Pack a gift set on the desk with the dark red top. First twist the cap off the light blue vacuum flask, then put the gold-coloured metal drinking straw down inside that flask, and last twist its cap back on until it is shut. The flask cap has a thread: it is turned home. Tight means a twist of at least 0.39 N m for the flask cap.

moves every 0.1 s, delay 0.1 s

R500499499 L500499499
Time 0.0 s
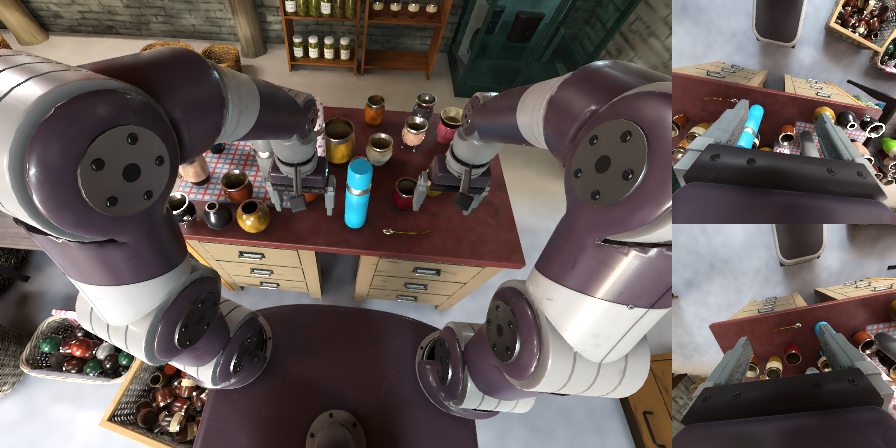C560 R555631338500600500400500510094e550535280 L483628335500600500400500510094e460533282

R500501499 L500501499
R499505499e500506500 L500505499e500506500
R499510499e500512499 L499510499e500512499
R500515499e500517499 L499515499e499517499
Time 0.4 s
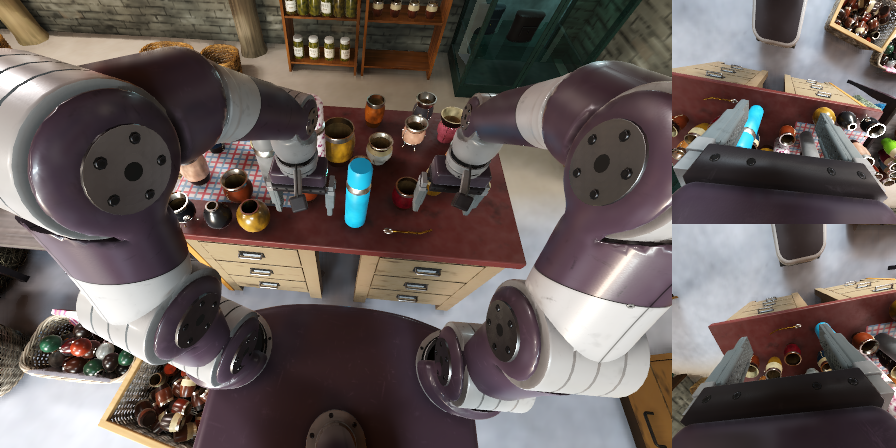C560 R555632338500600500400500510094e550534281 L483628335500600500400500510094e460532282

R500520499e500519500 L500520499e500520500
R500524499e500521502 L500524499e501521502
R500524499e500521502 L500525499e501521502
R500522499e500521501 L500523499e501521501
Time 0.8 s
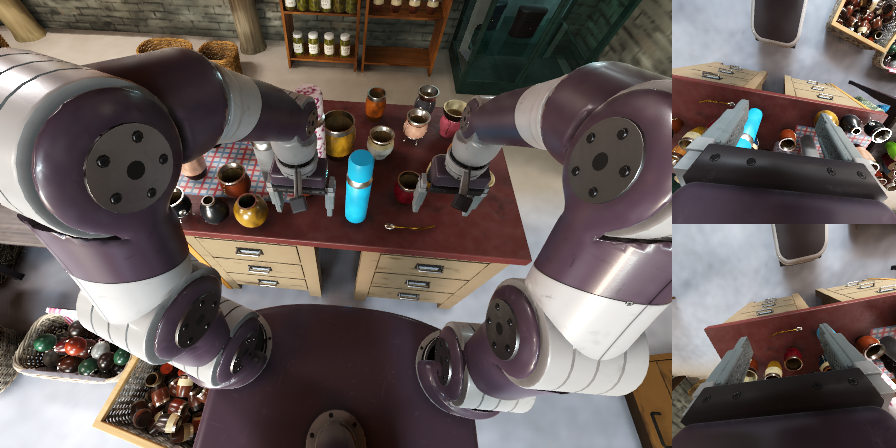C560 R555633338500600500400500510094e551534281 L483630335500600500400500510094e461532283

R499521499e500521500 L500520499e500520500
R499518499e500520499 L499518499e500520499
R500518499e500520499 L499518499e500520499
R500520499e500520500 L500520499e500520500
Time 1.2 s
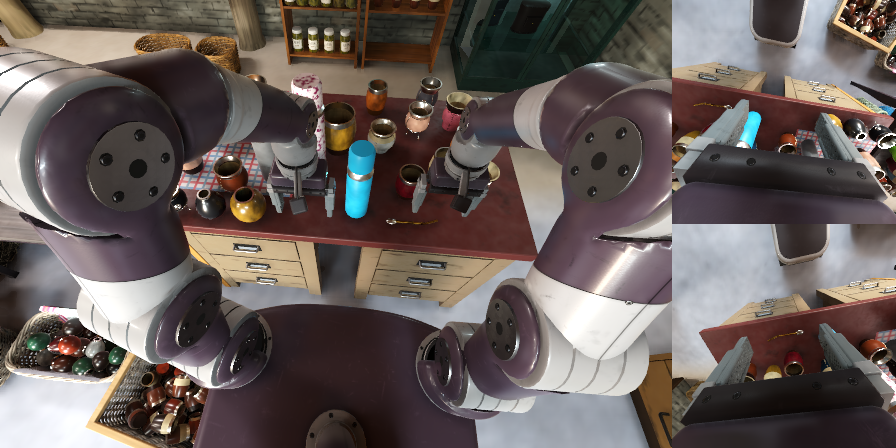C560 R555633338500600500400500510094e551535281 L483630336500600500400500510094e461533283

R500519499e500520500 L500519499e500520500
R500519499e500520500 L500519499e500520499
R499519499e500520500 L500520499e500520500
R499520499e500520500 L500520499e500520500
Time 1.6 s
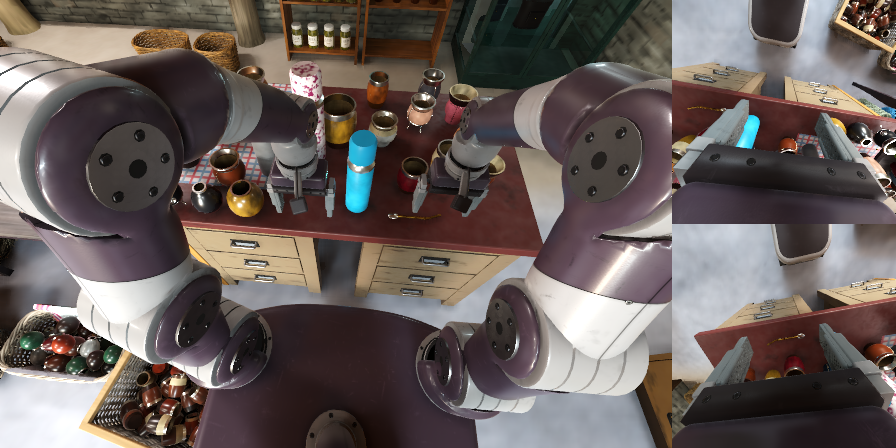C560 R555633337500600500400500510094e550535281 L483630335500600500400500510094e461533283

R500519499e500520500 L499519499e500520500
R500518499e500520499 L499518499e500520499
R500519500e500520499 L500519499e500520499
R500519499e500520500 L500519499e500520499
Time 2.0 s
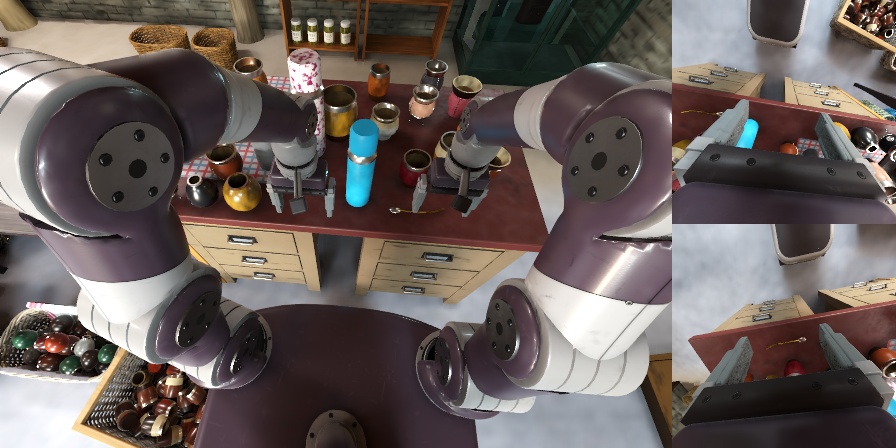C560 R555633338500600500400500510094e551534281 L483630335500600500400500510094e461532283

R500519499e500520500 L500520499e500520500
R499519499e500520500 L500520499e500520500
R499517499e500520498 L500517499e499520498
R500512499e500519496 L499511499e498518496
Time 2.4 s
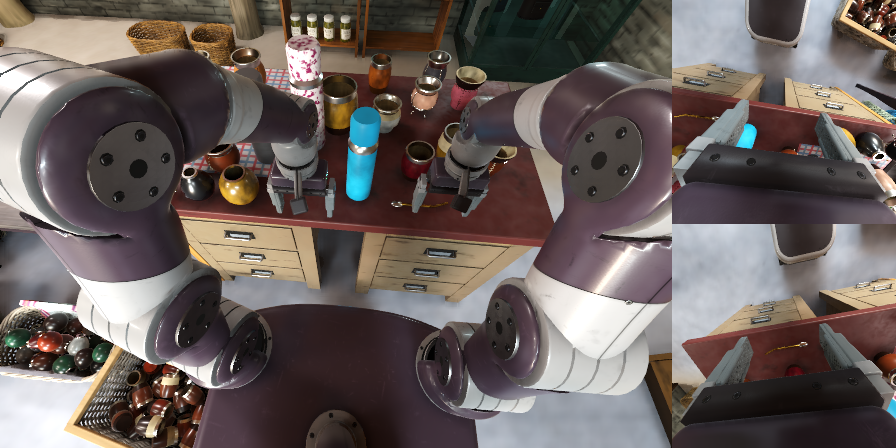C560 R555633337500600500400500510094e550535281 L483630335500600500400500510094e461533283

R500506499e500511497 L499506499e499511497
hold
hold
hold
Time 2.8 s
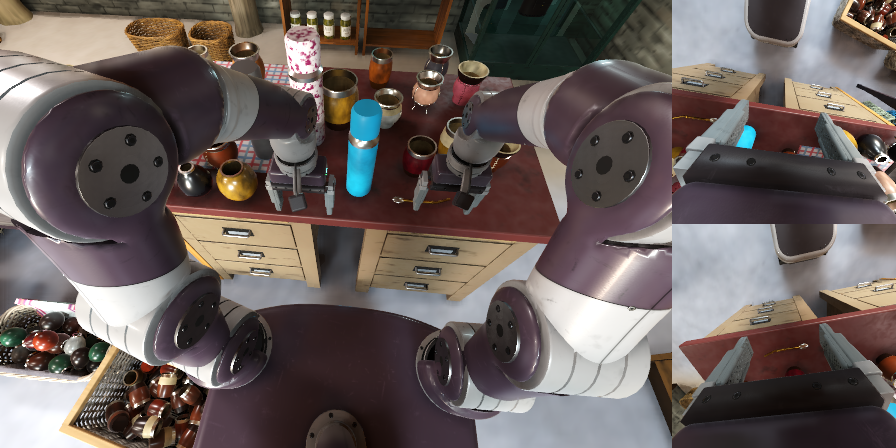C560 R555631338500600500400500510094e550535280 L483628335500600500400500510094e460533282

hold
L500500499
hold
R499501499500501499500
R499503498500502498500
R499505496500503496500
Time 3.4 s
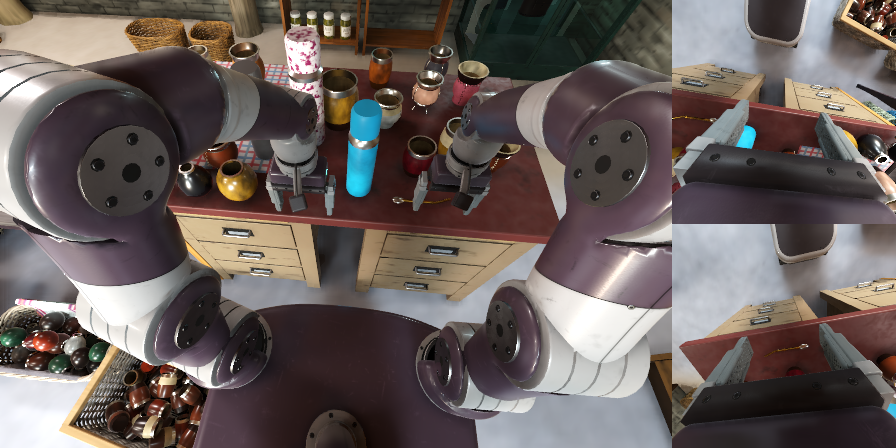C560 R555631337501600500401501510094e550535281 L483628335500600500400500510094e460533282

R498506495500505494500
R497508495501507493500
R496509495502508492500
R494510495503509491500
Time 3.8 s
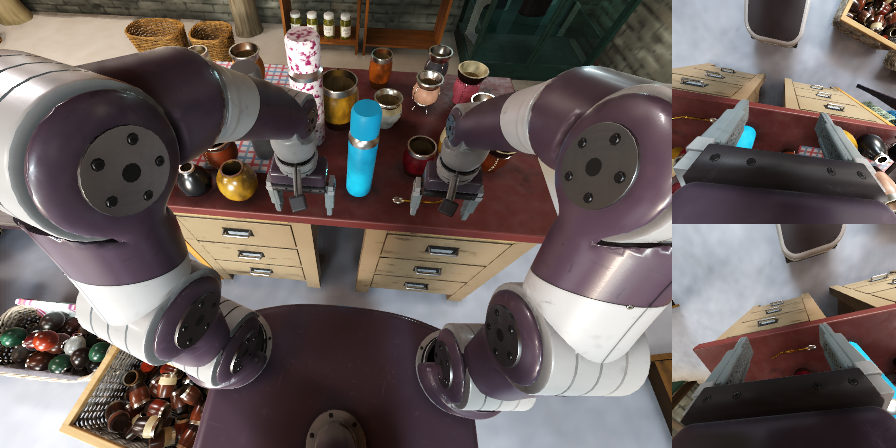C560 R554635336510599500402510520094e548536281 L483628335500600500400500510094e460533282

R494509502508509491500
R497500524520508495500
R500482554534505502500
R498464569541501508500
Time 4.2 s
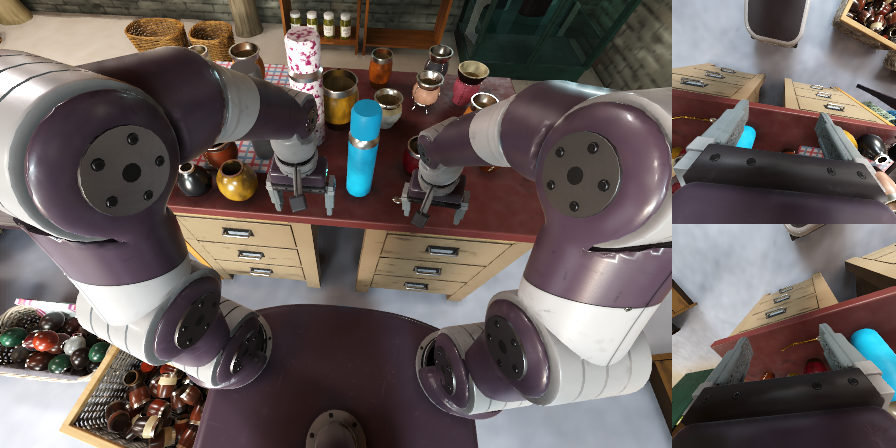C560 R552637343521596520407513535094e547536279 L483628335500600500400500510094e461533282

R491448569543496513500
R482436559542492517500
R473428544539488520500e504495479
R466423528534484522500e503496480
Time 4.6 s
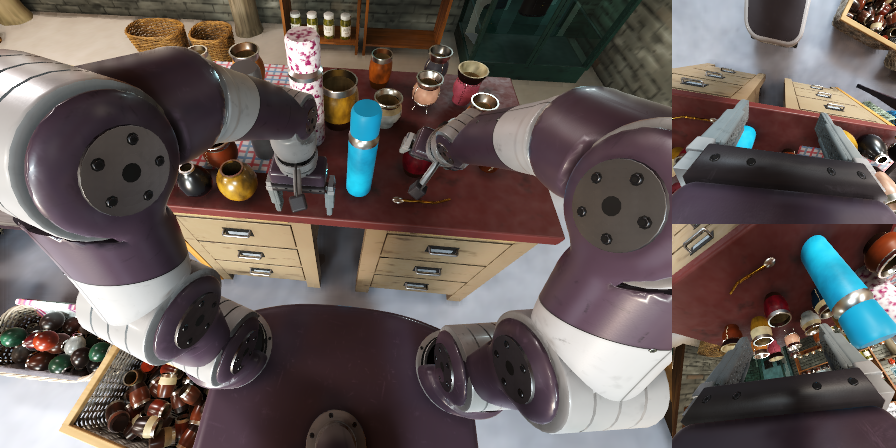C560 R547618369503574568407478528094e548535273 L483628335500600500400500510094e460533282

R461420516528479524500e503497483
R466419510521478523500e503498492
R475429504510479520500e503498499
R484446495500480515500
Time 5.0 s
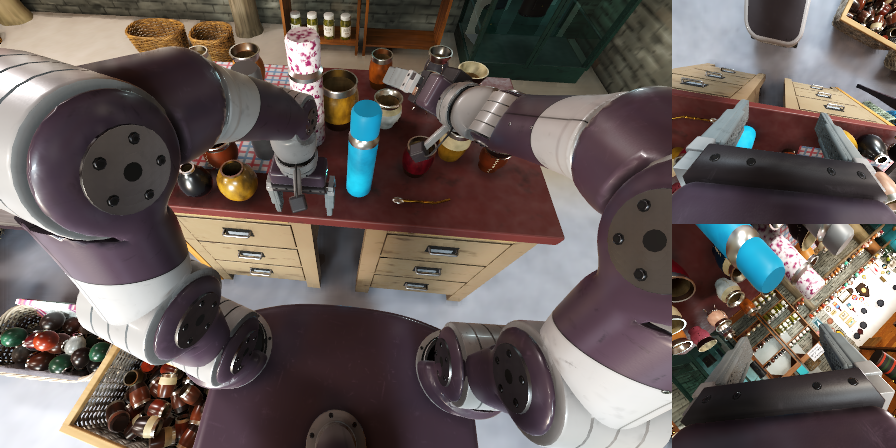C560 R532584378462534586419443487094e550534267 L483629335500600500400500510094e461533282

R491463487493481510500
R498477481487484505500
R506488478483489501500
R513496477480493498500
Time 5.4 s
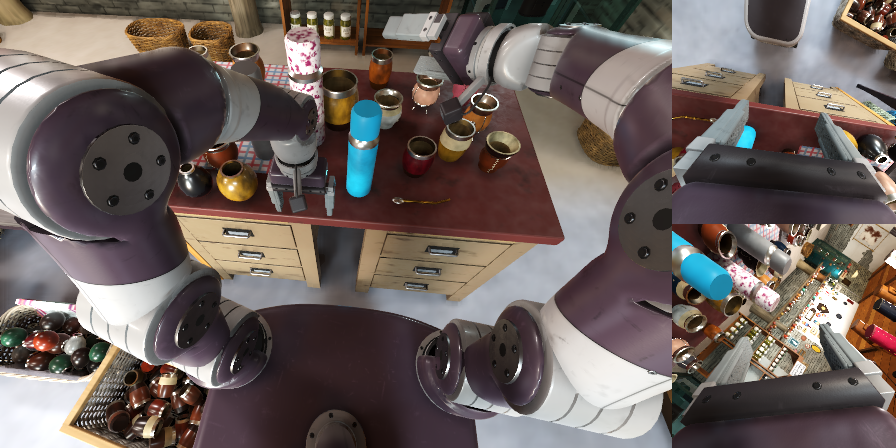C560 R527567372434536566436427475094e551532268 L483629335500600500400500510094e460533282

R517501478480497496500
R519503480482500496500
R518503483484501496500
R516502487487502496500
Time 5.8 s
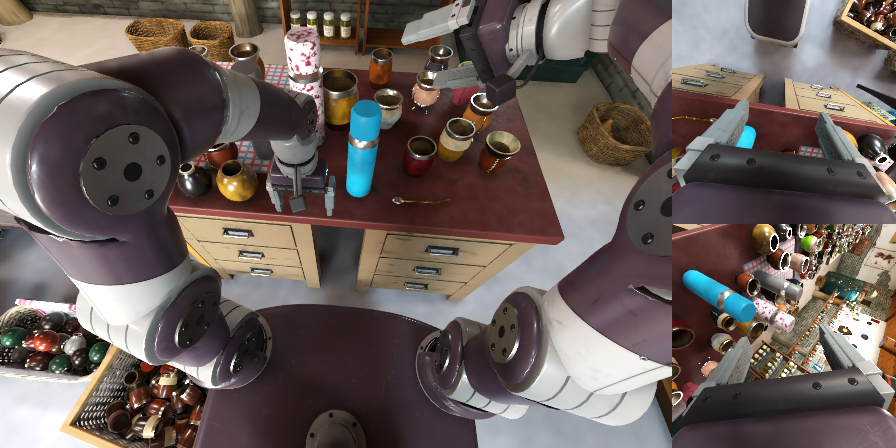C560 R534568364433554551434426492094e552532268 L483629335500600500400500510094e460533282

R512501491491502496500
R507500495
R502499498499500499500
hold
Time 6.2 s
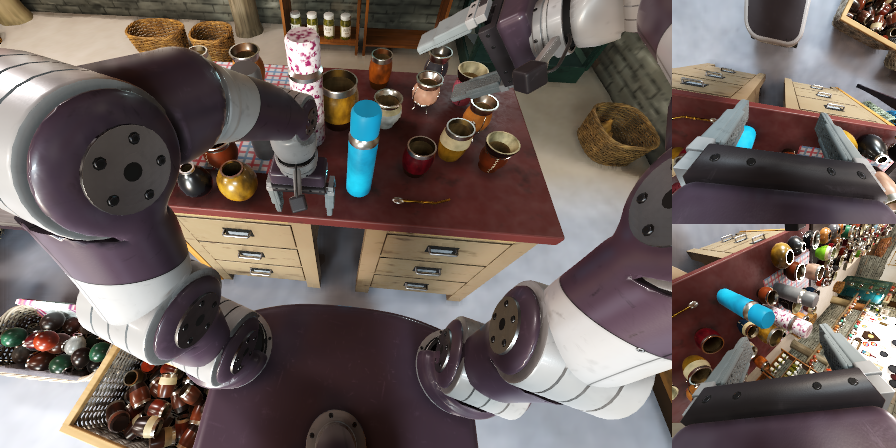C560 R539569359437564544430429504094e552532269 L483629335500600500400500510094e460533282

hold
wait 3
R499498498
hold
hold
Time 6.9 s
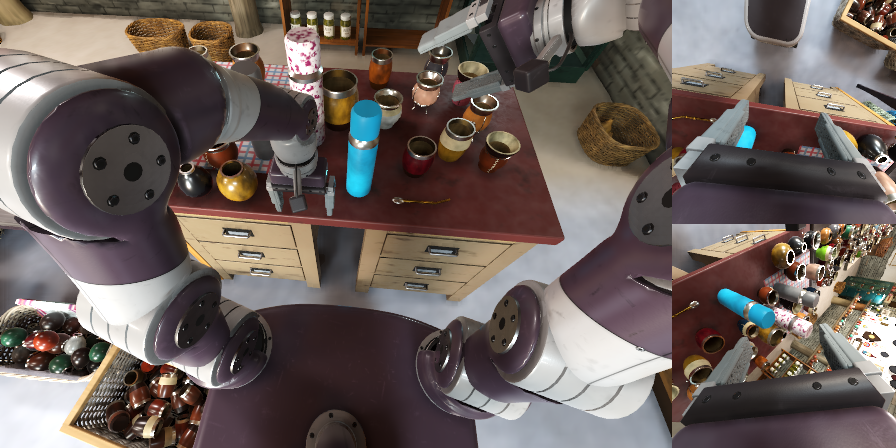C560 R539568359437564544430429505094e552532269 L483629335500600500400500510094e460533282

R500499499
hold
L500500500
L504501501501498499500
L511504505503493497500
L520508511504487494500
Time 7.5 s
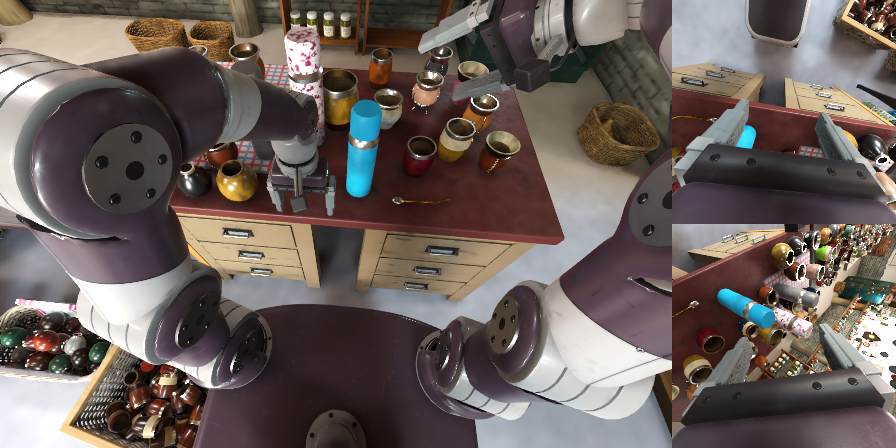C560 R539568359437564544430429505094e552532269 L484629336500600500400500508094e461533283

L529511516506481490500
L538514521507475487500
L544516524507469484500e513509516
Re500502500 L548517527507463480500e515513515
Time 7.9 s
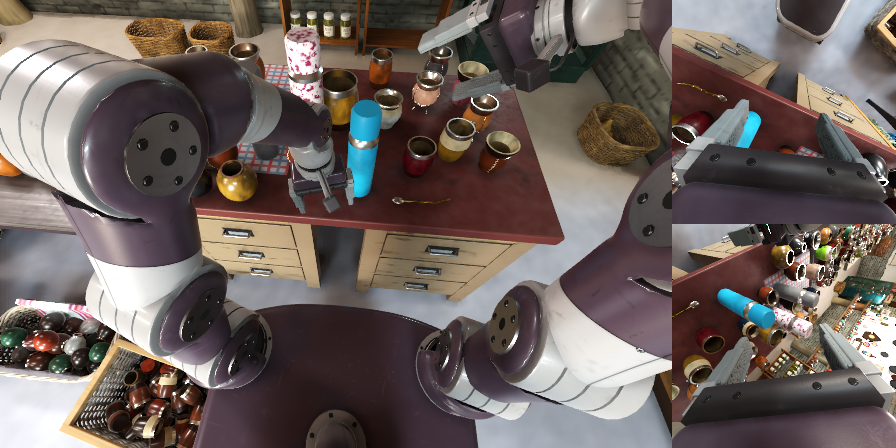C560 R539568359438564544430429505094e552532269 L496634343512599510403514481094e465535288

L550516529507458477500e518514517
Re500498500 L548516529506453474500e521516516
L543517529505450471500e523519516
Re500500500 L536516527505450469500e525522513
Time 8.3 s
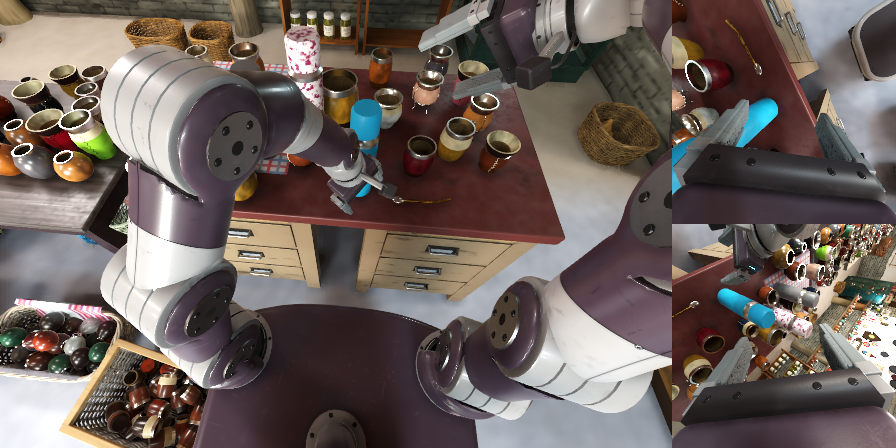C560 R539568359438564544430429505094e552532269 L520643357531588536451547427094e476543298

L527514525505449468500e526525509
Re500501500 L520511521506450465500e526527504
L507511516508453465500
L498508511510457466500
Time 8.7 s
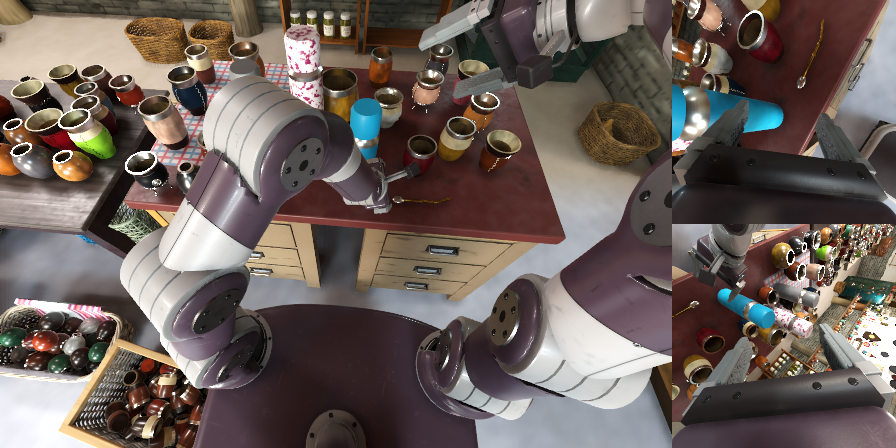C560 R539567359438564544430429505094e552532269 L530650367531572562529556422094e485551301

L490506505511461467500
L484504500513466469500
L482501497515472472500
L481498494515477475500
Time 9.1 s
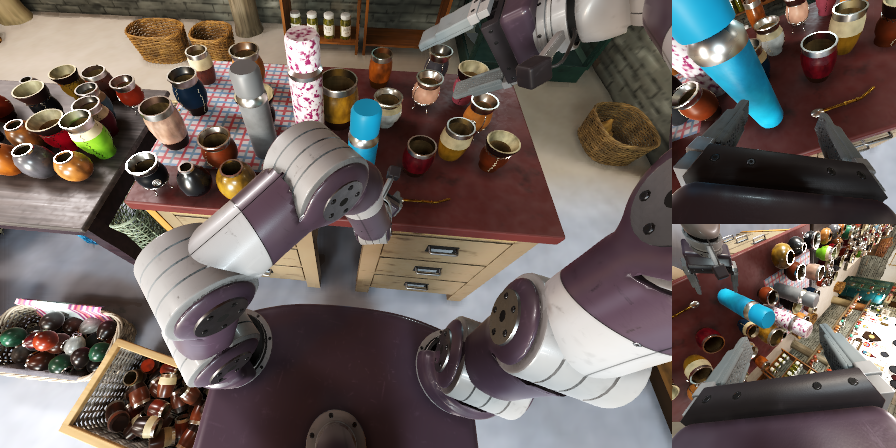C560 R539567359437564544430429505094e552532269 L525653370513544589591530471094e497566301

L482496492514482479500
L485495492512487484500
L489495493509491489500
L492497496506495493500
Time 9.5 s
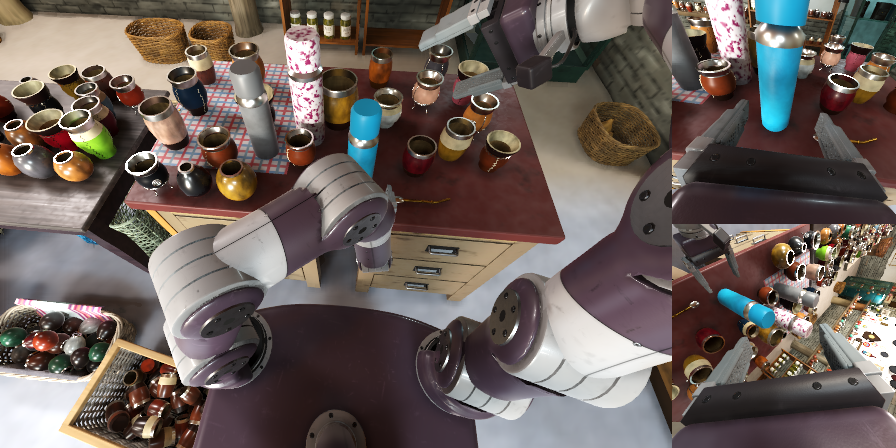C560 R539567359437564544430429505094e552532269 L519652367502526596600506496094e500572299

L496499498503498497500
L498499499
hold
hold
hold
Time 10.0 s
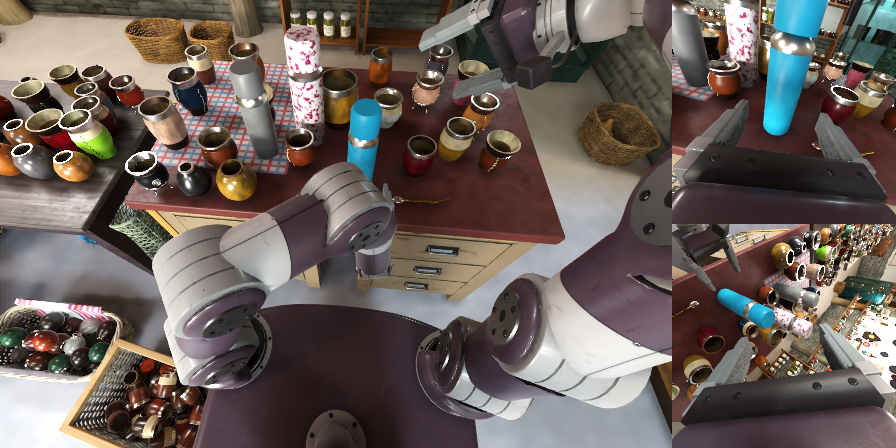C560 R539567359437564544430429505094e552532269 L517651366499521598600500501094e501574298

hold
L499499499
hold
L499498498
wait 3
L499501504
L498502509
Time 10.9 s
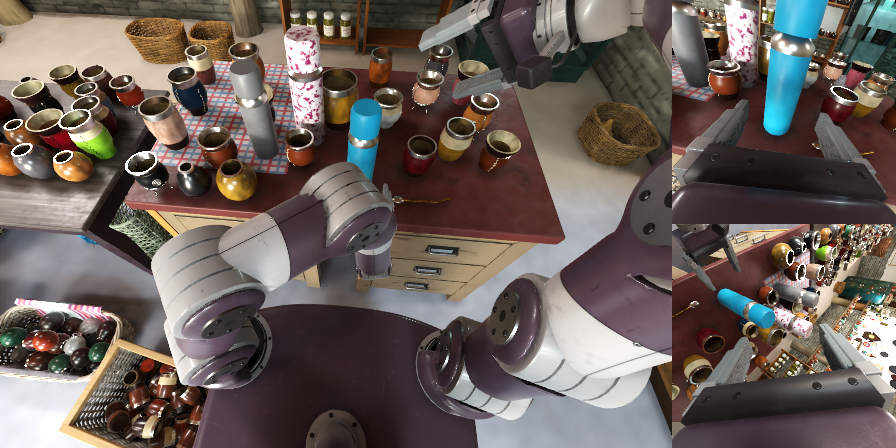C560 R539567359437564544430429505094e552532269 L517651366499521598600500501094e501574299

L498503517
L498503525
L498505531
L498506534
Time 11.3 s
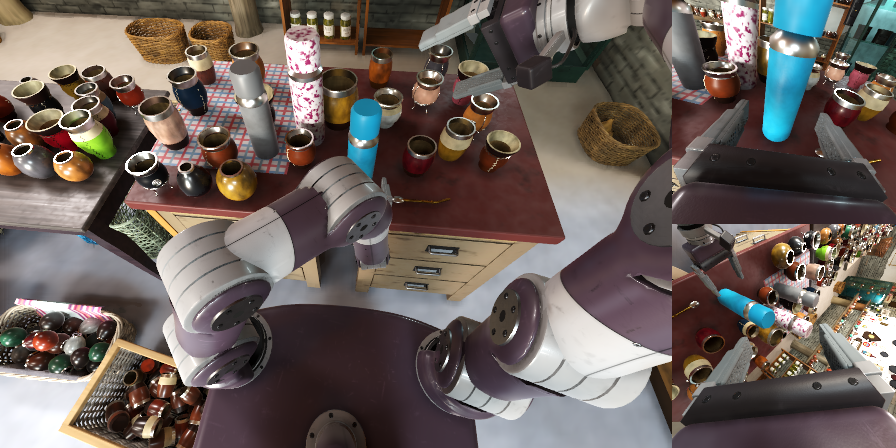C560 R539567359437564544430429505094e552532269 L517653374498521598600500502094e500576303

L499505533
L499503531
L499501529
L499499527
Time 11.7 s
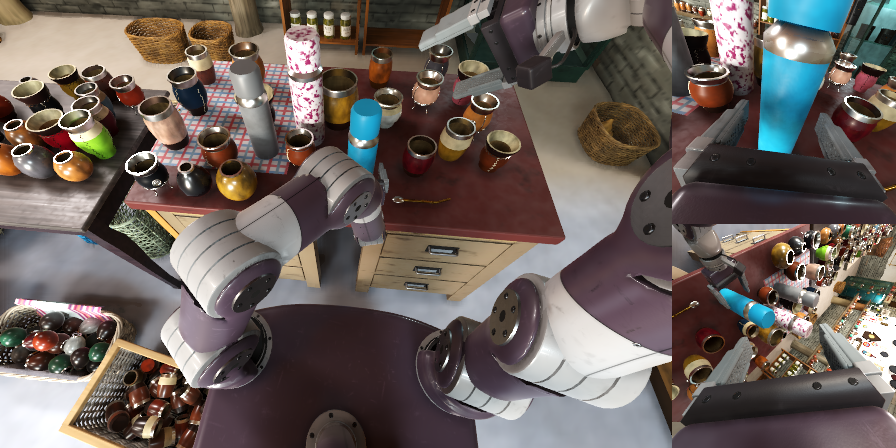C560 R539567359437564544430429505094e552532269 L516655391498521598600500502094e497581314

L499499524
L499499519
L499498513
L499498507
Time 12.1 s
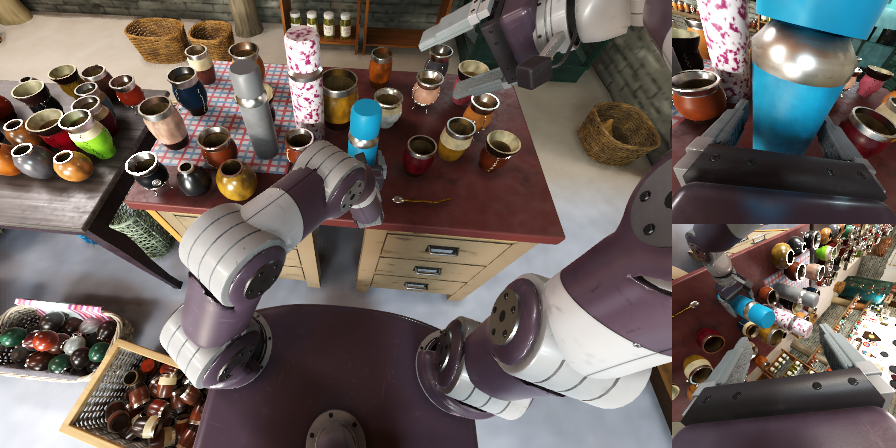C560 R539567359437564544430429505094e552532269 L516656400498521598600500502094e496583317

L499499503
hold
hold
L500499499500500500460
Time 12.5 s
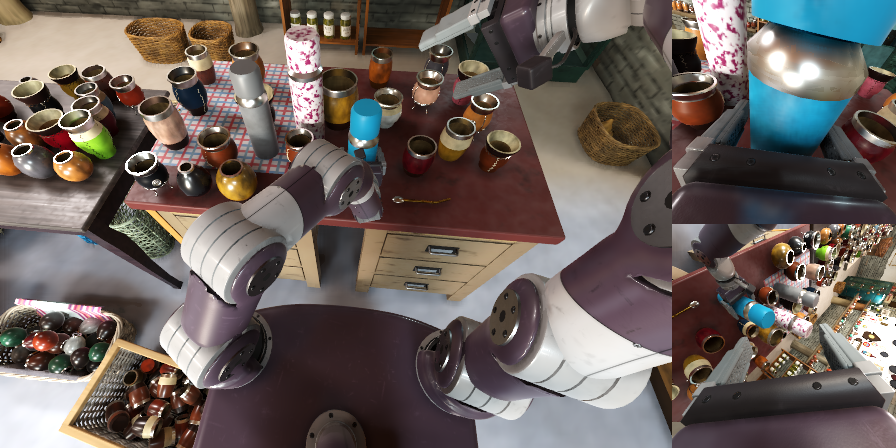C560 R539567359437564544430429505094e552532269 L516655403499521598600500501094e495584318

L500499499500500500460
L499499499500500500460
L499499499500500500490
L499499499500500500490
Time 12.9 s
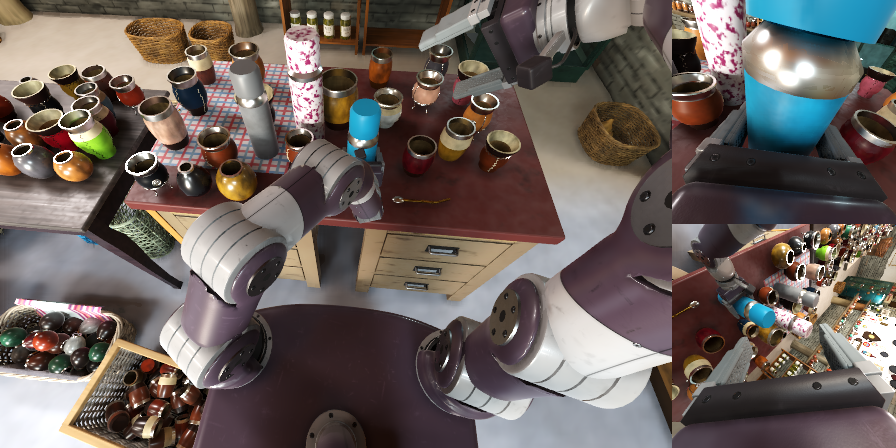C560 R539567359437564544430429505094e552532269 L517655402499521598600500501083e495584318

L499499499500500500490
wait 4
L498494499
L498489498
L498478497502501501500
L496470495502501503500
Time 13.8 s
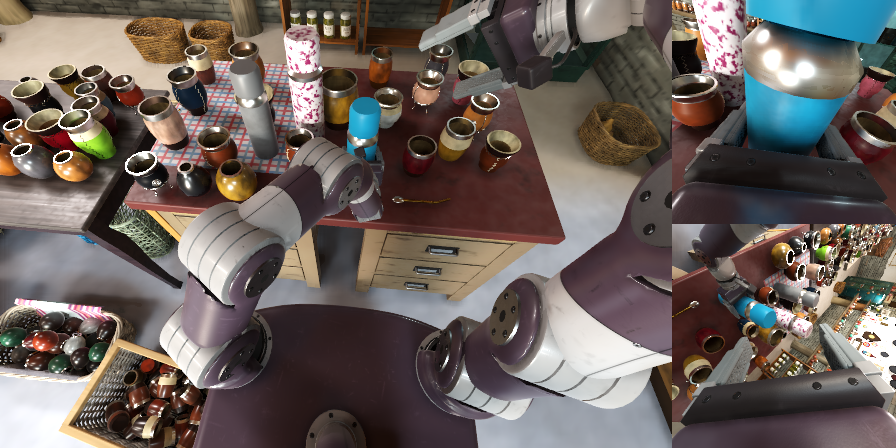C560 R539567359437564544430429505094e552532268 L516652402499521598600501501084e494580317

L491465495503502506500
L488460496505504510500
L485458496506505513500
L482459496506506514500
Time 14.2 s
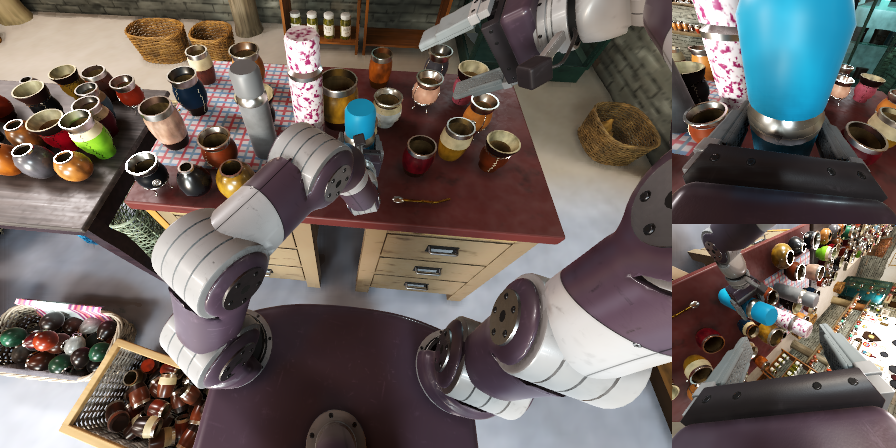C560 R539567359437564544430429505094e552532269 L513636400502515599599513496086e487568312

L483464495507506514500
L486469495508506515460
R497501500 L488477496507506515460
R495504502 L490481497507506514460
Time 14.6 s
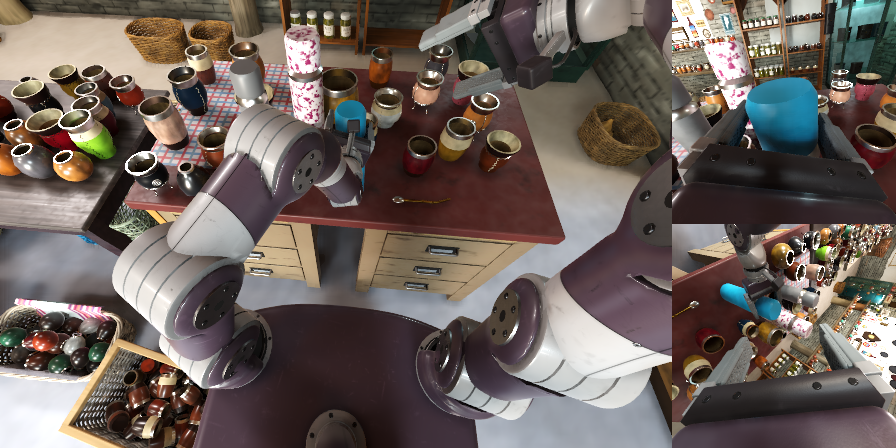C560 R539567359437564544430429505094e552532269 L506622398509507599593535489092e480560308

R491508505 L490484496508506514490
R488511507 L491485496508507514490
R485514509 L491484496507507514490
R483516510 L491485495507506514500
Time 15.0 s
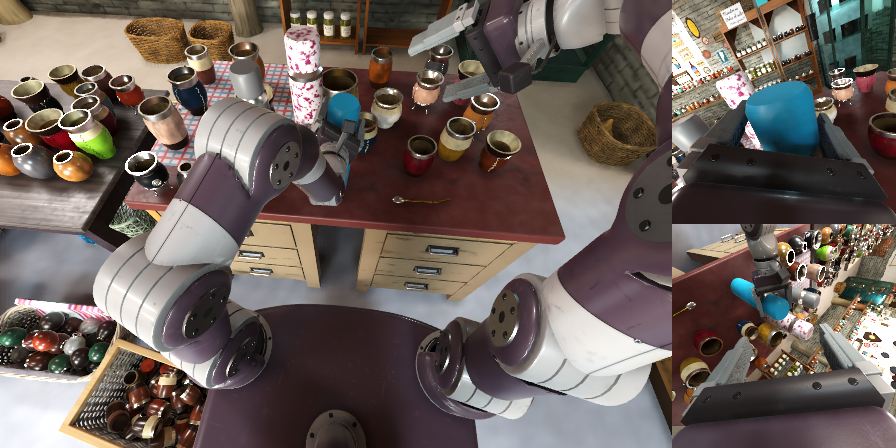C560 R535571362437564544430429505094e552532270 L503617397518500598583554485091e475558307

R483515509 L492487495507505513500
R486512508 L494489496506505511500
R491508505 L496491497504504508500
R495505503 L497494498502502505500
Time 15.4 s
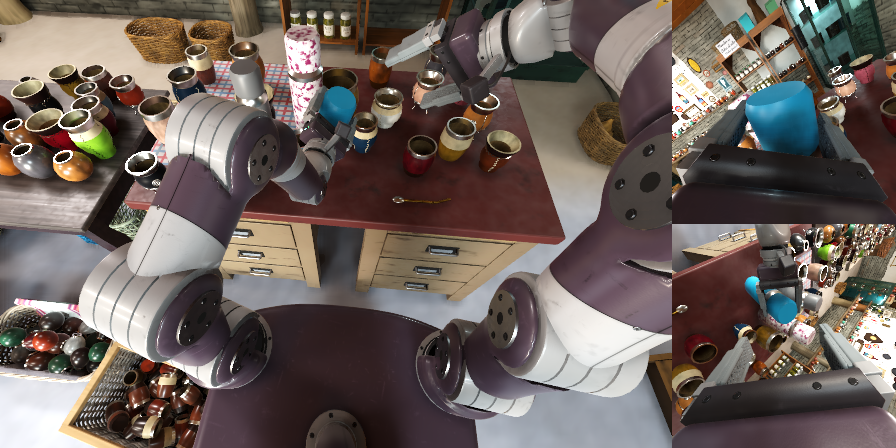C560 R528578366437564544430429505094e552532274 L500612395526495596569571485091e470556306

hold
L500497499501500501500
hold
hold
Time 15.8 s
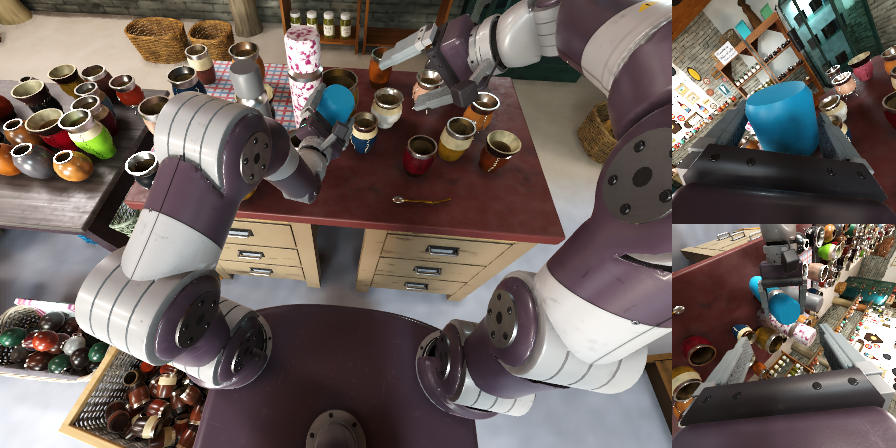C560 R527580367437564544430429505094e552533274 L499610395528495596565574485091e469555305

hold
hold
L501499499501500500500
L502499500500499498500
L504498501499497496500
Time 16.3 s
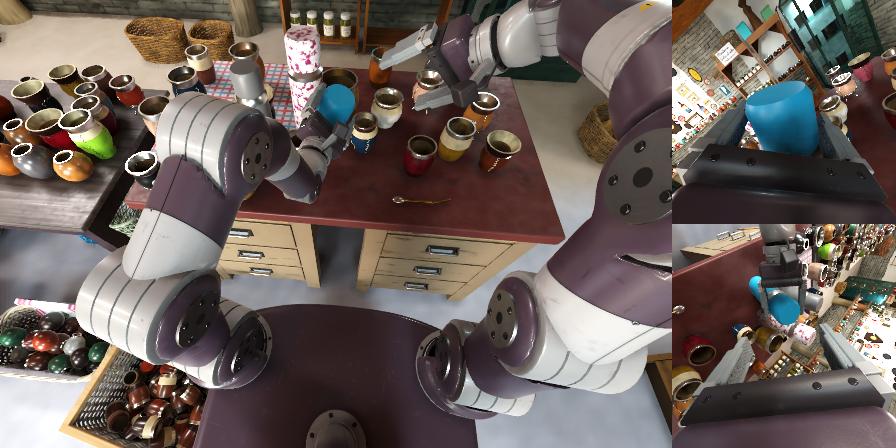C560 R527580367437564544430429505094e552533274 L499610395528494596567573485091e470556305

L507498501499496494500
L509499501498495492500
L510498502498495491500
L510499502498495491500
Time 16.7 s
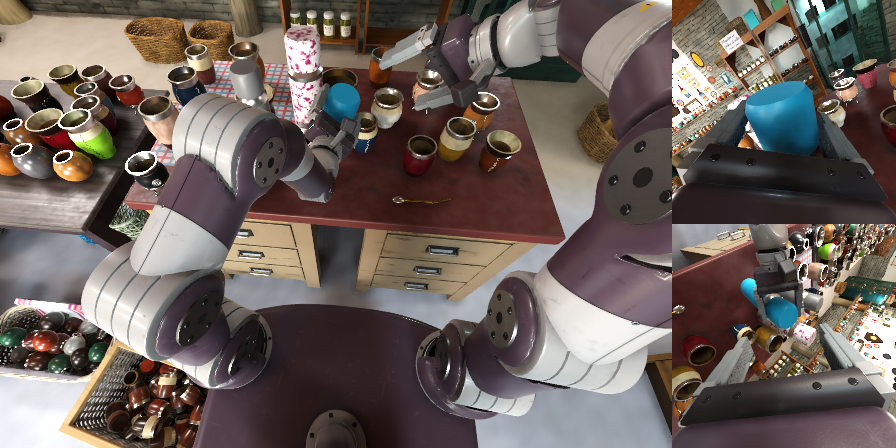C560 R527580367437564544430429505094e552533274 L502611397521495598575565487091e473556305

L510499502498494491500
L512501502498495492500
L514504503498496492500
L515506504498496493500
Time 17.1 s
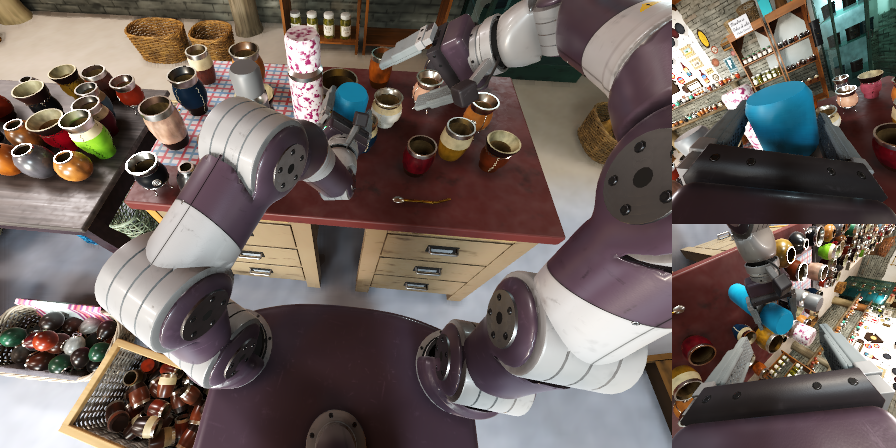C560 R527580367438564544430429505094e551533274 L508612398512497599584553491091e478558306

L516508504499496494500
L516511503499497495500
L513512502499498496500
L508510501
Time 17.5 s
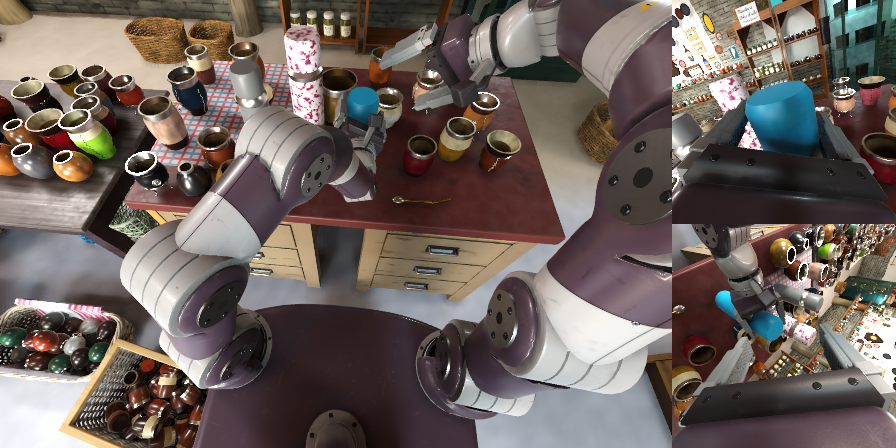C560 R527580367438564544430429505094e551533274 L515617401506498600589545495091e485563308

L504508500500500499500
L501505499
hold
L499499499
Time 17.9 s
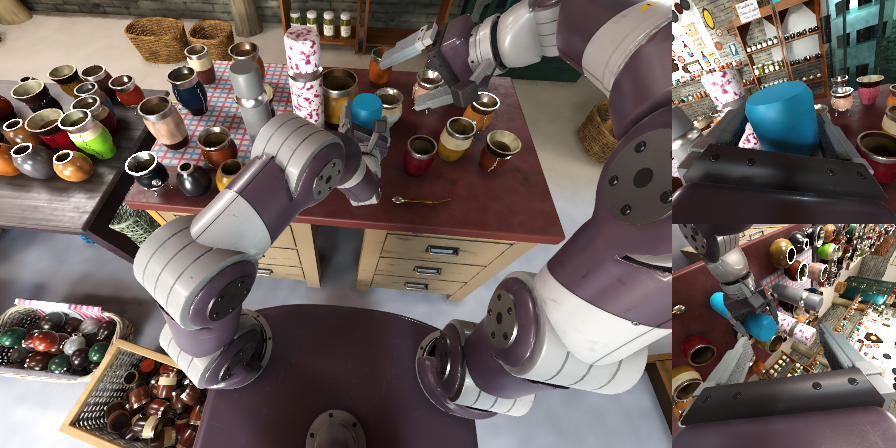C560 R527580367437564544430429505094e551533274 L517621401506498600590544495091e488566310

hold
L499498499500499499500
hold
hold
hold
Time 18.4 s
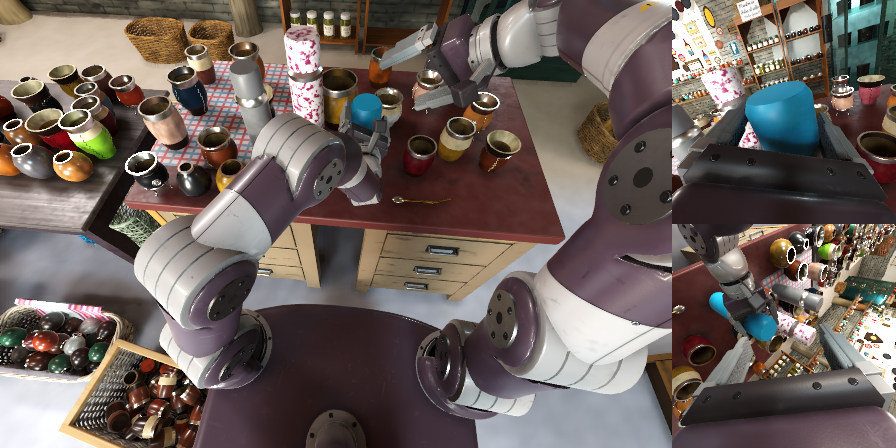C560 R527580367437564544430429505094e551533274 L517621401505499600590543496091e488566310

hold
L499499498
L499501498
L499503499
L499503499
L500502499
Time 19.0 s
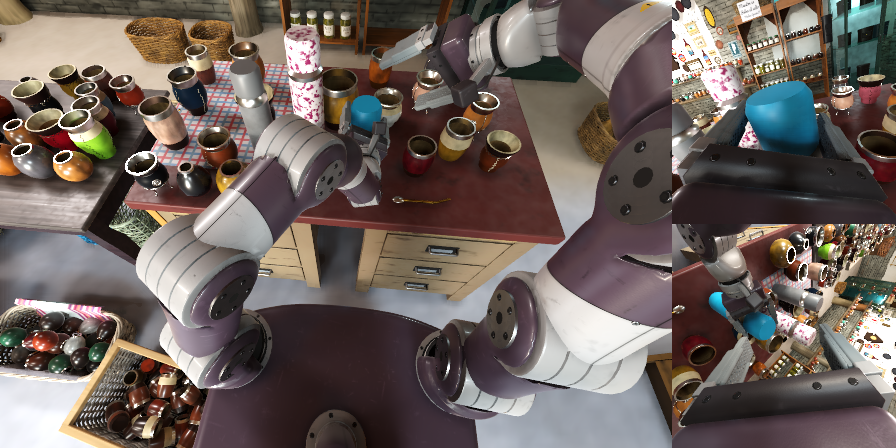C560 R527580367437564544430429505094e551533274 L517622401505498600590543496091e488567311

L500501498
L499500498
L499500499
L499500499
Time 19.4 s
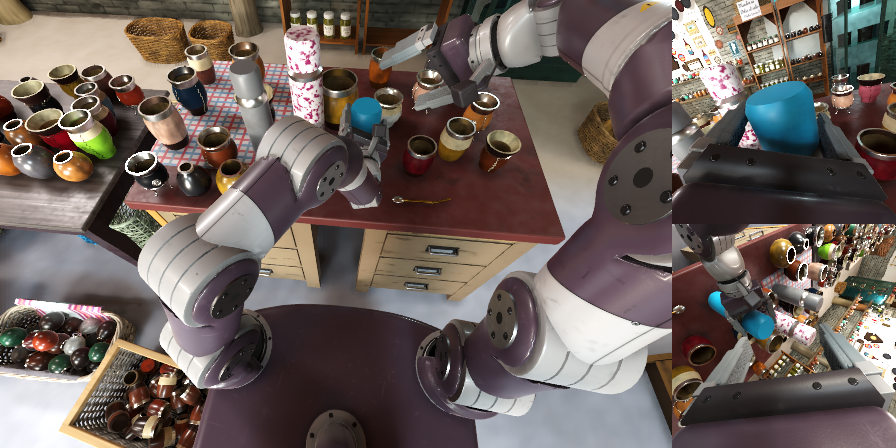C560 R527580367437564544430429505094e551533274 L517623401505499600590543496091e489568311

L499500499
L500500499
hold
L499498499
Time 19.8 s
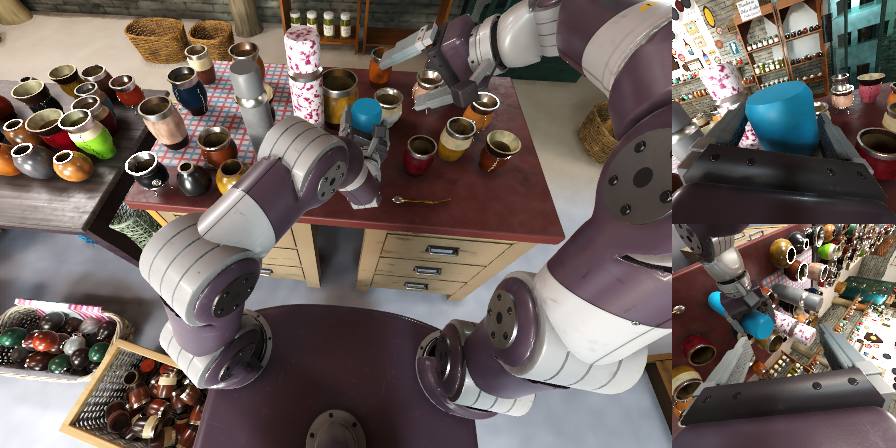C560 R527580367437564544430429505094e551533275 L517624401505498600590543496090e489569312

hold
hold
hold
hold
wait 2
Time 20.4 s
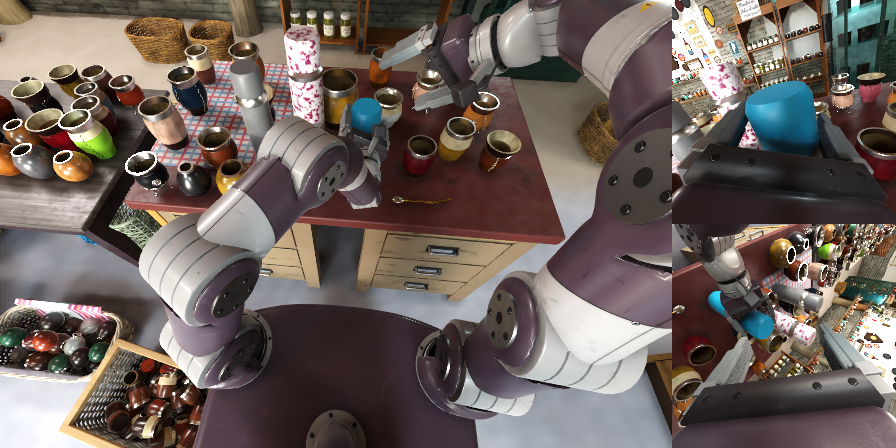C560 R527580367437564544430429505094e551533274 L517624401505499600590543496090e489568311

L499499498500500500514
hold
L500499499500500499500
L500500498499500494500
L499500496498500488500
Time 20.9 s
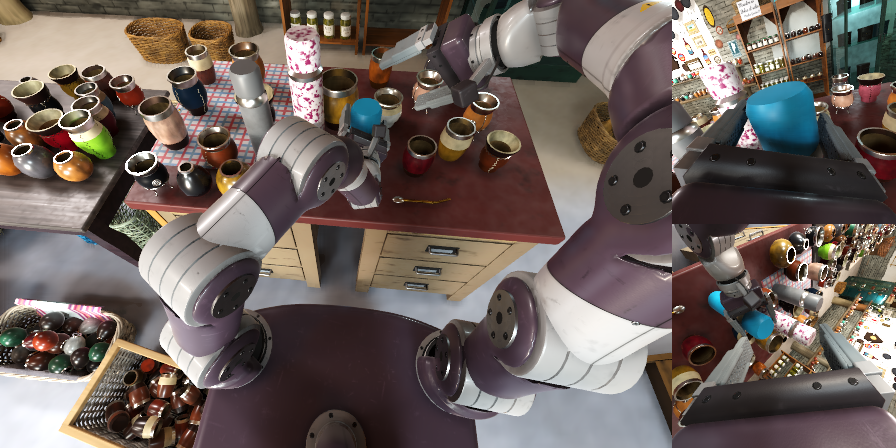C560 R527579367437564544430429505094e551533275 L517624401505499600590543496094e489568311

L499499492498500484500
L499498487498499483500
L499498481497499482500
L499498477497499483500
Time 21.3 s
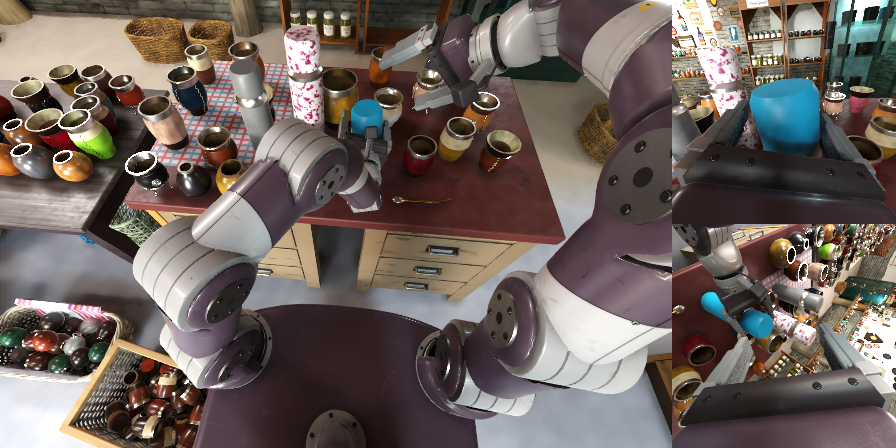C560 R527580367437564544430429505094e551533274 L517624396505501600598519495094e489566307

L500499480498499488500
L500504484499499494500
L501513483498499497500
L501523482496499497500
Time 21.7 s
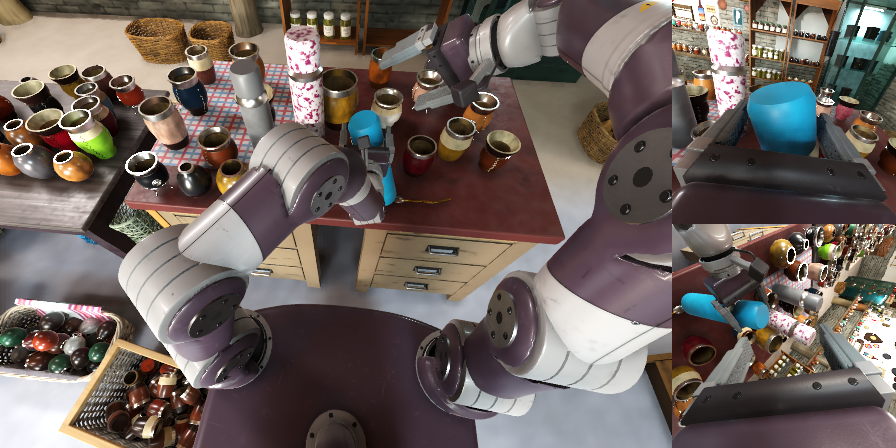C560 R527579368437564544430429505094e551533275 L517624390504503600600503496094e489565304

L501533486494498498500
L499541493493498499500
L499544497492498500500
L498542499492498500500
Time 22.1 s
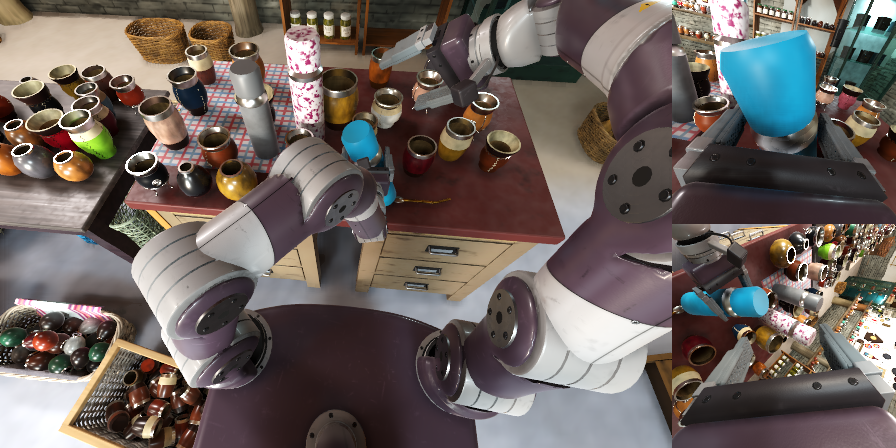C560 R527579368437564544430429505094e551533275 L517639384502511599600500498094e494571305

L498538497492499501500
L501500502500500500500
R502501504
hold
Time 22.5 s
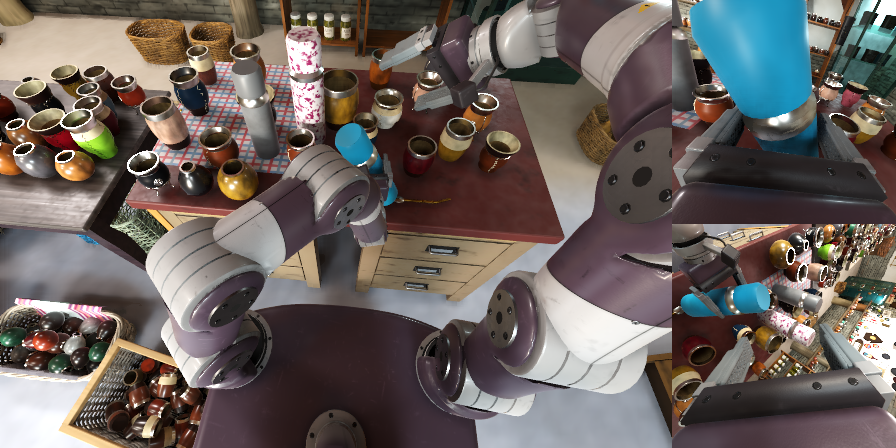C559 R527579368438564545430429504094e552533276 L518642385500511599600497500094e496574307

hold
hold
hold
L499501499
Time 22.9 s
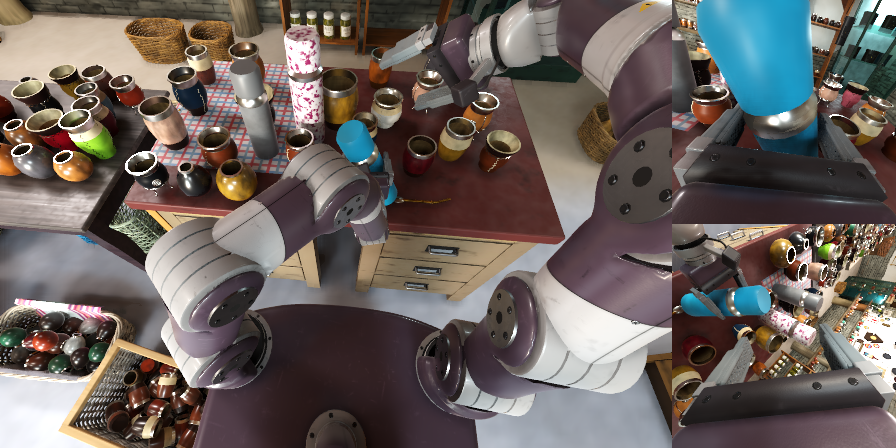C560 R527579368437564544430429505094e552533275 L518642385500511599600497500094e495574306

hold
L501501499
L504501499
L505501499
L506500500
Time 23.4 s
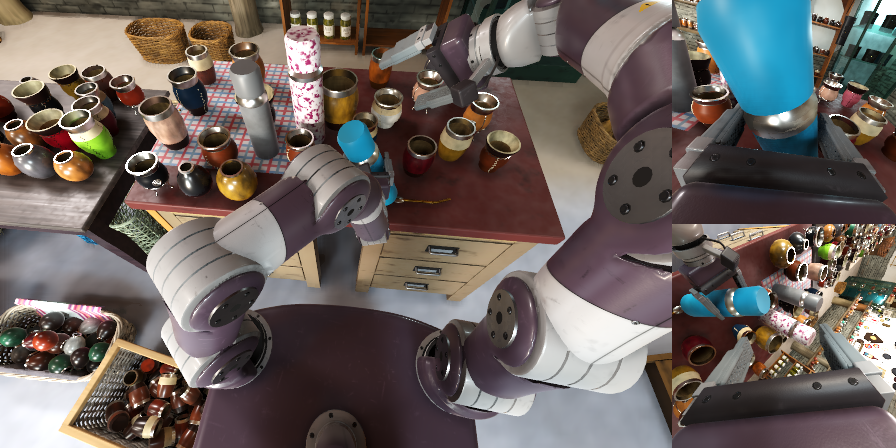C560 R527579368437564544430429505094e552533275 L519643385500512599600498500094e496575306

L506498500
L505498499
L504499499
L504499499
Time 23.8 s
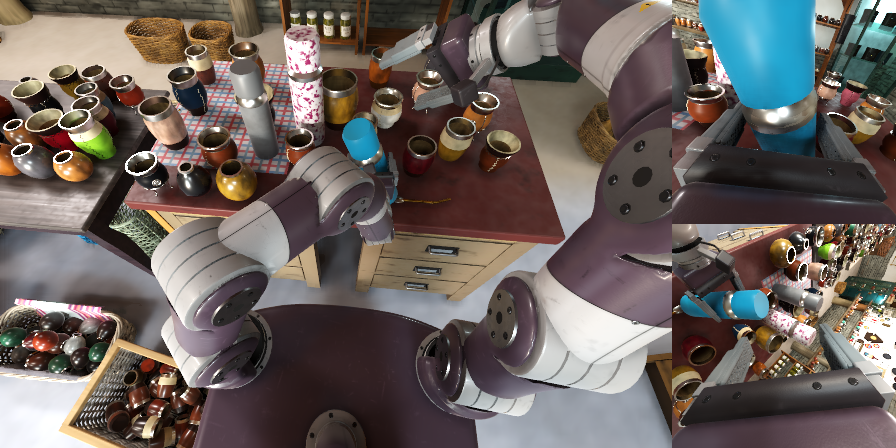C560 R527579368437564544430429505094e551533275 L521643385500512599600498500094e497575306

L503499499
hold
hold
L500499500500500499500
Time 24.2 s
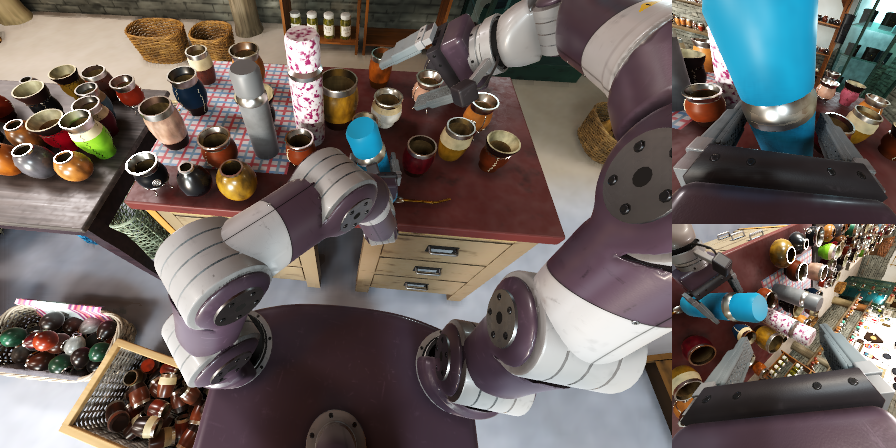C560 R527580368437564544430429505094e551533275 L522643385500512599600498500094e498575306

L500500501499500497500
L501500502499499493500
L502500503499499490500
L503501503498499489500
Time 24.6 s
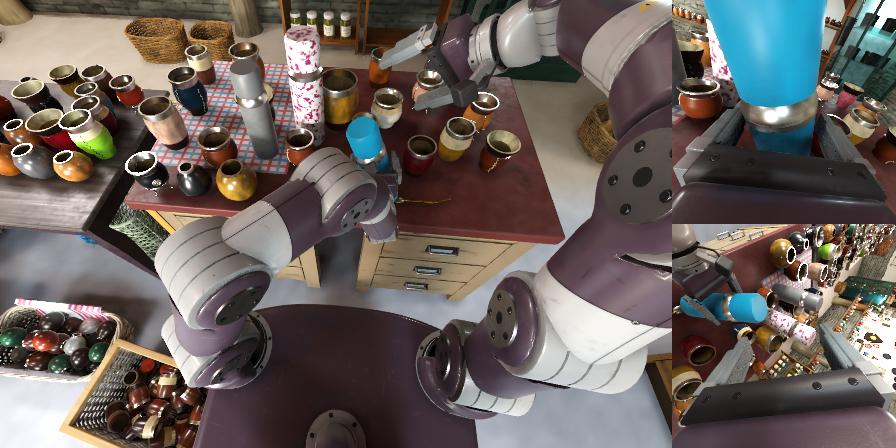C560 R527579368437564544430429505094e551533275 L523643386500513599600490501094e498575306

Re500499500 L503502502498499489500e496504498
Re501499500 L504503503499499491500e494510495
Re500500501 L504506503499499493500e495513496
L505511503498499496500e501513499
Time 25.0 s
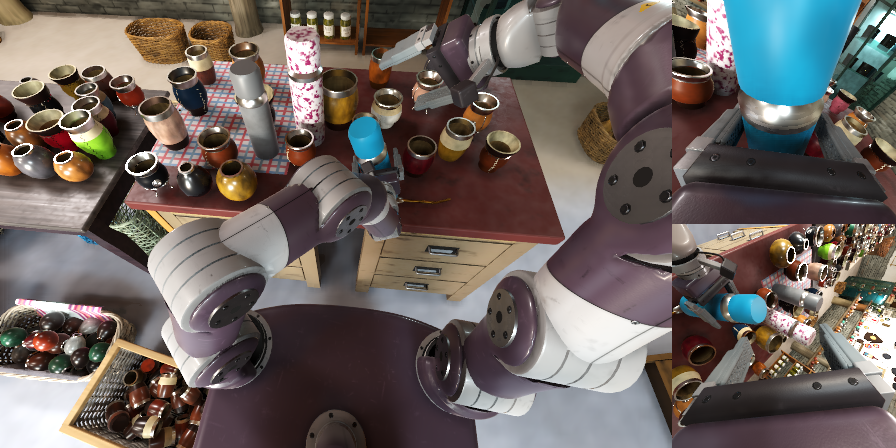C560 R527580368437564544430429505094e551533275 L525645388500516599597474504094e496580305

Re500502500 L505514503498499499500e505514503
L505514503499499500500
L505514502499499500500
L504510501500499500500
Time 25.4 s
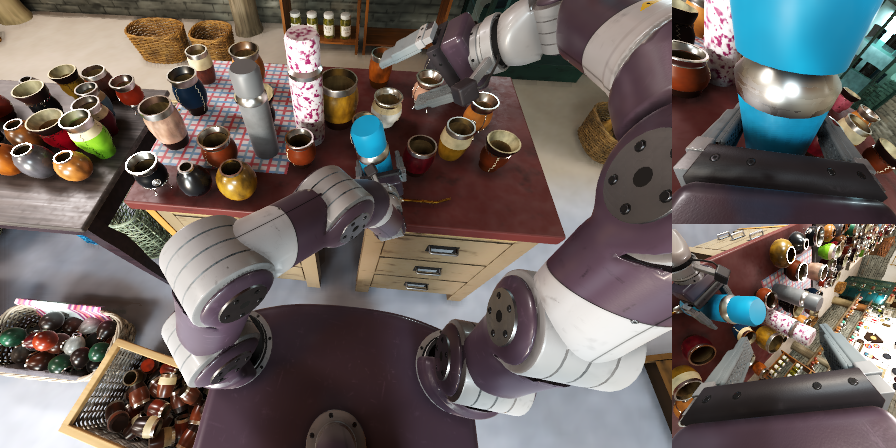C560 R527579368437564544430429505094e551533275 L528652390498518598596474506094e499585306

L502506500500499500500
R499499499
hold
hold
L499499499500500502500
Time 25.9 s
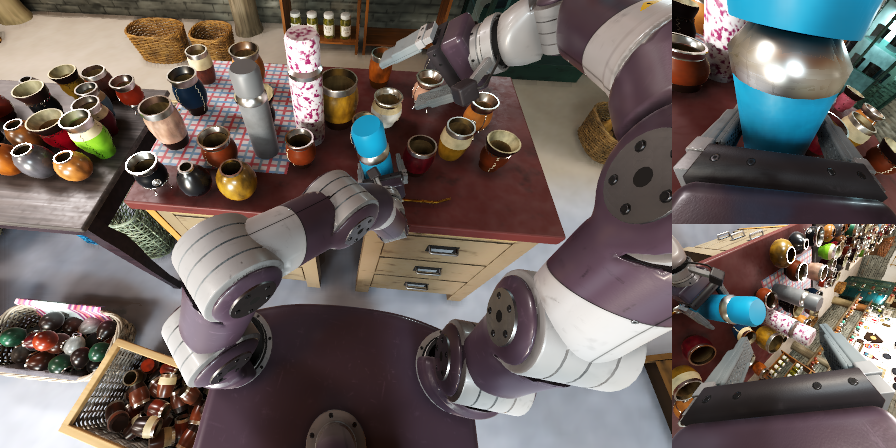C560 R527579368437564544430429505094e551533275 L529653390497518598596474507094e500587307

L499499499500500504460
L499499499500500502460
L499499499500500501460
L499499499501500500490
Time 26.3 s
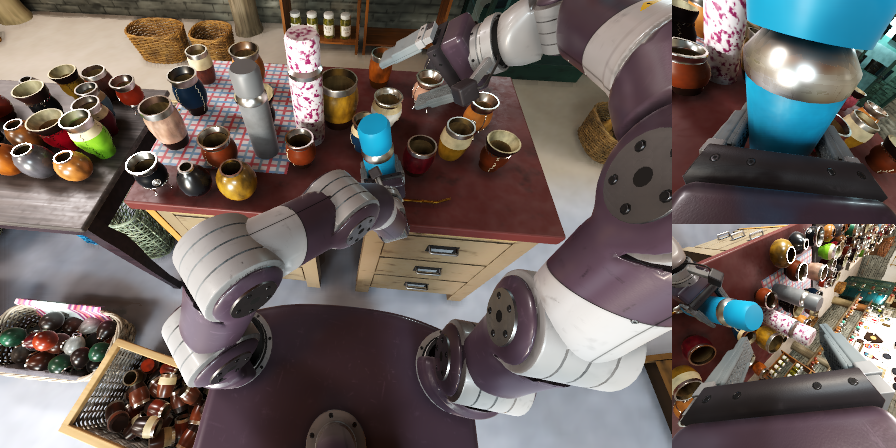C560 R527579368437564544430429505094e551533275 L529653390497518598597477507079e500587307

L499499499501500500490
L499499499500500500490
hold
hold
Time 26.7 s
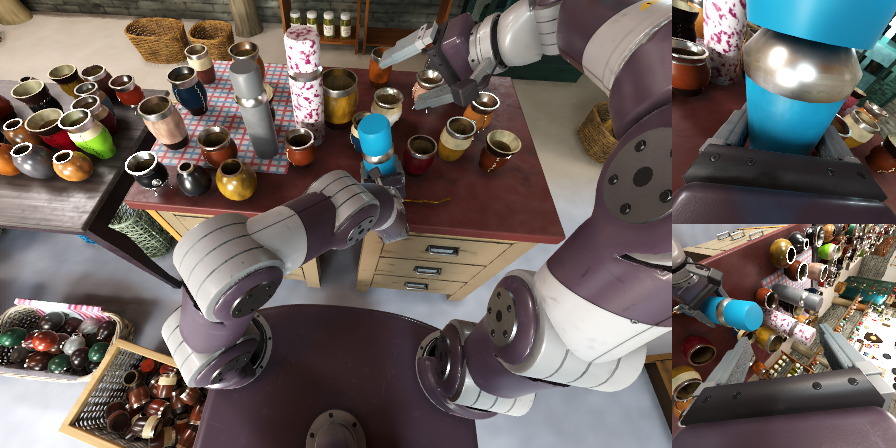C560 R527579368437564544430429505094e551533275 L529653390497518598597477507079e500587307

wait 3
L498495499500501501500
L497490499501501503500
L495481499502501505500
L493476499503502507500
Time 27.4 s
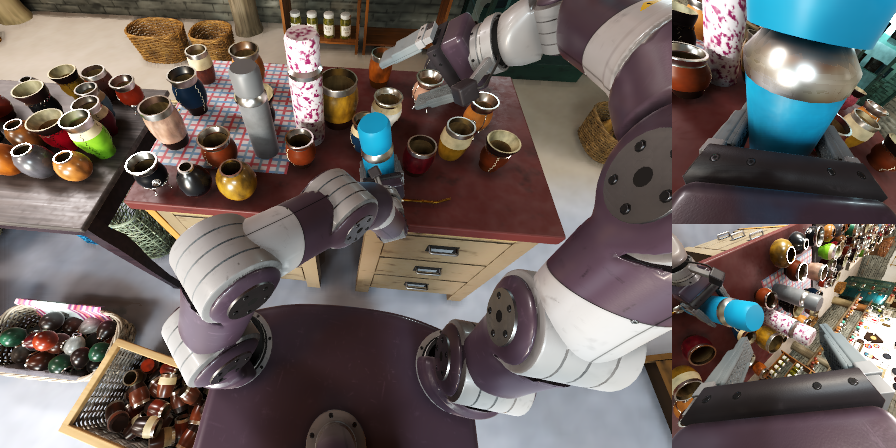C560 R527579367437564544430429505094e551533274 L528651390497517598598481506079e498584306

L489475500504504510500
L484476502505504513500
L480480503505504514500
L479483504505505515500
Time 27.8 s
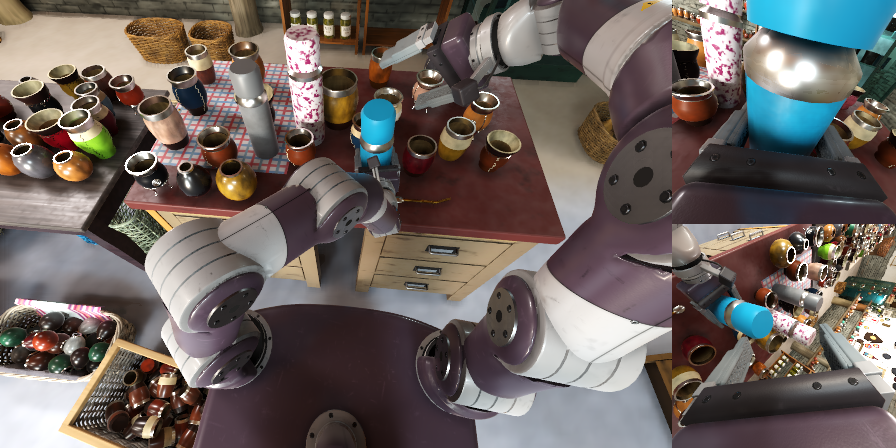C560 R527579367437564544430429505094e551533275 L522641391501511599600499499079e493577305

L479483505505505515500
L479484504505505515500
L479483503505505515500
L481482503505505514500
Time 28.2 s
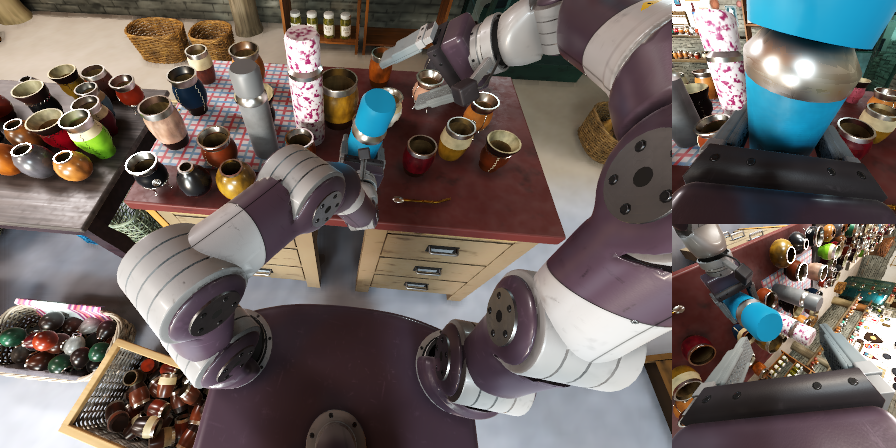C560 R527579367437564544430429505094e551533274 L513635393507505600597523492079e485573306

L483480502505505515500
L485478501505505515500
L487476500505505515500
L488474500505505515500
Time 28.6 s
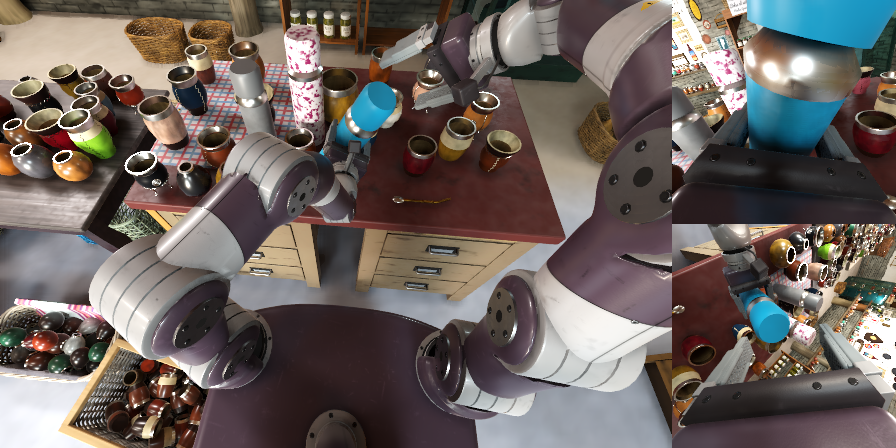C560 R527579367437564544430429505094e552533274 L507627394514501599589543487079e479568305

L488473500505505515500
L488474500505504514500
L489477500505504513500
L491480500504504511500e489488496
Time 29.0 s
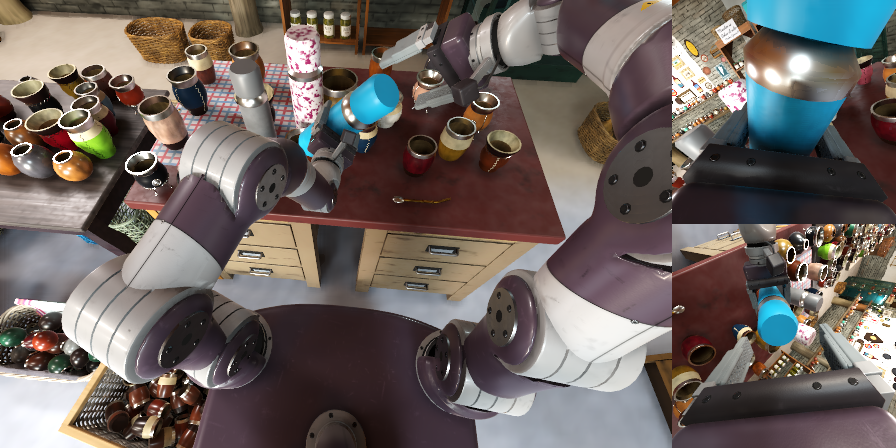C560 R527579367437564544430429505094e552533275 L502616394522498598575564485079e472561302

Re500497501 L494485499503503508500e494489500
L496490499502501505500e497493500
Le499498500
hold
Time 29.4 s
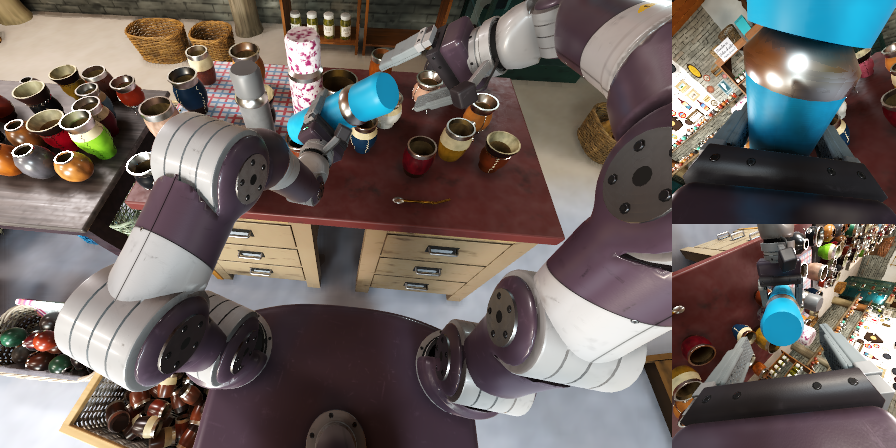C560 R527580368437564544430429505094e552533275 L499612394526497596565575485079e468557301

hold
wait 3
L500497499
hold
L500498498
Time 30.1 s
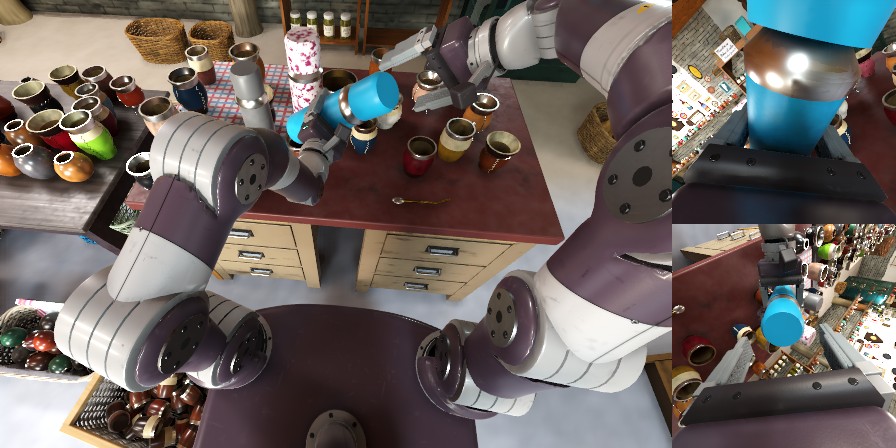C560 R527580368437564544430429505094e552533275 L499611394526497596565575485079e468557301

hold
hold
hold
R497502500
R494506502
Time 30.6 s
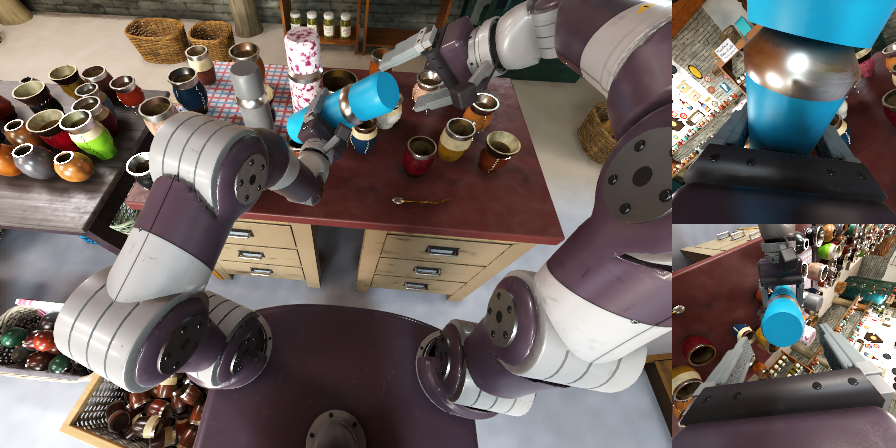C560 R527580368437564544430429505094e552533275 L499611394526497596565575485079e468557300

R490511505500499500500
R486515509500499501500
R483518511
R482518512
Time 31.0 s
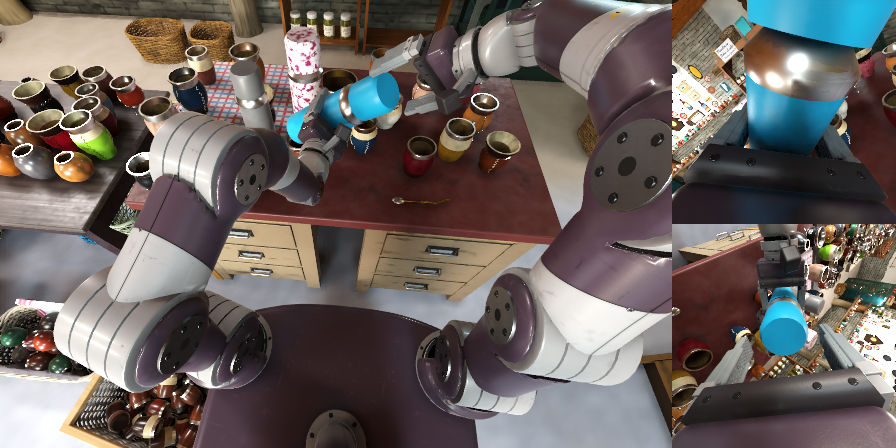C560 R523585371437564543430428504094e551534278 L499611394526497596565575485079e468557301

R483517510500500500500
R486513508
R490509505
R494505502
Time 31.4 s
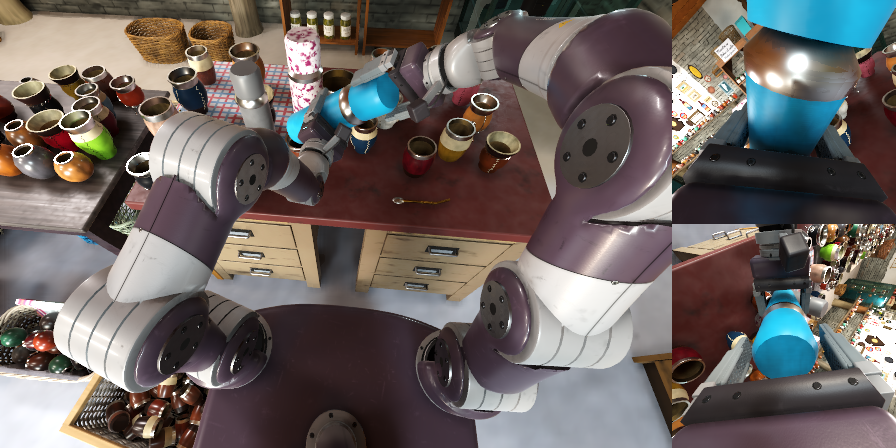C560 R516593376436564543430428504094e550535285 L499611394526497596565575485079e468557300

R497502500
hold
hold
R500499499500500500460 L500498499
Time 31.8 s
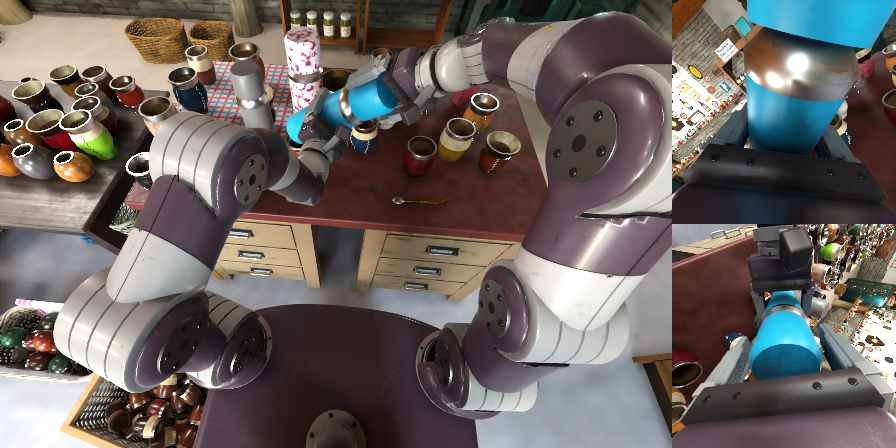C560 R514595377436564543431428504094e550536286 L499611394526497596565575485079e468557300

R500499499500500500460
R500498499500500500460
R500499498500500500490
R500499498500500500490
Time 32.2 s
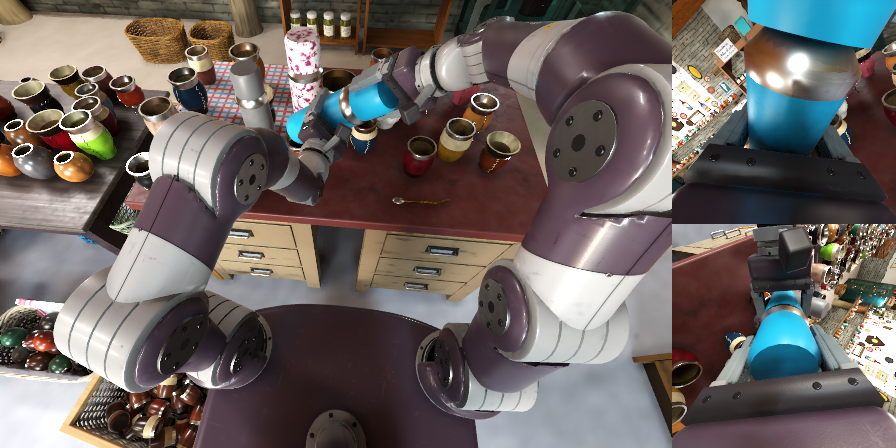C560 R514595377436564543430428504075e550536286 L499611394526497596565575485079e468557300

R500499498500500500490
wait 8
R500499498505495497500
R501499498511488492500
R501499498519481486500
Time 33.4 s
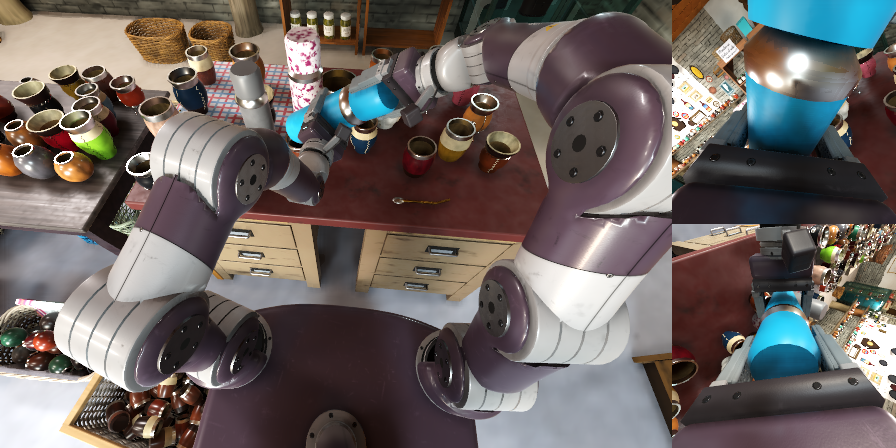C560 R514595376436564543429430497075e550536286 L499611394525495597565574486078e468558300

R501499498527474481500
R500499498532469478500
R500499499534467476500
R500499499534467476500
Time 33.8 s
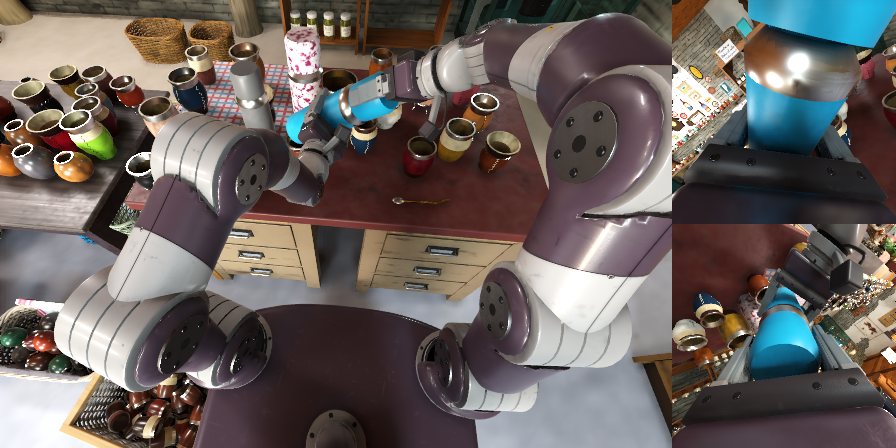C560 R514595376435563543429471436075e550536286 L499611394527496596566574485078e468558301

R501499499534467476500
R501499499534467476500
R501499499534468476500
R500499498535468476500 L499498499499498502500
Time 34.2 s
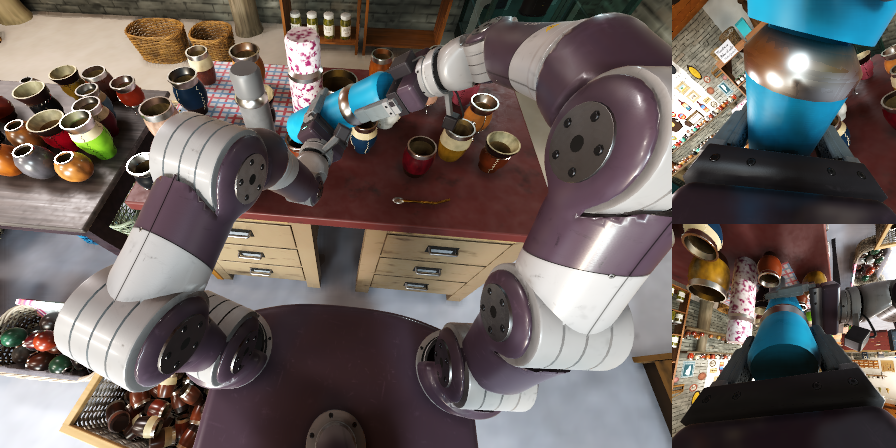C560 R514595376435564542465524409075e550536286 L499611394527496596566574485078e468558301

R500499498535467476500
R501499499535467476500 L500498498500499502500
R501500499534467476500 L500499499
R500499499534468476500
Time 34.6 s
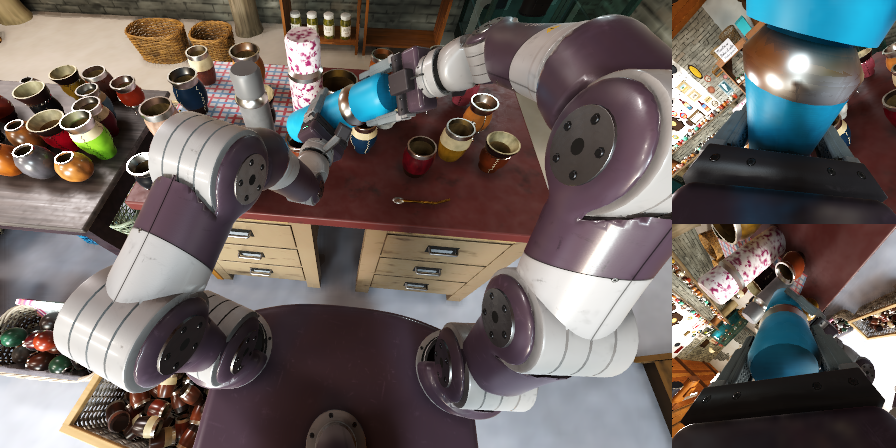C560 R515595376436564542533573440075e550537286 L499611394526497596565575485078e468557300

R500499499535468476500
R500499499535467477500
R500499499534467477500
R500499499534467477500
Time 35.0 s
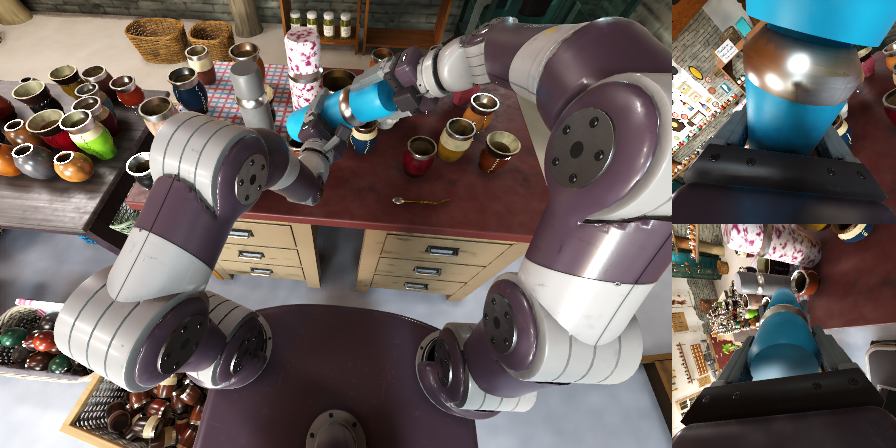C560 R514594376436564543573568509075e550537285 L499611394526497596564575485078e468557301

R500499499534467477500
R501499498534467477500
R501499498533468477500
R500499498526475482500
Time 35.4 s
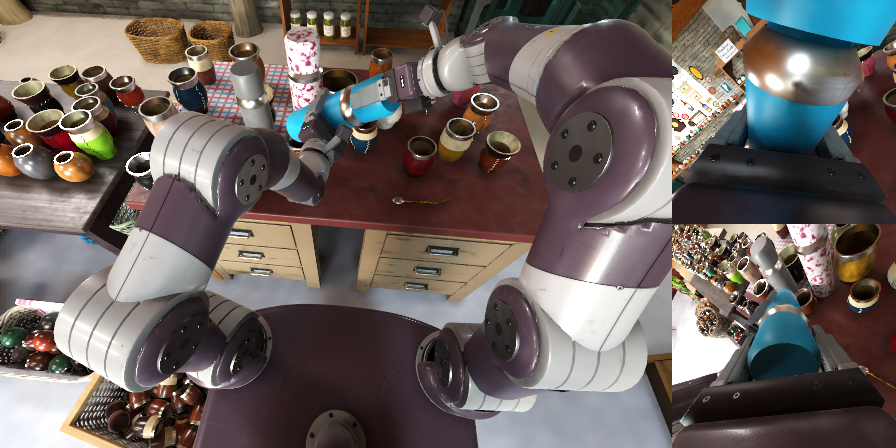C560 R515594376436564543568520571075e550538285 L499611394526497597564575485078e468557300

R500499499517484488515
R501499499509492494500
hold
hold
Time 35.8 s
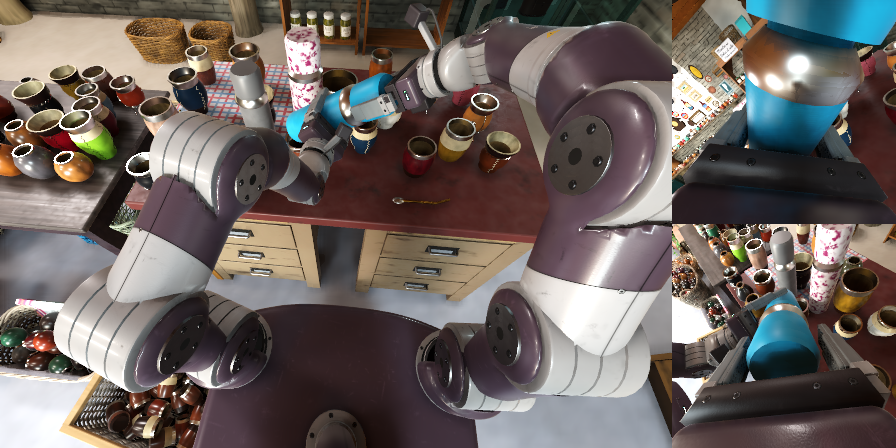C560 R515594376436564543557500582090e550538285 L499611394526497597564575485078e468557300

L500498498500500499500
R499499499 L501500497500500497500
R499499499500501500500 L502502496499498495500
R500499499500502500500 L504505493497496492500
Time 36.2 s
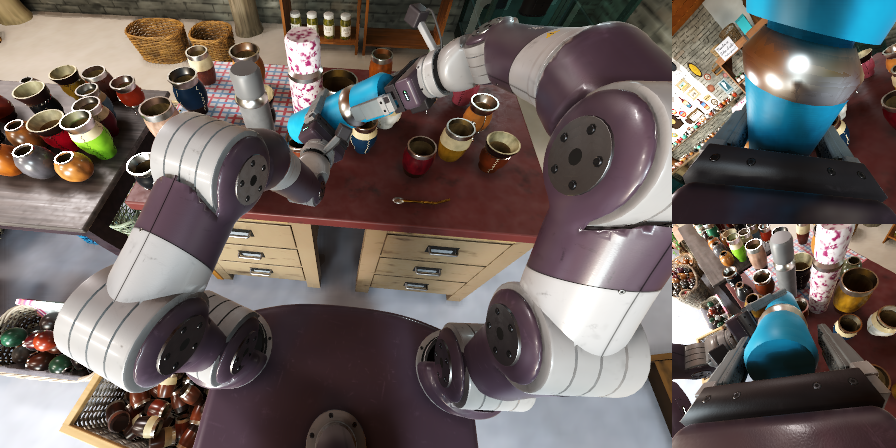C560 R515594376437564544557500582090e550538285 L499612393525497597567573485078e469557300

R500498499500503500500 L506508491496494489500
R500498499500504500500 L508509489495493488500
R501498500500504500500 L509509489495493487500
R500498500500504500500 L510509489495493487500
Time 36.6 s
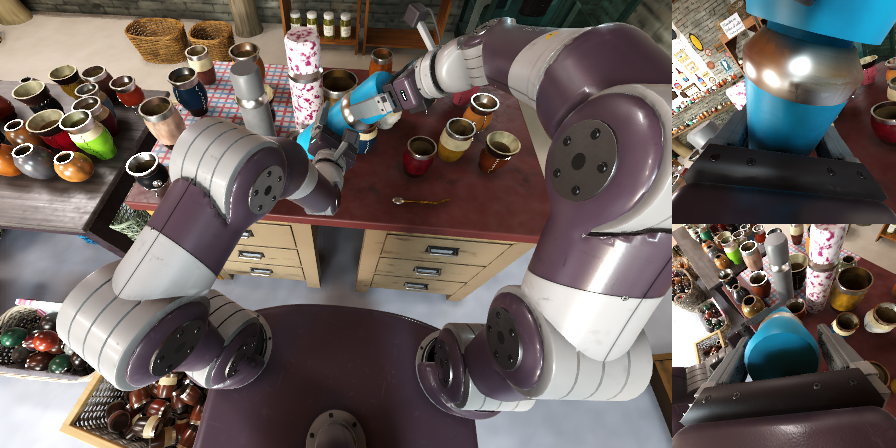C560 R515594377439564547561501579090e549537283 L502616390515501599580559487078e473558299

R500498500501504499500 L510509490495494487500
R500499499501504499500 L511508490495494486500
R500499499500504500500 L512507489495493486500
R500498499500504500500 L513505490494493487500
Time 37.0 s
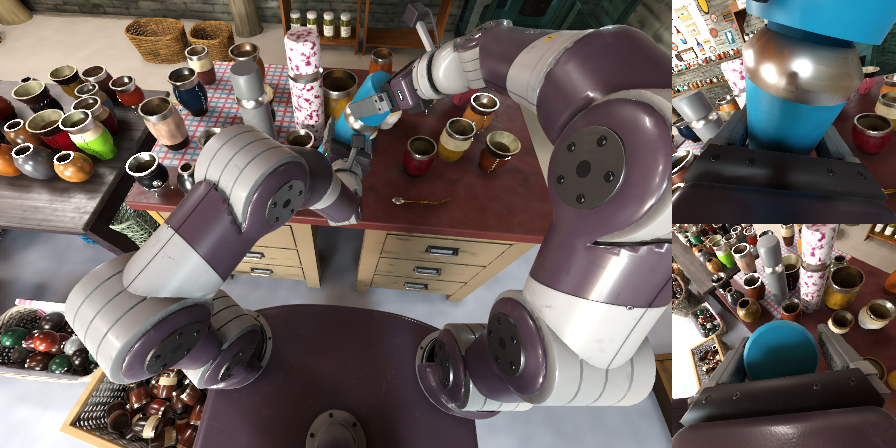C560 R515594377442564551566500575090e549537281 L508621385504508600593536493078e480560297

R500498500500504500500 L513505491494493487500
R500498500500504500500 L513504490495493487500
R500498500500504500500 L514503490495493487500
R499498499500503500500 L515501491495493487500
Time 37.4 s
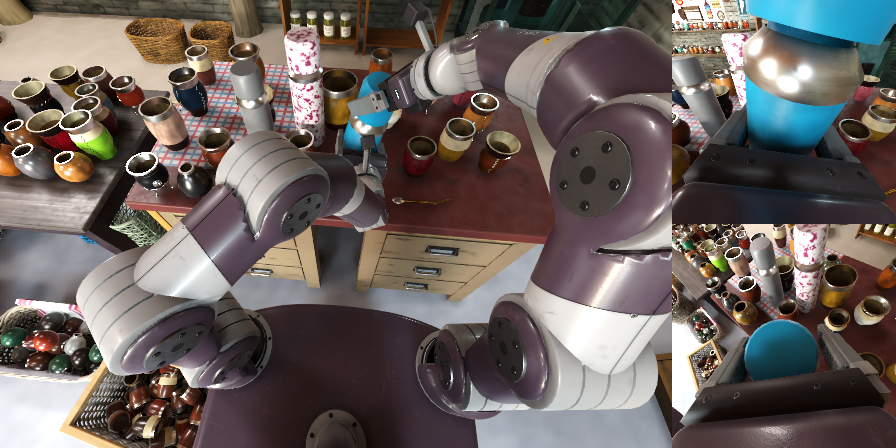C560 R515593378446564554571500571090e548536280 L514624381495517598599516502078e485560295

R499498500500503500500 L514501492495494488500
R500499500501502499500 L510500494497496491500
R500499499501502499500 L506500495498498495500
R499499499500501500500 L502499497499499498500
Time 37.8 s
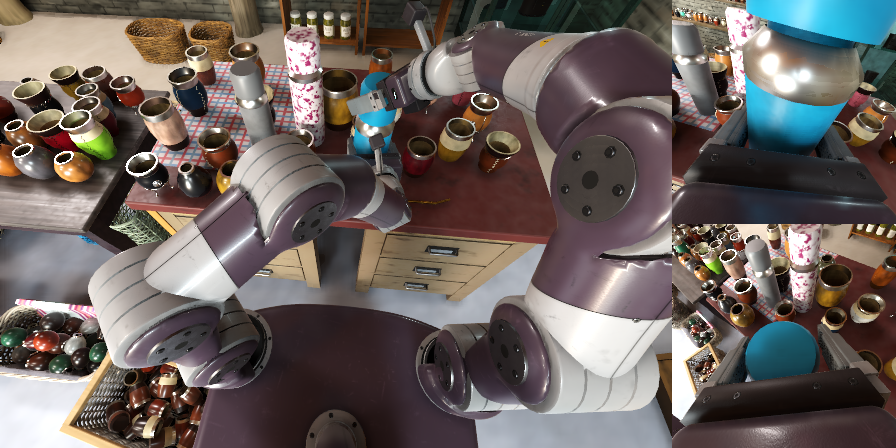C560 R515593378448564557574499568090e548536279 L519625379491524597600502509078e487560294

hold
hold
R499499498500500500460
R499499498500500500460 L500498499500500499500
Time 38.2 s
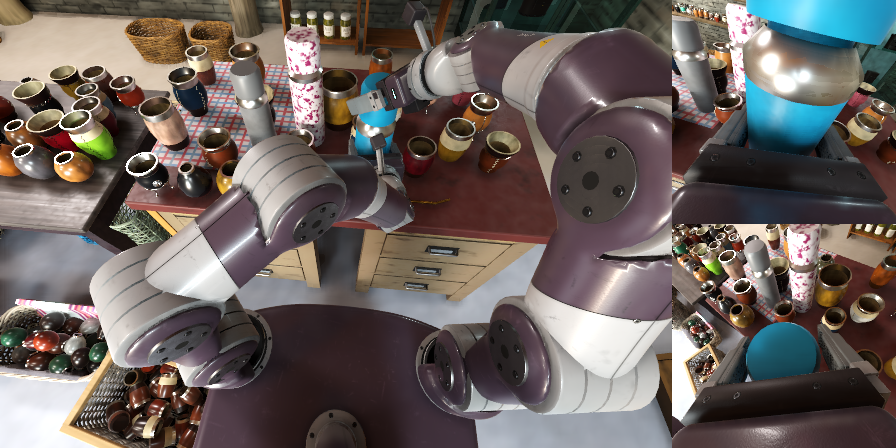C560 R515593378448564557574500568079e548536279 L519625379491524597600502509078e488560294

R500499498500500500460
R500499499500500500490
R499499499500500500490 L499498499
R499499499500500500490
hold
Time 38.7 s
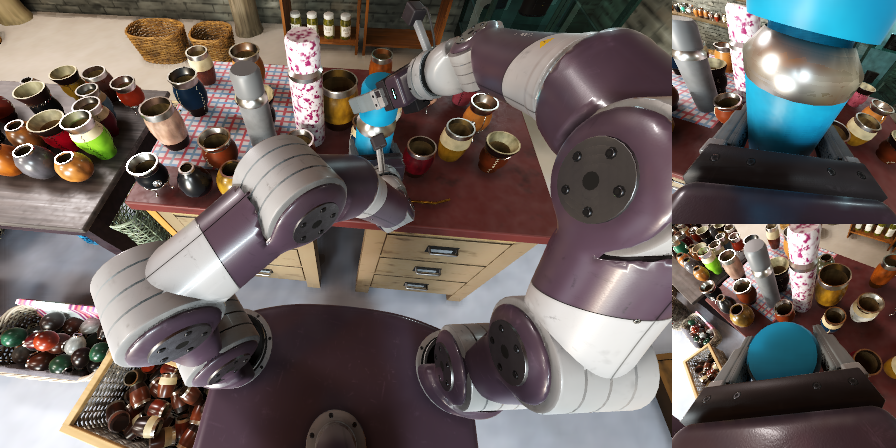C560 R515593378448564556573500568078e548536279 L519625379491524597600501509078e488560294

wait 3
R499499498500497500500 L499498499500501499500
R498498497501493500500 L499498499500503499500
R498499497500489500500 L500498499500505499500
R498499496500486500500 L501498499500506499500
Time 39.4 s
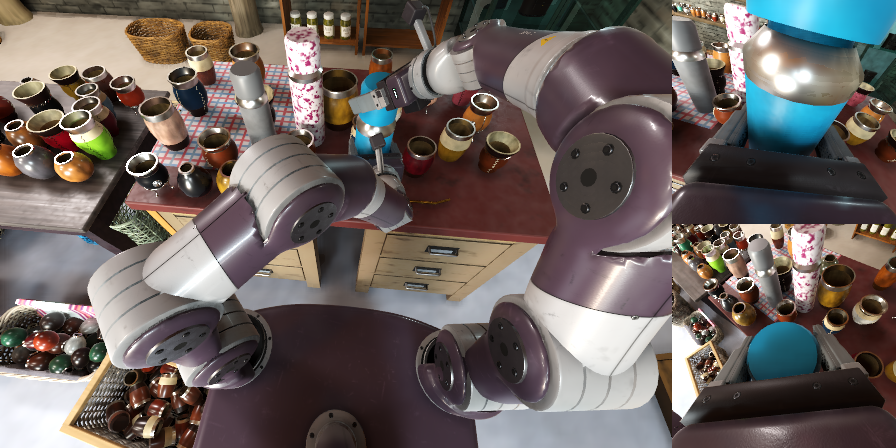C560 R515593378444564553568500573078e549537281 L519625379494524597600501506078e486559294

R498499496500485500500 L501498499500506499500
R498500496500484500500 L500499498500506499500
R498499496500484500500 L500498498501507499500
R498499496501485499500 L500498499501507498500
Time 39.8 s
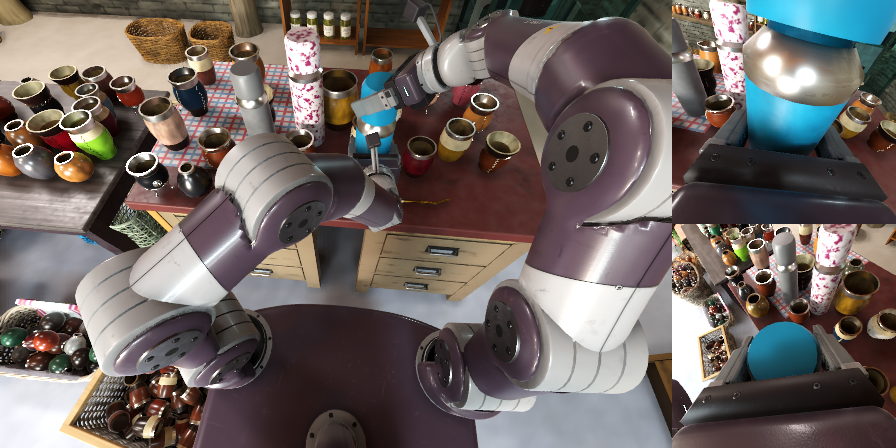C560 R514593376433564538550500587078e550539288 L519625379503525597600502496078e483558293

R498499496500485499500 L501498498501506498500
R499499496500485500500 L500498498501505499500
R499499497501487500500 L500498498500505499500
R499498498501491499500 L500498497500504499500
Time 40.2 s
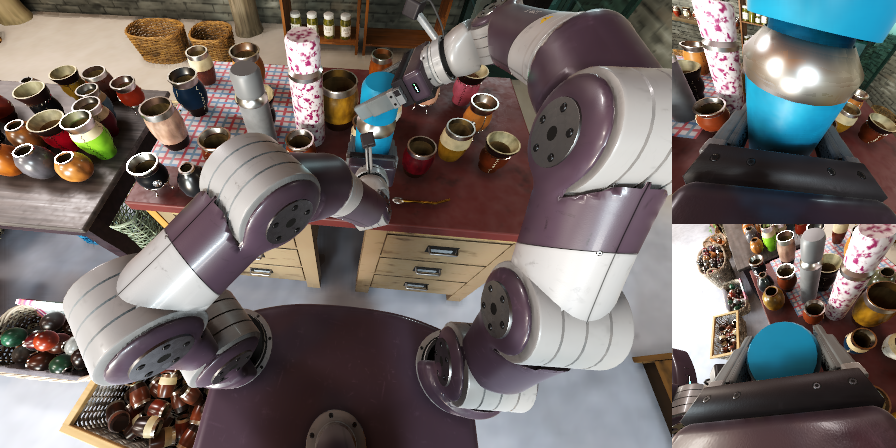C560 R513593375426564522529500596078e551542295 L520625379512525596599501487078e480557292

R499495498500496499500
R500493498
R500495499
hold
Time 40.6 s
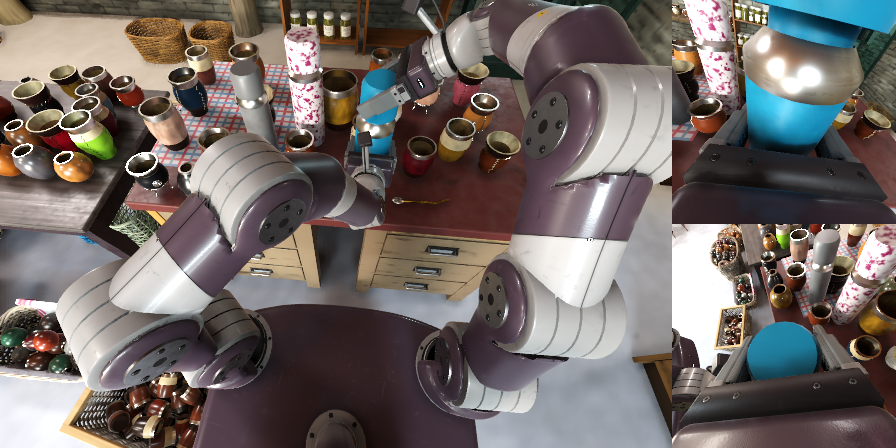C560 R513592375426564518523500597078e552542296 L520625378515524596599500485078e480557292

hold
hold
hold
R499498498
hold
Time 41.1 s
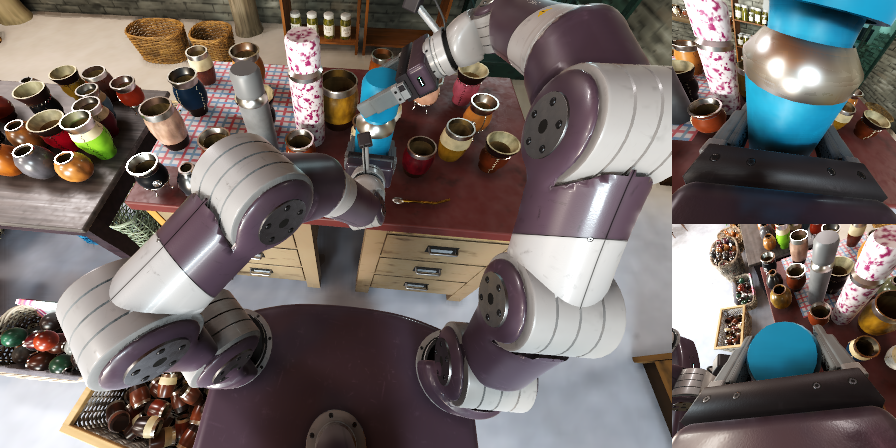C560 R513591375426564518524500597078e552542297 L520625378515524596599501485078e480557292

R499498498
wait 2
R499499499
hold
R499497499
R499494499
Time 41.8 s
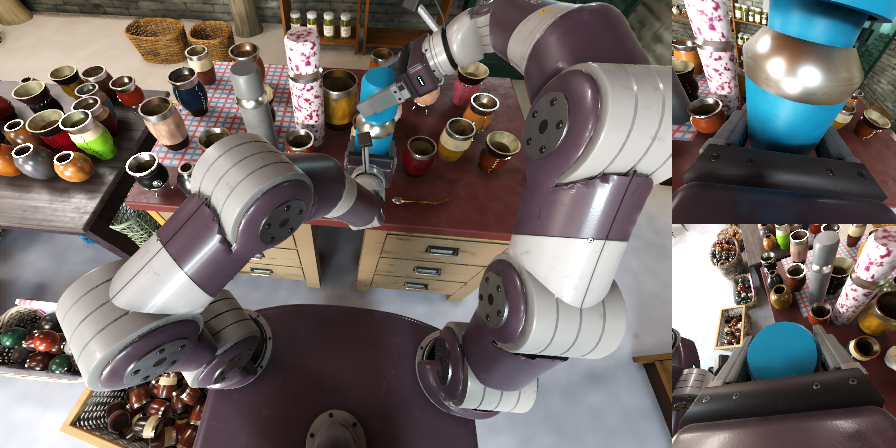C560 R513591375426564518524500597078e551542296 L520625378515524596599501485078e480557292

R500489500
R501483502500501500500
R503483510500503500500 L496498500501500501500
R507486521501506500500 L491498501501500503500
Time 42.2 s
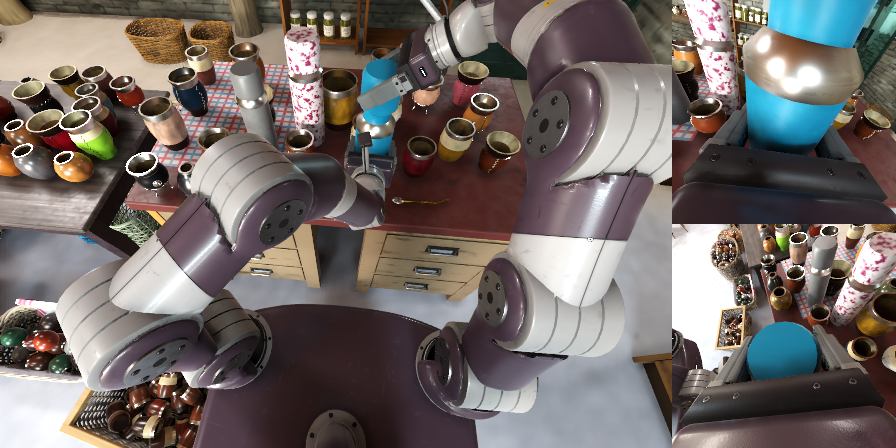C560 R513586375426564519524500597078e552542296 L520625378515524596599501485078e480557292

R510494530500509501500 L481498502502501506500
R512502536500511501500 L470498504503501509500
R510512532501511500500 L461497506504501513500
R506523523501509500500 L455496507505501515500
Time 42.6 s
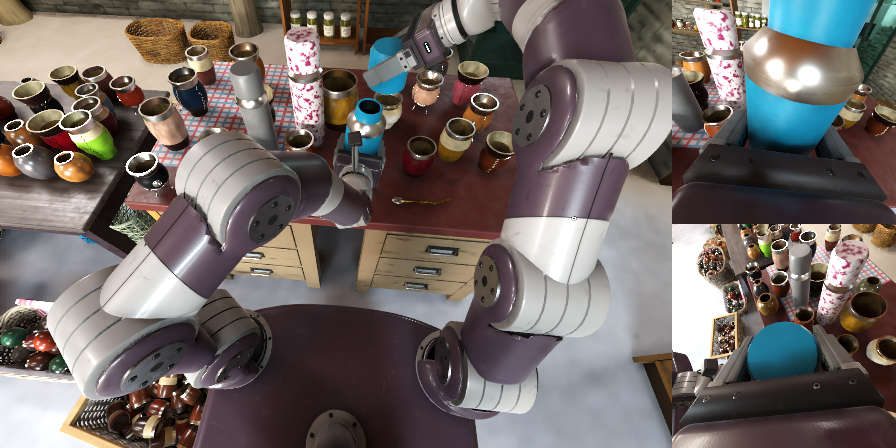C560 R518585390429564528537501593078e553547306 L510624380514523596598513483078e474556292

R502534511501507500500 L455494507505501516500
R499544501 L460494506505501517500
R498549495501503499500 L465492506505501517500
R497552493500503500500 L468491506505501517500
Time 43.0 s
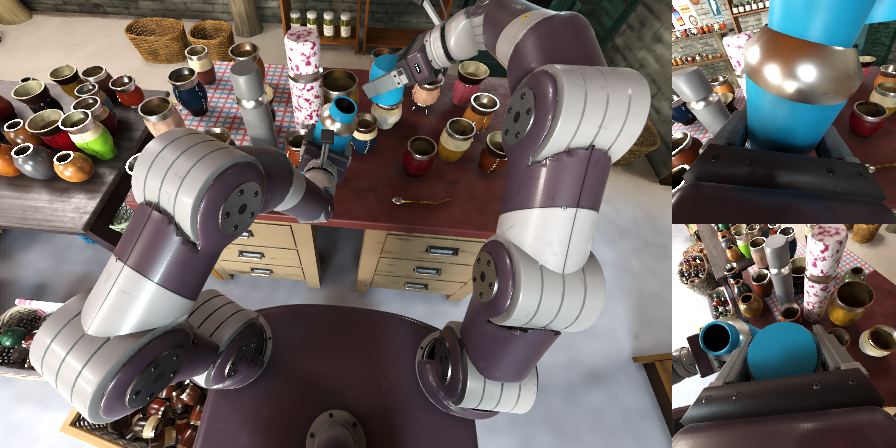C560 R519601395431564535545500589078e553550307 L492623384511518598590539482078e466555292

R497552492500503500500 L471491505505501516500
R497552493500503499500 L473489505505501516500
R497551493 L476488504505501517500
R496550492500502500500 L478487504505501517500
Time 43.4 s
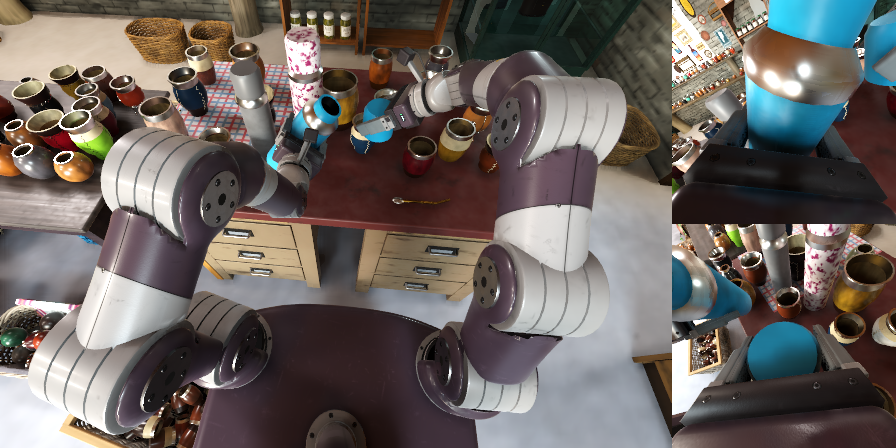C560 R517625392433564537548499588078e553555311 L479619387510514599577562484078e462554291

R496551492500503500500 L480486504505501516500
R496551493500503500500 L481485504505501516500
R496551496500503500500 L482485504505501516500
R497551500500503500500 L484487503504501514500
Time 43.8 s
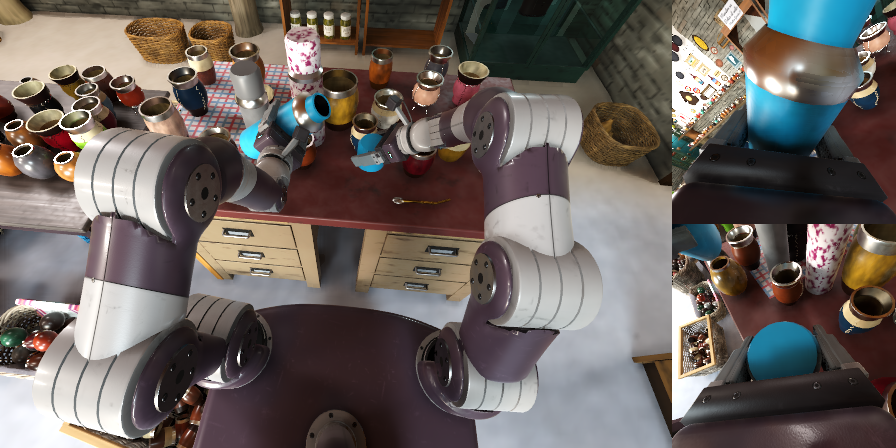C560 R516648390434564540551500586078e552565317 L470613389509508599557581488078e458553290

R497550505501504500500 L488490502503501511500
R497549508501504500500 L492493501503501507500
R497544508500504500500 L496495500502500503500
R498538506500504500500
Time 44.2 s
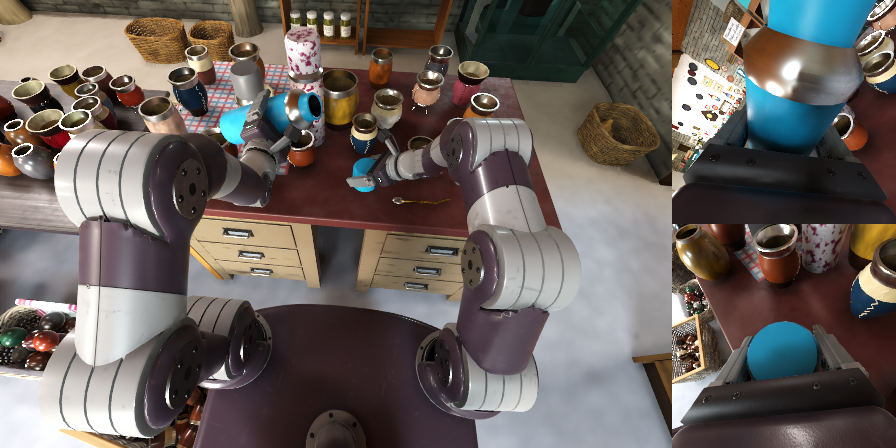C560 R514669392436564542555500584078e551578324 L465610390510505599545589491078e457552290

R499529504
R500519502501501500500
R500510501 L500498499
R500504500
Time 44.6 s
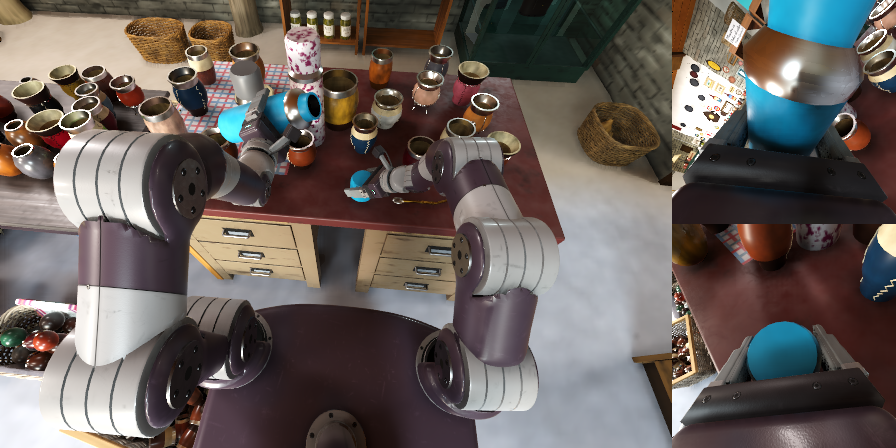C560 R514683394437564544558500582078e550590328 L465610390509505599545589491078e457552290

R500501499 L500498499500500501500
hold
hold
R500500499500500500516
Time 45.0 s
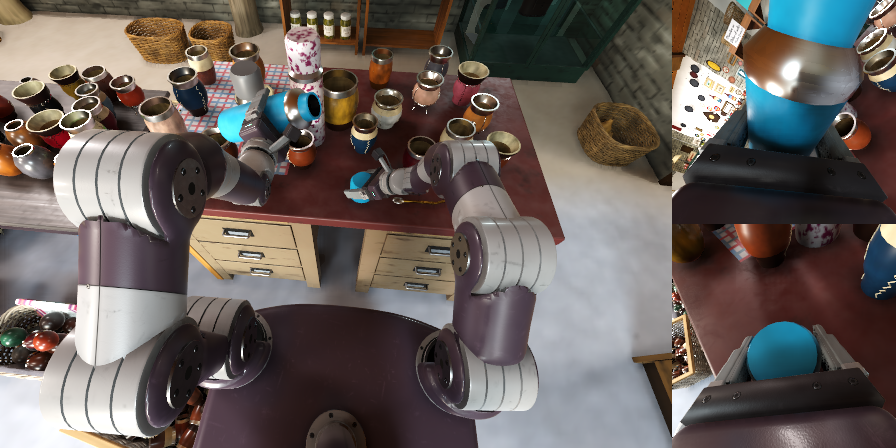C560 R514684394438564545558499582078e550591328 L465610390509506599544589491078e457552290

hold
hold
hold
R500495498
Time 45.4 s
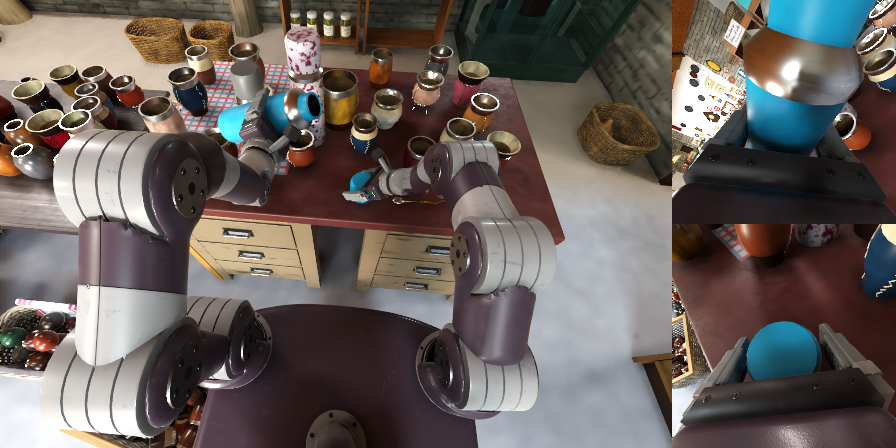C560 R513685394438564545558499582094e550591328 L465610390509506599544589491078e457552290

R501491497
R504483496
R506473495
R509465494
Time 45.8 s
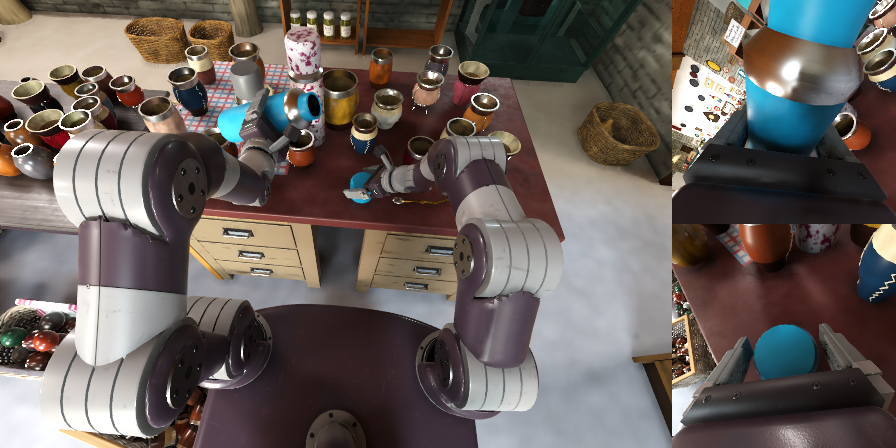C560 R515679393438564545558499582094e550587327 L465610390509505599544589491078e457552290

R512461493500499500500
R518465491500496501500
R526474491500492502500
R534486491500488502500
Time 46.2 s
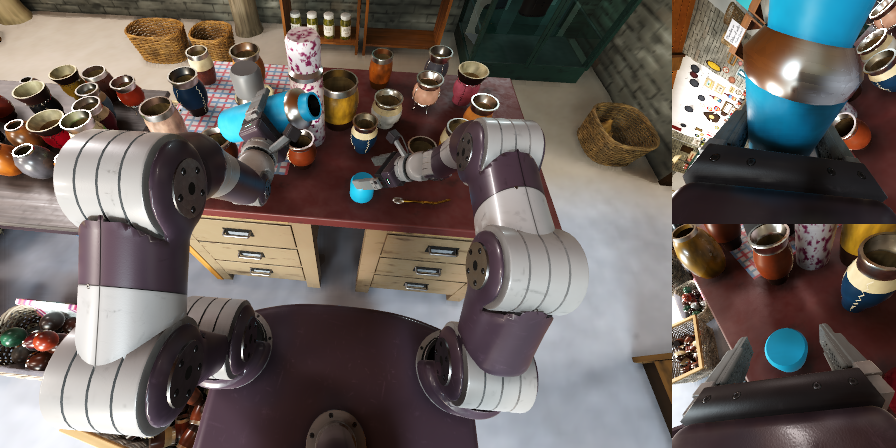C560 R521664390436563543555499584094e554575322 L465610390509505599544589491078e457552290

R542497490501485502500
R547503489501483503500
R549506489501482503500
R549508488501483503500
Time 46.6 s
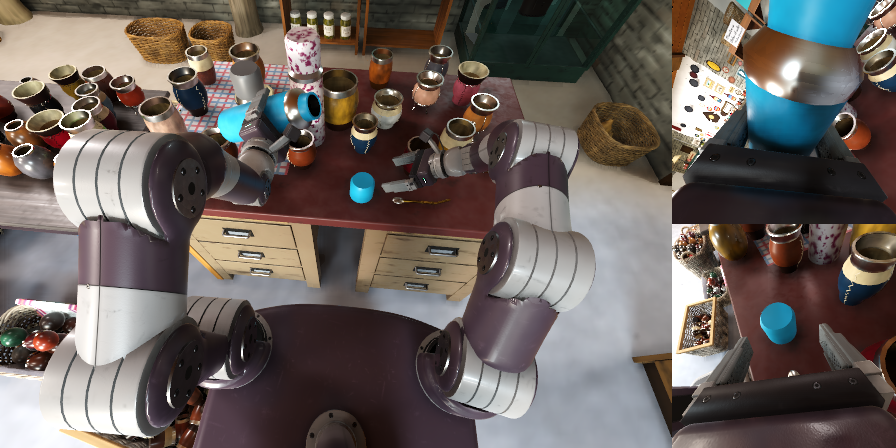C560 R542664385424560525531500595094e571581324 L465610390509506599544589491078e456552290

R549508487501484503500
R548509488500487502466
R547512490500491501500
R543513491500495500500
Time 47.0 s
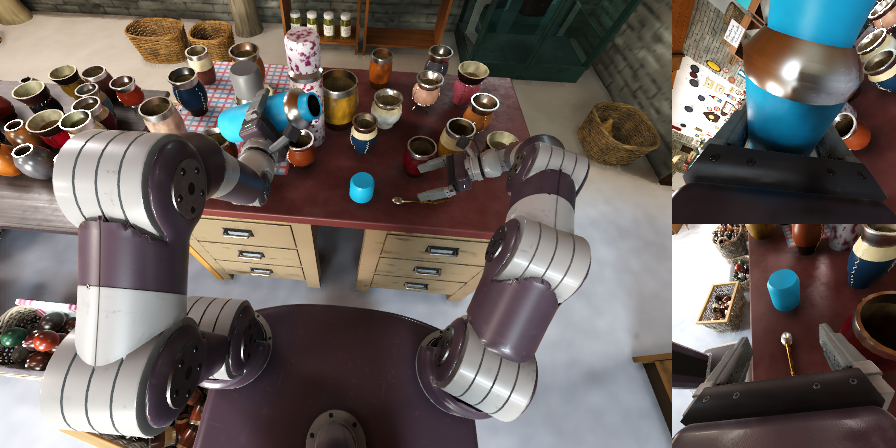C560 R561667381419557511513500599080e582591325 L465610390509506599544589491078e456552290

R537512492
R529509494
R518506496501500500500
R509503498
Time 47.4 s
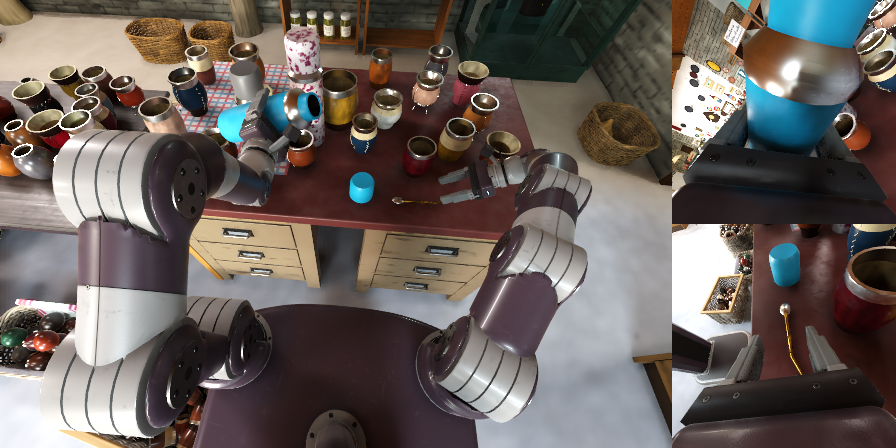C560 R576672379418557508510500600060e592604324 L465610390509506599544589491078e456552290

hold
hold
hold
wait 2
R500500500
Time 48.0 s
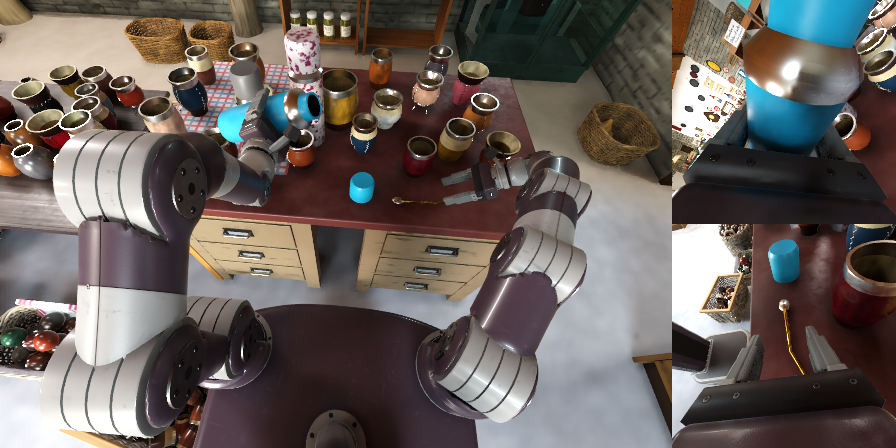C560 R578673379418557509510499599060e592605324 L465610390509506599544589491078e456552290

hold
hold
hold
R497501499500500500480
R495505500
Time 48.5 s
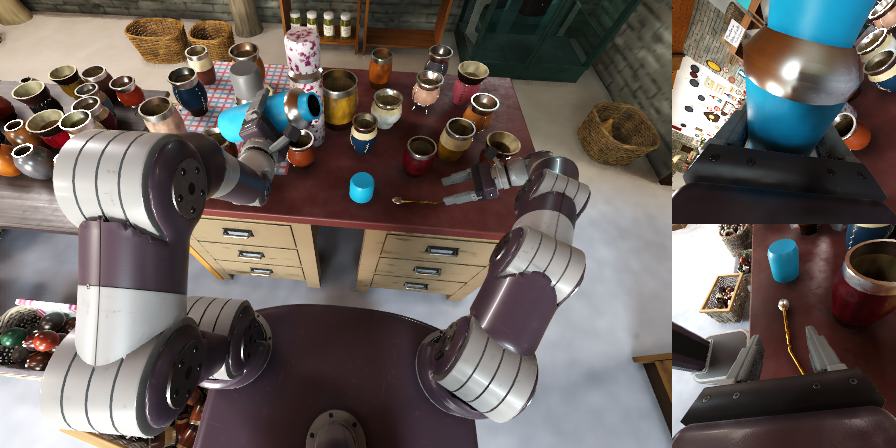C560 R578673379418557509510499599060e592606324 L465610390509506599544589491078e456552290

R492511500500501500500
R489516501
R489518501
R490519501500501499500
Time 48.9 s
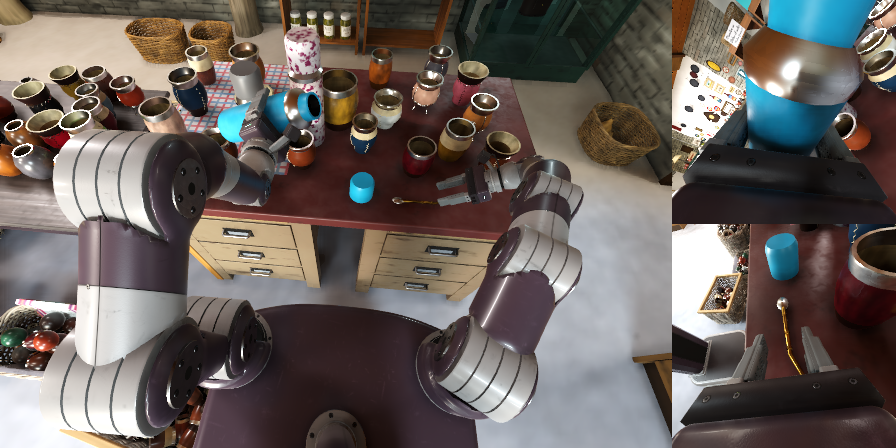C560 R574679380418557509511500599040e590610325 L465610390509506599544589491078e456552290

R492517500
R495512499
R498507499
R499504499
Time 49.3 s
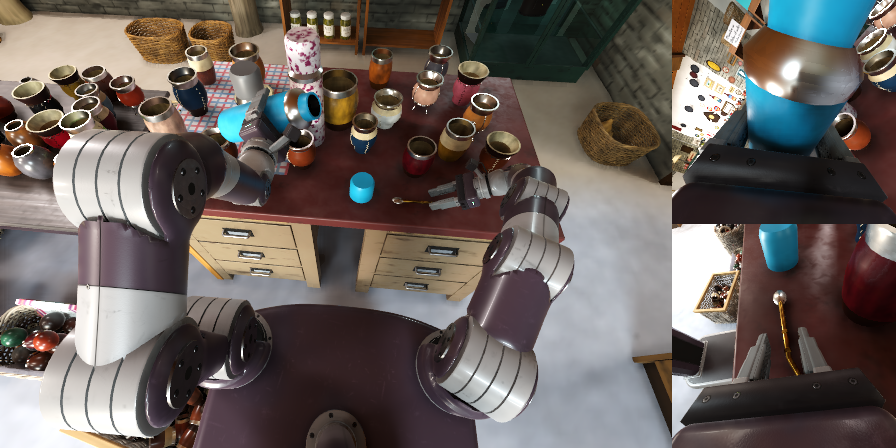C560 R571686380419557510511500599040e589613326 L465610390509506599544589491078e456552290

R499501499
hold
R499499499
R499499499500500500460
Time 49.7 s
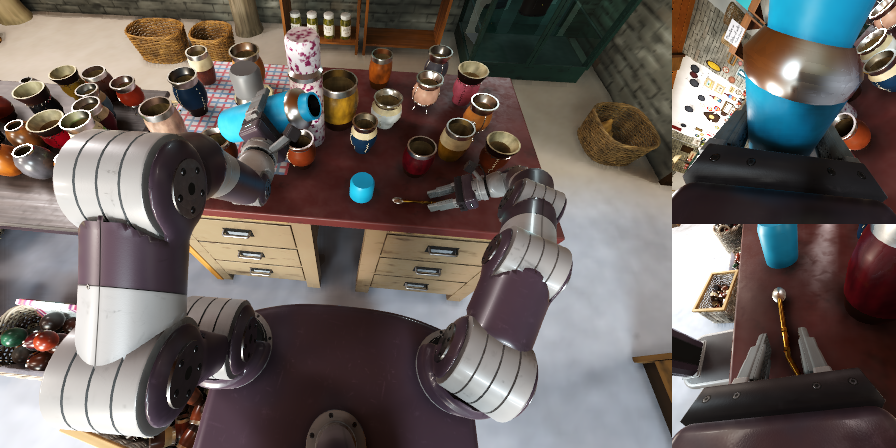C560 R571687380419557510512500599040e589614326 L465610390509506599544589491078e456552290

hold
hold
R500499499
hold
hold
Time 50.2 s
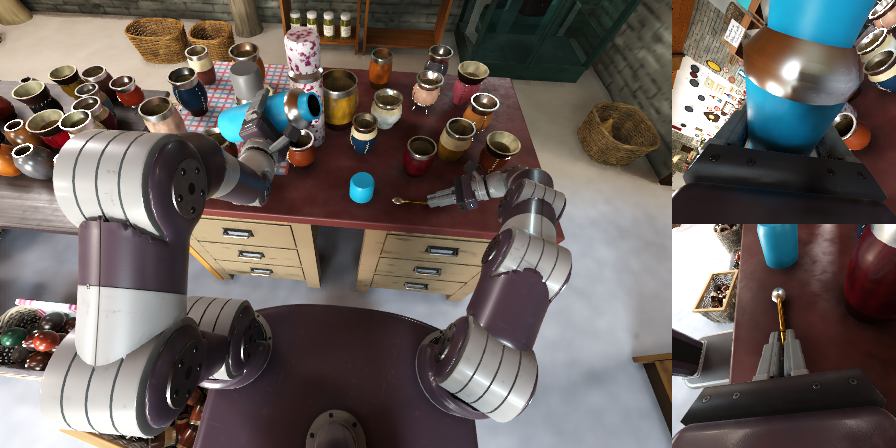C560 R571687380419557510512500599009e589615326 L465610390509506599544589491078e456552290

R500495497
R500490494
R501481490
R502471487 L499498498
R501463485500500499500
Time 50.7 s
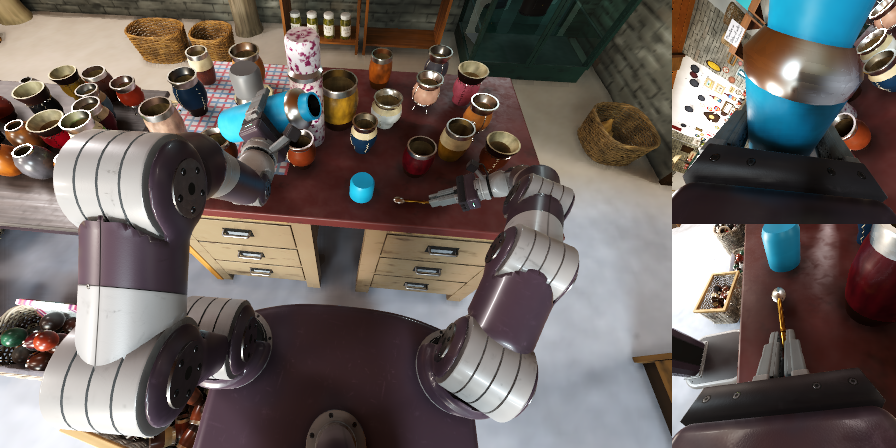C560 R571683378419557510512500599009e590608325 L465610390509505599544589491078e456552290

R499458484499501498500
R497453484499501497500
R494451486499501497500
R489451488498501496500
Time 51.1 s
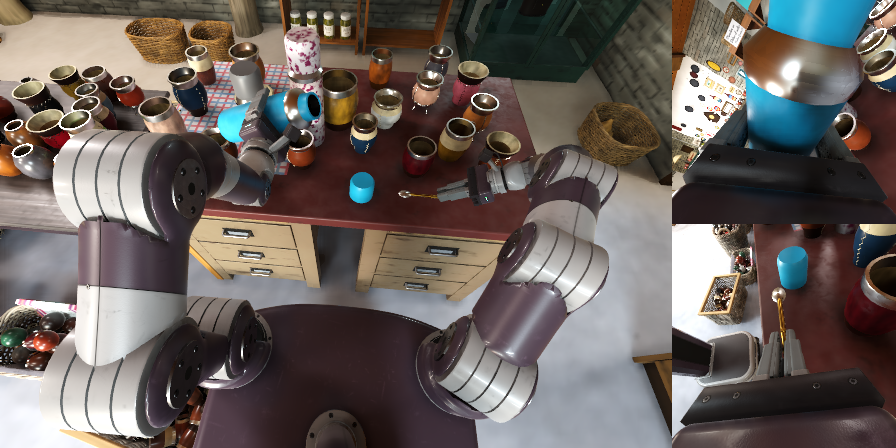C560 R571663371422561512515499599009e587582318 L465610390509505599544589491078e456552290

R485453490498501495500
R480454493498502495500
R476455496498502495500
R474456497499502495500
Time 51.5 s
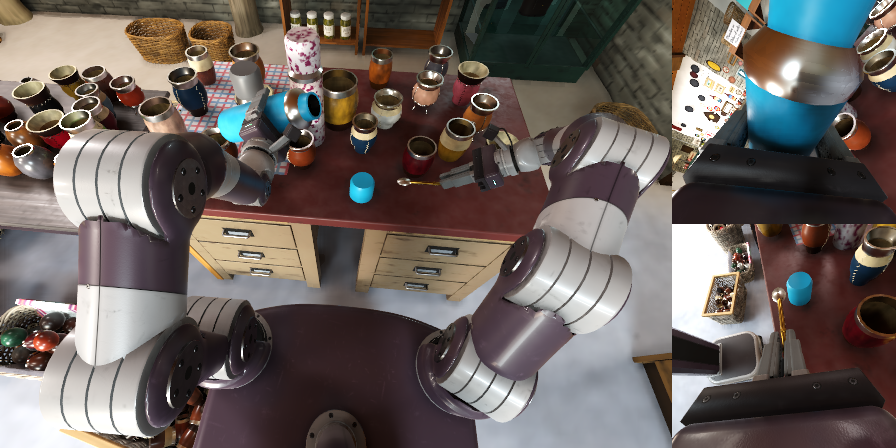C560 R564643368427567514519500598009e577563310 L465610390509505599544589491078e456552290

R473456497499503495500
R473456497498503494500
R474456497498502494500
R474456498499503494500
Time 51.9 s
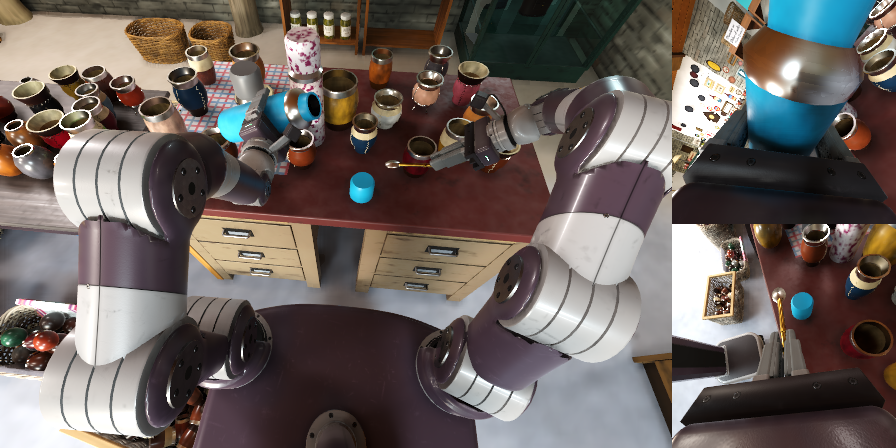C560 R552624367434574515523501597009e565550300 L465610390509505599544589491078e457552290

R473456497499503494500
R473456497498503495500
R474456497499503495500
R474457498499503495500
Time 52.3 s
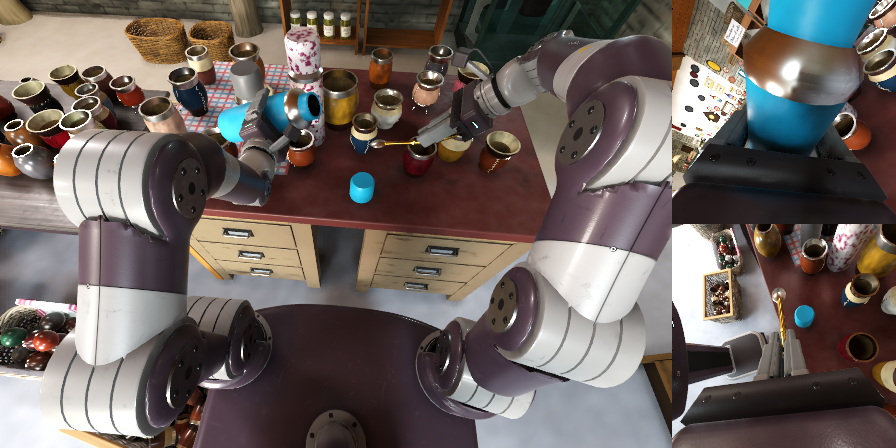C560 R542608366441579516527500596009e559543293 L465610390509505599544589491078e457552290

R474457497499503494500
R474457497499502494500
R474459497499502495500
R474467499499503496500
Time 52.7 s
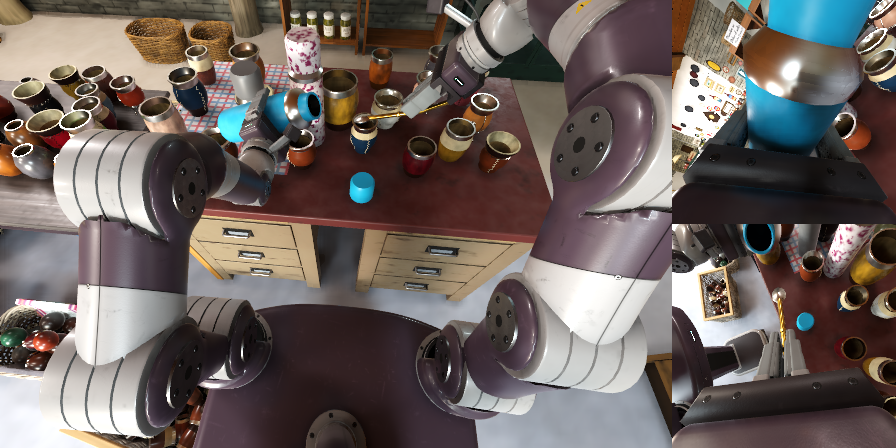C560 R529587365451586517532499595009e551538287 L465610390509505599544589491078e457552290

R475476501499502497500
R477488503
R480498503500500500500
R486503502
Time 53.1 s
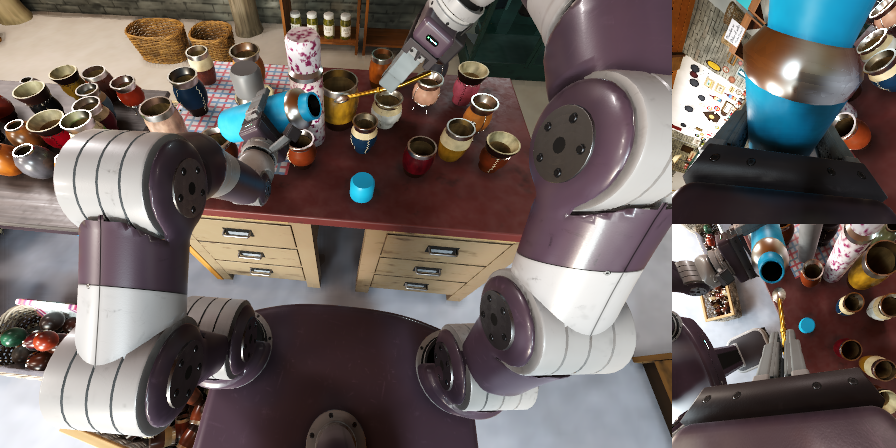C560 R520578366456588517534499594009e548538289 L465610390509506599544589491078e457552290

R492502501
R497501500
hold
hold
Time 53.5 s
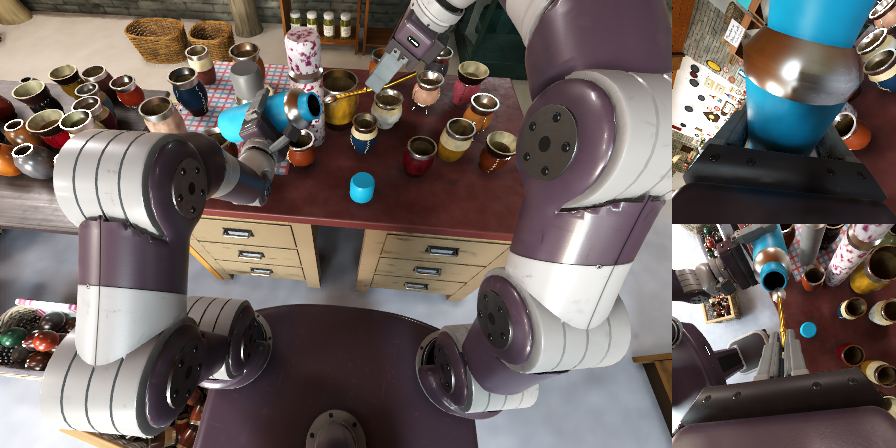C560 R515580367456588517534499594009e547538290 L465610390509506599544589491078e457552290

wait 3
R501499498
hold
R501499498
hold
hold
R498500499
R495502499
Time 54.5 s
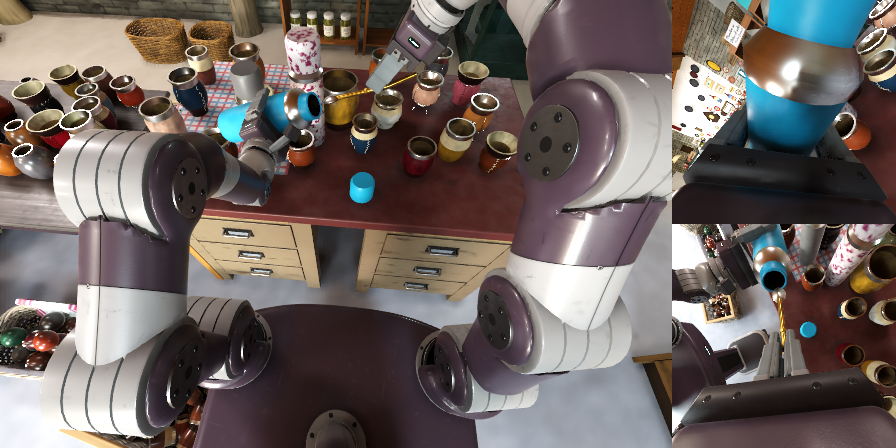C560 R515580367455588517535499594009e547538289 L465610390509506599544589491078e457552290

R491504500
R488505501
R485507503
R483508504
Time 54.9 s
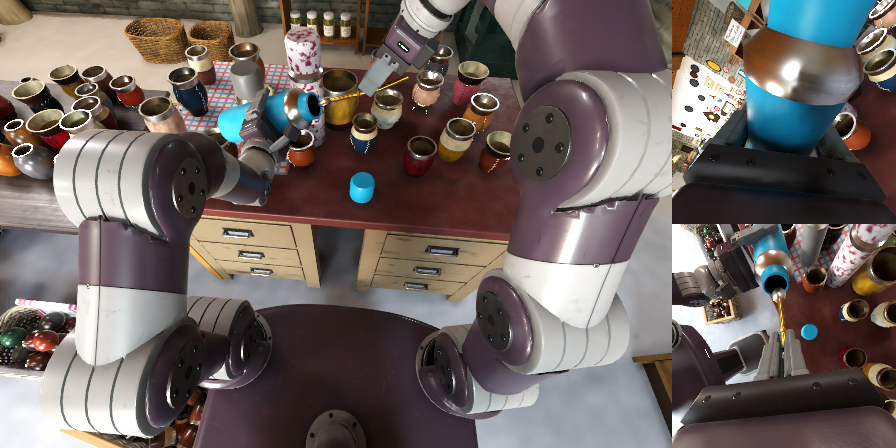C560 R511582368456588517535499594009e545539291 L465610390509506599544589491078e457552290

R482509504
R480509504
R478510506
R477512507
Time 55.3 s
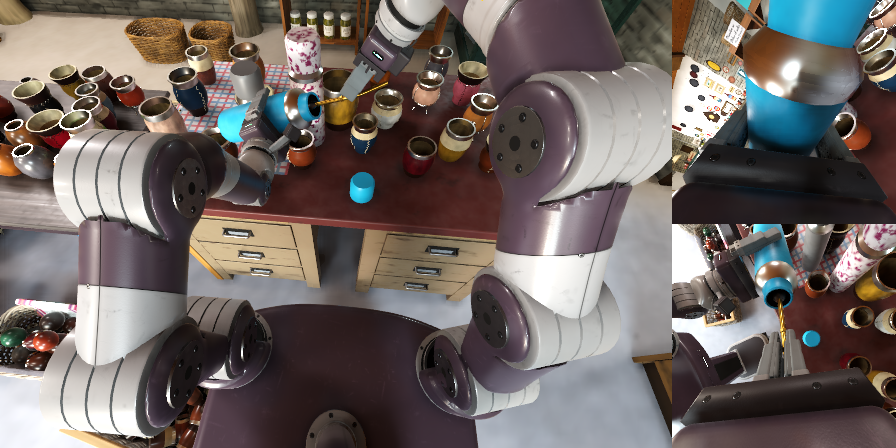C560 R502587371456588517534499594009e541541295 L465610390509506599544589491078e457552290

R477512507
R478511506
R484508504
R490504502501500500531
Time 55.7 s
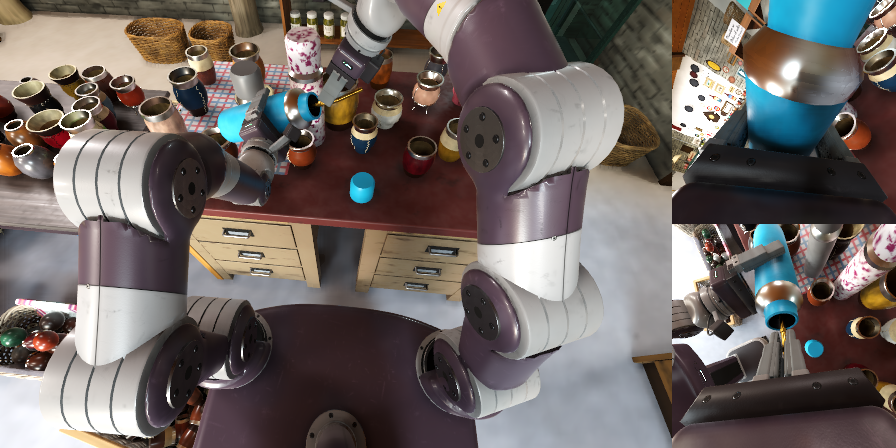C560 R493592374456588517535499594009e538544298 L465610390509506599544589491078e457552290

R496501500
hold
hold
hold
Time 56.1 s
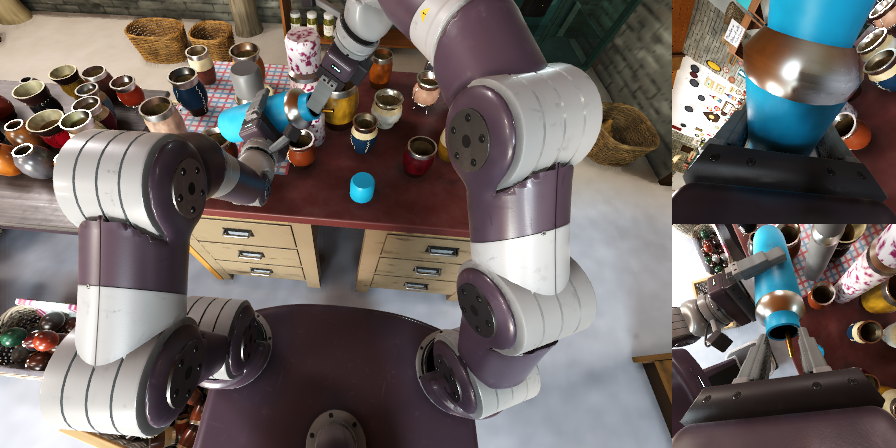C560 R490593375456588518535498594040e537545299 L465610390509506599544589491078e457552290

hold
R505497497
R510494495
R519492494500501501500
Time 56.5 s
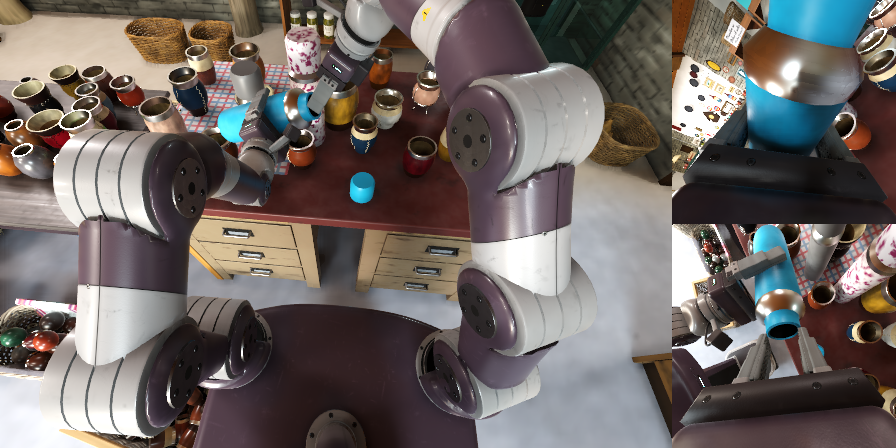C560 R492593374456588518534498594040e538544298 L465610390509506599544589491078e457552290

R527492494500501501520
R531498498501502502500
R532508503502503504500
R532520510503505507500
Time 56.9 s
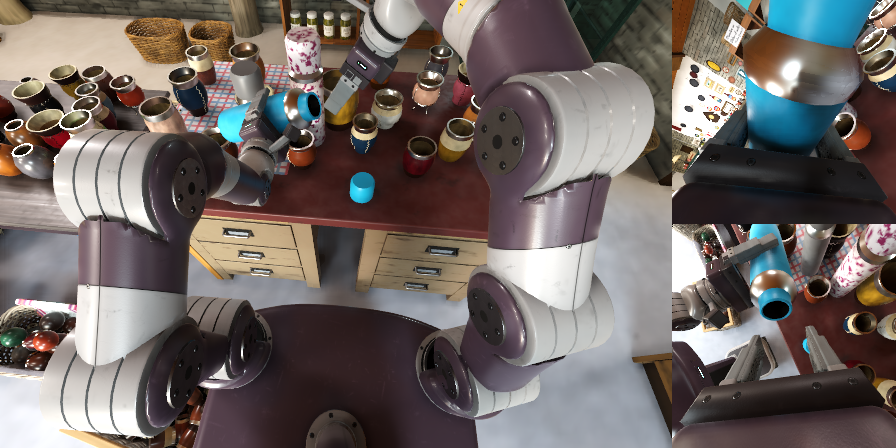C560 R503592374454586520537498593060e544542294 L465610390509505599544589491078e457552290

R531529516504506508500
R530533519505507508500
R530535518505507508534
R527537514505506507500
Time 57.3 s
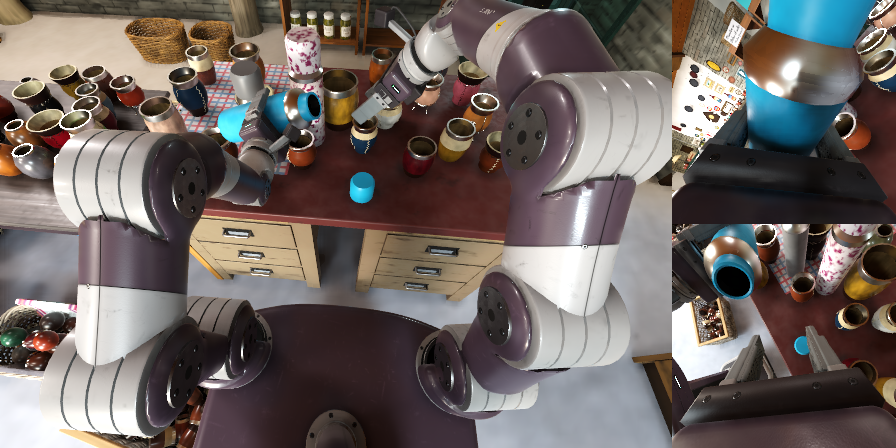C560 R515603380446580528544498590060e548544296 L465610390509506599544589491078e457552290

R523539510504506507500
R517542505503505506500
R511545500503504504500
R507547496502503503500
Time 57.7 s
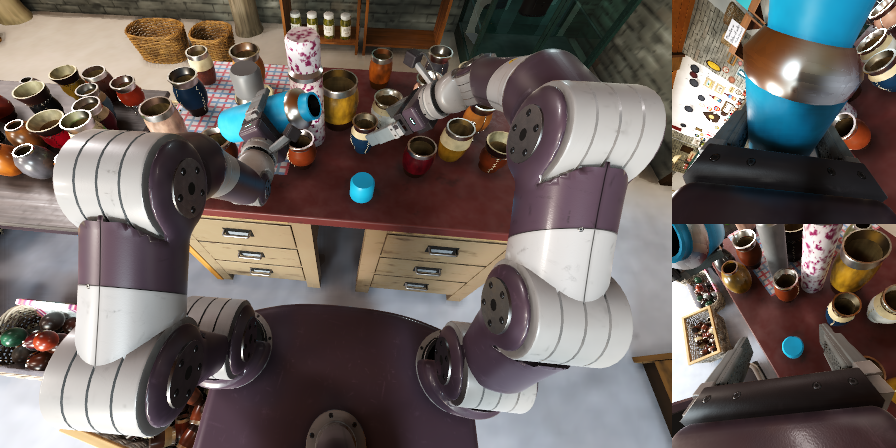C560 R525621385441572537552499586094e553549302 L465610390509506599544589491078e457552290

R506548494502503503500
R505549494502503503500
R505549494502503503500
R504548495502502503500
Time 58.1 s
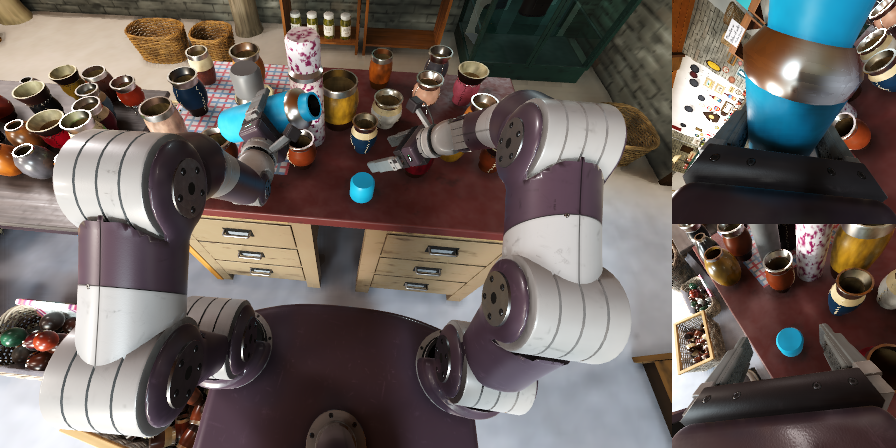C560 R528642384439567541555499583094e556559308 L465610390509506599544589491078e457552290

R503545497501502502500
R500538500501502501500
R497531503
R496521503
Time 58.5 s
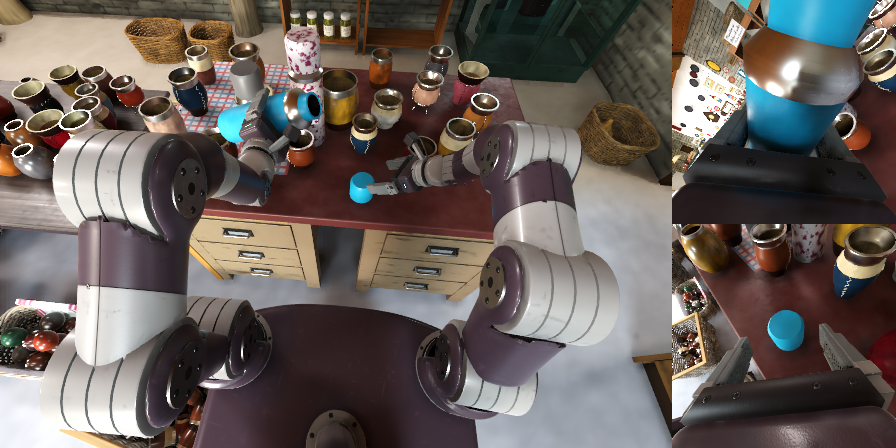C560 R529664383438564545558500581094e558574316 L465610390509506599544589491078e457552290

R497512502
R498504500
R499500499
hold
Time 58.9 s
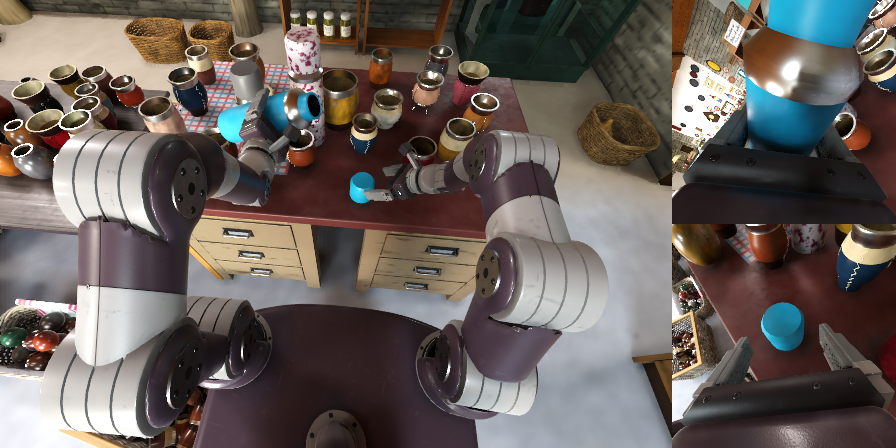C560 R528670384438564545558500581094e558577317 L465610390509506599544589491078e457552290

hold
hold
hold
R500499500
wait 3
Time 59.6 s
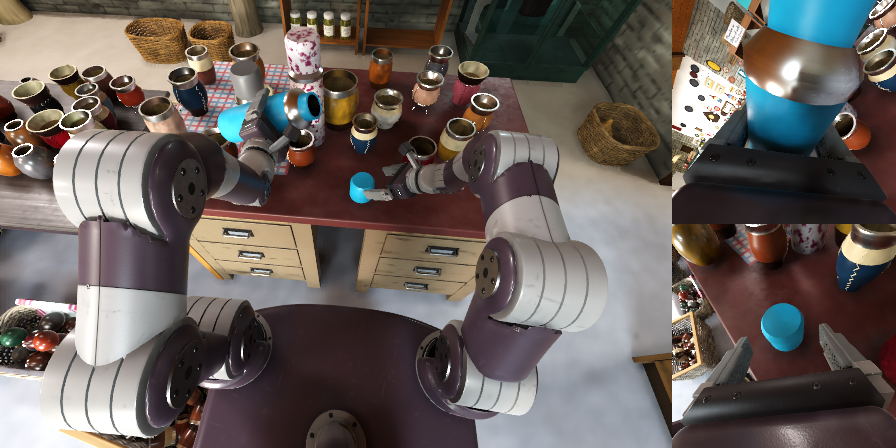C560 R528669385438564545558499581094e558577317 L465610390509506599544589491078e457552290

R497502500
R494506502
R489511505
R485515507
R482517510
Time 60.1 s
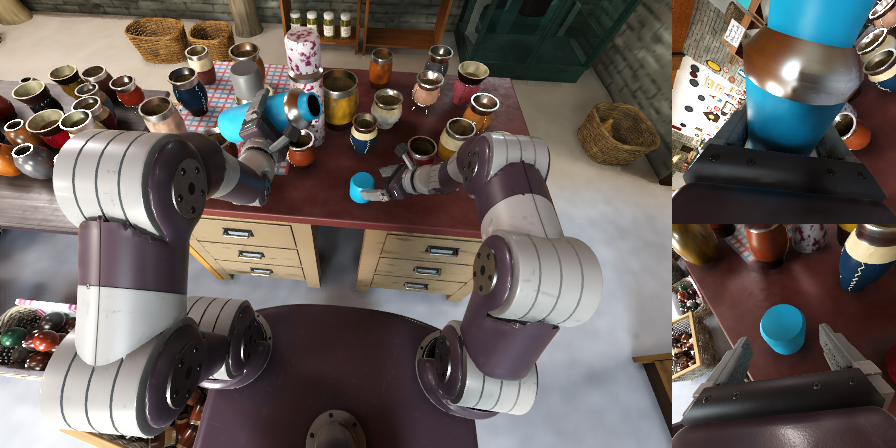C560 R524673387438564545558500581094e555582320 L465610390509506599544589491078e457552290

R481518512
R483517511
R486514509
R490510506
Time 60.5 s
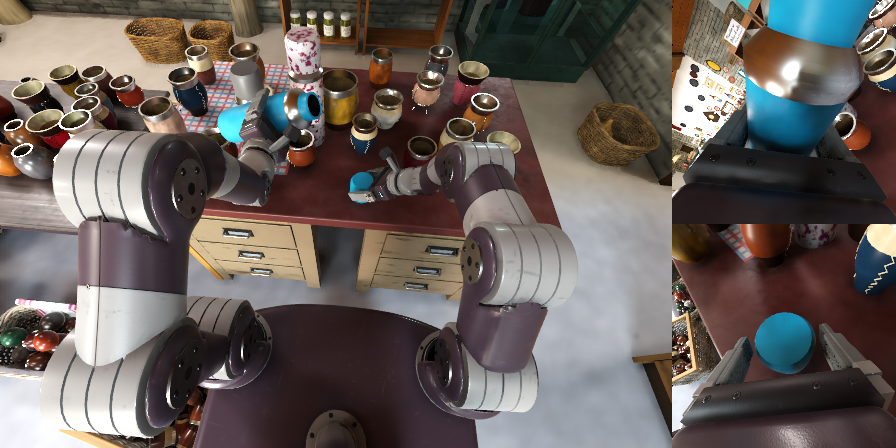C560 R516682392438565544558500582094e551590325 L465610390509506599544589491078e457552290

R494505503
R498501501
hold
hold
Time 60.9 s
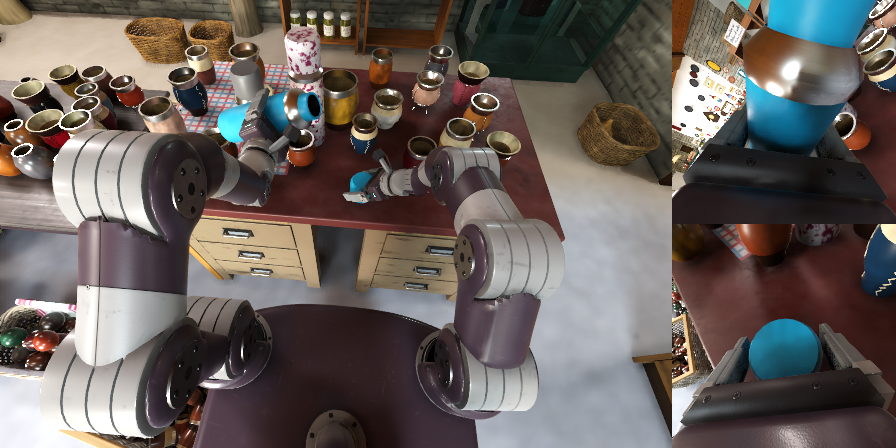C560 R514684393438564545558499581094e550592325 L465610390509506599544589491078e457552290

R500499499500500501460
R500499499500500501460
R500499499500500500460
R500499499500500500490
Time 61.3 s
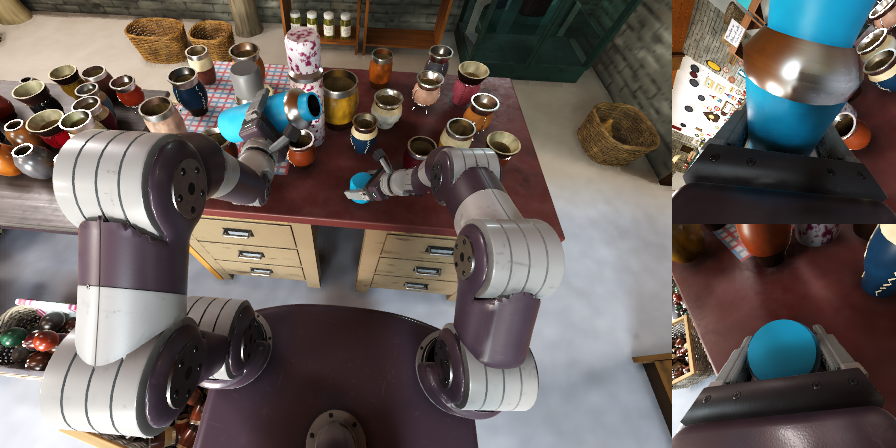C560 R514684393438564545558500581078e550592325 L465610390509506599544589491078e457552290

R500499499500500500490
R500499499500500500490
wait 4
R501494499
R501489498
R500479497
R500469496500499500500
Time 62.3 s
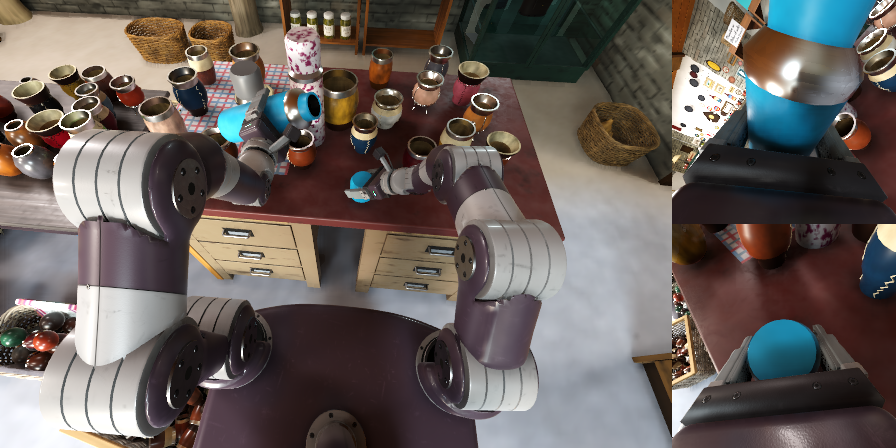C560 R514681393438564545558500581078e550588324 L465610390509506599544589491078e457552290

R501460493500497500500e501485495 L502499498500500499500e501498505
R503454490500496500500e502489491 L504501497499500497500e502497507
R504449486500496499500e503489487 L507504496498499493500e504498508
R505446483500496499500e502488484 L511506495498499490500e505498509
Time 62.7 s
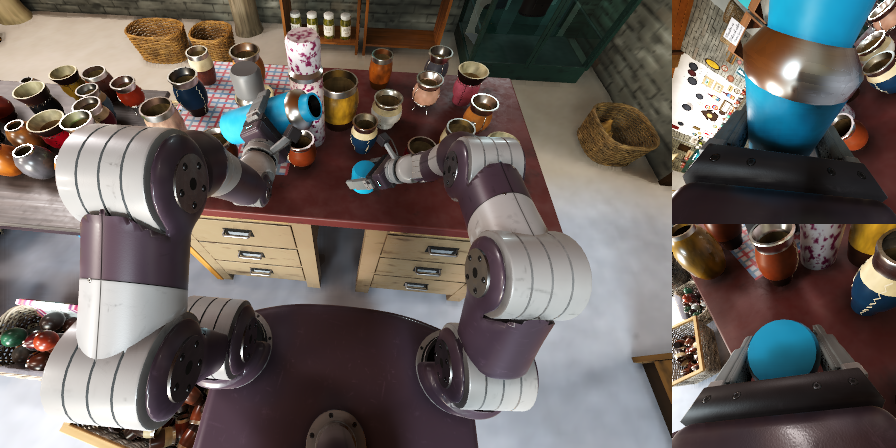C560 R515666391436564543555500583078e551580318 L466611390509506599547588490078e457551291

R505445483500496499500e502489483 L513508495497499488500e507498510
R505445486500496500500e501491484 L514510495496499486500e508499511
R504445491500495500500e502494486 L515510494496499486500e509499510
R503445495500495499500e500497490 L516510494496498486500e510499510
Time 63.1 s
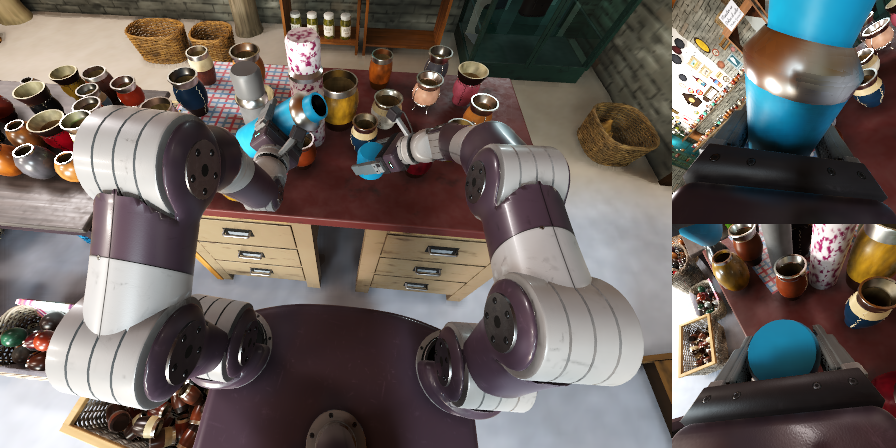C560 R517640385433564538549500587078e552569301 L472616388509510599565574486078e461550297

R502445501500495499500e500497492 L518509494496498486500e511500509
R502445506500495500500 L520507494497499485500
R502446508500494500500 L523506494497499485500
R501446508500494500500 L525507493496499486500
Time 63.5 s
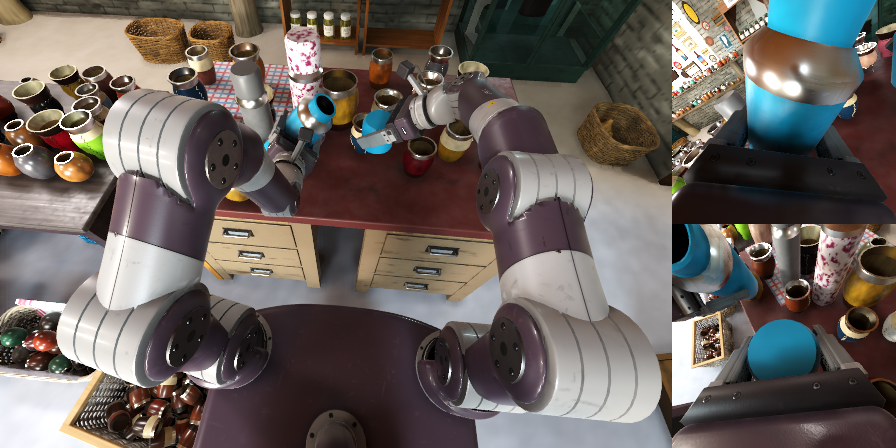C560 R518616386431564532542500591078e553565301 L480620386509514599581556484078e466550299

R502446508500495501500 L526505492496499486500
R502447507501495501500 L526504492496499486500
R500451504501495501500 L530504493496499486500
R498458499500495500500 L534503493496499485500
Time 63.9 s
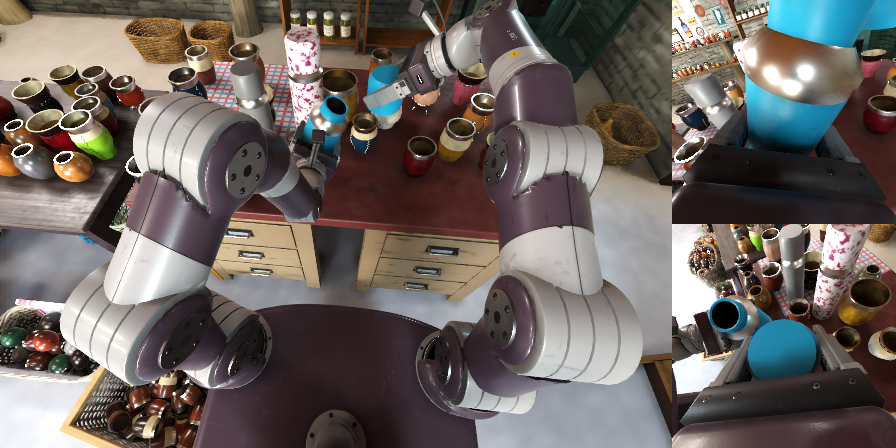C560 R519595390428564527535500594078e554562305 L491623383510518598591537483078e470551298

R494472488500495500500 L539502492496499486500
R490486477501494501500 L542501492496499487500
R488497470501495501500 L541500491497499487500
R488504470500496500500 L536498492497500489500
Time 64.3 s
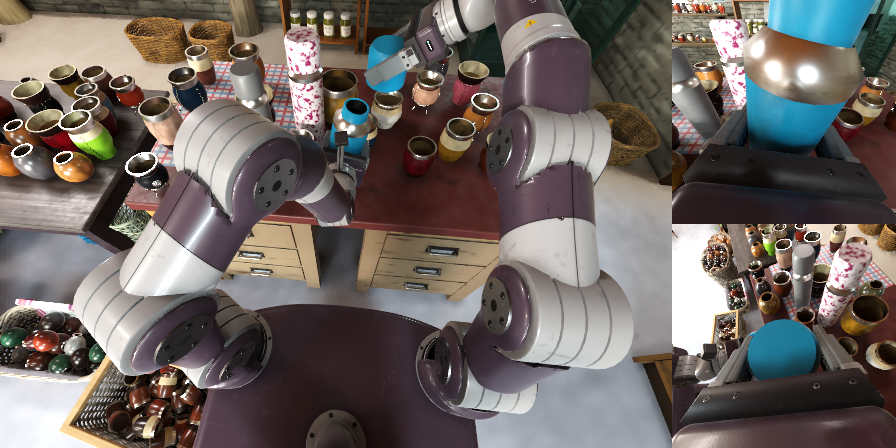C560 R516583385426564522528499596078e553558305 L508625381512522597598515484078e478552296

R491506477499497499500 L525498494498500493500
R494504485499497499500 L514499497499500496500
Re499475494
Re500476497 L501498500500501499500
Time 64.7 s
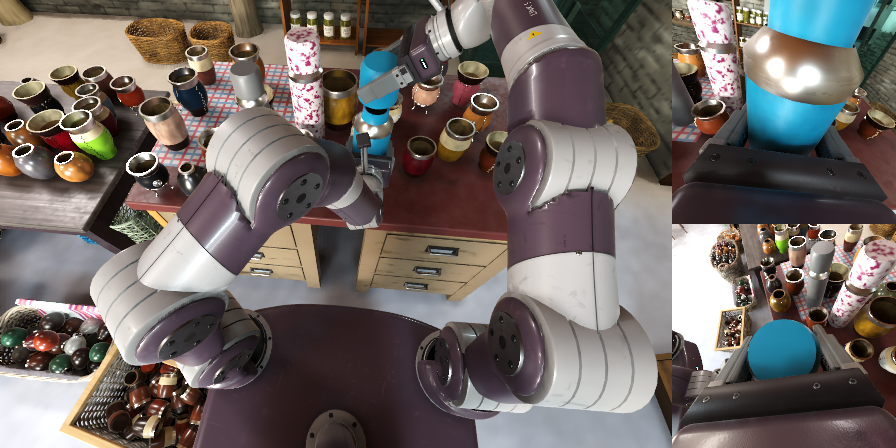C560 R512585376425564518523500597078e551555297 L520625379514524596599502485078e484554296

R499499498
hold
L499498498
hold
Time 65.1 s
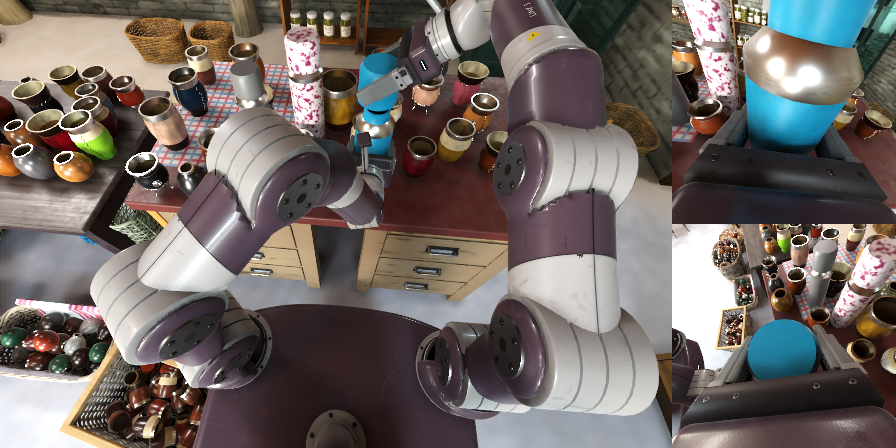C560 R512585375425564518523500597078e551555297 L520625379515524596599501484078e484554296

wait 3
Re499476497
R499499498
hold
Re499476497
hold
hold
R499500498
R500503498500500501500
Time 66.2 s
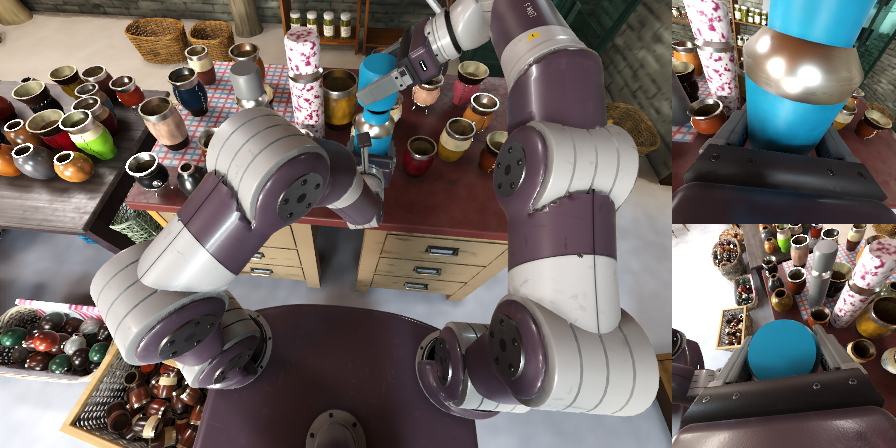C560 R512585375425564518523500597078e551555297 L520625379515524596599501484078e484554296

R501507498
R502509498499500501500
R502510498
R501511498
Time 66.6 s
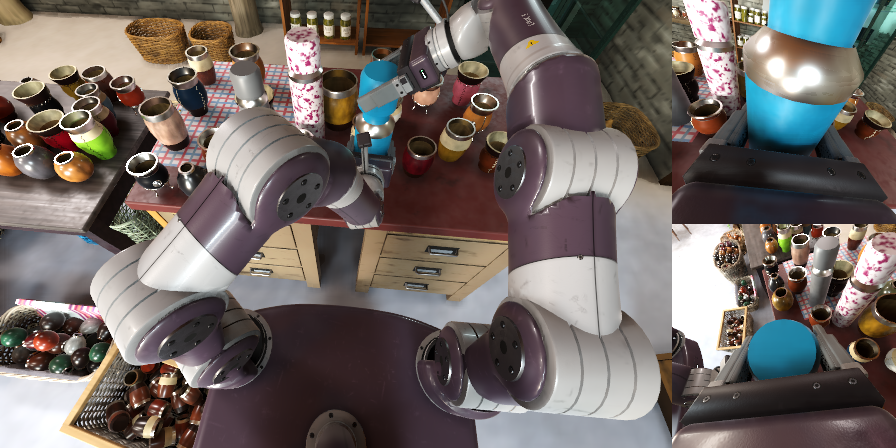C560 R513589375424563517523501597078e552556296 L520625379515524596599501484078e484554296

R500510498
R499508498
R499505498
R500503499
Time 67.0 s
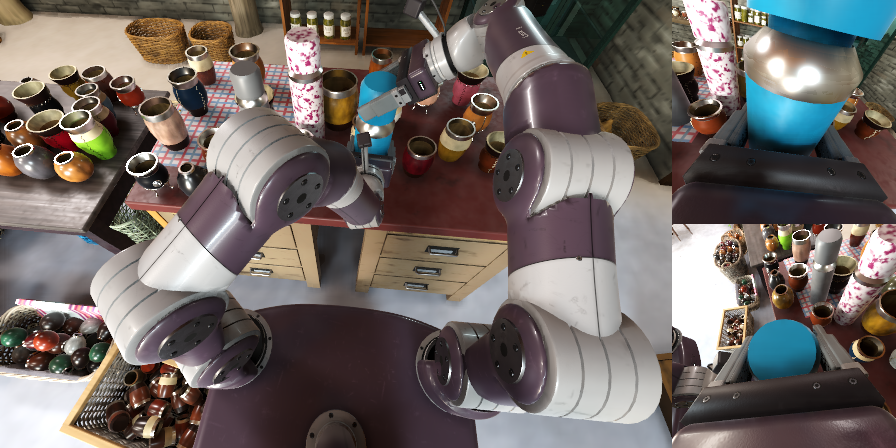C560 R513593374424563516523502597078e552557296 L520625379515524596599501484078e484554296

R500502499
hold
hold
R500501500501504499500 L499496498500498499500
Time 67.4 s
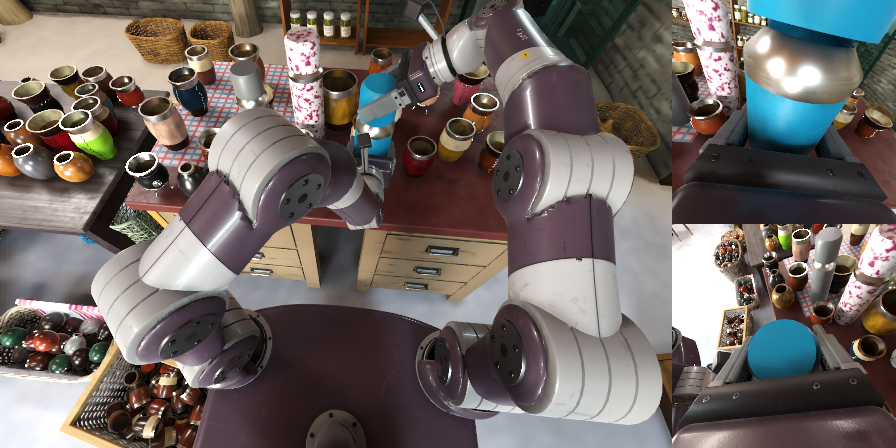C560 R513594374424563517523502597078e552557296 L520625379515524596599502484078e484554296

R500501501501508499500 L499497498500496499500
R500501501501511499500 L498496498500495499500
R500500502501514500500 L498496499500494500500
R500501502501516500500 L498497499499494500500
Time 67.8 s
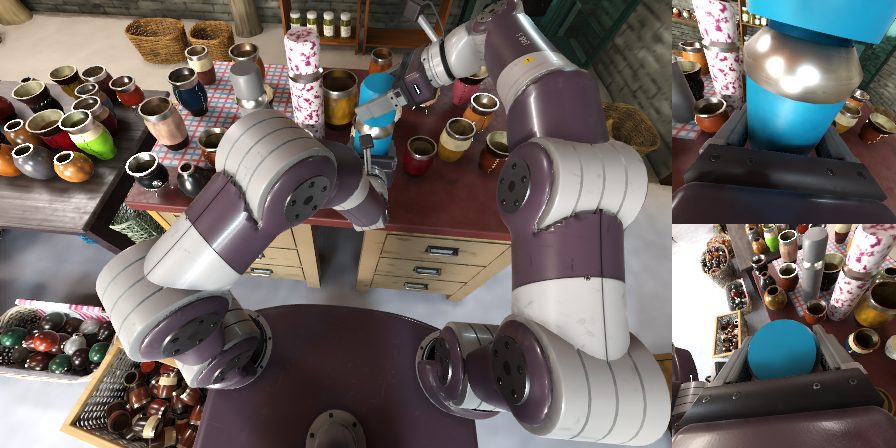C560 R513593375427563526535502594078e551556292 L519625379509523597600501490078e485555296

R500501502501516500500e496490480 L498498498499494499500e501500499
R500500501501515500500 L498497499499494500500
R501500501501515500500e497489483 L498497499499494500500e502500499
R501501501501516500500 L498498499499494500500
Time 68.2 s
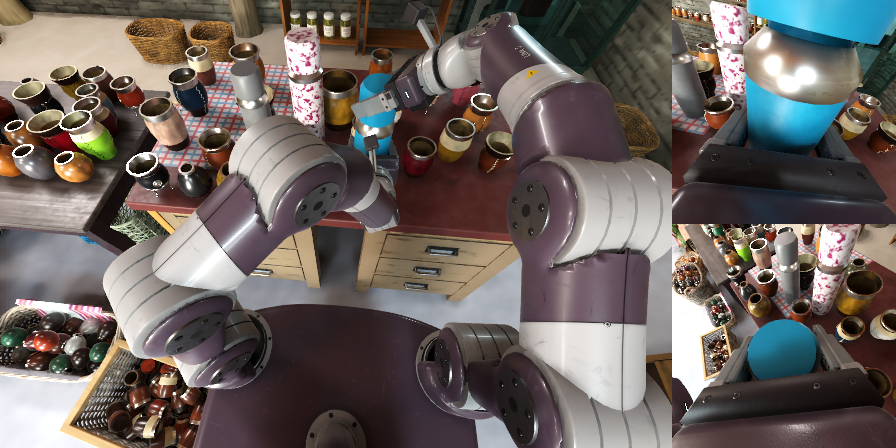C560 R514594376436564543556501583078e550553284 L519625379500523597600501500078e488556296

R500501501501515500500 L498498498499493500500
R500501500500512500500 L498498498499495500500
R500501500500509501514 L499498498499497500500
R499501499501505501512 L499498499499498500500
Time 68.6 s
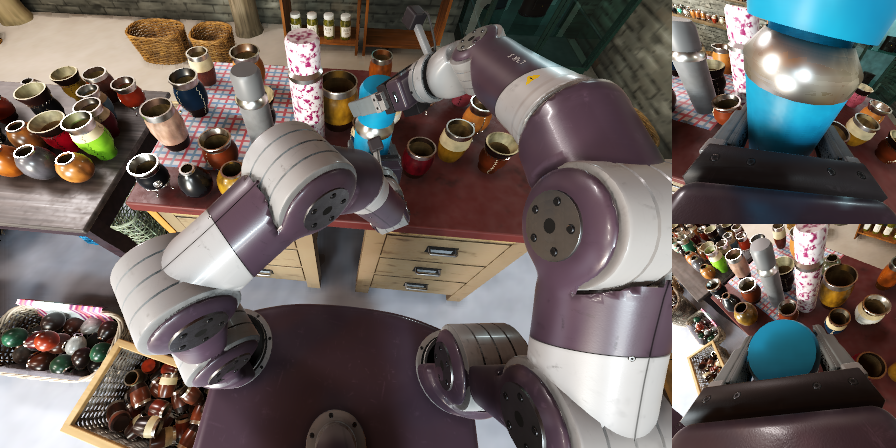C560 R515594377446564555572501570078e548547277 L518626379492523597600501508078e490558296

R499500499
R500498499500500500500
hold
R499499499 L497498500501501502500
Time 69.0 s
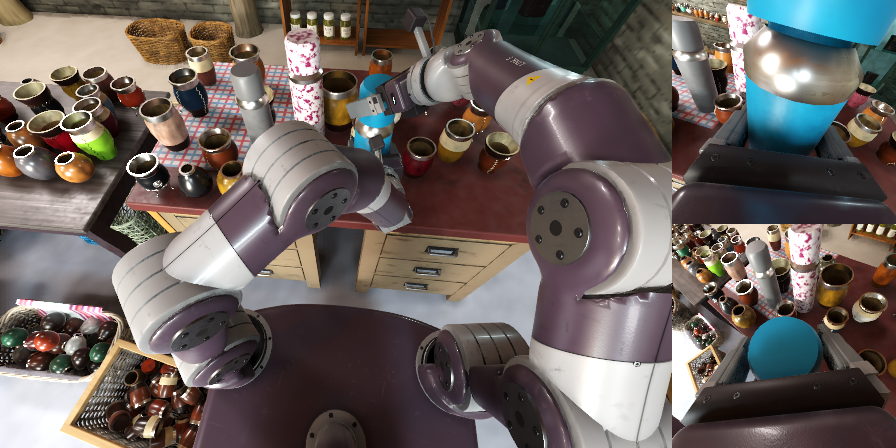C560 R515595377447563556574501568090e548546276 L518626379491524597600501509078e490558296

R499499499500499500500 L494497501502502504500
R499499499500498499500 L491496503503504508500
R498498499500497499500 L487496505504506511500
R498498499500496500500 L484495507505507513500
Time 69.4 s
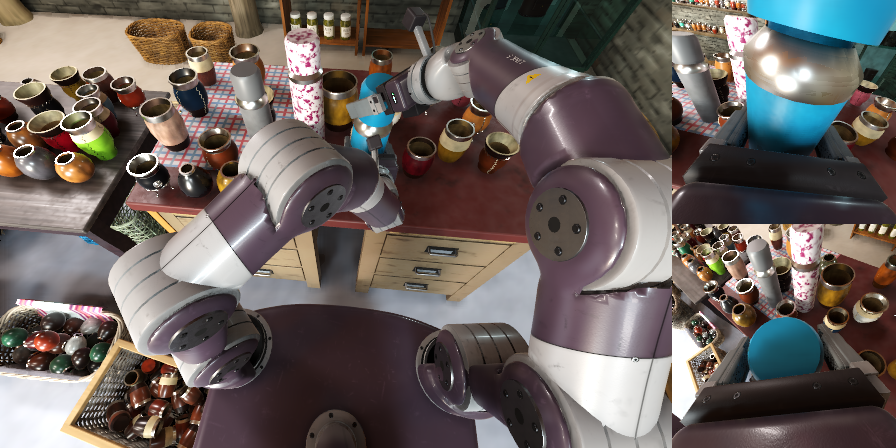C560 R515595377446564555572501569090e548546277 L515625381493520598599510505078e489558297

R498499499501496500500 L484493508506507513500
R498499498501496500500 L485493507506507513500
R499498498500497500500 L486492507506507514500
R499498498500497499500 L487491507506507514500
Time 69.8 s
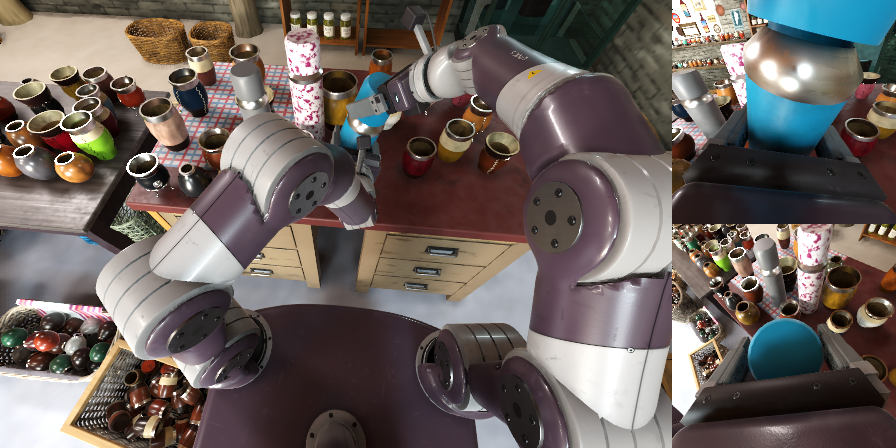C560 R514594377443563552567500574090e549546279 L508622385503509600594534494078e483558300

R499498499500496499500 L488490508506507513500
R499498499500496500500 L488489508505507513500
R499499499500497500500 L488488509505507513500
R499499498500497500500 L489488508506507513500
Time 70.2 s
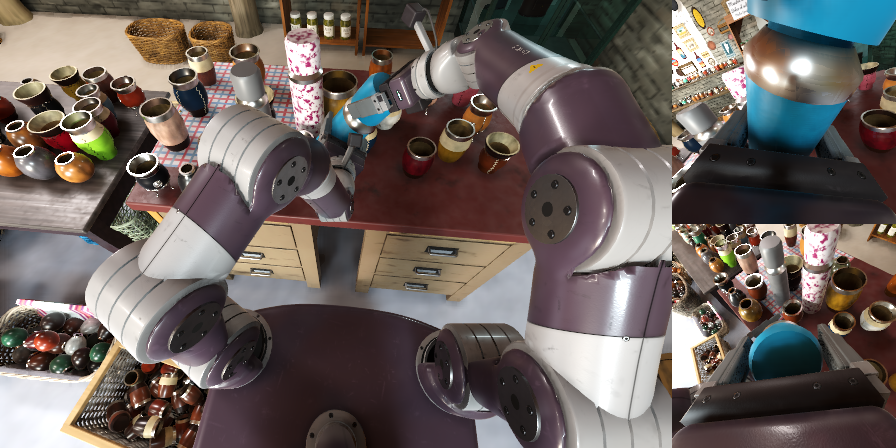C560 R514594377441564549563500577090e549546281 L503618389513502599583554488078e477557303

R499498498500496500500 L491487508506507513500
R499498498500496500500 L492486508506506513500
R499499498500497500500 L492486507505506512500
R500499499500498500500 L494489505504505509500
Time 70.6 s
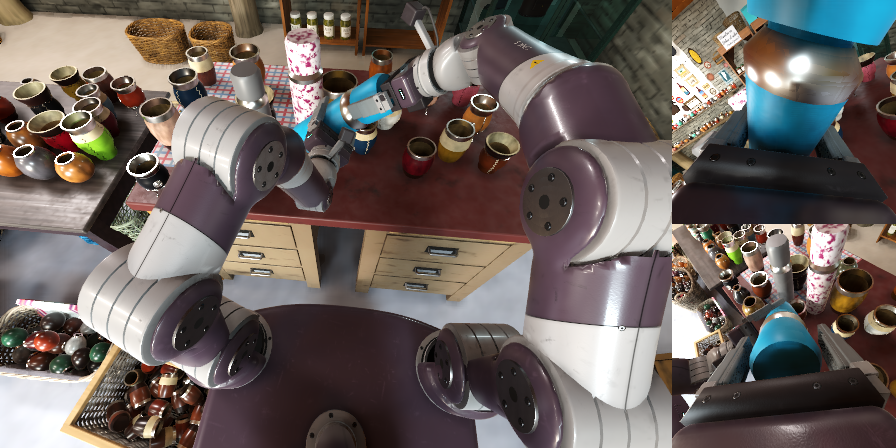C560 R514594377438564545559500581090e549547282 L500613393524497597569571485078e471556304

L497493502502503506500
L499496501
L500497499501500500500
hold
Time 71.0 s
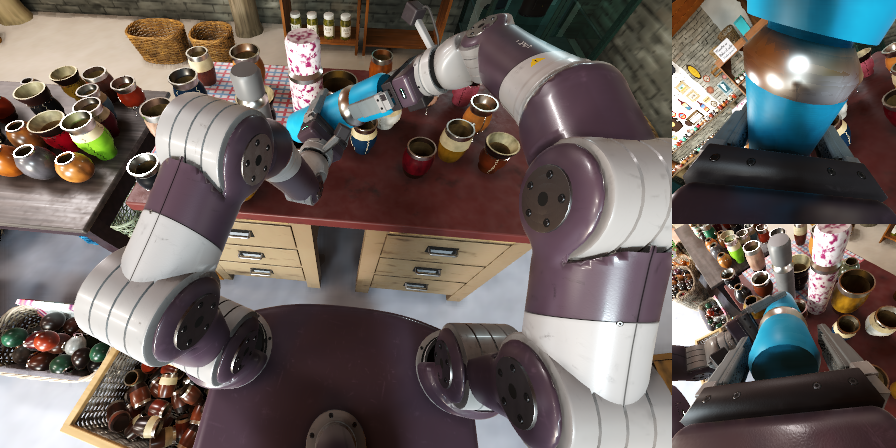C560 R514594377438564545558500581090e549547283 L499612394527497596565574484078e470555304

R500499498501499500460
R500499498501499500460 L499498499
R500499499500500500460
R500499499500500499490 L499498499500500500500
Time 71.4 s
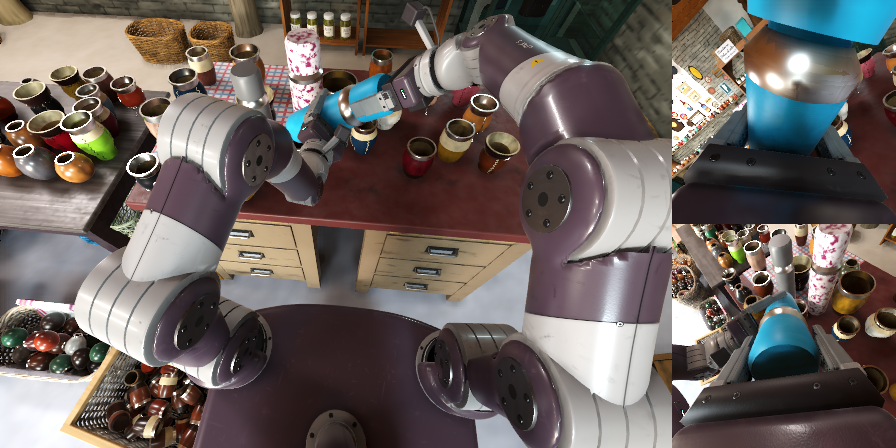C560 R514594377437564545558500582076e549547283 L499612394527496596565575485078e470555305

R500499499500500499490
R500499498500501500490
L500498499
hold
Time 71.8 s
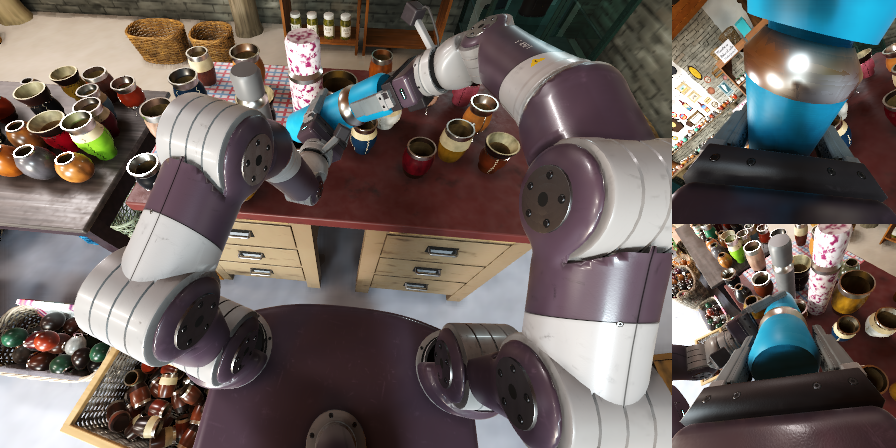C560 R514594377437564545558500581076e549547282 L499612394527496596565575485078e470555305

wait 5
R501499498
hold
hold
R501499499493507504500e500495502 Le500500499
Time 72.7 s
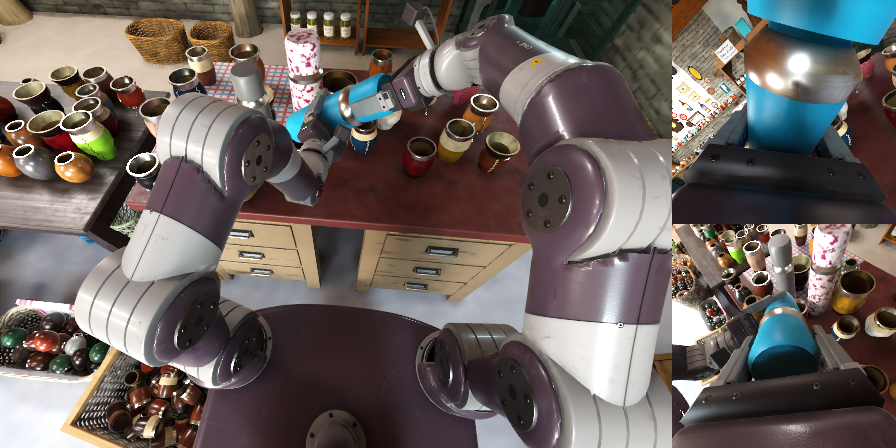C560 R514594377437564545558500581076e549547282 L499612394527496596565575485078e470555305

R500499499485515510500
R500499498479522515500
R500499498475526518500
R500498498472528520500
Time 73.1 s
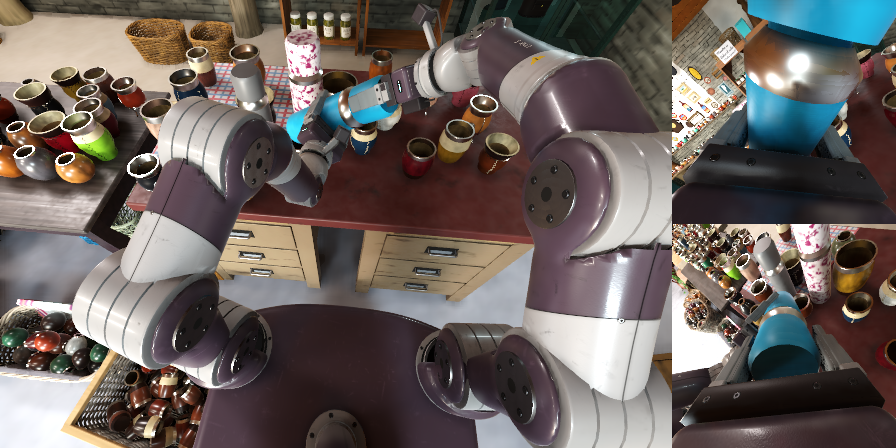C560 R514595377438564545574530560076e549546283 L499612394527496596565575485078e470556304

R499498498471530521500
R499498498471531522500
R499498498471530522500
R498497499471530522500
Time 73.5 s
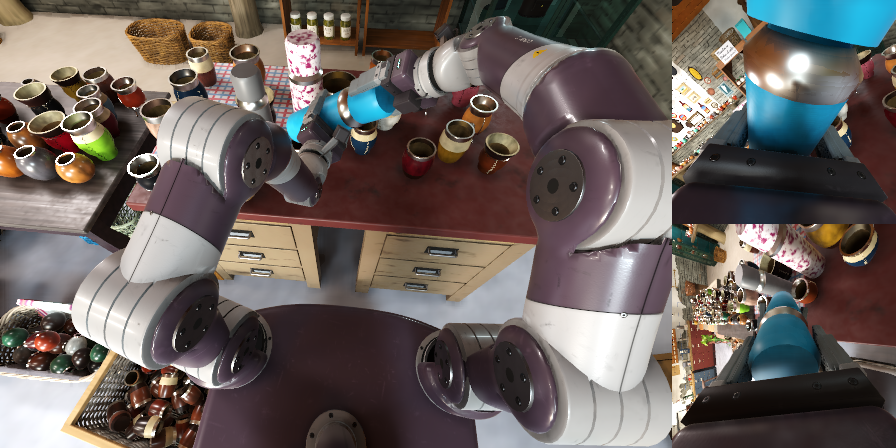C560 R514595377439565545573568502076e549543283 L499612394527496596565574485078e469556304

R498497499471530522500
R498497499472531522500
R498496499472531523500
R498496499472531523500
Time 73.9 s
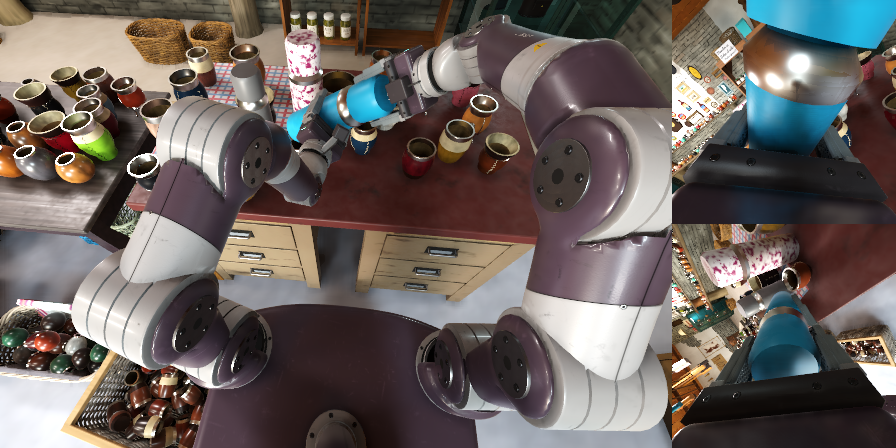C560 R514595377439566544529570435076e549541284 L499612394527496596566574485078e469556304

R498496500472531522500
R498496500473531522500
R498496500473531522500
R499496501473531522500
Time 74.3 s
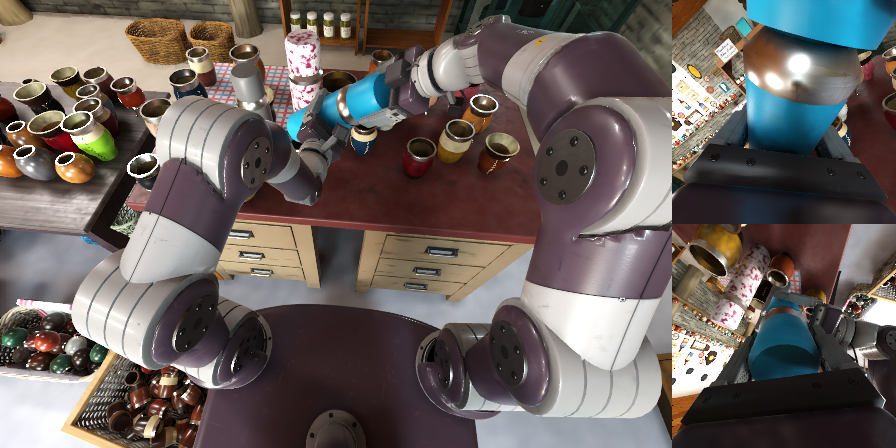C560 R514596377438566543480540410076e549540285 L499612395527496596566573484078e469556304

R499495501472532522500
R499495501472532522500
R499496501473532521500
R499496501476528518500
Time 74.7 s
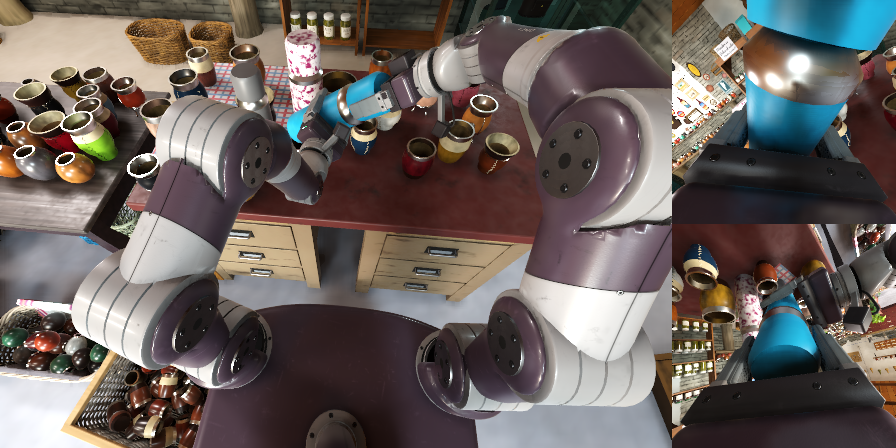C560 R514595376437565542431479430076e549539285 L499612395526497596567573484078e469556304

R500497501480524515500
R500497501484519512500
R500497501488515509500
R500497500491511507500
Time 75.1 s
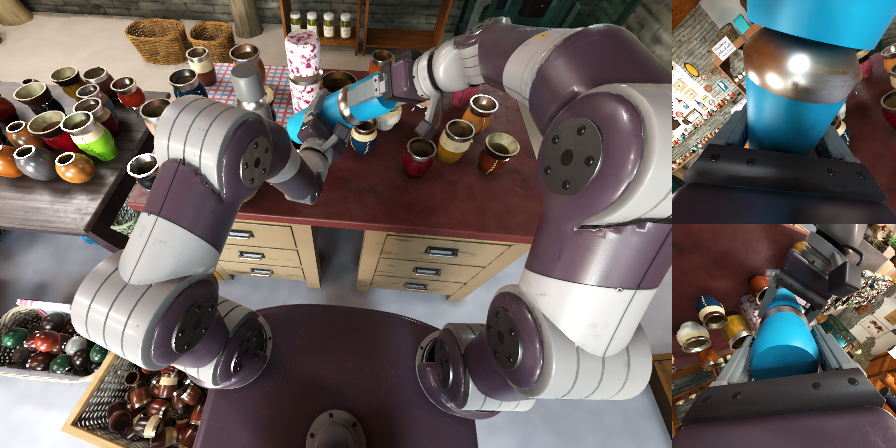C560 R514595377437565543423453457076e549539285 L499612395527498596566574483078e469555304

R500497500494508505500
R500497499497505503500
hold
hold
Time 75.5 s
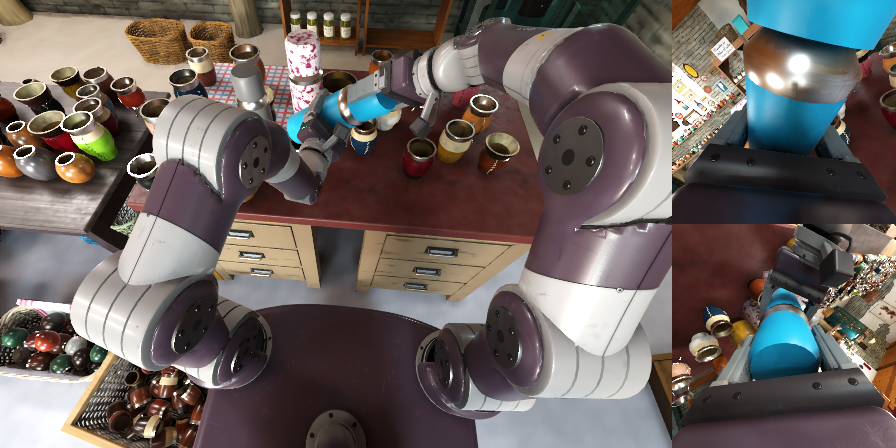C560 R514595377437565543422447466075e549538285 L499612394528498596565574483078e469555304

hold
R500497500499502501519
hold
R500497499
hold
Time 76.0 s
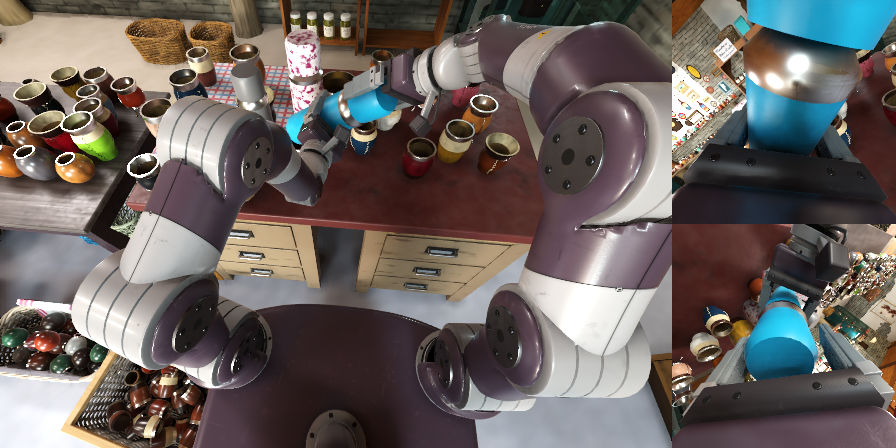C560 R514595377437565544422446468094e549538285 L499613394527496596565575485078e470556304

R501498497
R504495495
R509490492
R515484489
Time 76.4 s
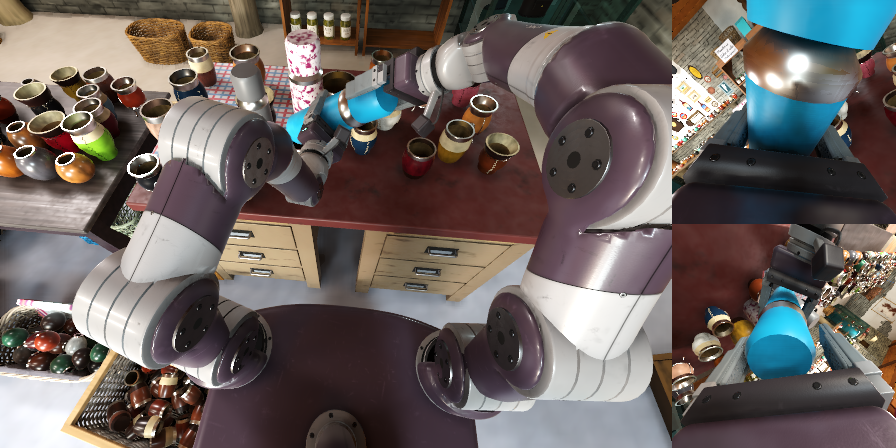C560 R516593375437564544422446468094e550537283 L499613394527496596565575485078e470556304

R519479485 L500498499500499499500
R523474482 L501500499499499498500
R523474482 L503502500498498495500
R521477484 L505505501496496491500
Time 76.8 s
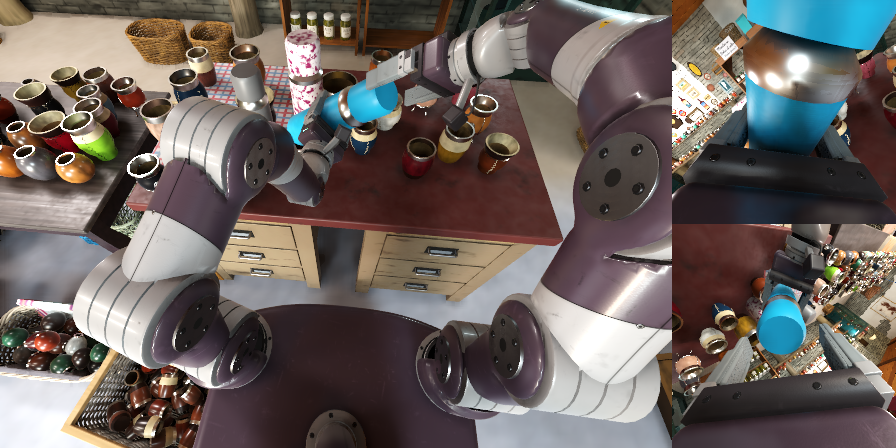C560 R524584370437564544422446468094e551536277 L499613395525497597567572485078e470556305

R517482488 L507508502495495489500
R511488492 L508510502494494487500
R505494495 L507510502494494486500
L507511501493494485500
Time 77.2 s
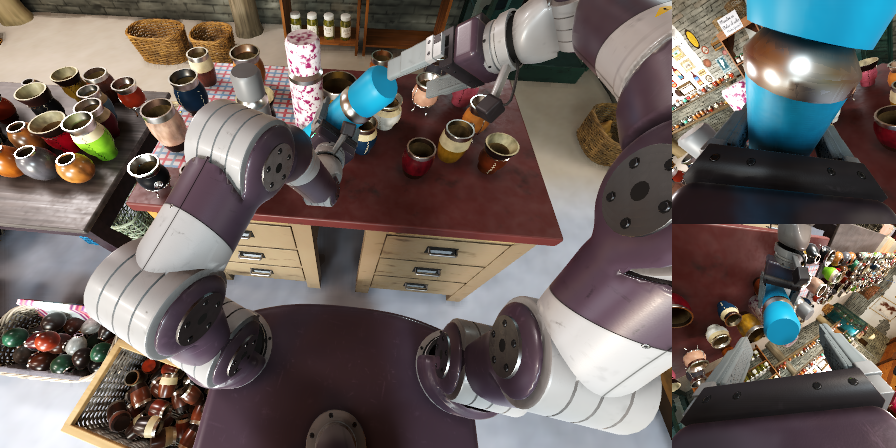C560 R531577365437564544422446469094e552534273 L502618396516503599583554486078e476559306

L507510501493493485500
L508511501494493486500
L510514501494494486500
L512520502494494486500
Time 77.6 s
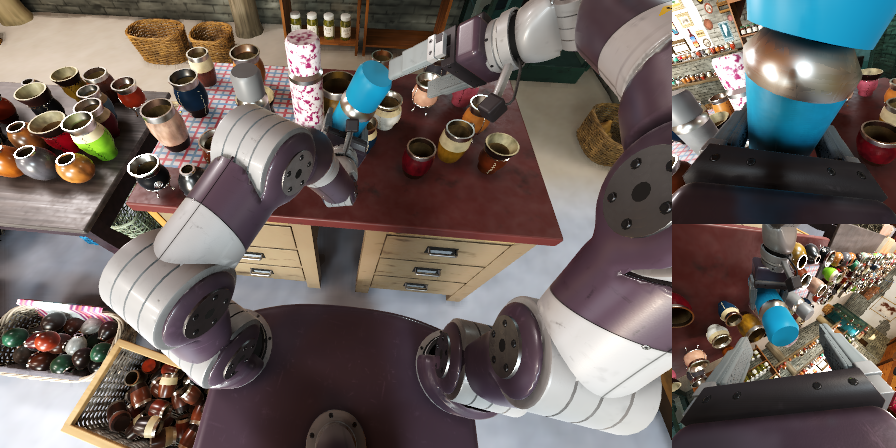C560 R531577365438564544422446468094e552534273 L506624397507510599593535490078e480561307

L514529502494494486500
L515538502493494486500
L515541502494495488500
L515541501495496490500
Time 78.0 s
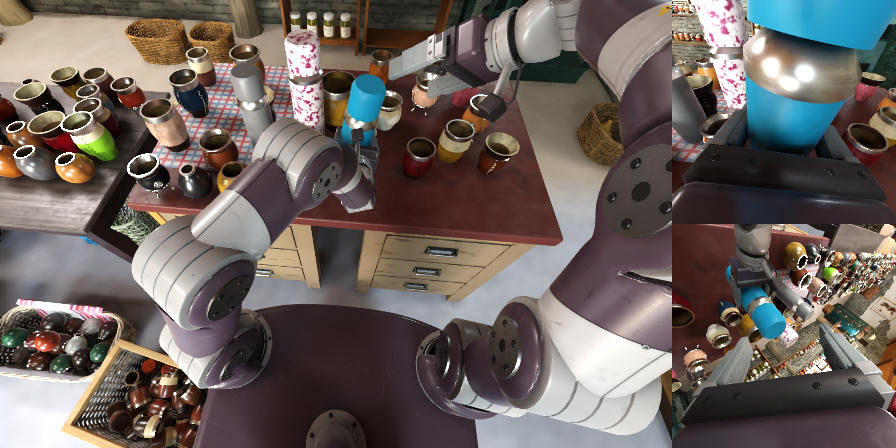C560 R530577365438565544422446468094e552534273 L513641399500519598599510498078e490572312

L511536501496497492500
L507527501497498495500
L503519500
L500513500
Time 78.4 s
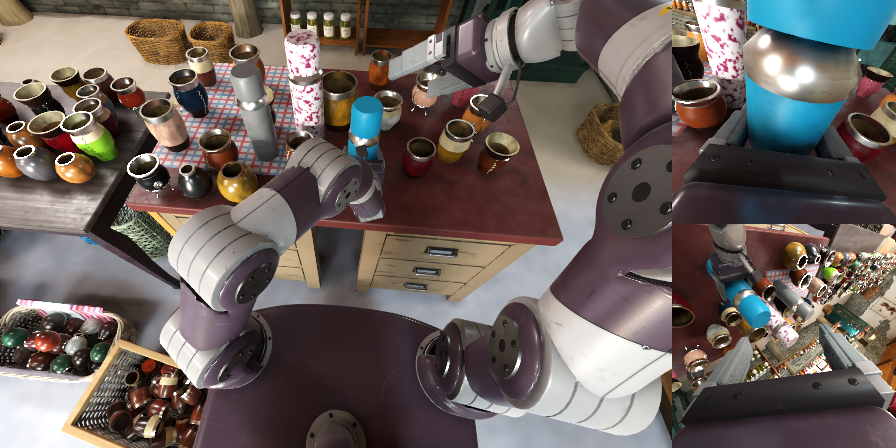C560 R530577365437564544422446468094e552534272 L517654400498524597600501501078e494580315

L499509500
L499505500
hold
L499501499
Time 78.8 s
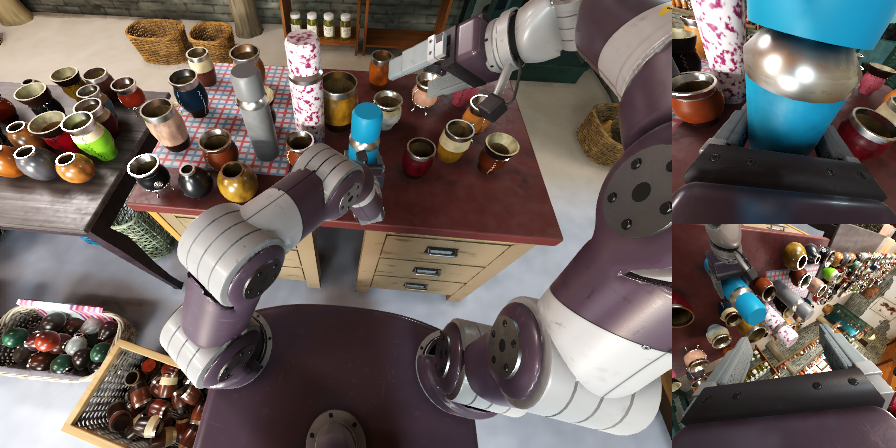C560 R531577365437564544422446468094e552534273 L517657401499524597600501501078e495584317

hold
hold
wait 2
R499499500
hold
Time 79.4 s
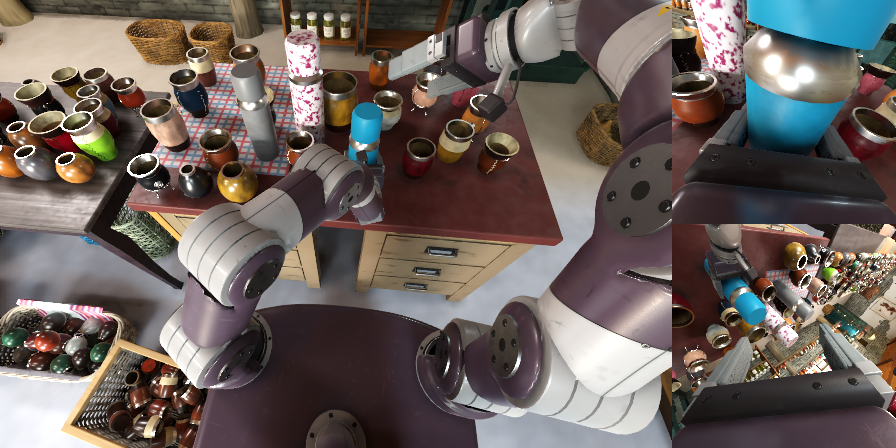C560 R531577366437564544422446468094e552534273 L517657401499523597600501501078e495585317

hold
hold
L499498499500500500500
hold
hold
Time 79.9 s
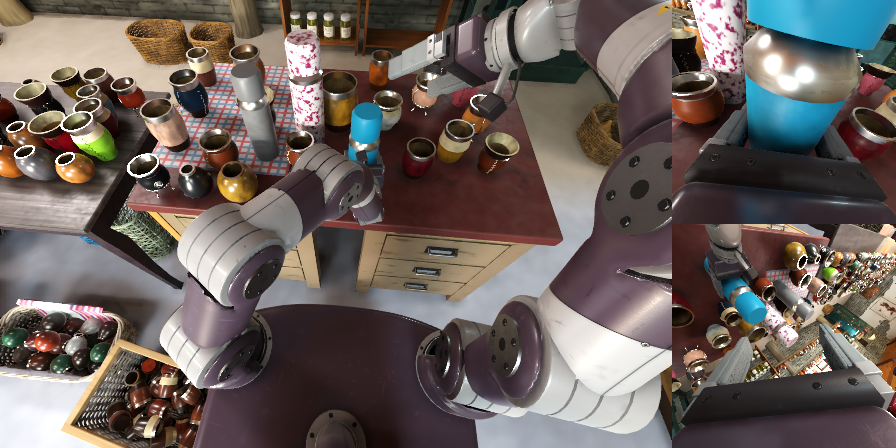C560 R530577366437564544422446468094e552534273 L517657401499523597600501501078e495585317

hold
hold
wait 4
L499499499500500500516
hold
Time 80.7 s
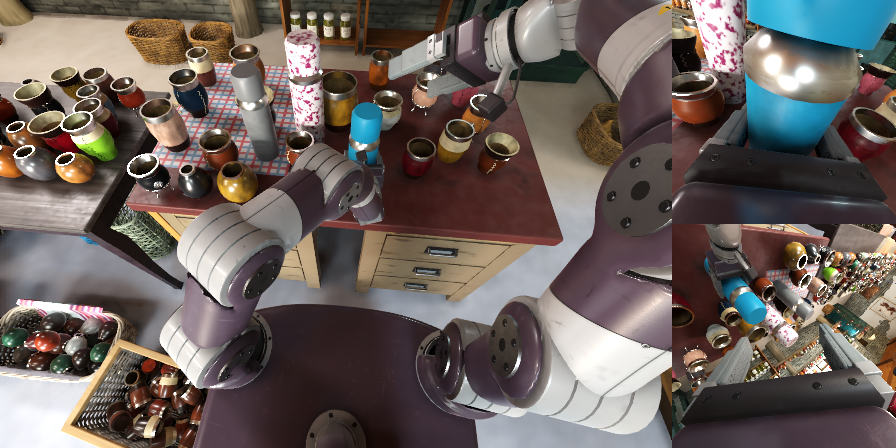C560 R530577365437564544422446468094e552534273 L517657401499523597600501501078e495584317

hold
hold
L499500497
L500500494
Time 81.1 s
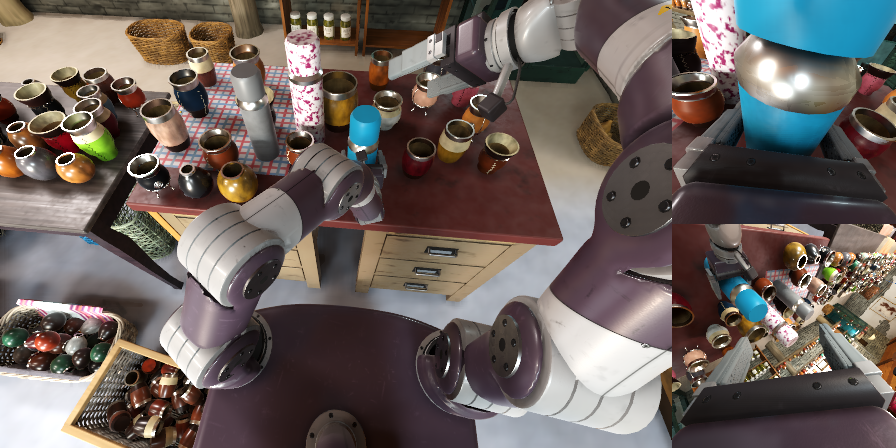C560 R530577366437564544422446468094e552534273 L517657401499523597600501501094e495584317

L500499487500500499500
L500497478
L500496471500500500500
L500496467
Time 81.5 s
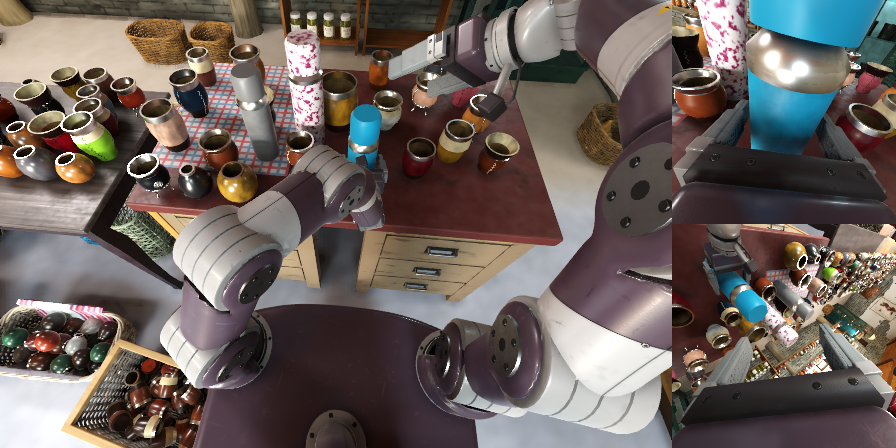C560 R530577366437564544422446468094e552534273 L517657394499524597600501501094e496582312

L500495465
L500494464
L500495465
L500496469
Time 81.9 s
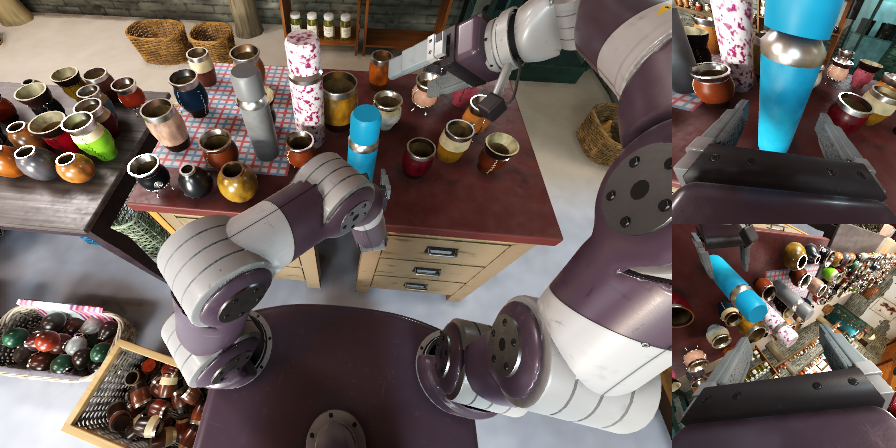C560 R530577366437564544422446468094e552534273 L518655380499524597600501501094e498578306

L499497476
L499498484
L499499492
L499499497
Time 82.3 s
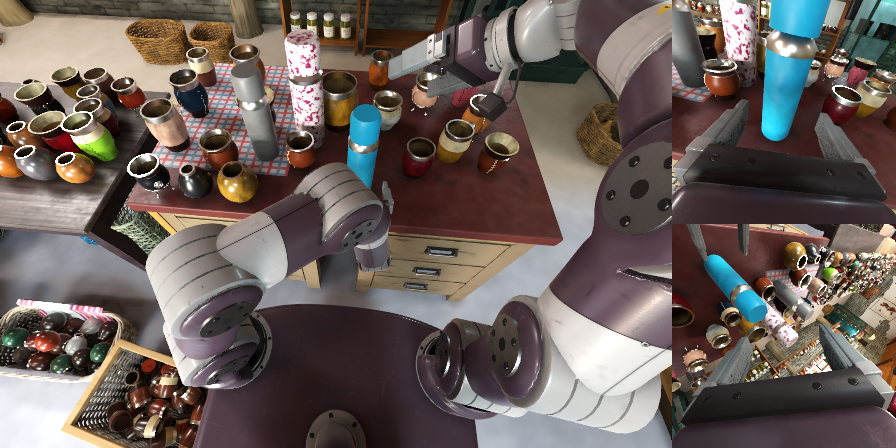C560 R530577366437564544422446468094e552534273 L518654370499524597600501501094e499576300

hold
hold
hold
hold
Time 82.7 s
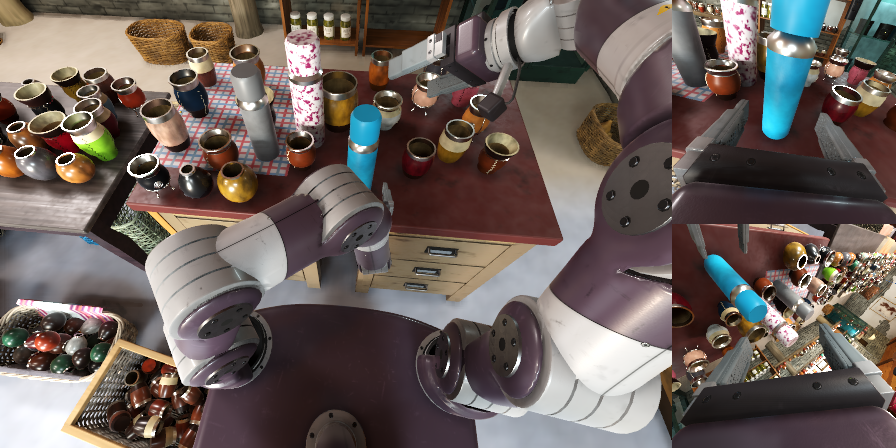C560 R530577366437564544422446468094e552534273 L518654369499524597600501501094e499575299

hold
hold
hold
hold
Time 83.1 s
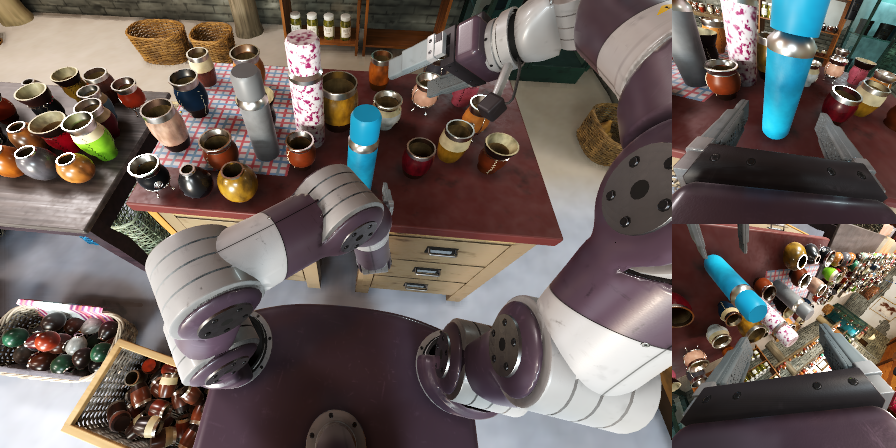C560 R530577366437564544422446468094e552534273 L518654369499524597600501501094e499575299

done
